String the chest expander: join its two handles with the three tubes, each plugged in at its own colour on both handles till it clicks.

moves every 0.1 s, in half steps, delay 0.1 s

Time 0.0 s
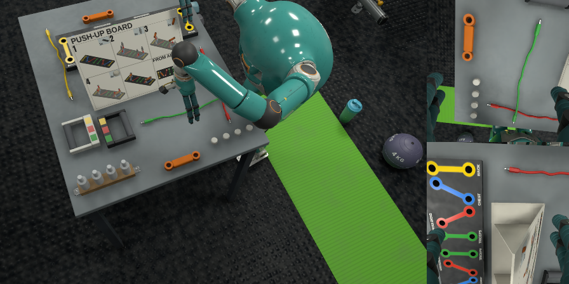C562 R490749526500600500548500412126t500425646i512574647m488574647e504715596 L498750417500600500451500587126t500575645i512426647m488426647e560725392

hold
R500494500e506490502 L500492500
R502478501e516468501 L502476501e503478503
R504460501499500502500e525446502 L504460501499500502500e504462506
R502452501e527438501 L502452501e504454508
R500454500e525438500 L500452500e503454509
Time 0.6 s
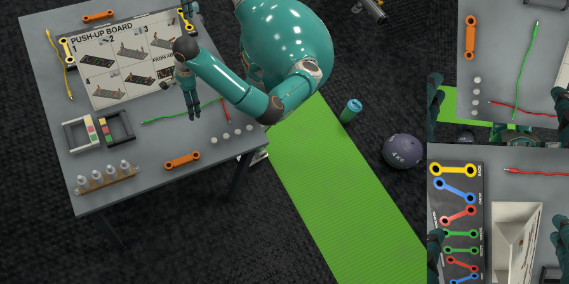C562 R491743527499600500548500413126t500425646i512574647m488574647e507708596 L499743417499600500451500587126t500575645i512426647m488426647e561721393

R498464499e522442499 L498466499e502462507
R498480499e515456499 L496482499501500498500e501476503
R496498499501500498500e507480498 L496500499
L498506499
hold
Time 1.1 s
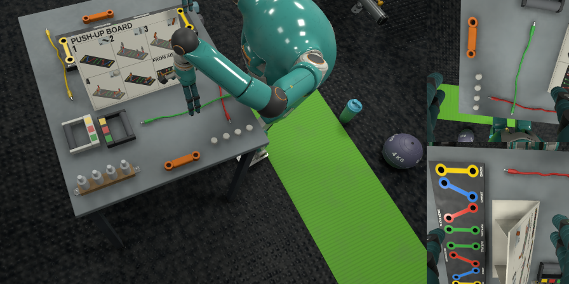C562 R490737526500600500548500412126t500425646i512574647m488574647e512695596 L498738417500600500451500587126t500575645i512426647m488426647e561712395

hold
hold
hold
B499503500
B497506500
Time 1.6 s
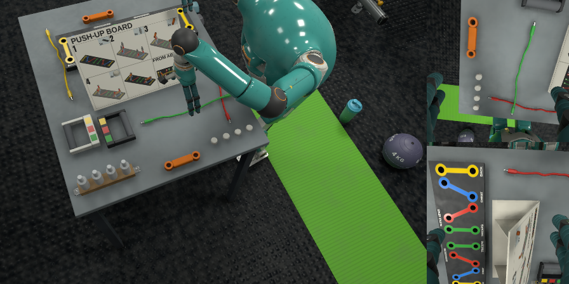C562 R490737526500600500548500412126t500425646i512574647m488574647e512696596 L498738417500600500451500587126t500575645i512426647m488426647e561713394

B496509500
B494512500
B493515501
B491518501
B490521501
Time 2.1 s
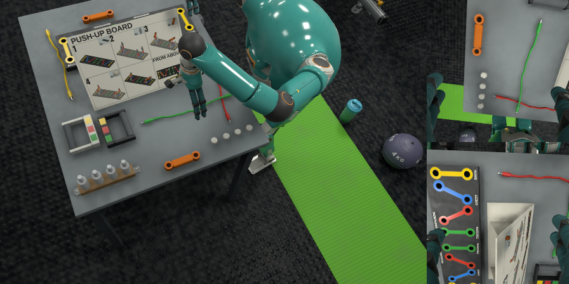C562 R496737522500600500548500413126t500425646i512574647m488574647e517696592 L504738413500600500451500587126t500575645i512426647m488426647e566713391

B489523500
R503498499 B488526500
B487528501
B486530501
B485532501
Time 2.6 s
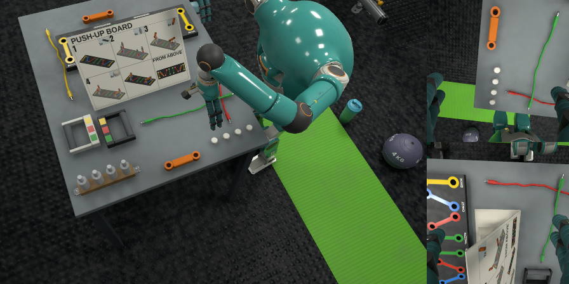C562 R508737513500600500549500413126t500425646i512574647m488574647e528696583 L517738403500600500451500587126t500575645i512426647m488426647e578713382

B484534501
B483536501
B483536501
B482538501
B482538501
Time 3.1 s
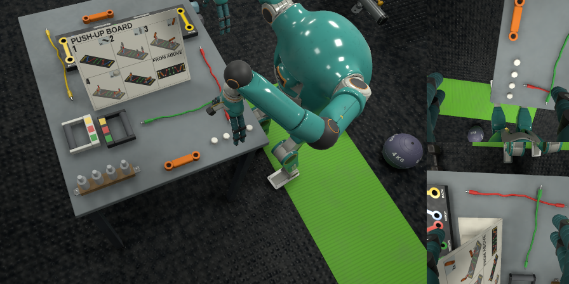C562 R526737500500600500549500413126t500425646i512574647m488574647e545696571 L534738391500600500451500587126t500575645i512426647m488426647e596713370

B482539501
B481539501
B481539501
B481539501
B482538501
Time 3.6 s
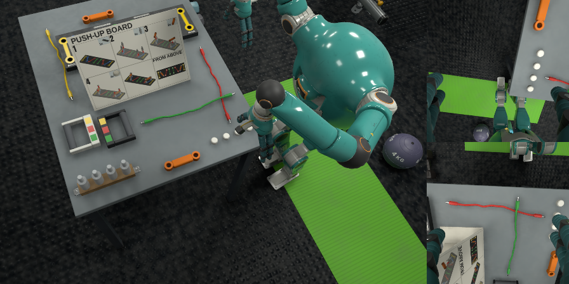C562 R545737486500600500549500413126t500425646i512574647m488574647e564696557 L554737377500600500450500587126t500575645i512426647m488426647e615713356

B483538501
B483537501
B483535501
B484533501
B485532501
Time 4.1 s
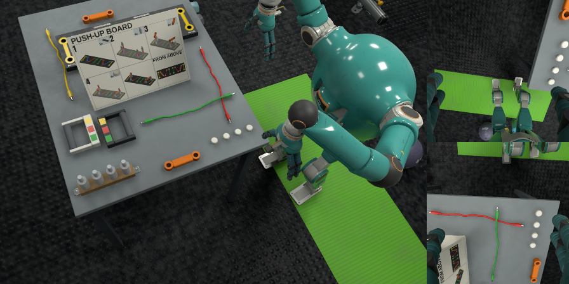C562 R563737473500600500550500413126t500425646i512574647m488574647e582696544 L573738363500600500450500587126t500575645i512426647m488426647e634713343

B486531501
B487529500
B488526500
B489523501
B490520501
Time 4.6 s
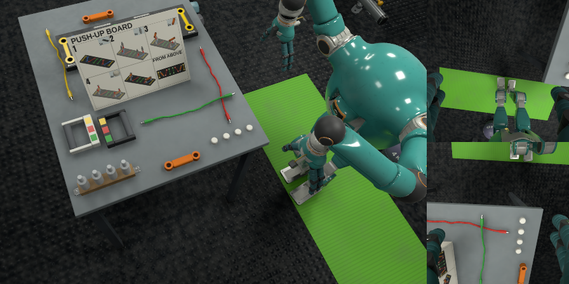C562 R578736463500600500550500413126t500425646i512574647m488574647e597696533 L587737353500600500450500587126t500575645i512426647m488426647e649713333

B491518500
B493515500
B495512500
B496509501
B497506500
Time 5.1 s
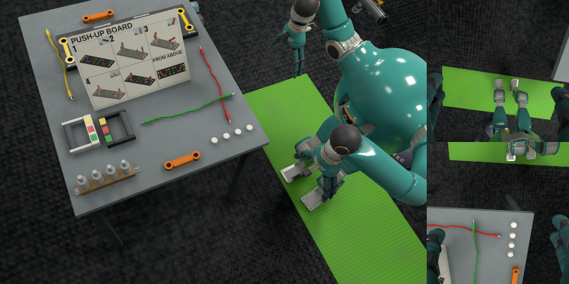C562 R585737457500600500550500413126t500425646i512574647m488574647e605696527 L595737348500600500450500586126t500575645i512426647m488426647e658713327

hold
hold
hold
hold
hold
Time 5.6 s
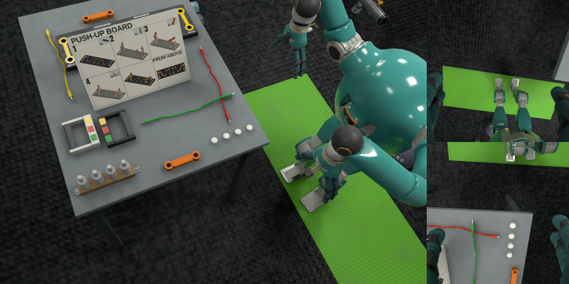C562 R586737457500600500550500413126t500425646i512574647m488574647e606696526 L596738347500600500450500586126t500575645i512426647m488426647e659713326

hold
hold
R497500501499502502500
R494500500499504504500
R491502501500506506500
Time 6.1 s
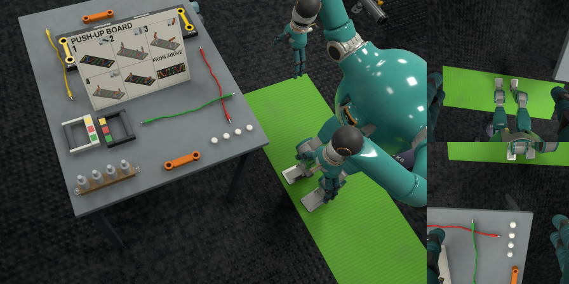C562 R585737457499600500549500413126t500425646i512574647m488574647e606696527 L596737347500600500450500586126t500575645i512426647m488426647e659713326

R489502502499508510500
R487502502498510512500e511496506
R482500502497512514500e514494507
R480500503496514516500e512496508
R477500505495516520500e511498510
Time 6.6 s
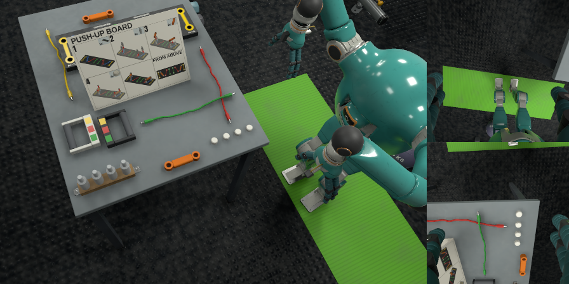C562 R581737457488599498541503409126t500425646i512574647m488574647e608695528 L596737347500600500450500586126t500575645i512426647m488426647e659713326

R473498505494516521500e513498511
R471496504492518523500e515500512
R468494506491520524500e516500514
R466490505489520526500e518500515
R466488507488520528500e519500518
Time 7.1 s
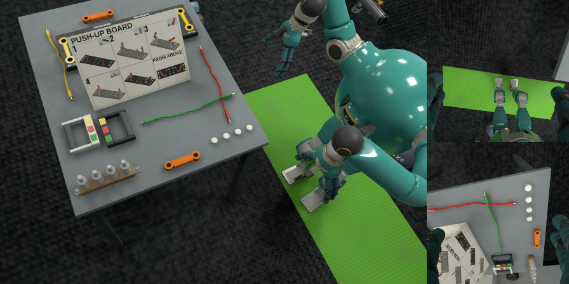C562 R573736458468594495524503403126t500425646i512574647m488574647e612695531 L596737347500600500450500586126t500575645i512426647m488426647e659713326

R466486507485520529500e519502519
R464482506482518532500e520504522
R464480506480518531500e522506523
R466478505478518531500e522508523
R469474504476516532500e521510525
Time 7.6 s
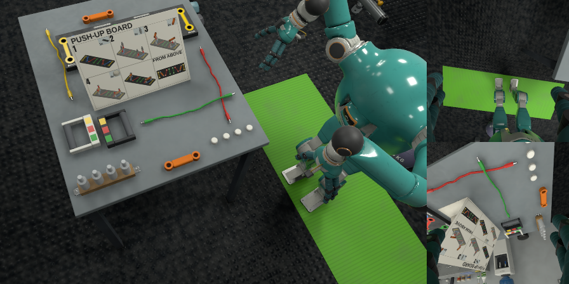C562 R562731460442580489506491401126t500425646i512574647m488574647e617696537 L596738347500600500450500586126t500575645i512426647m488426647e659713326

R473470503473512533500e522512527
R476468502471510532500e522514527
R479466499470508532500e520516526
R484466490464502530500e518520528
R487466472455494524500e511526527
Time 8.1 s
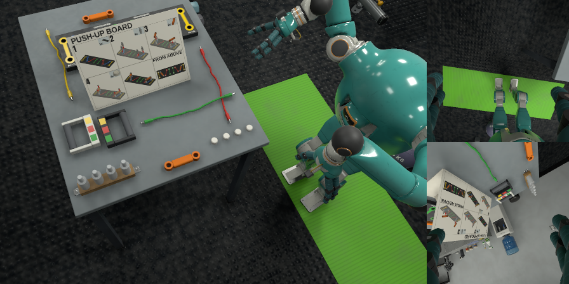C562 R555722460420555477503465406126t500425646i512574647m488574647e623699543 L596737347500600500450500586126t500575645i512426647m488426647e659713326

R488470451446484515500e500528523
R489478436444474503500e488528517
R493480432444470495500e481524512
R498482434448468490500e478522507
R506480436449464488500e476522506
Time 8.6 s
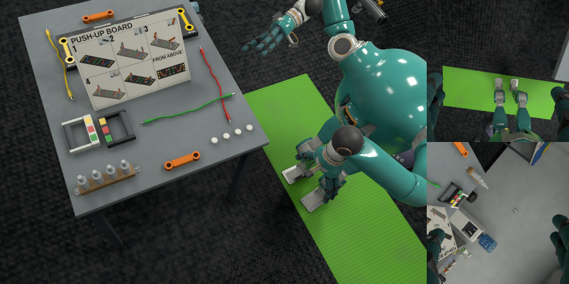C562 R553714444425530441520425437126t500425646i512574647m488574647e622706549 L596737347500600500450500586126t500575645i512426647m488426647e659713326

R512478443450462486500e477524505
R518476449451460482500e476522502
R525478454452458481500e474522501
R532476463454458481500e475522499
R538480471458456481500e475522499
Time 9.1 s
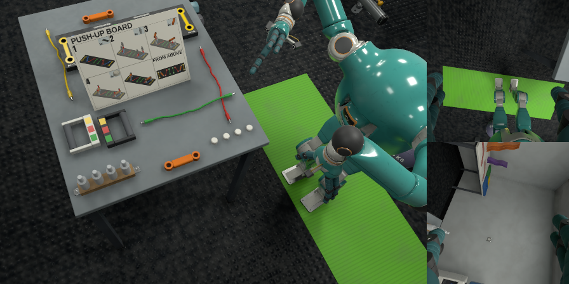C562 R558707429456504410520403486126t500425646i512574647m488574647e615712549 L596737347500600500450500586126t500575645i512426647m488426647e659712326

R544478478462452482500e473522497
R550470486465450492500e470524496
R565470489472446513500e462530493
R579468492476450542500e455532488
R584476490483458566500e452528481
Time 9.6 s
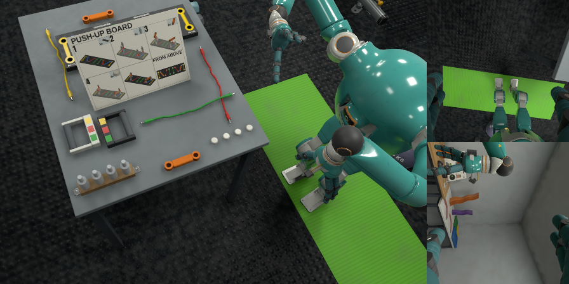C562 R574700424501476403515404524126t500425646i512574647m488574647e607719548 L596737347500600500450500586126t500575645i512426647m488426647e659713326

R581486488488466581500e454522475
R575502486489470585500e454518469
R571516487489472585500e455514467
R566528488489470585500e457504461
R562544488488468587500e456502457
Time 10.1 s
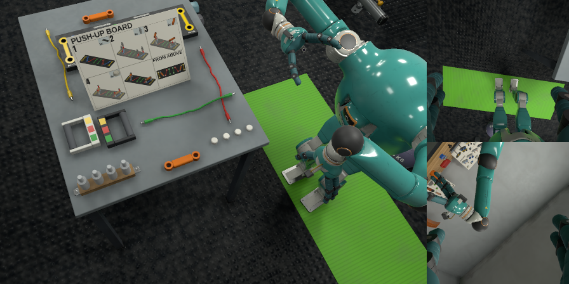C562 R596700421547485413566441547126t500425646i512574647m488574647e594724542 L596737347500600500450500586126t500575645i512426647m488426647e659713326

R555554488488464587500e456498450
R542566490491462584500e458496447
R531572492492460582500e461492443
R517574495491458578500e465490443
R506574496495458575500e468490442
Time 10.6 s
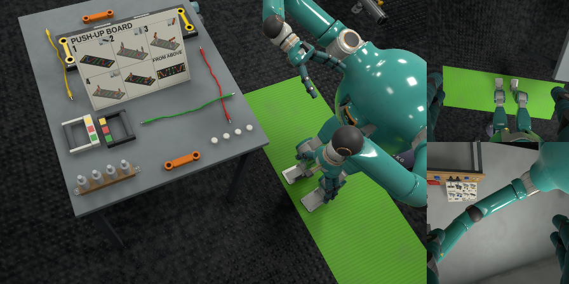C562 R609718419572527436566505575126t500425646i512574647m488574647e583724528 L596737347500600500450500586126t500575645i512426647m488426647e659713326

R495570496498458571500e473488446
R484566496499458568500e478482443
R476560496500460564500e483478445
R469552497504462559500
R465542498506464555500
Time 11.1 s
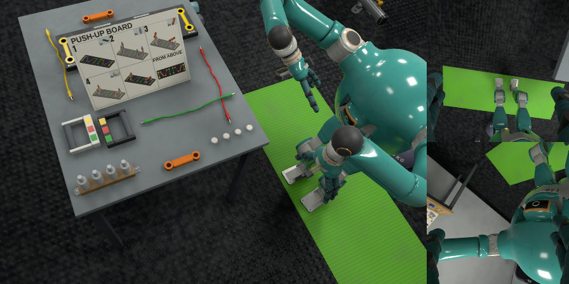C562 R605737419561570462517535592126t500425646i512574647m488574647e576720513 L596737347500600500450500586126t500575645i512426647m488426647e659713326

R461536497507466551500
R461526497509470546500
R461520497510472542500e500476460
R461512497509476539500e502476465
R465506498511478536500
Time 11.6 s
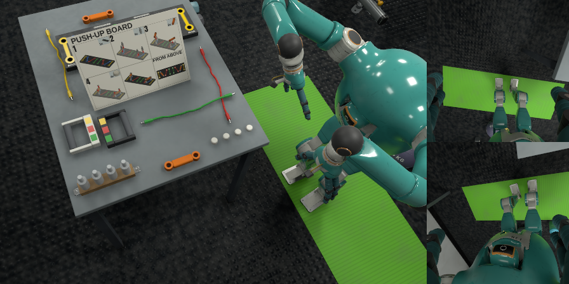C562 R593745419533593483474526593126t500425646i512574647m488574647e574715500 L596738347500600500450500586126t500575645i512426647m488426647e659713326

R467504499510480531500
R469502497510484527500
R473498499510486525500
R477496498510488520500
R482496498507490517500
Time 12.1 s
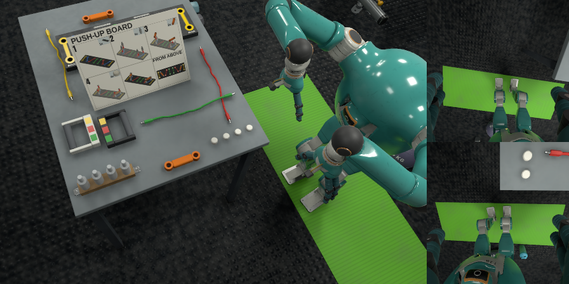C562 R585746419511599495456509589126t500425646i512574647m488574647e574711492 L596738347500600500450500586126t500575645i512426647m488426647e659713326

R486496497504492512500
R490496499503494510500
R494498500502498505500
R498500499501500503500
R500500500
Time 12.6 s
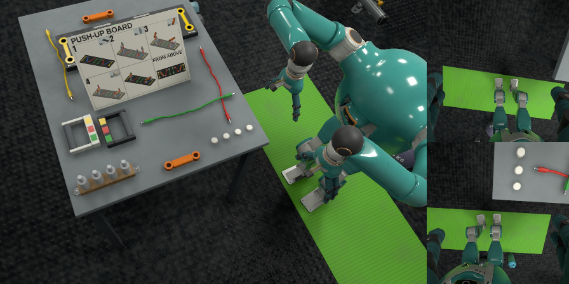C562 R581745418500600500450500586126t500425646i512574647m488574647e575710489 L596737347500600500450500586126t500575645i512426647m488426647e659713326

hold
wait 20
B501501499
B502502497
B503504494
B504506492
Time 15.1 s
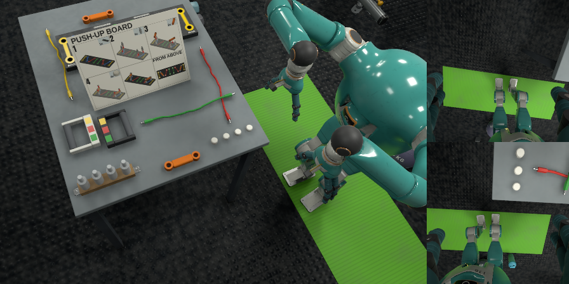C562 R581745418500600500450500587126t500425646i512574647m488574647e575710489 L595737347500600500450500587126t500575645i512426647m488426647e659713326

B506508491
B507510489
B508511487
B509512484
B511514482
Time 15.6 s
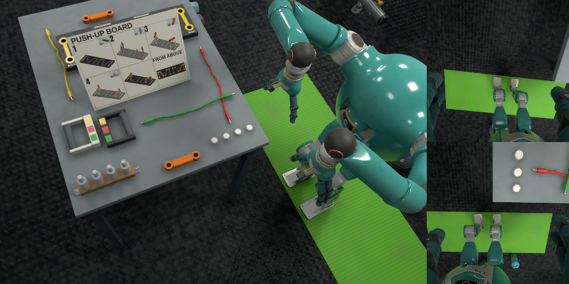C562 R579745417500600500454500589126t500425646i512574647m488574647e576710488 L590737345500600500454500589126t500575645i512426647m488426647e653713322

B512516481
B513517479
B514519477
B515520475
B516521474
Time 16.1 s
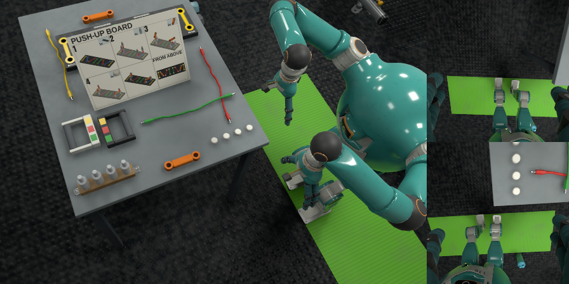C562 R575745415500600500461500592126t500425646i512574647m488574647e578710486 L581737342500600500461500592126t500575645i512426647m488426647e642713314

B517523472
B518524470
B519525468
B521527467
B522528466
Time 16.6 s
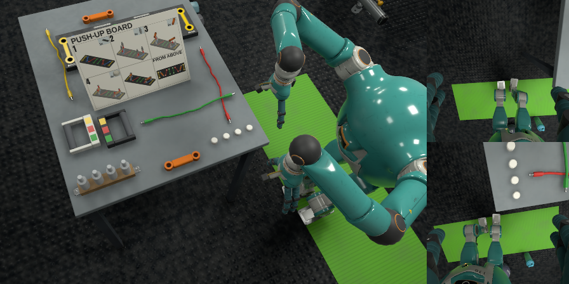C562 R570745412500600500472500596126t500425646i512574647m488574647e581710483 L568737340500600500472500596126t500575645i512426647m488426647e626713305

B522529464
B523530462
B524531461
B525532460
B526533459
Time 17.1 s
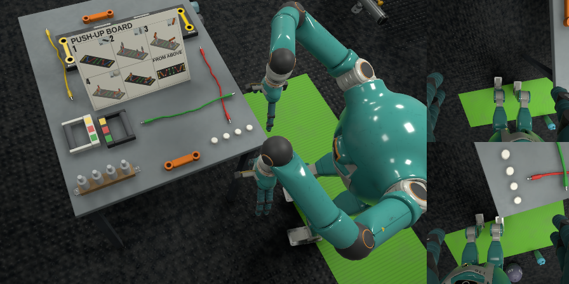C562 R564745410500600500486500599126t500425646i512574647m488574647e584710479 L551737339500600500486500599126t500575645i512426647m488426647e604713296

B527534458
B527534457
B527535455
B528536455
B529537454
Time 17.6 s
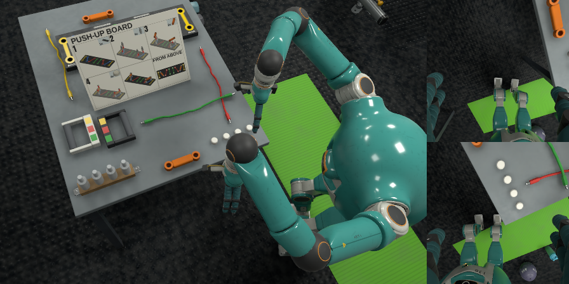C562 R555745409500600500502500600126t500425646i512574647m488574647e587710473 L531737340500600500502500600126t500575645i512426647m488426647e577713290

B529537453
B530538452
B530539452
B530539452
B531539451
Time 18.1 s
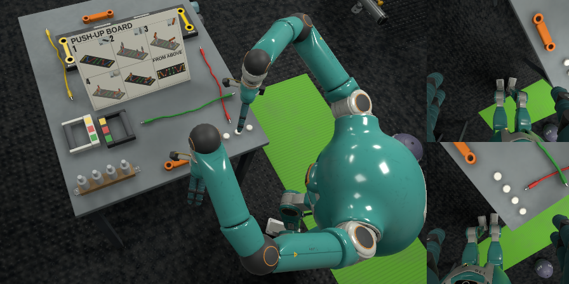C562 R546745408500600500520500598126t500425646i512574647m488574647e589710466 L510737346500600500520500598126t500575645i512426647m488426647e546713288

B531539450
B531539450
B531539451
B531539451
B532540450
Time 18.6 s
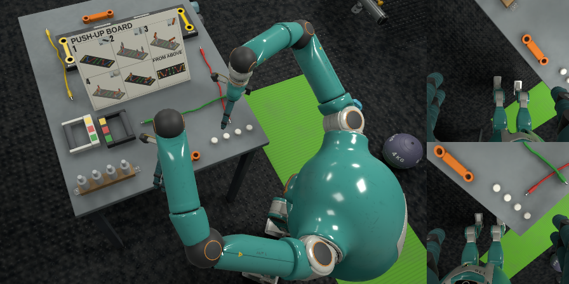C562 R537745410500600500538500592126t500425646i512574647m488574647e589710459 L489737355500600500538500592126t500575645i512426647m488426647e514713292

B531540451
B531539451
B531539450
B531539450
B531539451
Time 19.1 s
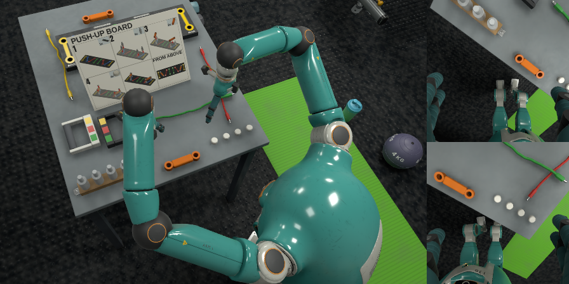C562 R528745414500600500555500584126t500425646i512574647m488574647e589710452 L471737369500600500555500583126t500575645i512426647m488426647e483713302

B530539452
B529538453
B529537454
B529536454
B528535455
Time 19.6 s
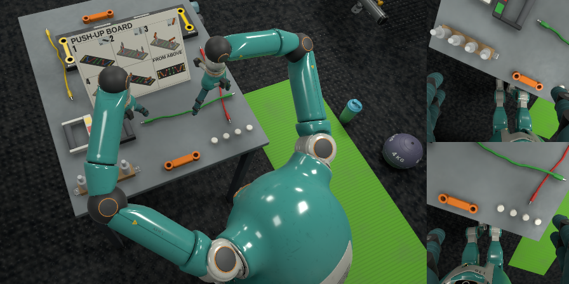C562 R520745419500600500569500572126t500425646i512574647m488574647e586710445 L455737385500600500569500572126t500575645i512426647m488426647e455713316

B527535456
B527535457
B527534458
B525532459
B524532460
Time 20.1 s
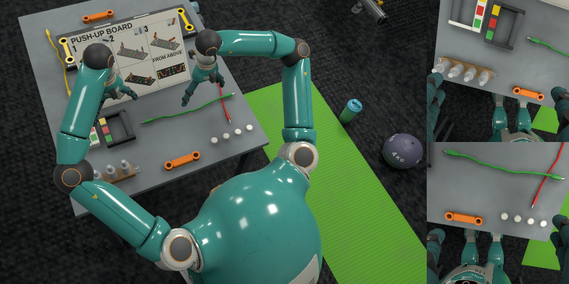C562 R513745424500600500580500560126t500425646i512574647m488574647e584710439 L444738401500600500580500560126t500575645i512426647m488426647e433713335

B524531461
B523530463
B522529465
B521528466
B520526467
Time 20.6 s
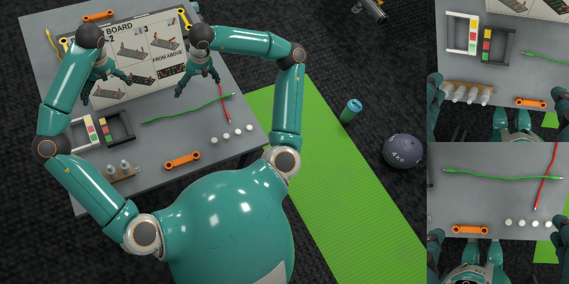C562 R509745430500600500588500548126t500425646i512574647m488574647e580710434 L437738417500600500588500548126t500575645i512426647m488426647e416713353

B520525468
B519524470
B517523472
B516521474
B515520476
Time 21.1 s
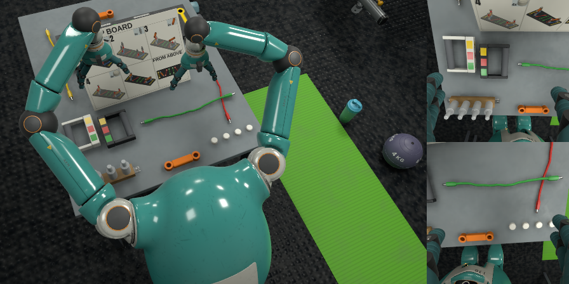C562 R506745435500600500593500538126t500425646i512574647m488574647e577710431 L433738431500600500593500537126t500575645i512426647m488426647e404713370

B514518477
B512517479
B511515481
B510514483
B509512485
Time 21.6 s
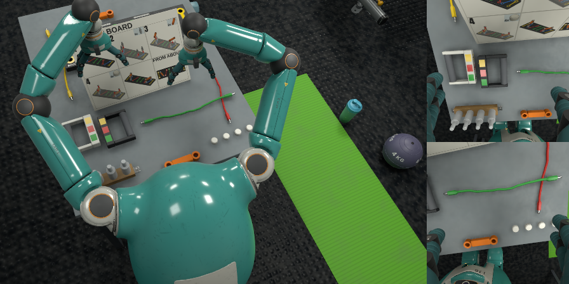C562 R504745439500600500595500530126t500425646i512574647m488574647e575710429 L431737440500600500596500530126t500575645i512426647m488426647e397713382

B508511487
B507509489
B506508491
B504506493
B503504495
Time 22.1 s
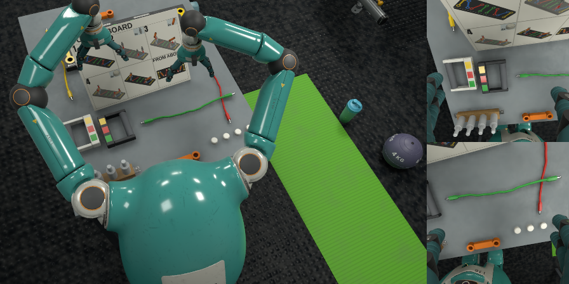C562 R503745441500600500597500526126t500425646i512574647m488574647e573710428 L430738446500600500597500525126t500575645i512426647m488426647e394713390

B502502497
hold
hold
hold
R480518493500498500500t500505500i500495500m500495500 L487520483500498500500t500495500i500505500m500505500e475498480
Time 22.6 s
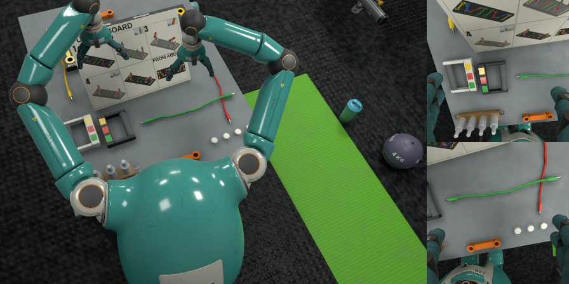C562 R503745441500600500597500525126t500425646i512574647m488574647e573710428 L431737447500600500597500525126t500575645i512426647m488426647e393713391

R457538487500496500500t500512500i500488500m500488500 L474542466500496500500t500488500i500512500m500512500e449496456
R437552482500496500500 L461558449500494500500t500488500i500512500m500512500e436490438
R427558477500494500500t500510499i500489499m500489499 L456566441500494500500t500490500i500511500m500511500e432498431
R426564475500494500500t500507500i500489500m500489500 L456568441500494498500t500493500i500511500m500511500e434516435
R424564475500494500500t500506500i500489500m500489500 L456568443500494498500t500495500i500511500m500511500
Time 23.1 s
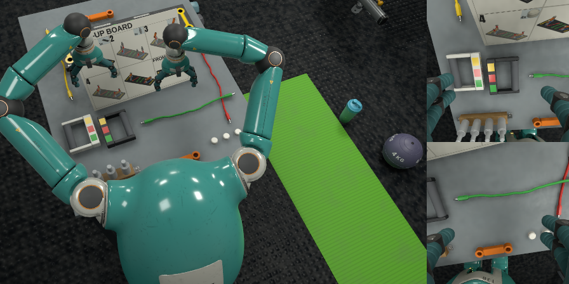C562 R489757437500600500596500529104t500439646i512559647m488559647e564712432 L422751435499600500596501529104t500561646i512440647m488440647e380712379

R426564475500494500500t500506500i500488500m500488500 L454570443498494500500t500495500i500511500m500511500
R426564475500494502500t500506500i500489498m500489498 L452574441498494500500t500494499i500511498m500511498
R426564475500494502500t500507500i500488494m500488494 L454574441500494500500t500492500i500511494m500511494
R423562477500494500500t500508500i500487488m500487488 L454574441500494500500t500492500i500512489m500512489
R423562479500494500500t500509499i500488486m500488486 L456572441498494500500t500491499i500513486m500513486
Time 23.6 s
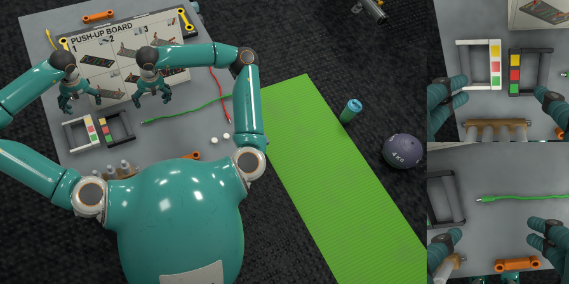C562 R468775430500600500594500534076t500448646i512541643m488541643e545719436 L410771419500600501594500534076t500552646i512459643m488459643e365720362

R425562481502494502500t500509495i500491490m500491490 L456572441498494500500t500491495i500510489m500510489
R427560479502494502500t500509492i500497495m500497495e428524491 L456570443500494500500t500491492i500503494m500503494
R431556477500496502500t500510488i500498498m500498498 L456568445500494500500t500491489i500502498m500502498
R445544482500496500500t500512488 L465556454500494500500t500488489
R463532487500496500500t500510498i500495499m500495499 L478540466t500490498i500505499m500505499
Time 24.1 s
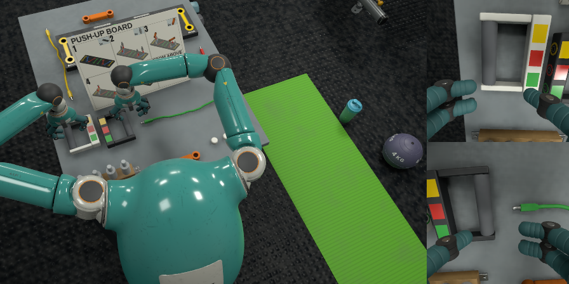C562 R448791424500600500592500539049t500464636i512530631m488530631e524727434 L398790403500600500592500540050t500537636i512470631m488470631e358726342

R480516495t500496504i500499500m500499500 L489520481t500503503i500501500m500501500
Rt500498500 L496506494t500502499
Rt500500494 Lt500500494
R500500500t500504494 Lt500496494
R498504502t500503498i500497499m500497499 L500504502t500497498i500503499m500503499
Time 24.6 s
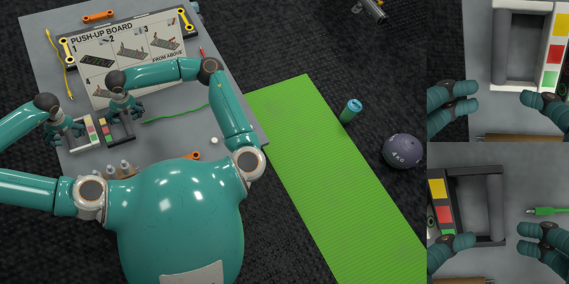C562 R445794423500600500592500540043t500468631i512528630m488528630e519730433 L396794400500600500591500540044t500532631i512471631m488471631e357726337

R495526508t500501499i500501500m500501500 L500528504t500499499i500499500m500499500
R493550514 L498552504500498498500i500499500m500499500
R493558514 L498556502t500500499
R495554510 L498550500
R498548506 L500546500
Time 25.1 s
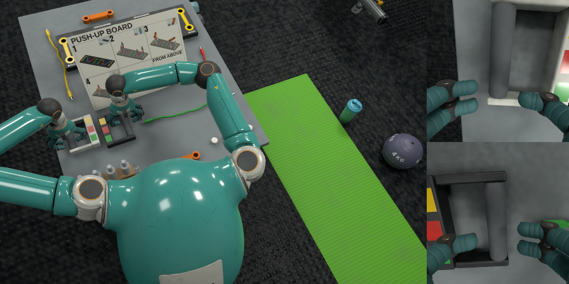C562 R443804426500600500592500540042t500469629i512529630m488529630e517735433 L395804401501600500591499541042t500531629i512471630m488471630e357728338

R500540502t500505500i500496500m500496500 L500540500t500495500i500504500m500504500
R502524502t500506500i500495500m500495500 L498524500t500494500i500505500m500505500
R500510500
Rt500503500i500495500m500495500 Li500505500m500505500
Rt500502500i500495500m500495500 Lt500498500i500505500m500505500
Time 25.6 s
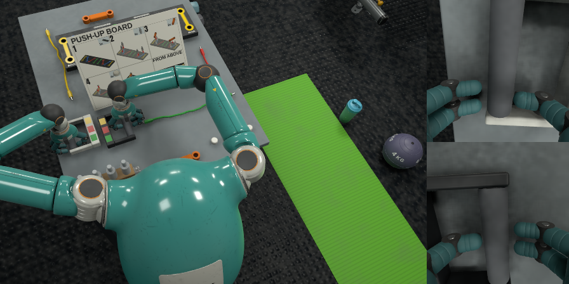C562 R443811426500600500592500540033t500475629i512525630m488525630e516740434 L395811401501600500591499541033t500525629i512475630m488475630e356731340

Rt500502500i500495500m500495500 Li500505500m500505500
Rt500503500i500495500m500495500 L500500500t500497500i500505500m500505500
Rt500503500i500495500m500495500 Lt500497500i500505500m500505500
Rt500499500i500495500m500495500 Lt500502500i500505500m500505500
Rt500502498i500498499m500498499 Lt500498499i500502499m500502499
Rt500509495i500494496m500494496 Lt500491496i500506497m500506497
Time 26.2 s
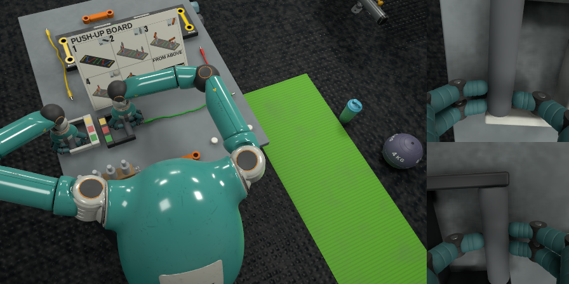C562 R443811426500600500592500540024t500477630i512518631m488518631e516740434 L395811401501600500591499541024t500523630i512482631m488482631e356731340

R500496500t500516491i500490494m500490494 Lt500484492i500510494m500510494
R506472504500496500500t500517491i500489494m500489494 Lt500483491i500512494m500512494
R512448505500492500500t500517491i500487494m500487494 Lt500483491i500514493m500514493
R520444501500480502500 Li500514494
R530452496500466500500t500517491
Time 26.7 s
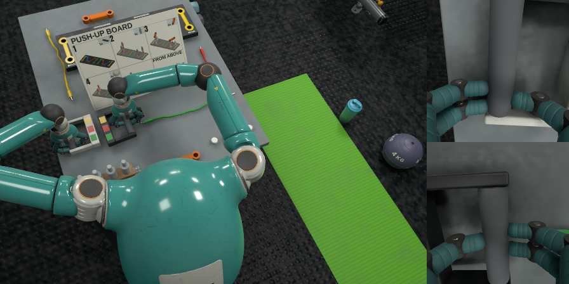C562 R445805427500600500590500543021t500479629i512517629m488517629e518737434 L395811401501600500591499541021t500521629i512483630m488483630e356731340

R543470493500456500500
R549488491500448500500
R549498489498446500500
R547500487498444500500
R547500489500444500500e545496509
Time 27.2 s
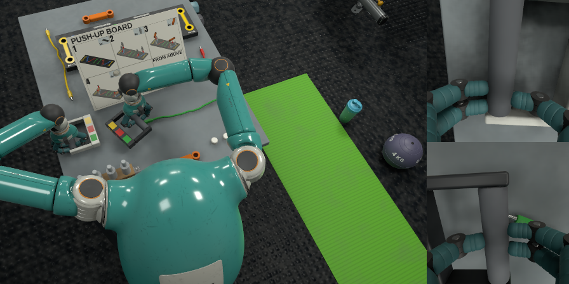C562 R456799425500600500565500576021t500479630i512517630m488517630e529733437 L395811401501600500591499541020t500521629i512483630m488483630e356731340

R549500491500444500500e542496507 L502500496
R547500489498446500500e544502507 L507500484
R547500487498446500500e542500505 L512500471500496500500
R547498487500444500500 L515500463
R547496487500444500500 L512500465500496500500
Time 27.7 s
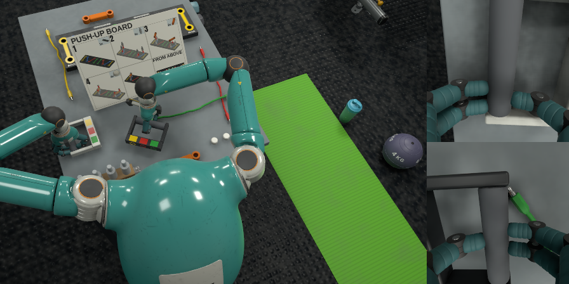C562 R469799422500600500518500598021t500479630i512517630m488517630e541733439 L396811397501600500591499542020t500521629i512484630m488483630e356730338

R545500487498446498500 L507500480
R541504489498448498500 L502500494
R535514492498456500500
R530522494500466500500
R518532495500478498500
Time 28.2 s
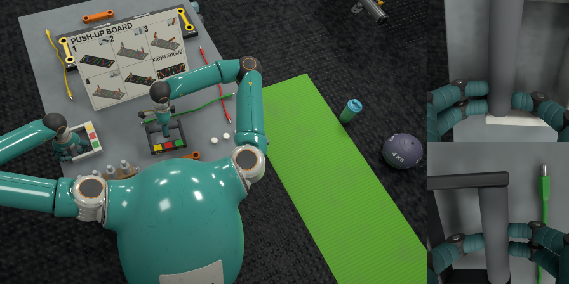C562 R480800419500600500469500595021t500479630i512517630m488517630e552735440 L398811393501600501590499544020t500521629i512484630m488483630e356730335

R508540499498490498500
R502544500498496500500
R502540500
R500524500
hold
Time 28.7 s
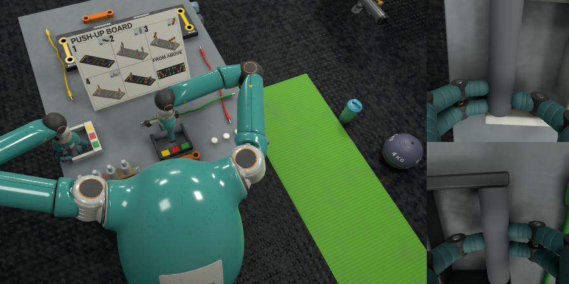C562 R483811418500600500459500591021t500480629i512517630m488517630e553741441 L398811393501600500590499544020t500521629i512484630m488483630e356730335

R500504500
hold
R500506500t500512493i500489495m500489495
R500504500t500504498i500496499m500496499
R500502500t500499500i500501500m500501500
Rt500498500i500502500m500502500
Rt500497500i500503500m500503500
Rt500496500i500504500m500504500
R502496500500502500500t500491500i500511500m500511500
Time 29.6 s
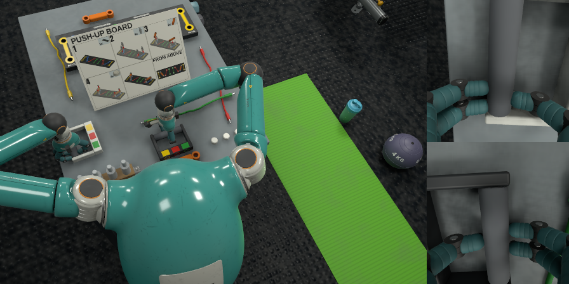C562 R483811418500600500459500591026t500477629i512519630m488519630e553742441 L398811393501600500590499544020t500521629i512484630m488483630e356730335

R500470500500508500500t500493500i500509500m500509500e504476498
R498444500500516500500t500507501i500496501m500496501e504460496
R496446504500534500500t500507500i500495500m500495500e502464496
R495462508500550498500t500509500i500495500m500495500e496472496
R493476512500560498500i500495500m500495500
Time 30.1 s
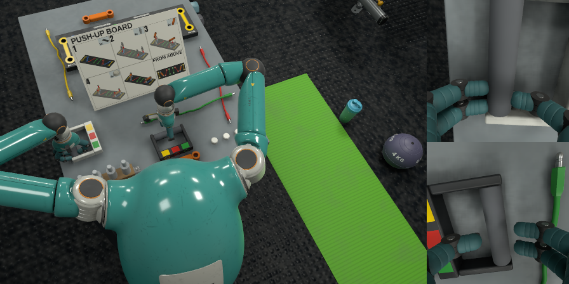C562 R483803418500600500472500596030t500476629i512523631m488523631e554736440 L398811393501600500590499544020t500521629i512484630m488483630e356730335

R489486513500564500500t500501501
R491496513500566500500t500500501
R489494513500564500500t500497500i500499500m500499500
R489496513500564500500t500502498i500497498m500497498
R489496513502564500500t500502500i500499500m500499500
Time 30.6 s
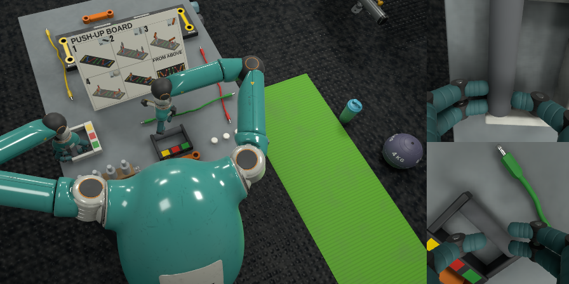C562 R480799422500600499531500595023t500479630i512519631m488519631e552733439 L398811393501600500590499544020t500521629i512484630m488483630e356729335

R489496511502566500500t500503499i500497499m500498499e488484497
R489496513500566500500t500505498i500496499m500496499
R491498513500564500500t500501500i500501500m500501500
R491498513500564500500i500502501
R491498511500564500500
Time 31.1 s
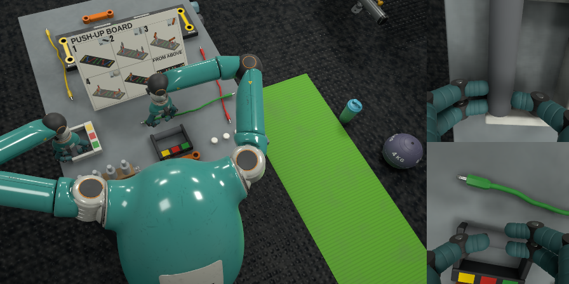C562 R477798425500600500580500560016t500483628i512515630m488515630e550731439 L398811393501600500590499544020t500521629i512484630m488483630e356729335

R489498511500564500500t500499501m500501501
R489498511500564500500
R491500513500566500500
R491500513500566500500e492486497
R489498511500564500500e490486497
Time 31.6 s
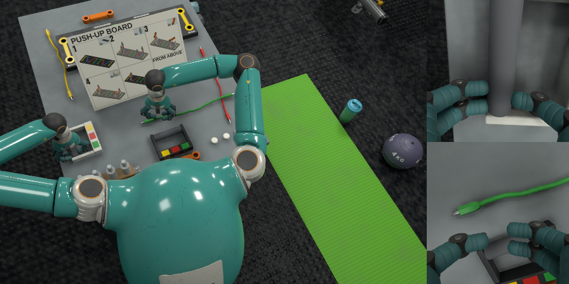C562 R475797429500600499600500503019t500481629i512518631m488518631e548730439 L398811393501600500590499544020t500521629i512484630m488483630e356729335

R489496511502564500500
R489498513502566500500
R489498515500564500500
R491500513500564500500
R491498511500564500500
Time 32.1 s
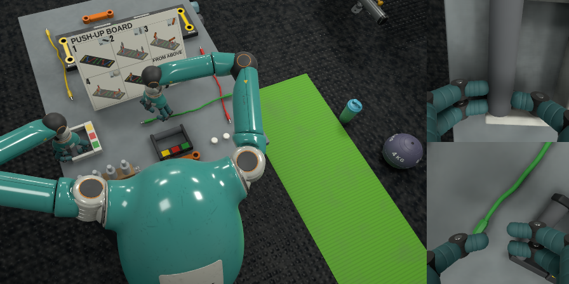C562 R472797432500600500583500445019t500481629i512518631m488518631e546727438 L398811393501600500590499544020t500521629i512484630m488483630e356730335

R491498509500562500500
R491498509500550500500
R493500508500536500500e492492497
R496500504500520500500e496492498
hold
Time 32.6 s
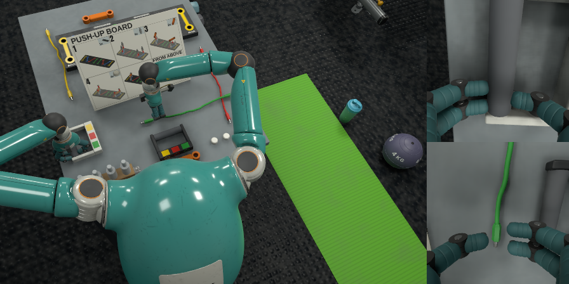C562 R470796435500600500546500411019t500481629i512518631m488518631e543726438 L398811393501600500590499544020t500521629i512484630m488483630e356730335

hold
hold
R504524500500504500500
R508548501500508500500
R508554501500508500500
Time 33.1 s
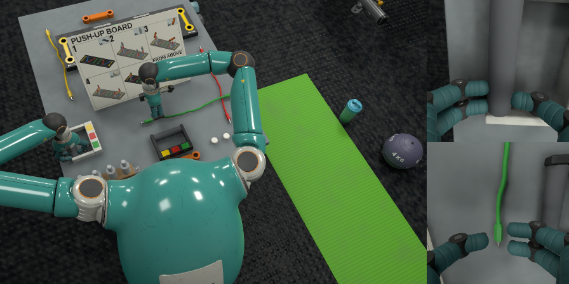C562 R470798435500600500542500409019t500481629i512518631m488518631e543727438 L398811393501600500590499544020t500521629i512484630m488483630e356729335

R504548500500506500500
R502542500
R500536500t500505500i500496500m500496500
R500520500i500495500m500495500
R500508500t500505500i500495500m500495500
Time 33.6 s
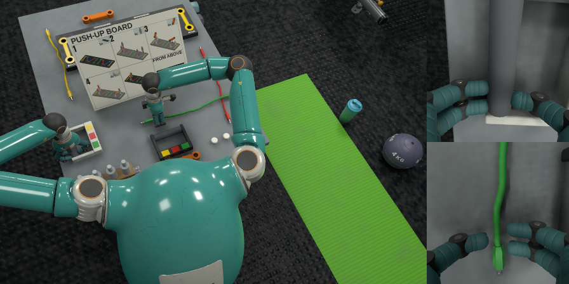C562 R471811435500600500538499408018t500482630i512517631m488517631e543733439 L398811393501600500590499544020t500521629i512484630m488483630e356729335

Rt500504500i500495500m500495500
Ri500495500m500495500 Li500514492m500513494
Rt500503500i500495500m500495500
Rt500503500i500495500m500495500
Rt500504500i500495500m500494500
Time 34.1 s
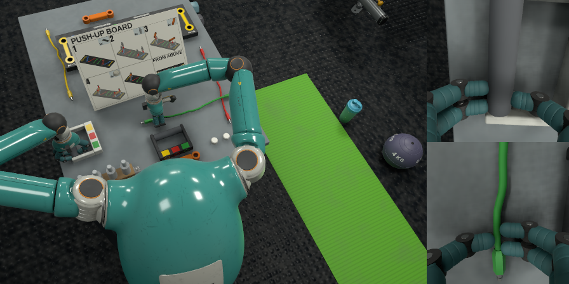C562 R471812435500600500538500408005t500488630i512510631m488510631e543734440 L398811393501600500590499544020t500521629i512484630m488483630e356729335

Rt500505499i500494499m500500499
Rt500500499i500493499
Rt500504497i500496497m500496497
Rt500505496i500495496m500494497
Rm500493498
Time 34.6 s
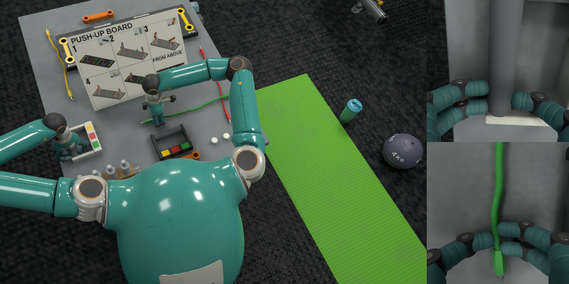C562 R471812435500600500538500408004t500488631i512507633m488510631e543734440 L398811393501600500590499544020t500521629i512484630m488483630e356729335

Rt500506496
Rt500507496i500494496m500494497
hold
Rt500508496i500493496m500494497
R500482500500502500500t500508495 L498500502500502500500
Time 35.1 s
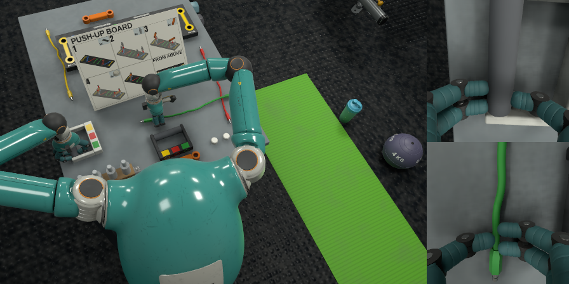C562 R471812435500600500538500408002t500488630i512508632m488507631e543734440 L398811393501600500590499544020t500521629i512484630m488483630e356729335

R502452500m500493496 L498500504500506500500
R504438494502504500500t500509494i500492495 L498502504500506500500
R505442484500508500500
R482456469500510500500m500493496e485470491
R445466452500512500500e445474488
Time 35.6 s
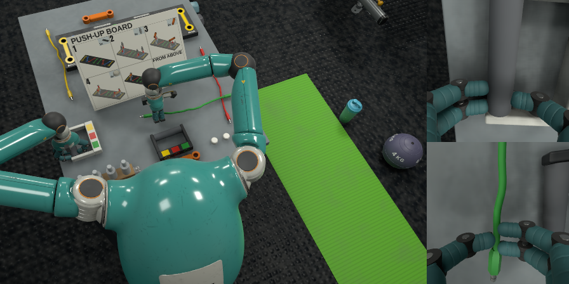C562 R472801434500600500535500406002t500488630i512508632m488507631e545728438 L398811393501600500591499541020t500521629i512484630m488483630e356730335

R422474441500512500500e417476482
R416476436500512500500e411482478
R420482439500510500500
R424490443500506500500
R433512455500496498500
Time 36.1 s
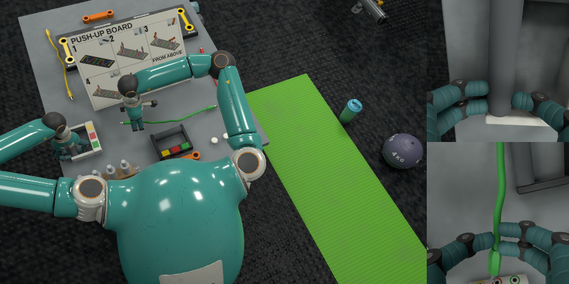C562 R453794418500600500525500403002t500488630i512508632m488507631e525722433 L398811393501600500591499541020t500521629i512484630m488483630e356730335

R448544472502482496500
R465562488502476494500
R474562494502476494500
R482552497502482498500
R486540495500490500500
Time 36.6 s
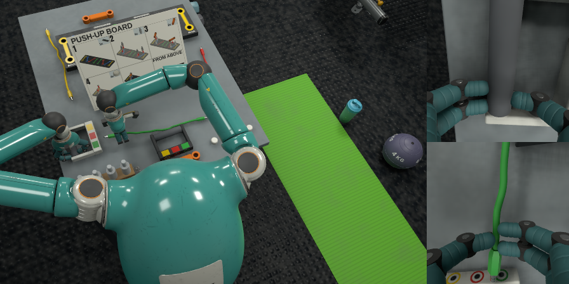C562 R440804411505600502538500408002t500488630i512508632m488507631e508730428 L398811393501600500591499541020t500521629i512484630m488483630e356730335

R492524495
R496512498
hold
hold
hold
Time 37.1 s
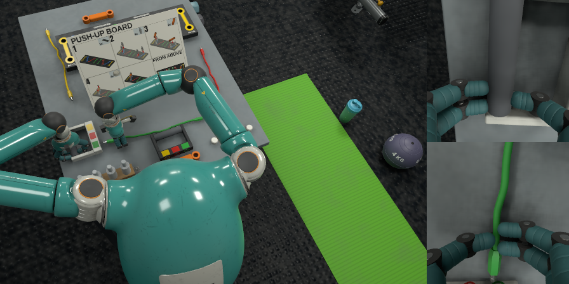C562 R438810410505600502542500409002t500488630i512508632m488507631e505734427 L398811393501600500591499541020t500521629i512484630m488483630e356730335

R498498500500494500500
R496496500500488500500
R494496498498484500500
R492496497498486500500
R490498497498492498500
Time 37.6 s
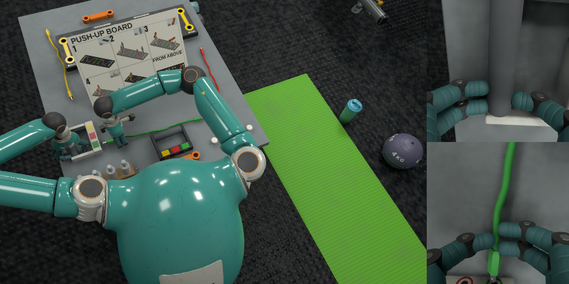C562 R437810410504600502550499414002t500488630i512508632m488507631e505734427 L398811393501600500591499541020t500521629i512484630m488483630e356730335

R486498495
R484500493
R486500493
R484498493
R481498491t500511493i500490494m500492495
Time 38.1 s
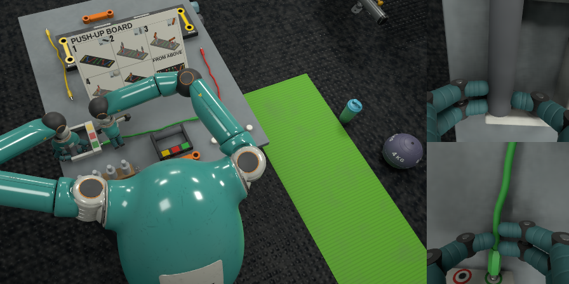C562 R434810409506600502552498415002t500488630i512508632m488507631e502735425 L398811393501600500591499541020t500521629i512483630m488483630e356730335

R479500489500500502500t500513492i500489493m500490494
R477500488t500514490i500487492m500489493
R475498488t500516489i500486491m500487492 L504500500500502500500
R471498486t500517488i500485490m500486491
R471500484t500518487i500484489m500485490
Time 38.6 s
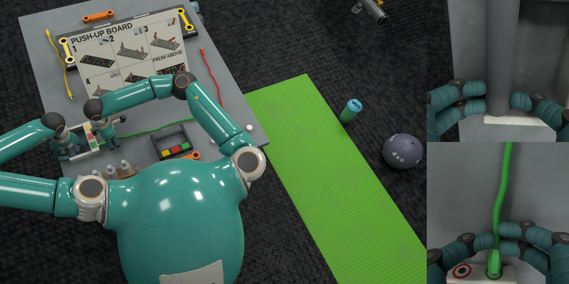C562 R430810407506600502552499415001t500489630i512508632m488507631e498735422 L397811393500600500591500541020t500519629i512481630m488481630e356729334

R473500486
Ri500483489 L512502505
hold
hold
hold
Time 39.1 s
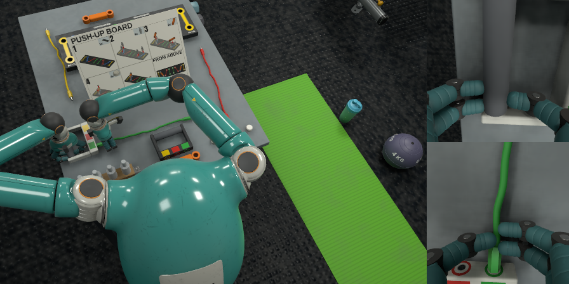C562 R428810407506600502552499415001t500490630i512508632m488507632e496736420 L396811392499600500591501541021t500517628i512479630m488479631e356729334

Li500518493m500518493
R490498493
R504496498
R514496503t500515488i500486490m500487491
R514498503t500506494i500496495m500497496
R510500503t500494498i500507498m500509499
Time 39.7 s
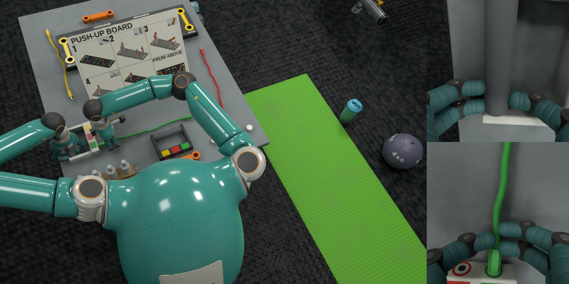C562 R430810407505600502552499415001t500490630i512508632m488507632e498735422 L397811393500600500591500541021t500518629i512481630m488481631e356729334

Rt500489499i500511498m500512499
Rt500488500i500512499m500514500
Rt500493500i500508500m500508500
R504484502500494500500t500498500m500504500 Lt500491496i500507497m500507497
R510456505500484500500 L502500502t500499500i500501500m500501500
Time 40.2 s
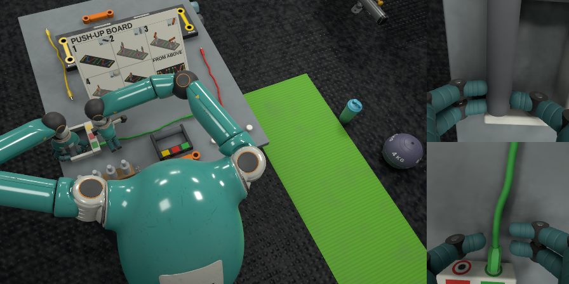C562 R431809407505600502553499415025t500478629i512521630m488520630e499735423 L397811393500600500591500540020t500520629i512482630m488482630e356730335

R531440514498474500500t500503500i500497500m500498500 Lt500501500i500499500m500499500
R558446528498466500500 Lt500503500i500498500m500498500
R584464536498462502500t500502500 L500500504t500504500i500497500m500497500
R598484535498464502500 L495500510t500507501i500493500m500492500
R604496533498464500500e602490539 L490498523t500505500i500493500
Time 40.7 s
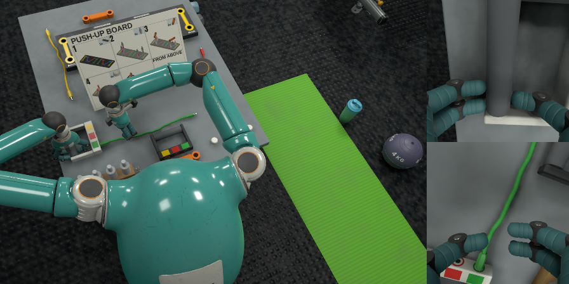C562 R446797413503600502575499433020t500481629i512518630m488519630e513728430 L397811394501600500592499540027t500524629i512479631m488479631e356730335

R604500533498464498500e602492531 L483498539i500495500m500495500
R604500535498464500500e607496523 L483498541i500498500
R604500535498466500500 L488500529
R606498535498466500500 L493500516t500492500i500505500m500505500
R606498533498464500500 L496502506t500493500
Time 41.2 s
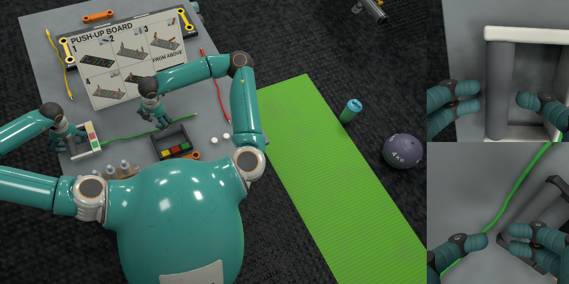C562 R474797423501600501592499462020t500481629i512518630m488519630e542726438 L394810402501600500592499540037t500528629i512473631m488473631e356731340

R604498535498464498500 L498504500t500495500i500505500m500505500
R602498539498464498500 Lt500498500i500505500m500505500
R602498539498464500500e610498471 Lt500504500i500505500m500505500
R604498535498464500500 Li500505500m500505500e502494502
R604496533498466500500 Lt500501500i500501500m500501500
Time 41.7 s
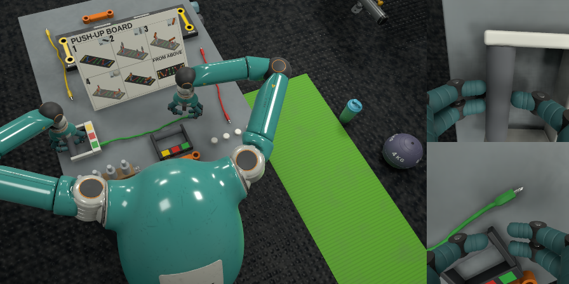C562 R500796432501600500600499492020t500481629i512518630m488519630e573728434 L393811402500600500591500540025t500522629i512480631m488480631e356731341

R606498537498466500500 Lt500493497i500504497m500504497
R604502537498464500500 L502502500t500486494i500509495m500509495
R602496537500464500500 Lt500483491i500512493m500513493
R590496532500468500500 Lt500485492i500512494m500512494
R571498525498476500500 Lt500484492i500514494m500514494
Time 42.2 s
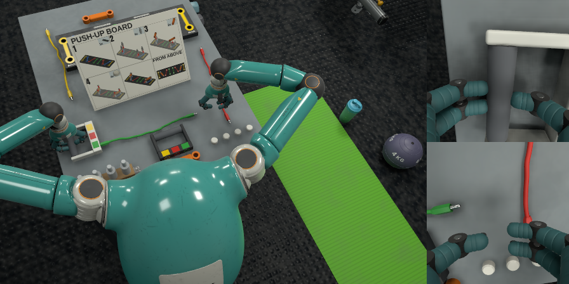C562 R531795443500600499596500527020t500481629i512518630m488519630e599728420 L394811402500600500592500540021t500521628i512483629m488483630e357730341

R545500515500484500500
R520500507
Lt500484491
hold
hold
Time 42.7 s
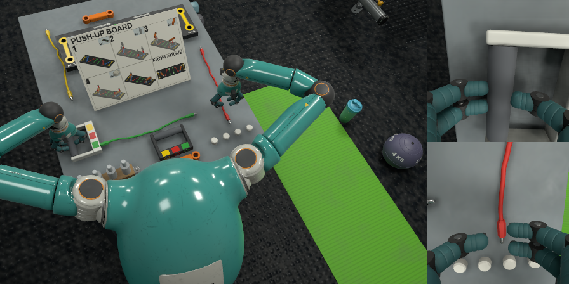C562 R539795446500600499593501537020t500481629i512518630m488519630e606728414 L394811402501600500591499540020t500521629i512483630m488483630e357730341

R500526506
R501550512
R501558512500500498500
R501552508502502498500
R502546504e493506508
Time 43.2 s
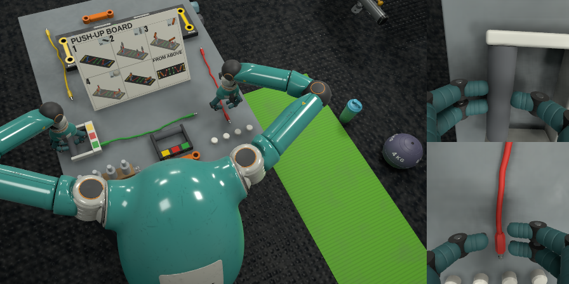C562 R539805448501600499593500537020t500481629i512518630m488519630e605731416 L394811402500600500591500540020t500521629i512483630m488483630e357730341

R502536502t500503500i500496500m500496500e498504504
R500522500
R500510500t500503500i500495500m500495500
Rt500503500i500495500m500495500
Rt500503500i500495500m500495500
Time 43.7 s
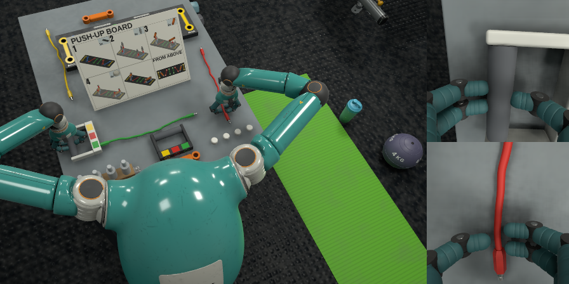C562 R539812448501600500593499536013t500484629i512514630m488514630e604733417 L394811402500600500592499540020t500521629i512483630m488483630e357730341

Rt500503500i500495500m500495500
Rt500504500i500495500m500495500
Rt500504500i500495500m500495500
Rt500504500i500495500m500495500
Rt500505500i500495500m500501500
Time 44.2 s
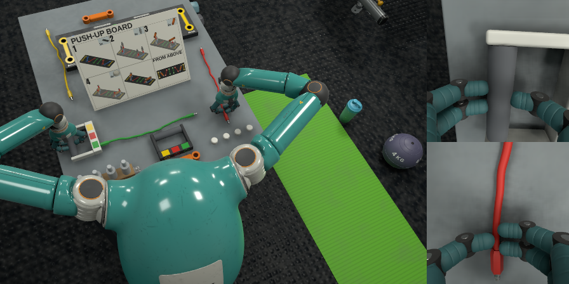C562 R539812448501600500593499536003t500488630i512508631m488508631e604733417 L394811402500600500592499540020t500521629i512483630m488483630e357730341

Rt500500499i500494499m500501499
Rt500503497i500496497m500496498
Rt500508494i500493495m500492496
Rt500510494i500493495m500491496
hold
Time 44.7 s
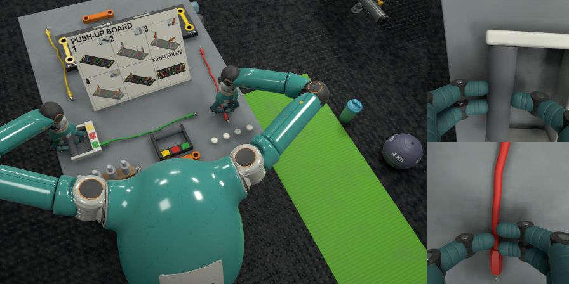C562 R539812448501600500593499536002t500488630i512507631m488507631e604733417 L394811402501600500592499540020t500521629i512483630m488483630e357730341

hold
Rm500493496
R498488500t500510494i500492495
R498458500500502500500m500492496
R498428498500506500500t500511493i500491494m500492495
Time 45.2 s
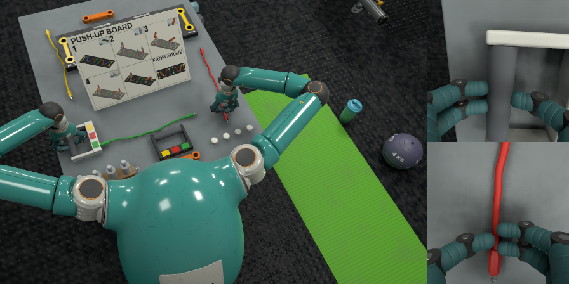C562 R539810448501600500593499536001t500488630i512507632m488506631e604733417 L394811402500600500591500540020t500521629i512483630m488483630e357730341

R497404490500510500500
R495394478500514500500t500510494i500491495
R494396464500520500500
R491402449498526500500t500512493i500490494m500491495
R488408441498532500500t500514491i500488493m500490494e503466482
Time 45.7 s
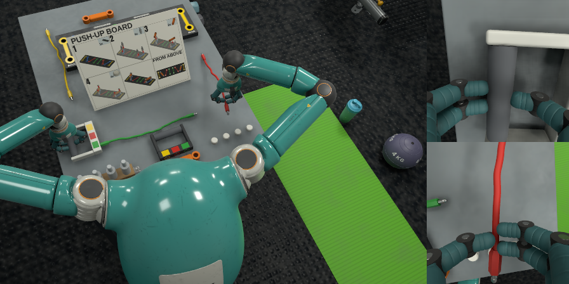C562 R538786443500600500597500525001t500488630i512507632m488506631e606726413 L394811402501600500592499540020t500521629i512483630m488483630e357730341

R482414439500534500500t500515490i500487492m500488493
R472422444500536500500t500517488i500485490m500487491
R459436451498538500500m500486491
R444452462498538500500
R426470473498538500500
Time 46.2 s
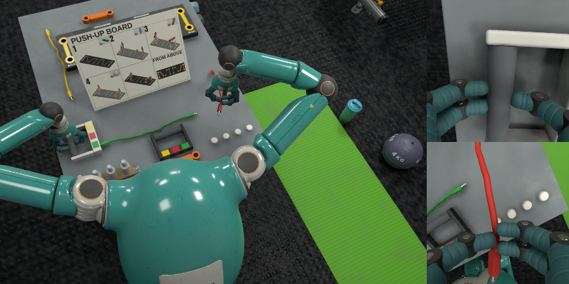C562 R530763427500600500599500489000t500489630i512506632m488506631e604718412 L394811402500600500591500540020t500521629i512483630m488483630e357730341

R409488482498540500500t500513491i500488492m500489494e421468549
R400504491500540500500t500511493i500490494m500491495e409468548
R392514499500538500500t500509494i500491494m500492496e400478549
R390518503500536502500e395484543
R392520503500538500500t500511493m500491495
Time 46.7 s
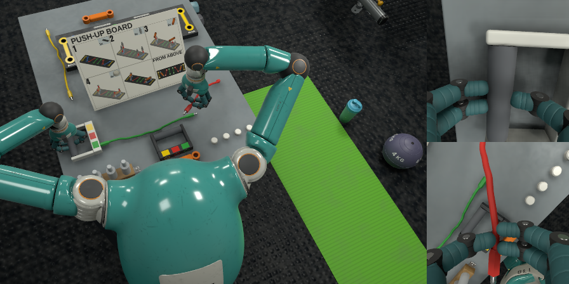C562 R504762424501600499589499455000t500489631i512507633m488506631e581710424 L394811402500600500591500540020t500521629i512483630m488483630e357730341

R394520503502538500500t500512492i500489493m500490494
R393520505502538502500t500514490i500488491m500489493
R393520505500536502500t500515489i500486490m500488492
R394520503500536502500t500517488i500485490m500486492e396496503
R392522501502538502500t500518486i500484488m500485490e394498495
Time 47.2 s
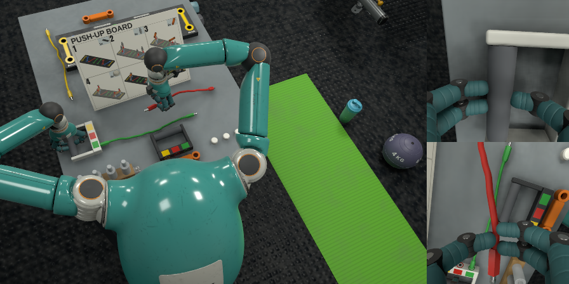C562 R475767424501600499568499427000t500489631i512507632m488506631e552708431 L394811402500600500591500540020t500521629i512483630m488483630e357731341

R394522499502536502500e397504489
R398532499502534500500e401516487
R404546498502528502500e407524486
R418566493500520502500e417532486
R437584488e434546494
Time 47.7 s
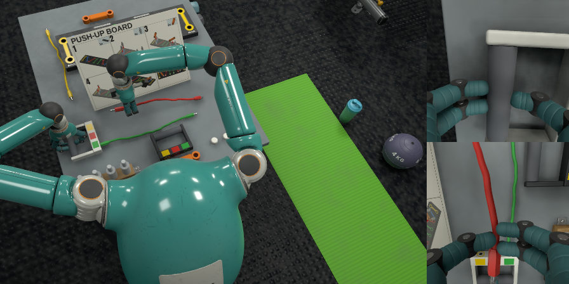C562 R447777424501600499542499409000t500489631i512506632m488506631e523711428 L394811402500600500592500540020t500521629i512483630m488483630e357730341

R455590487500500498500e448552497
R467588488500494496500e448548493
R473580490499490492500e453548489
R481570491497486490500
R484558493499488492500
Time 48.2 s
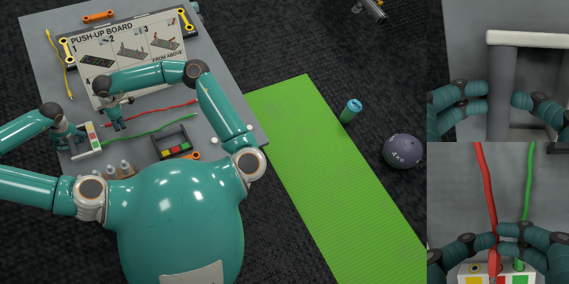C562 R437798421505600499544497410000t500489631i512506632m488506631e507724426 L394811402500600500591500540020t500521629i512483630m488483630e357730341

R488546497500494496500
R492532497
R496516498
hold
hold
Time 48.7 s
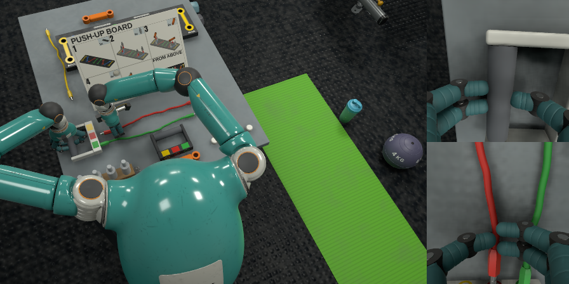C562 R434809420509600498548494413000t500489631i512506632m488506631e501732424 L394811402500600500591500540020t500521629i512483630m488483630e357730341

hold
R496496498505496490500
R490494493509494483500
R487496491507496486500
R486498493502500494500
R486500493
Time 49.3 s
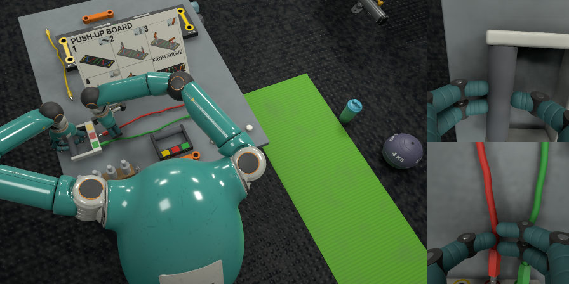C562 R432809419517598503550493414000t500489631i512506632m488506631e495732419 L394811402501600500591499540020t500521629i512483630m488483630e357730341

R484500493
R482500493
R481500491
R479500489
R479500489
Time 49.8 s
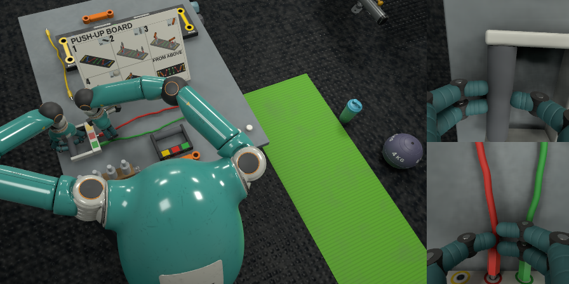C562 R429809417518598503550493414000t500489631i512506632m488506631e491734415 L393811402500600500591500541020t500521629i512483630m488483630e357730341

R477500488
R475500486i500484489
R473500484
R475500486
R477500486t500518486
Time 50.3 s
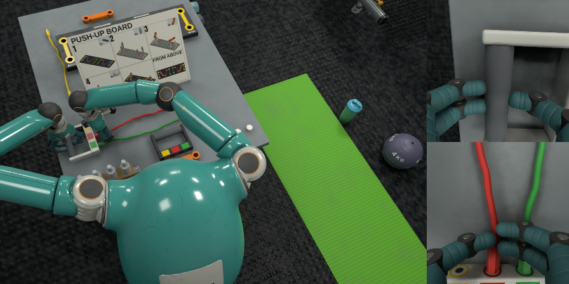C562 R425809416519598503549493413000t500489631i512506632m488506631e487736411 L392811402500600500591500541021t500518629i512481631m488481631e357730340

hold
Rm500484490
hold
R487498489
R498498494t500519486
R508498499t500518486
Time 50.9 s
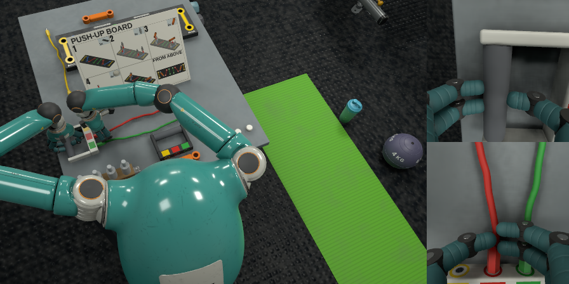C562 R424809415519598503550493413000t500490631i512506633m488506632e486737410 L392811402499600500591501541021t500517629i512479631m488480631e357730340

R514498503t500512490i500490492m500491493
R512498503t500499496i500503496m500504497
R506500500t500490500i500512498m500512499
R502500500t500489499i500514498m500513499 Lt500489493i500512495m500512495
Rt500490501m500512501 Lt500495498i500504499m500504499
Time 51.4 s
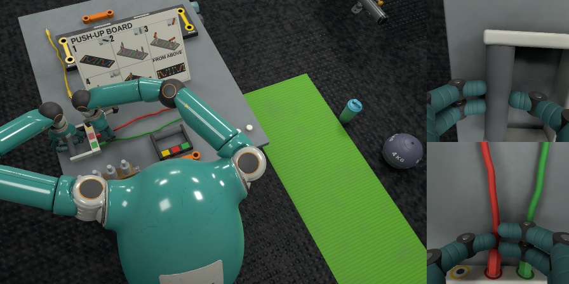C562 R427809416518598503550493414004t500488629i512509630m488509629e489735414 L394811402500600500591500540020t500519629i512482631m488482631e357730341

R502494502t500499500i500502501m500503501 L500500500t500499500i500499500m500498500
R508470505500496500500t500499500i500502501m500503501 Lt500501500i500497500m500497500
R518446507498490500500t500498499i500502500m500503500 Lt500503500i500496500m500496500
R532442508494472500500t500489501i500510500m500510500 Lt500504500i500495500m500495500
R540456507492452501500t500490501 L500496500t500510500i500491500m500491500
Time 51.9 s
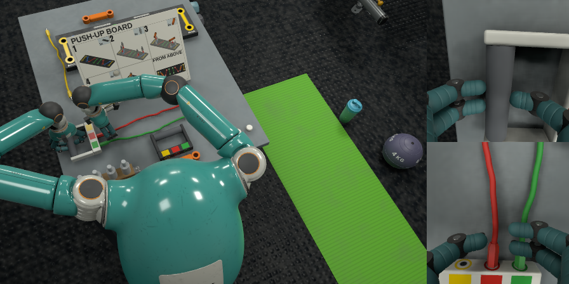C562 R429802417518598503553493415024t500479629i512520631m488520631e492731416 L394811402500600500592500540025t500521630i512479631m488479631e357730341

R544472505492442501500t500493501 L502470500500500498500t500508500i500493500m500493500
R544488501490438501500 L502442504500502496500t500494500i500505500m500505500
R542496499490436501500 L490434525502504496500i500505500m500505500
R542498501490436501500t500500499 L478440553502504496500t500492500i500506500m500506500
R542498501490438501500 L471464578500506494500t500497500i500505500m500506500
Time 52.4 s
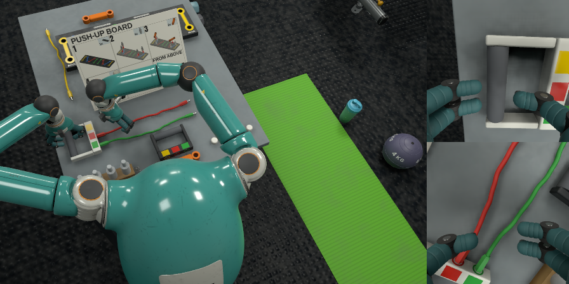C562 R440796418514599504588489455042t500470630i512529631m488529631e505725425 L393801404502600501592497539029t500523630i512476631m488476631e357728339

R540498501490438501500 L465488596500506494500t500500498i500503498m500503498
R540500501490436499500 L465500606502504494500t500502500i500503500m500503500e515512577
R538500501490438499500 L469500606502504496500t500501499i500503499m500503499e521508578
R538498501492438501500 L471498608504504496500t500494497i500507497m500507497
R540500501492436501500 L473500610504504496500t500498500i500501500m500501500
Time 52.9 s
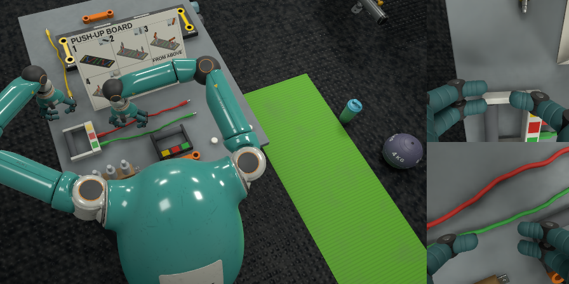C562 R451795418512599502598488514042t500470629i512529631m488529631e517726431 L384796430508600502593492535023t500521629i512481630m488481630e360730357

R540500501492436501500e539500515 L477502607502504496500t500494498i500504498m500504498
R540498499494436502500 L479502601502504496500t500502502i500497502m500497502
R540498499494436502500 L482500585504504498500
R540500501494438502500 L488500561
R542498499496436502500 L494502534
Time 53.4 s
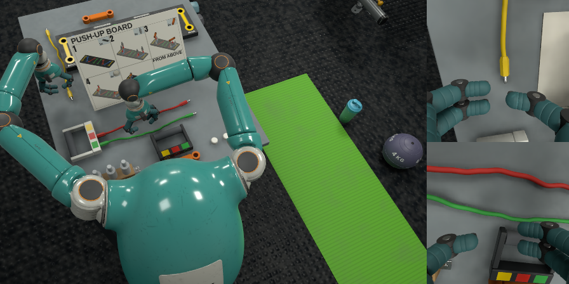C562 R462795418508600502573493568042t500470629i512529631m488529631e529727436 L378795457513599503594486531017t500518629i512483630m488484630e372736381

R542498499496436502500 L497502510502500500500
R540498499496436502500
R538498501496436502500
R538498501496438502500e544504505
R538496501496438502500e544502503
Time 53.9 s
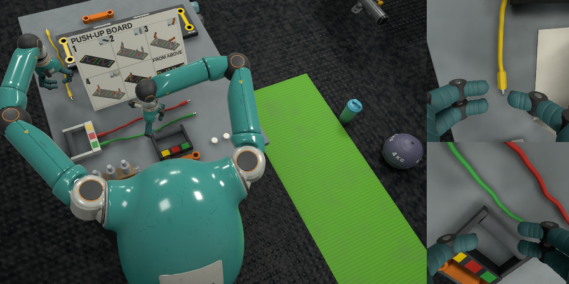C562 R473794418505600502521497598042t500470629i512529631m488529631e541729439 L378796461513599504594486530020t500519629i512482631m488482631e375737384

R538496501496438502500e544502501
R538498501496440502500 L500498500
R530498502498450502500
R522502499498464502500
R512500499498480502500
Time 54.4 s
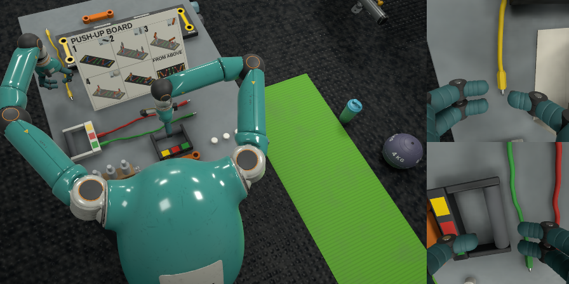C562 R483794418502600501467500594042t500470629i512529631m488529631e553730439 L378796461513599504594486530020t500519629i512482631m488482631e375737384

hold
hold
hold
R496528504 L503524514500490502500t500498500i500501500m500501500
R494554506 L508548529498482502500
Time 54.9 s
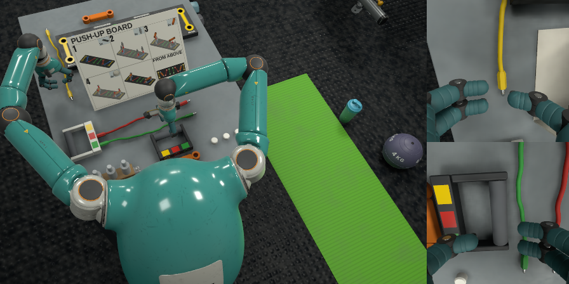C562 R484794418501600500459500591042t500470629i512529631m488529631e555731439 L378796462513599505594486531020t500519629i512482631m488482631e375737384

R496558506 L508558529498482502500
R496550504 L505552522500486502500i500501500
R498546498 L501546512500492502500
R500542498t500505500i500495500m500496500 L502538504t500497500i500504500m500504500
R500526500t500506500m500495500 L500524502502498500500t500496500i500505500m500505500
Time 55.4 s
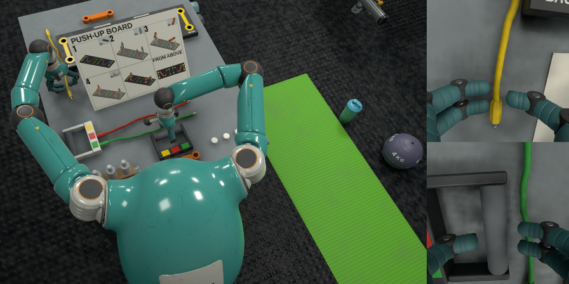C562 R483809418501600500459500591042t500470629i512529631m488529631e553740440 L379810467511599504590488543017t500517629i512483630m488483630e381744391

R500510500i500495500m500495500 L500510500t500496500i500505500m500505500
Ri500495500m500495500 Lt500497500i500505500m500505500
Rt500502500i500495500m500495500 Lt500497500i500505500m500505500
Ri500495500m500495500 Lt500497500i500505500m500505500
Rt500503500i500495500m500495500 Lt500496500i500505500m500505500
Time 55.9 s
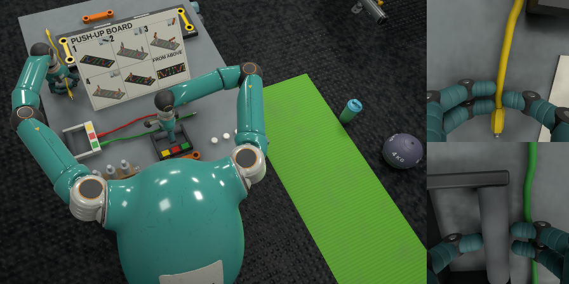C562 R483811418501600500459500591028t500476629i512521631m488522631e553742440 L379812467511599505589488543004t500512629i512491631m488490631e380746390

Rt500498500i500495500m500495500 Lt500496500i500505500m500501500
Ri500499500m500495500 Lt500500499i500506499m500500499
Rt500503498i500497498m500498498 Lt500500499i500507499
Rt500512495i500493496m500494496 Lt500495497i500504497m500505498
Rt500517492i500488494m500490494 Li500504497m500505498
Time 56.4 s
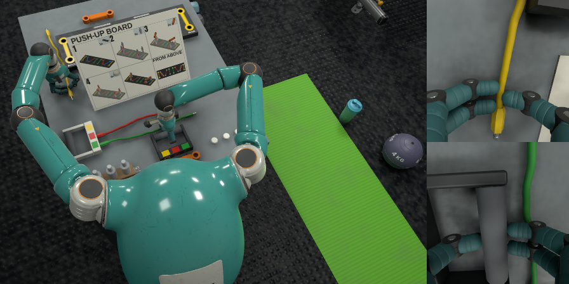C562 R483811418501600500459500591024t500476629i512517630m488517631e553742440 L379812467511599505589488544003t500513630i512494632m488491631e380746390

Rt500517492i500487494m500488494 Li500502497m500504499
R500500500t500517491i500486493m500486493 Li500503497
Ri500485493
hold
R500488502e502486500 L496488496
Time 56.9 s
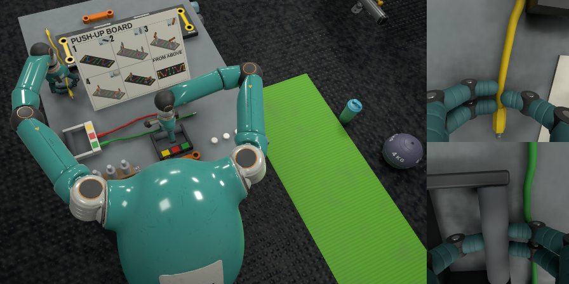C562 R483811418501600500459500591021t500479629i512517630m488517630e553742440 L379812467511599505589488543002t500512630i512492632m488493631e380746390

R501464508500502500500e508470499 L491462485
R505444516502506500500 L488434473
R512436525500512500500 L491412459498500502500t500495497i500505497m500504498e471442460
R528450538498524500500 L499408452t500494497
R547474551500538500500 L512406447498500504500t500494496i500506496m500505497
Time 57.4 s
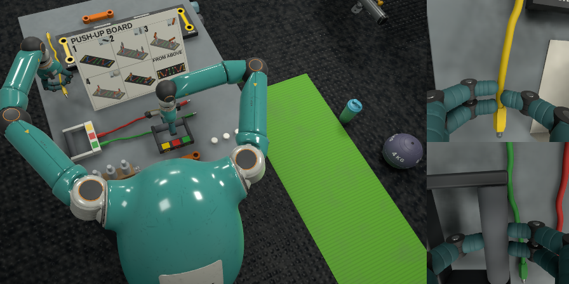C562 R485800423500600500466500594021t500479629i512516630m488516630e556735440 L377797460510599505589489544002t500511630i512492632m488493631e375738384

R560492558500548500500 L522410443496500506500t500493495
R564498562500552500500 L526408442496500506500
R562500562500554500500 L528408442496500506500t500493496
R560502562500554500500 L528410442496498506500t500494497i500506497m500504498
R560502564500552500500e551492479 L532410444496496504500t500496498i500504498m500503499
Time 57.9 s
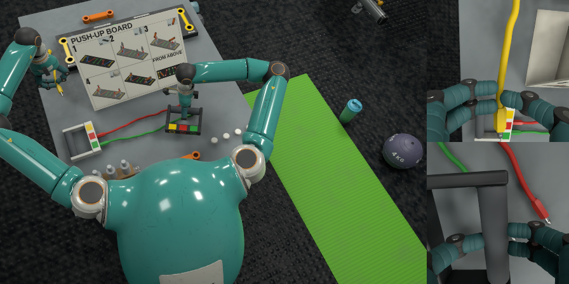C562 R501798439500600500512500599021t500479629i512516630m488516630e574734436 L383772445504600503590495544001t500511630i512492632m488493631e369725371

R562502564500552500500 L538414446496492504500
R564500566500554500500 L549416451496484504500
R564502566500554500500 L563422456496476504500i500505497
R562500566500552500500 L575428463498470502500e520458501
R562498562500552500500 L582434469498464500500
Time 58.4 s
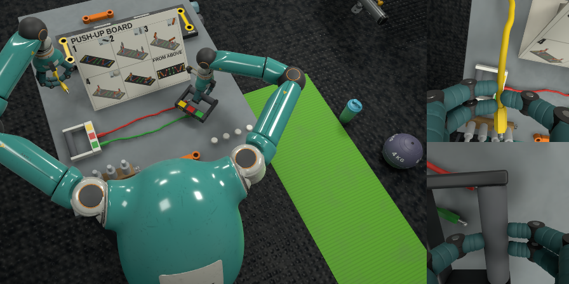C562 R518799457500600500559500581021t500479629i512516630m488516630e587733430 L396749431500600500582500557002t500511630i512492632m488493631e369716366

R562498560500552498500 L590440472498458500500
R560500560502550498500 L596448480498454500500
R551508552502544500500 L593456490500452500500
R537518539500532500500 L586462500500452500500
R524528524500520500500i500486494m500487495 L580466509500452500500e550462529
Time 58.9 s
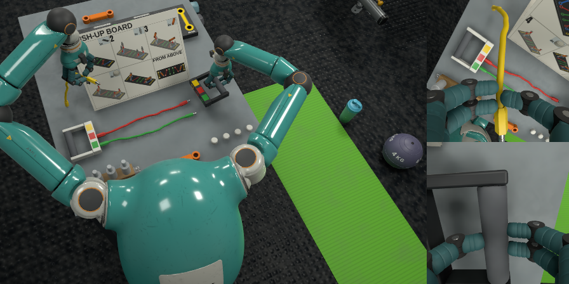C562 R534800473501600500588499547021t500479629i512516630m488516630e592734427 L421735426500600500553500585001t500511630i512493632m488493631e378705370

R511536513502510500500 L571470519500450498500
R504540504502504500500 L566474526500452498500
R500542502 L562480532500452500500
R500532502500500502500 L560482536500452500500
R502514502 L557482542500452500500
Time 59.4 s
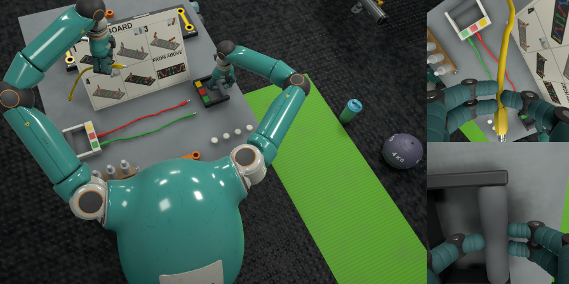C562 R536810475501600500591499541021t500479629i512516631m488516631e592738428 L440728433500600500509500600001t500511630i512493632m488493631e392697379

R502504500t500510495i500492496m500492496 L557486548500452500500
Rt500501500i500499500m500499500 L561492550502452500500
R500502500t500498500i500501500m500501500 L567504551502454500500
Rt500497500i500502500m500502500 L571520551500456500500
R500502502t500497500i500503500m500503500 L569540549500464500500
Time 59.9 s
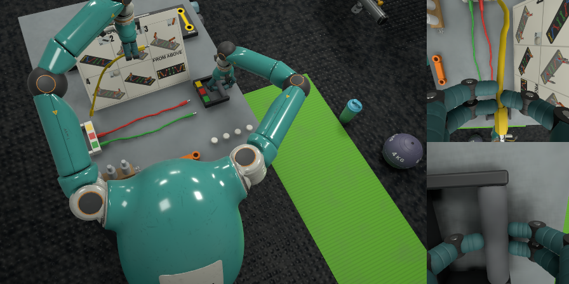C562 R536811476500600501591500541024t500477629i512518631m488518631e592739428 L457726446501600500465501594001t500511630i512493632m488493631e412694389

R495502508t500493501i500508499m500508499 L563558542502476500500e558518530
R489500521t500493501i500508499m500508499e477498514 L558572536502486500500
R483500537t500496500 L550580529
R481498539t500501499i500503500m500503500 L544584525
R486500529 L543588523500500500500
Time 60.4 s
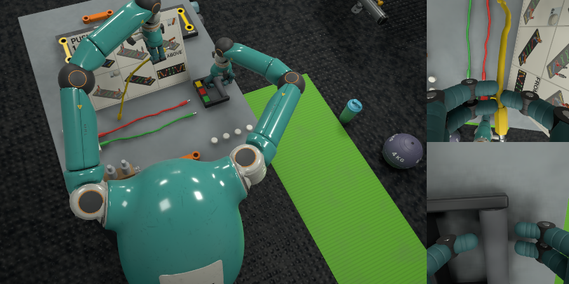C562 R534811481500600500591500541039t500470630i512526630m488526630e588739430 L473744456500600500450500587001t500511630i512493632m488493631e427700398

R493500518t500501500i500495500m500495500 L543588521
R498502506t500507500 L541590521
L537592521
Rt500505500i500495500m500495500 L535598518
Rt500498500i500495500m500495500 L533600514
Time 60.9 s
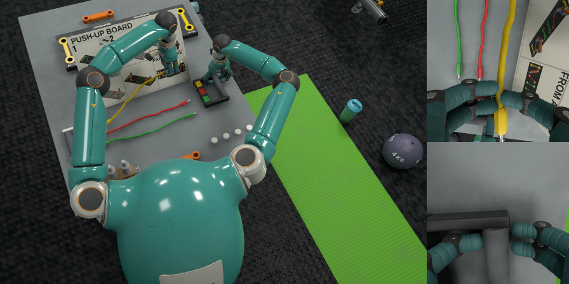C562 R532811484500600500591500541028t500477629i512522630m488522630e584740432 L484769462500600499450501587001t500511630i512493632m488493631e434712405

Ri500495500 L531602512
Rt500500499i500499499m500499499 L525600512500504500500
Rt500509496i500495497m500495497 L519590509500508502500
Rt500515493i500490495m500490495 L516582507500514504500
Rt500516492i500488494m500488494 L512572507498516506500
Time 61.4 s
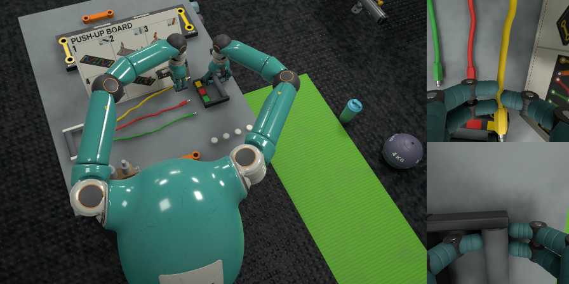C562 R532811484500600501591500541023t500477628i512518630m488518629e584740432 L491796465499600499454501589001t500511630i512493632m488493631e441727410

Rt500516493i500486494m500486494 L510560505498512506500
L508548503500508502500
L504532502
Rt500516492 L500516502
hold
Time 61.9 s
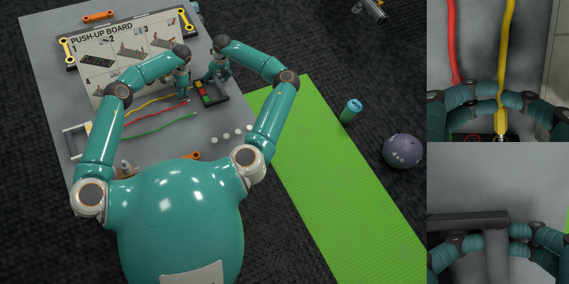C562 R532811484500600501591500541021t500479629i512517630m488517630e584740432 L493809466496600498461501592001t500511630i512493631m488493631e447737411

hold
L504502506497504508500
L509504511495510514500
L515504509495508512500
L515500509
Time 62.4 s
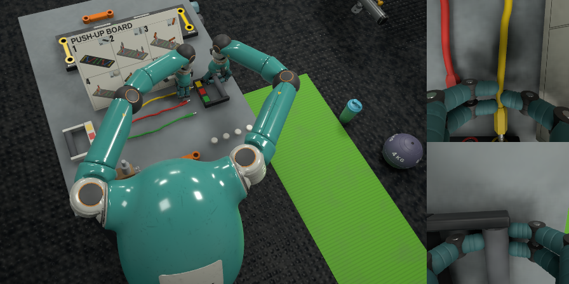C562 R532811484500600501591500541021t500479629i512517630m488517630e584740432 L494810467490599496465501594001t500511630i512493631m488493631e454741410

L516500507
L516500505
L510500501
L506500498
hold
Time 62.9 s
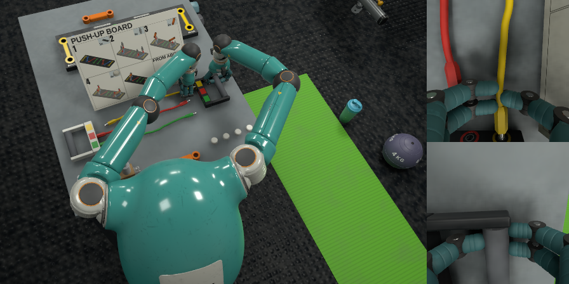C562 R532811485500600501591500541021t500479629i512517630m488517630e584740432 L497810468489599495465500594001t500511630i512493631m488493631e468747405

hold
L504498500e518512493
L506498500e525514488
L506502498500500498500t500495497m500503498e516510493
hold
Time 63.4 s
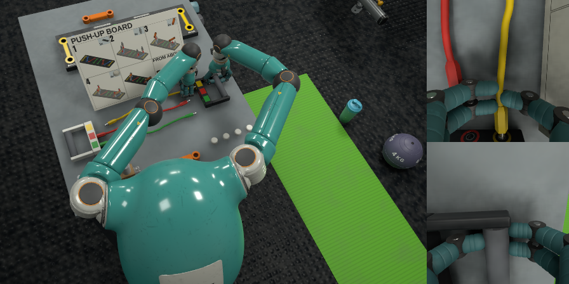C562 R533811485500600501591499541021t500479629i512517630m488517630e584740432 L497810468489599495465501594001t500511630i512493632m488493631e470749404

hold
hold
L496500500e461490519
L488500495e419482535
L483498491e424482531
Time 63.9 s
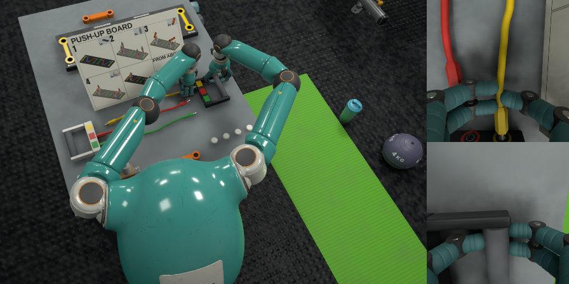C562 R532811485500600501591500541021t500479629i512517630m488517630e584740432 L497810468490599496465501594001t500511630i512493632m488493631e468748405

L481502489e445488520
R500502500 L485498491
L485500491
L490498495498500500500
hold
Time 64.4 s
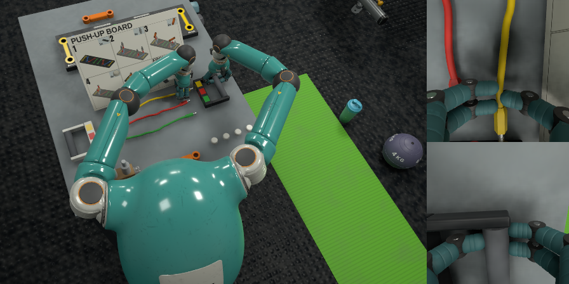C562 R532811485500600501591500541021t500479629i512517630m488517630e584740432 L492810466490599496465500594001t500511630i512493632m488493631e452745410

hold
hold
L504500506
L507500509
L513498509
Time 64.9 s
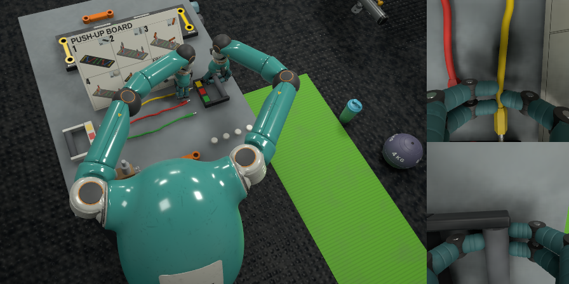C562 R532811485500600501591500541021t500479629i512517630m488517630e584740432 L493810466490599495465501594001t500511630i512493632m488493631e453745410

L516498507
L516500507
L514500507
L512500507
L510500505e550510477
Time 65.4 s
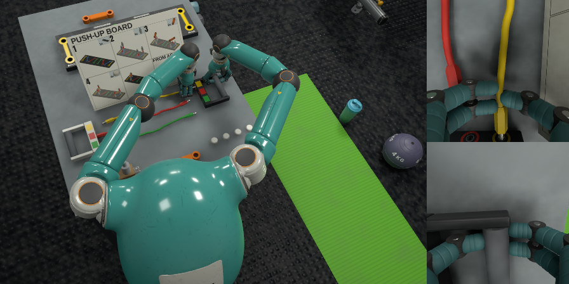C562 R532811485500600501591500541021t500479629i512517630m488517630e584740432 L496810468490599495465501594001t500511630i512493632m488493631e464747407

L508500501502502502500e531508486
hold
hold
Lt500494496i500505497m500504498
hold
R488502495 Lt500493496i500506497
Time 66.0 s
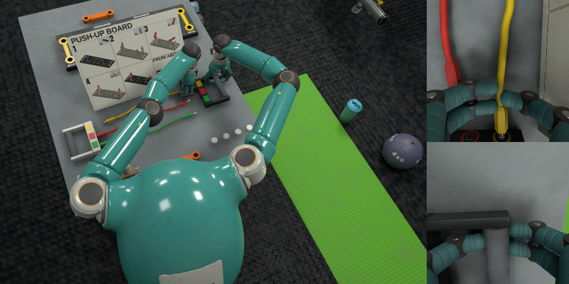C562 R532811485500600501591499541021t500479629i512517630m488517630e584740432 L497810469489599496466500594001t500511630i512493632m488493631e471749404

R482502493 Li500506496m500505497
R477502490 Lt500492495i500507496
R477502490 Lm500506497
R475502488i500484492m500485492 L504500498500500498500
R473502488 Lt500491494i500508495
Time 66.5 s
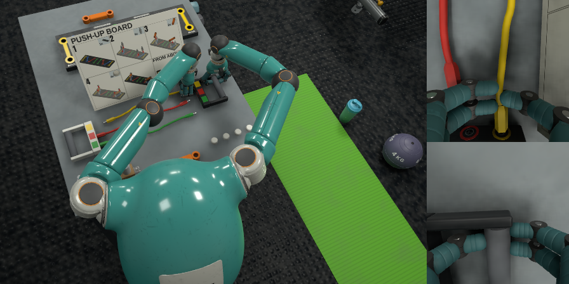C562 R530811484501600501592499540021t500481628i512519630m488519630e583740433 L496810469488599495466500594001t500511630i512493632m488493631e471749404

R469502486 L508500499m500507496
R467502486i500484493m500485493 Lt500490494i500509495m500508496
R475502488 Lt500490493m500508495
Lt500489493i500510494m500509495
Lt500488492
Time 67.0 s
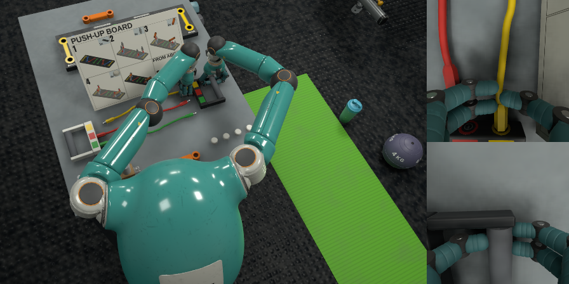C562 R528811482501600501592498540021t500483628i512521631m488521630e582740433 L496810469488599495465501594001t500510631i512493632m488493631e470749404

Li500511493m500510494
Lt500488491
L504498498t500487491i500512493m500511494e457488519
L495498492e414476534
L489498489t500491492i500507494m500507495
L491502489t500501496i500497497m500497498
L496500494t500508499i500490498m500490499
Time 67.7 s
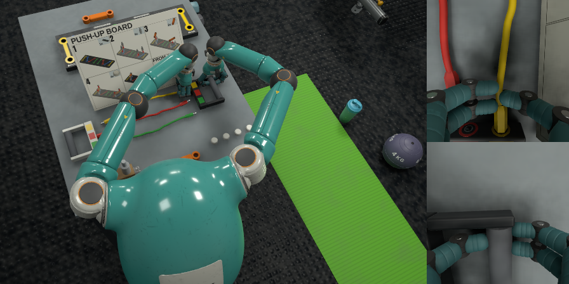C562 R526811482501600501592499540021t500482628i512520631m488520630e582740433 L494810467489599496466500594000t500510631i512493632m488493631e457746409

Lt500510500i500489499m500488500
R496504500 Lt500509501
Rt500512493i500488495m500488495 L500498498t500504501
R498502500t500505498i500495499m500495499 L495478492500498496500t500501500m500499501
R498502502t500499500i500501500m500501500 L487454483503494492500t500499500m500501500
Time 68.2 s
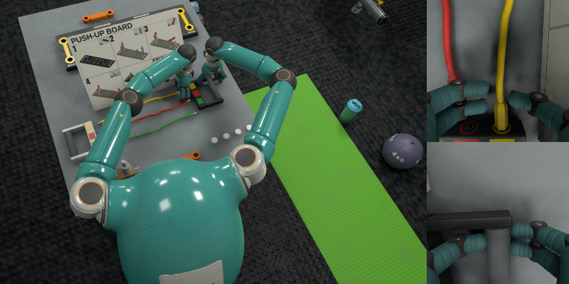C562 R525811481500600501591499541021t500481629i512519630m488519630e582740434 L493809467489599496466500594020t500520630i512482630m488482630e454745410

Rt500498500i500502500m500502500 L486442467505492488500i500500501m500501500
R498502500t500497500i500503500m500503500 L491446447507490486500
R502502494t500496500i500504500m500504500 L498458446505490488500i500501500
R507500486t500493502i500506500m500506500 L501478452503494492500
R514500471t500495501 L504492470
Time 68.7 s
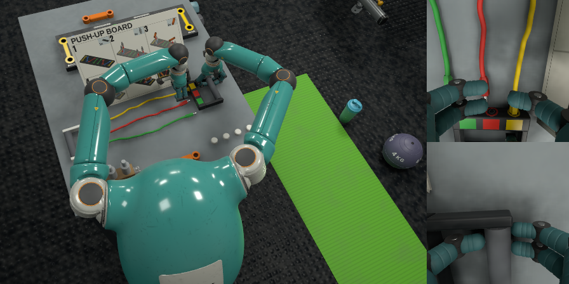C562 R525811481500600501591500541028t500477629i512522631m488522630e582740434 L491796457499600501459499591020t500519630i512481631m488482631e432734411

R519498459
R516498465i500501500m500501500
R510498477t500507500i500496500m500497500
R505502488i500495500m500495500
Rt500506500i500495500
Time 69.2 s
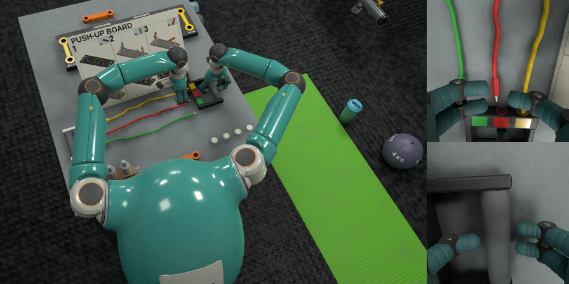C562 R529811473500600501591500541036t500473630i512526631m488526630e589739430 L492795453500600501458499591020t500519630i512482630m488482631e429733411

Ri500495500m500495500
Rt500496500i500495500m500495500 L500500500
Ri500499500m500495500
Rt500503497i500496498m500497498
Rt500512494i500492495m500493496
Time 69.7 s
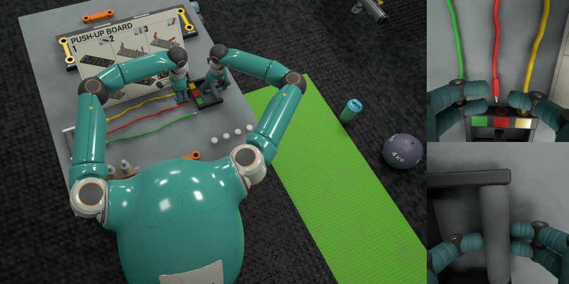C562 R529811472500600501591500541027t500476630i512520631m488519631e589739430 L492795453500600501458500591020t500519630i512482630m488482631e429733411

Rt500518490i500487493m500489493
Rt500515492m500489494
R500500500t500515492i500486494m500487494
Rt500515493
hold
L500502500500498500500
L498524496500492500500
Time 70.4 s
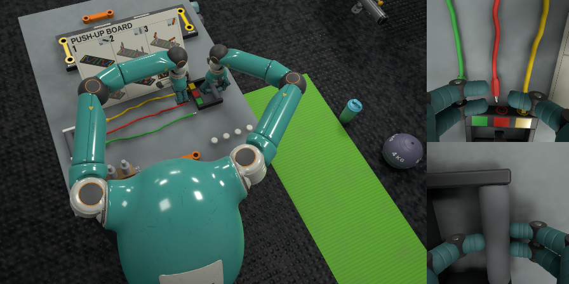C562 R529811472500600501591500541021t500479628i512518630m488518629e589739430 L492795453500600501458500591020t500519630i512482630m488482631e429733411

L495548490498488500500
L495556488498488500500
L497550492500490500500
L498546496
L500540500t500497500i500503500m500503500
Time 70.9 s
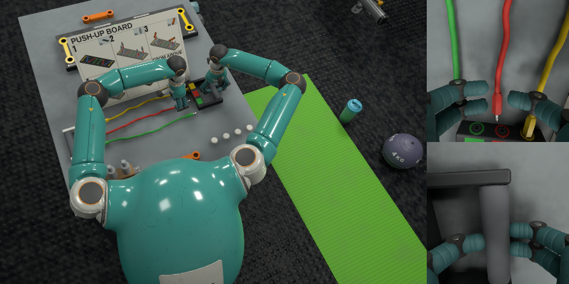C562 R529811472500600501591500541021t500480628i512518630m488518629e589739430 L491806451500600500450500587020t500519630i512482630m488482631e428738411

L500526500t500495500i500505500m500505500
L500510500m500505500
L500502500t500496500i500505500m500505500
Lt500497500i500505500m500505500
Lt500497500i500505500m500505500
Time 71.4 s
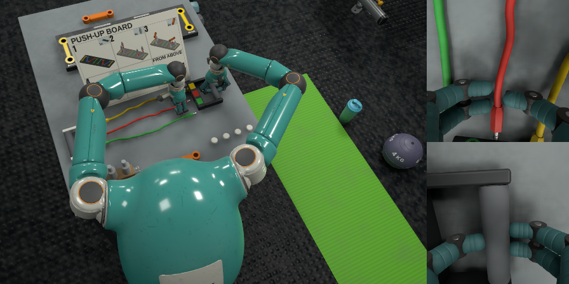C562 R529811472500600501591500541021t500480629i512518630m488518629e589739430 L491812451500600500450500587010t500514630i512487630m488487631e428742412

Lt500496500i500505500m500505500
Lt500496500i500505500m500505500
Lt500495500i500505500m500500499
Lt500500499i500506499m500500499
Li500504499
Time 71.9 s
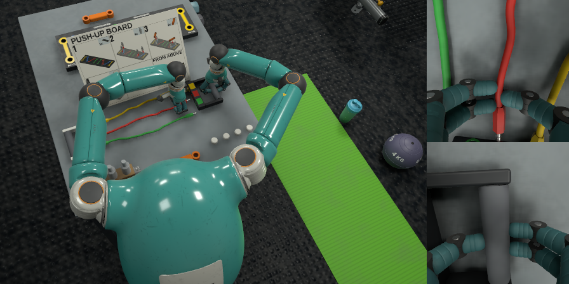C562 R529811472500600501591500541021t500480629i512518630m488518629e589739430 L491812451500600500450500587003t500511631i512491632m488491632e428742412

Lt500495496i500504497m500505498
hold
L500494506502508504500
L499486512501516508500
L499486516501518510500
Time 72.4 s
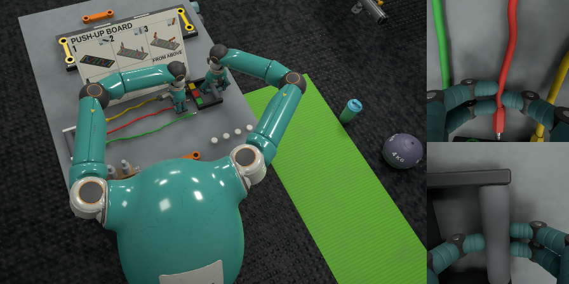C562 R529811472500600501591500541021t500480628i512518630m488518629e589739430 L491812451499600501452499588002t500512630i512492632m488492631e428741412

L497490518501518510500
L497496512502512506500
hold
L500500502
hold
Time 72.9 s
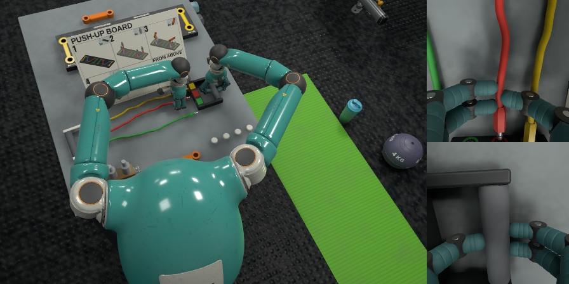C562 R529811472500600501591500541021t500480629i512518630m488518629e589739430 L490809454493600502463496593003t500512630i512492632m488492631e433740412

hold
hold
L506498502498502506500
L510496505497502510500
L514498507497502508500
L512500507
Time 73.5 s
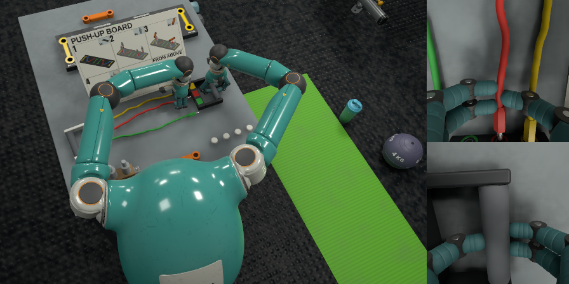C562 R529811472500600501591500541021t500479629i512518630m488518629e589739430 L491809455489599501464495593003t500512630i512492632m488492631e437740412

L512502505
L514500505
L516500507
L519500509
L523500510
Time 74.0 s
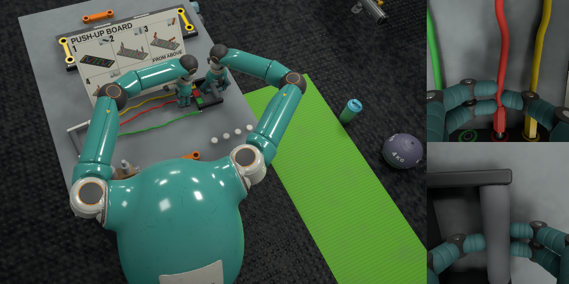C562 R529811472500600501591499541021t500480629i512518630m488518630e589739430 L494809457488599500464496593003t500512631i512492632m488492631e442741412

L523500510
L523500510i500505497
Ri500484492m500486493 L527498510t500495497m500505498
L529498510t500494496i500505497
L527498510i500505497m500506497
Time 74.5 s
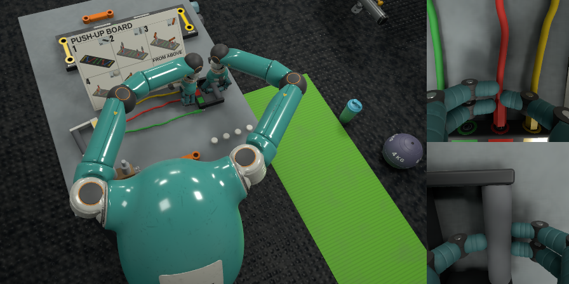C562 R530811473501600501592499540021t500482628i512520630m488519630e589739429 L498809459487599500464495593002t500511630i512494631m488491632e449742411

L522498505t500493495m500507496
Li500502499m500508496
Rt500513492i500484493 L516500501t500492495i500502499
hold
L514500501t500491494i500502499m500510495
L504500496
L495500492t500491494i500502499
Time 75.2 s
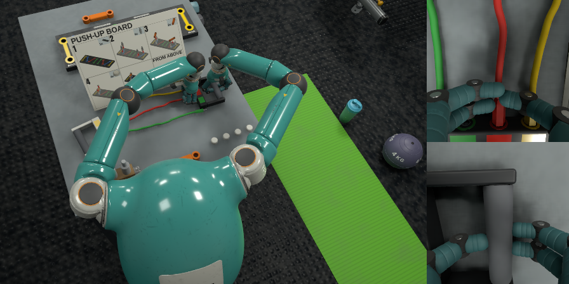C562 R531811473501600501592499540021t500482628i512521630m488520630e590739429 L500809460487599500464495593000t500510630i512499628m488490632e452743410

L491500491t500495496i500497501m500506496
L490502493t500504498i500488502m500498497
L492502495t500510500i500484502m500492498
L496500500t500511501i500485502m500490499
Lt500508500
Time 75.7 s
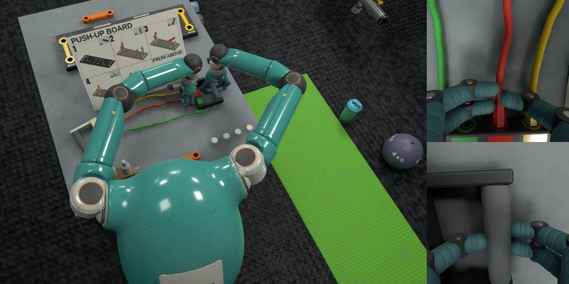C562 R529811472500600501591500541021t500481629i512519630m488519630e589739430 L498809458488599501465495593006t500513629i512490629m488488630e447742411

Rt500511494i500489496m500489496 L500496500t500502500i500497501m500498501
Rt500504498i500496499m500496499 L492476495500498498500t500502499i500497500m500498500
R500500498t500499500i500501500m500501500 L489454489500498494500t500499500i500500501m500501500
Rt500498500i500502500m500502500 L496442474501496490500i500501500
Rt500497500i500503500m500503500 L511446453501496488500i500501500
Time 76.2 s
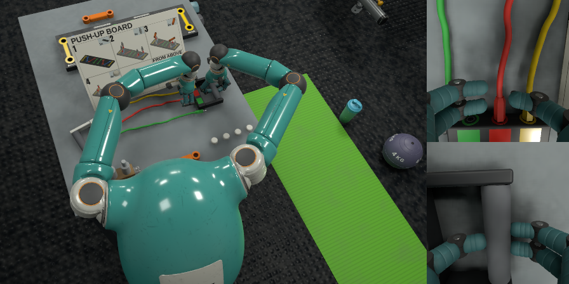C562 R529811472500600501591500541023t500480629i512520631m488520630e589739430 L497804457490599501464496593022t500520629i512481631m488481631e443738411

R504500494t500496500i500504500m500504500 L530464438501496488500
R507502484t500494501i500506500m500506500 L540486435499496490500
R514502469i500504500m500504500 L536496444498496494500
R519502459 L527498460498498496500
R514500465 L516498477
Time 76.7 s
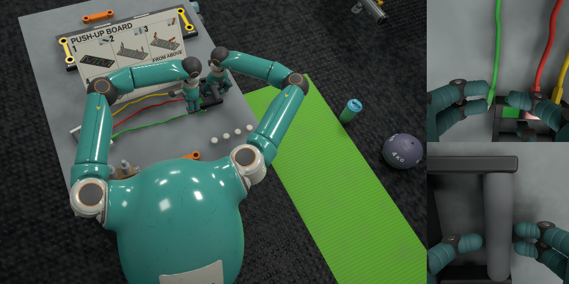C562 R531811468500600501591500541035t500474630i512526631m488526630e592738428 L504796443499600501460498592020t500519629i512482631m488482630e436733411

R509500479t500507500i500496500m500496500
R505502490t500508500i500495500m500495500
R502502496i500495500m500495500
Rt500500499i500495500m500495500
Rt500496500i500499500m500495500
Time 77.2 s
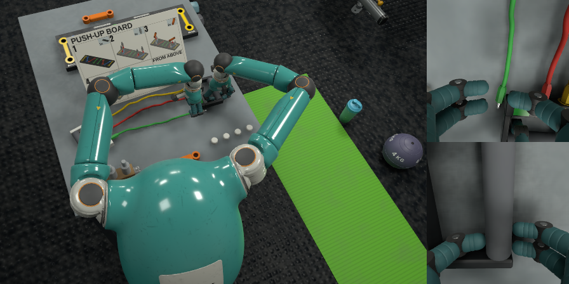C562 R533812463500600501591500541026t500479630i512523631m488522630e596738425 L506796440500600501460500592020t500519629i512482631m488482630e437732411

Rt500499498i500498498m500498499
Rt500508496i500493497m500495497
Rt500514492i500488494m500490494
Rt500515492i500487494m500488494
Rt500515492i500486494m500487494
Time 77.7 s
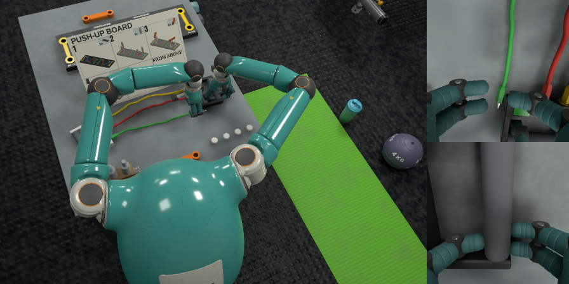C562 R533812463500600501591500541024t500479628i512520630m488519630e596738425 L506796440500600501460500592020t500519629i512482631m488482630e437732411

Rt500515493m500487495
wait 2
L499524508500510498500
L499548518500522500500
L499554518500522500500
L501550514500516500500
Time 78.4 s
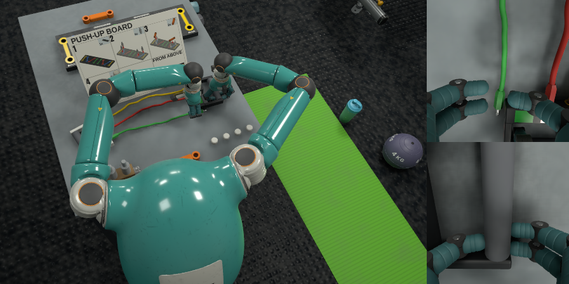C562 R533812463500600500591500541022t500480628i512519630m488518630e596738425 L506802442500600500469500595020t500519629i512482631m488482630e437736411

R500500500 L501544508500510500500
L502538504t500496500i500504500m500504500
L500524502i500505500m500505500
Lt500496500i500505500m500505500
Lt500497500i500505500m500505500
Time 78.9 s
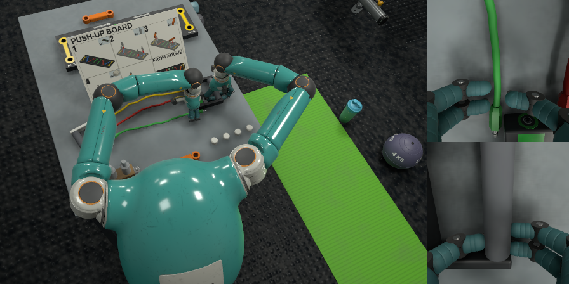C562 R533812463500600500591500541022t500480628i512519630m488518630e596738425 L506812444501600500475500597013t500516629i512486631m488485631e439742412

L500500500t500497500i500505500m500505500
Lt500497500i500505500m500505500
Lt500496500i500505500m500505500
Lt500496500i500505500m500502500
Lt500495500i500505500m500500499
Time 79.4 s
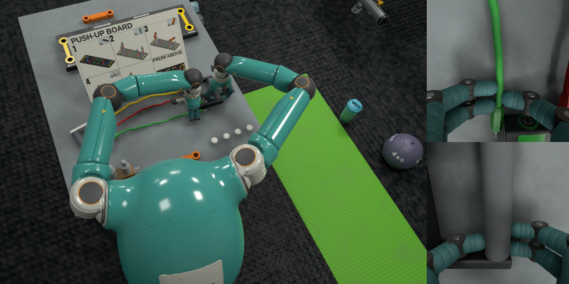C562 R533812463500600500591500541022t500480628i512519630m488518630e596738425 L506812444501600500475500597004t500512630i512492631m488490631e439742412

Lt500500499i500506499
Lt500499498i500502498m500501499
Lt500494496i500506496m500506498
L496500500t500490494i500508495m500508496
L484498493500498502500i500508495
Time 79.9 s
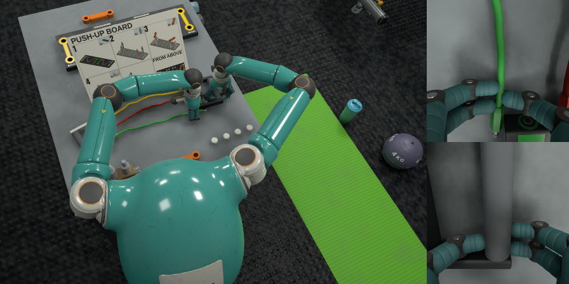C562 R533812463500600500591500541022t500480628i512519630m488518630e596738425 L506812444501600500475500597003t500512630i512493632m488491631e438742412

L469494488502496504500
L461494485502496504500m500507496
L461494487502496506500t500490494
L468494500502496506500t500489493i500510494m500507496
L473492516502496506500m500507496
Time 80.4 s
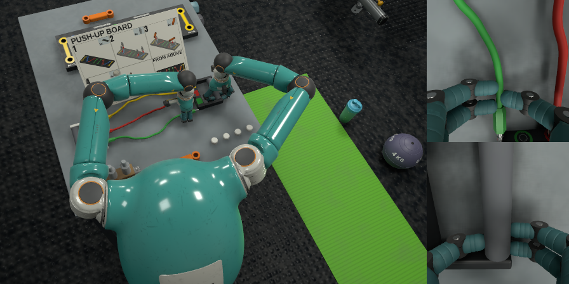C562 R533812463500600500591500541022t500480628i512519630m488518630e596738425 L497810441497600502472497596002t500511630i512492632m488493630e432740412

L476494526502496504500t500488492i500511493m500508495
L480494529502496504500
L489498517
L498500506
L500500500
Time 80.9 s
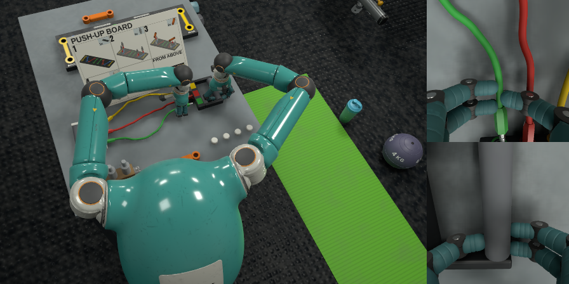C562 R533812463500600500591500541022t500480628i512519630m488518630e596738425 L493809446493600503469495595002t500511630i512492632m488493630e430739412

hold
L500500500500502502500
L506500500495506508500
L512500501493510514500
L514498503495508510500
L514500505
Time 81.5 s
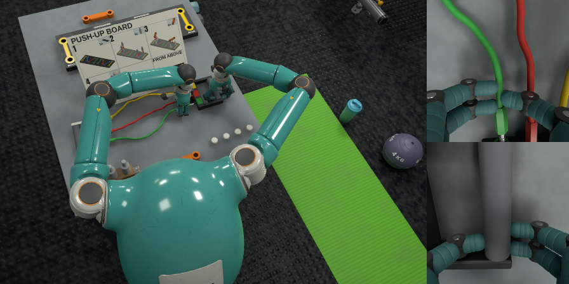C562 R533812463500600500591500541022t500480628i512519630m488518630e596738425 L494809446488599500473496596002t500511630i512492632m488493630e435739412

L512500507
L516500505
L518500507
L520500507
L520500507t500487492i500512493m500509495
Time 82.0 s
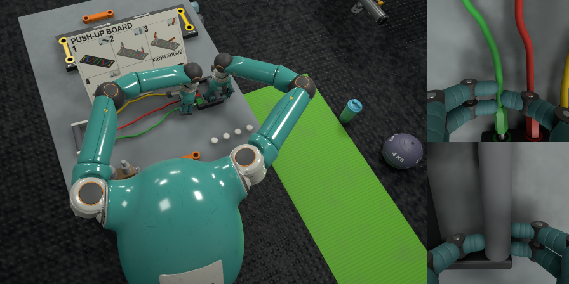C562 R533812463500600501591500541022t500480628i512519630m488518630e596738425 L497809448486599500474497597002t500511630i512492632m488493630e441740412

L522498507t500486491i500513492m500510494
Rt500514493i500486493m500486493 L524498508t500484489i500515491m500512493
L528498508t500483487i500516489m500513491
L530498508t500482487i500517489m500514491
Rt500512494i500483492m500484492 L529496510
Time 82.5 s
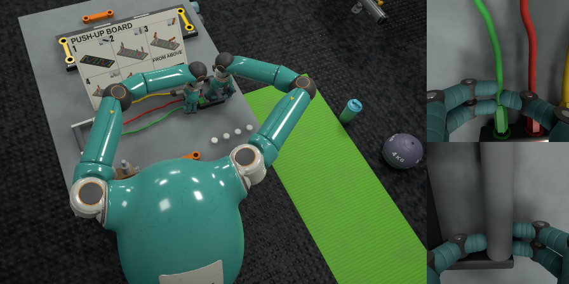C562 R535812464501600501591499540022t500482628i512521630m488520631e596738425 L501810450486599499474497597001t500510630i512492632m488492631e447741411

hold
Rt500512493i500484493m500484493 Lt500482486
L516496503
hold
Li500518488m500515490
hold
L508496499
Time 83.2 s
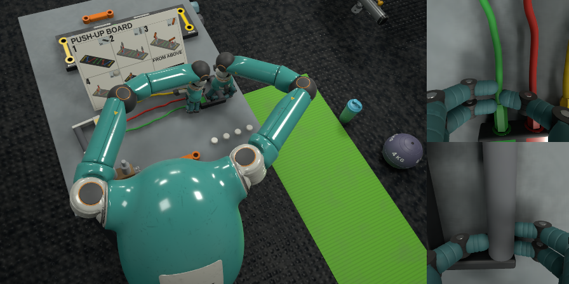C562 R535812464501600501592499540022t500483628i512523631m488522631e597738424 L503810451485599499474497597001t500510631i512492632m488492631e450741411

L498496496
L492496493t500484488i500515490m500513492
L490496493t500494493i500505494m500503496
Rt500506497i500491497m500491497 L492498495t500506497i500493497m500493498
R494496498t500501500i500500501m500500501 L498498498t500510498i500489498m500489499
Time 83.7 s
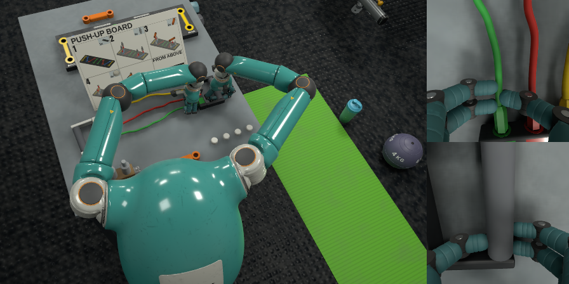C562 R534812463500600500591500541022t500482628i512522631m488521631e596738425 L501809449486599500474496597002t500511630i512491632m488492631e446740411

Rt500499500i500502500m500502500 Lt500511500i500489499m500487501
Rt500499499i500503500m500503500 Lt500507501i500493501m500492501
Rt500497499i500504499m500504499 L494484498500506500500i500496501m500496501
Rt500491500i500507499m500507499 L486458495498514500500t500501500i500498500
R498482502500506500500t500490501 L469442488496524498500t500506500i500493500m500494500
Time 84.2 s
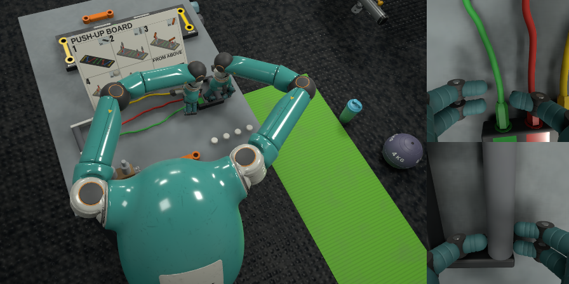C562 R533811463500600501591500541029t500479628i512526631m488525631e596738425 L500807449487599500478497597024t500521629i512480631m488480631e444739411

R500454502500516500500i500503500m500503500 L443442476496532496500t500509502i500491500m500491500
R486434497500528500500t500507501i500489500m500495500 L422456465496536496500t500508501
R461432489500538500500t500508501m500489500e477468509 L413478456496536498500e393472485
R433450481498544500500t500506501i500493500m500493500 L407494454496534498500
R409476476500542500500t500502500i500495500m500495500 L405498456496534496500t500500499
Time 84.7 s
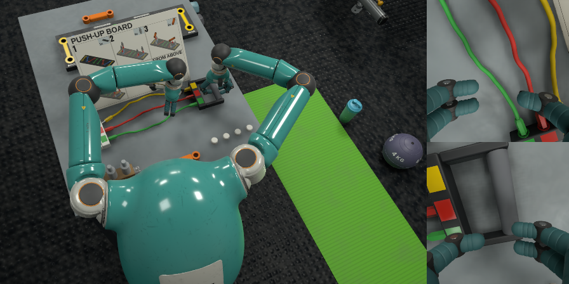C562 R528798462500600501598500518027t500478630i512521631m488523631e594733425 L482796440490599501508499600041t500530630i512471631m488471631e423731410

R395494475500540500500m500497500 L405498458496534496500
R392500473500540500500 L404498460496534498500
R394500471500538500500t500498500m500499500e414496534 L406498460496532498500
R396500471500538500500t500502499i500497499m500497499e412494528 L407498458496532498500
R394500471500540500500t500502500i500500499m500499500e404496524 L405498458498534498500
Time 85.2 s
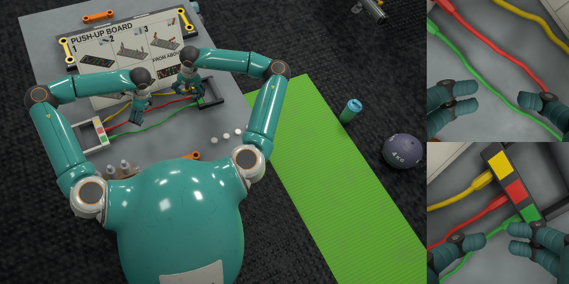C562 R502796455500600501599500484023t500479630i512518631m488519631e574732435 L459795430494600502536501593042t500530629i512471631m488471631e394730399

R396500471500540500500t500503499i500498499m500497499e405500518 L405498456498534498500
R394498471500540502500t500501500i500501500m500501500e401500511 L407496456496534498500
R396500471500538502500m500501500e404496504 L409496456496532498500
R396500473500538502500m500501500e400498497 L409498454496532498500
R393496475500538502500 L409498454496534496500
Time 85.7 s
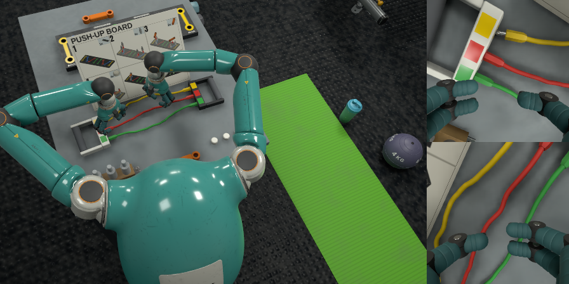C562 R471796446501600500585500447020t500481629i512517630m488518630e547731439 L431794416497600502566501575042t500530629i512471631m488471631e371730378

R394498473500540502500 L409498456496534496500
R396498471502540500500 L407498458498534498500
R398498471502538500500 L416496462498530498500
R398498471500538502500 L436496472498522498500
R411498476500534502500 L459498483498514500500
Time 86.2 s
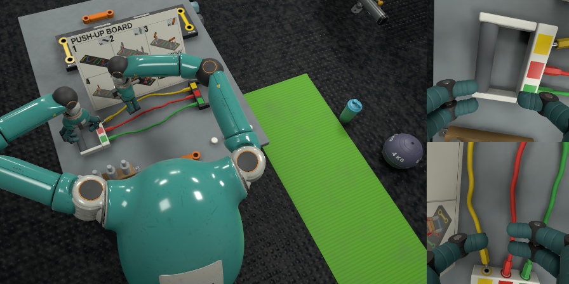C562 R442795439501600500559500419020t500481629i512517630m488518630e519731434 L407793405501600500585499553042t500530629i512471631m488471631e359729350

R433498483502524502500
R457500489502516502500 L498500500
hold
L500500500
R500500502
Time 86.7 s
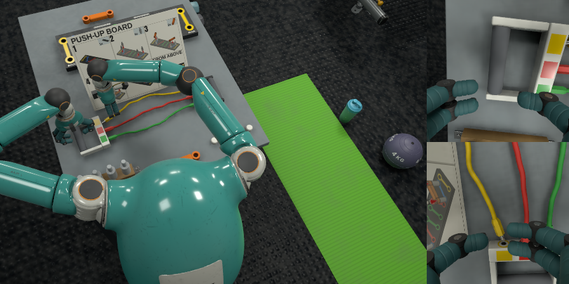C562 R429795435500600500545500411020t500481629i512517630m488518630e503733425 L404793403501600499587500549042t500530629i512471631m488471631e358728345

hold
R500500500
R502508502498494498500t500502500i500499500m500499500 L493508512500502500500
R501524508498482498500t500505498i500497499m500497499 L482520531502504500500
R503538512498474498500t500502500i500499500m500499500 L473532546502506500500
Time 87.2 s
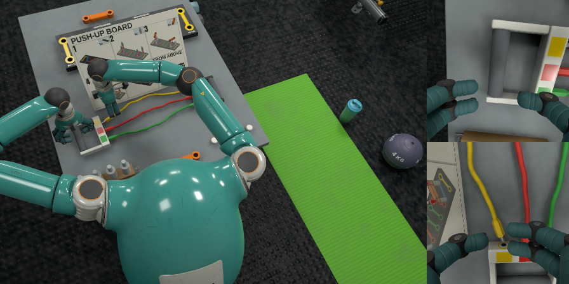C562 R429796436500600500548500412019t500482629i512517630m488518630e503733425 L403795405501600499588500548042t500530629i512471631m488471631e358729345

R505542514498472498500t500504498i500496499m500496499 L470538554e504510530
R505540512498474498500t500500501i500499500m500499500 L475542544500504502500
R503538508498482500500t500499501i500501501m500500501 L482542529502504502500
R502536504498490500500m500501501 L489544513
R500534500 L496540506
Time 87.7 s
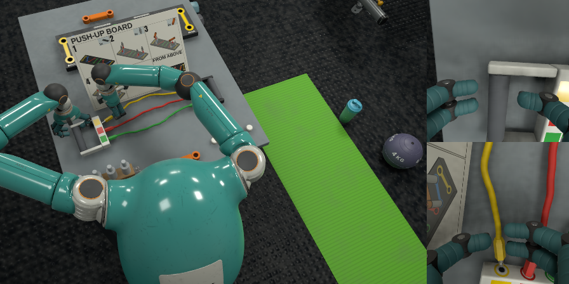C562 R430807439502600498566497425014t500484629i512515630m488515630e502740426 L396805416500600500589500545042t500530629i512471631m488471631e359732353

R500526500t500505500i500495500m500495500 L500532502t500495500i500505500m500505500
R500514500i500495500 L500518500
Rt500505500i500495500m500495500 Lt500495500i500505500m500505500
Rt500504500i500495500m500495500 Li500505500m500505500
Ri500495500m500495500 Li500505500m500505500
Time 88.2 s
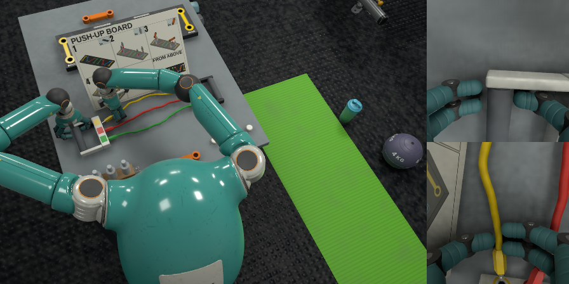C562 R430812438502600498566497425005t500489629i512511631m488511631e502744426 L396811416500600500589500545032t500525629i512476631m488476631e358735354

Rt500503500i500495500m500495500 Lt500498500i500505500m500505500
Rt500504500i500495500m500500499 Lt500497500i500505500m500505500
Rt500500499i500494499m500500499 Lt500497500i500505500m500505500
Ri500493499 Lt500501500i500501500m500501500
Rt500504497i500496497m500496498 Lt500495497i500505497m500505497
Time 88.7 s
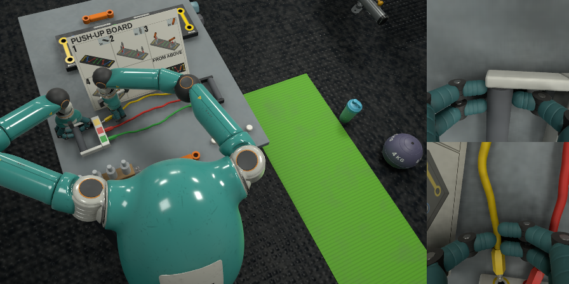C562 R430812438502600498566497425002t500489631i512507632m488510631e502744426 L396811416500600500589500545024t500523630i512482631m488482631e358735354

Rt500512493i500492494m500491495 Lt500488493i500510494m500510494
Rt500517489i500488491m500487493 Lt500483491i500513493m500513493
R508496501500506498500t500513492i500490493m500490495
R520490501500518494500t500511493i500491494m500492496 Lt500483492i500515493m500513494
R526486496501526492500i500490493m500492495 Lt500484492
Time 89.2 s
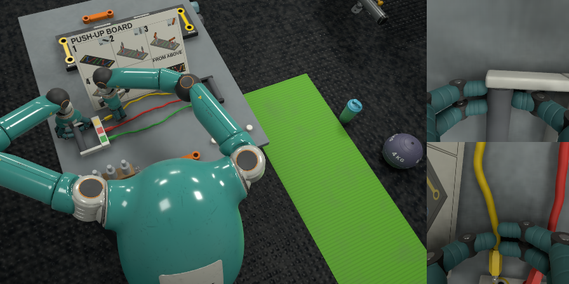C562 R431811439503600498563496423000t500490630i512508632m488507631e502743426 L396811416500600500589500545022t500521628i512482630m488483630e358735354

R523488482503528492500i500490494 Lm500514494
R517494479503520492500t500513491i500489493m500490494
R509498489500510496500t500514490i500487492m500489493
Rt500515489i500487491m500488493
hold
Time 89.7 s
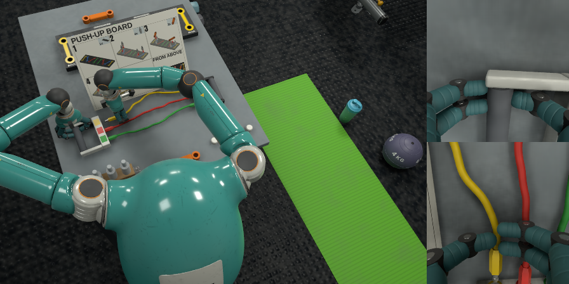C562 R436809435508600498549494413000t500490630i512507632m488508631e505740427 L396811416500600500589500545021t500521629i512482631m488483630e358735354

hold
R492502499498494500500
R486502497498492502500
R484502495498494502500t500516488i500486491m500488492
R486500495t500517488m500487492
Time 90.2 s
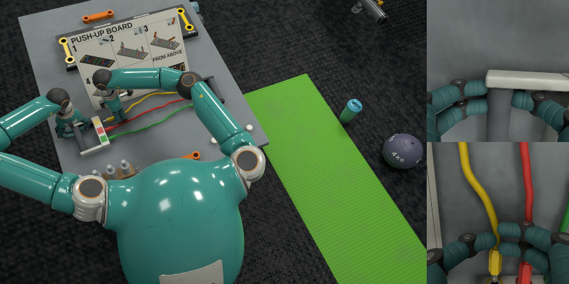C562 R434809435508600497552494415000t500490630i512507632m488507631e503741427 L396811416500600500589500545021t500521629i512482631m488483630e358735354

R486500493
R484500493t500514490i500488492m500490493
R485500491t500510493i500490494m500492495
R481498489t500509494i500491495m500493496
R479498489t500511493i500489494m500491495
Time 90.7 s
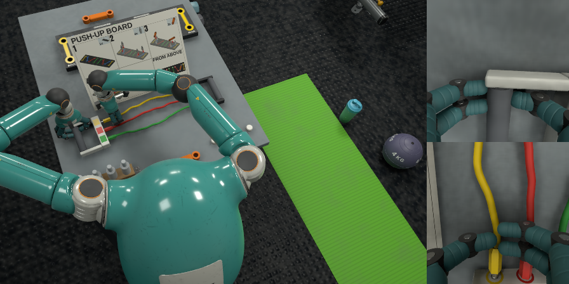C562 R430810433508600497552493415000t500490631i512508632m488507631e499742424 L396811416500600500589500545021t500521629i512482631m488483631e358735354

R479498491t500513491i500488492m500490494
R477500486t500515489i500487491m500489493
R473498484t500516488i500485490m500487492 Li500517491
R471498484t500518486i500484489m500486491 L508502505
R473498484i500483489
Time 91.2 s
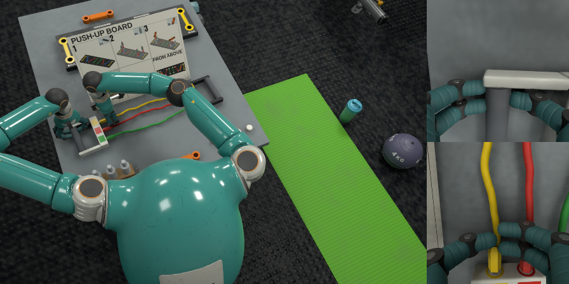C562 R426810432508600497552493415000t500490631i512508632m488507631e495743420 L394811416499600500589501546021t500519629i512480632m488482631e358735353

R479498487
R483498487m500485490
hold
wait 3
R496498494
R508498499
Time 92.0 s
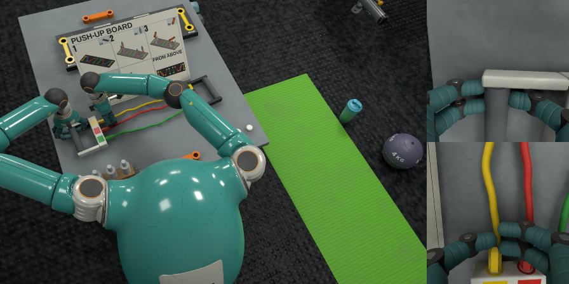C562 R425810432509600497552493415000t500491631i512508633m488508631e493743419 L394811416499600500589501546021t500518629i512479632m488481631e358735353

R512498501t500512490i500489492m500491493
R510498503t500499496i500502496m500503497 Lt500490494i500514494m500513494
R506498502t500490499i500510498m500511499 L508500503t500496498i500505498m500505498
Rt500489500i500511499m500512500 L506498502t500501500i500499500m500499500
Rt500490501m500510501 Lt500501500i500497500m500498500
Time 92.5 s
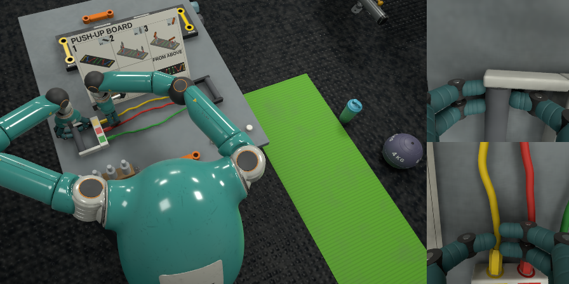C562 R428809432507600497553493415005t500489629i512510630m488510629e497742422 L395811416500600500589500545022t500520629i512481632m488481631e358735354

R502496500t500498500i500503501m500503501 Lt500502499i500495500m500497500
R510474501t500498500i500503500m500503500 L502500500t500504500i500495500m500496500
R520446501t500498500 L502496500t500510501i500492499m500491499
R534424502t500489500i500511500m500510500 L500470500t500508501i500494499
R550414501t500486501i500513501m500513501 L498438500t500503500i500499499m500498499
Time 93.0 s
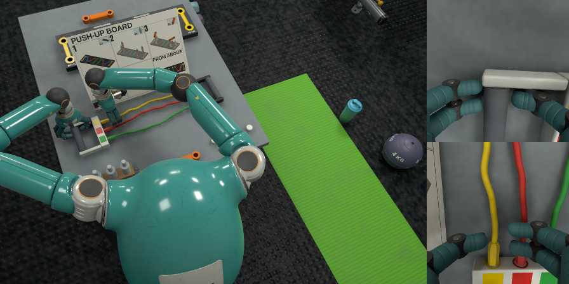C562 R430803432507600497553494415023t500479630i512520631m488520631e500738424 L396810417500600500589500545033t500525629i512474632m488475631e359735354

R564412500t500489501 L496410498t500506501i500495501m500495501
R572420497 L492394495
R572424497 L486390495
R566430498 L482400493
R552446499e548460505 L482420493
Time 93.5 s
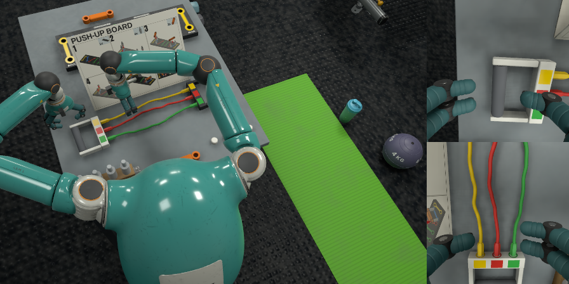C562 R447781432507600497553494415049t500466630i512532632m488532631e518724431 L394786416500600501589500545049t500534631i512468632m488468631e359728350

R536460498i500501500e534470500 L488442495e503480490
R520478499 L494468498
hold
hold
L498502500
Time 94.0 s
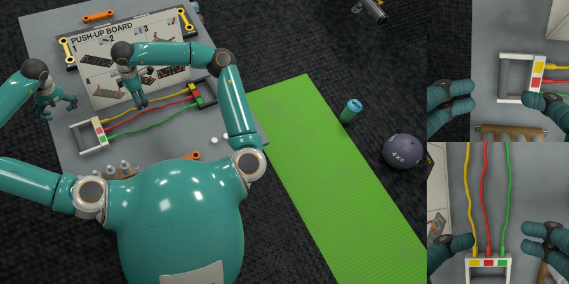C562 R456772432507600497553494415050t500466631i512533632m488533631e526718432 L392773415500600501589500545050t500534631i512467632m488467632e359724348

hold
hold
L500500500
hold
hold
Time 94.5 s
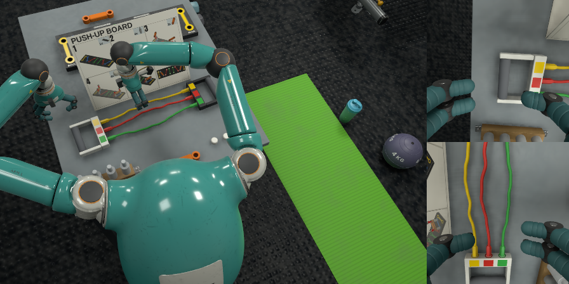C562 R456772432507600497553493415050t500466631i512533632m488533631e526718432 L391773415500600500589500545050t500534631i512467632m488467632e359724348

hold
hold
hold
hold
hold
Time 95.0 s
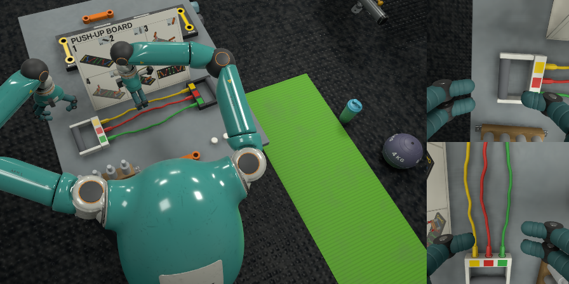C562 R456772432507600497553493415050t500466631i512533632m488533631e526718432 L391773415500600500589500545050t500534631i512467632m488467632e359724348

done
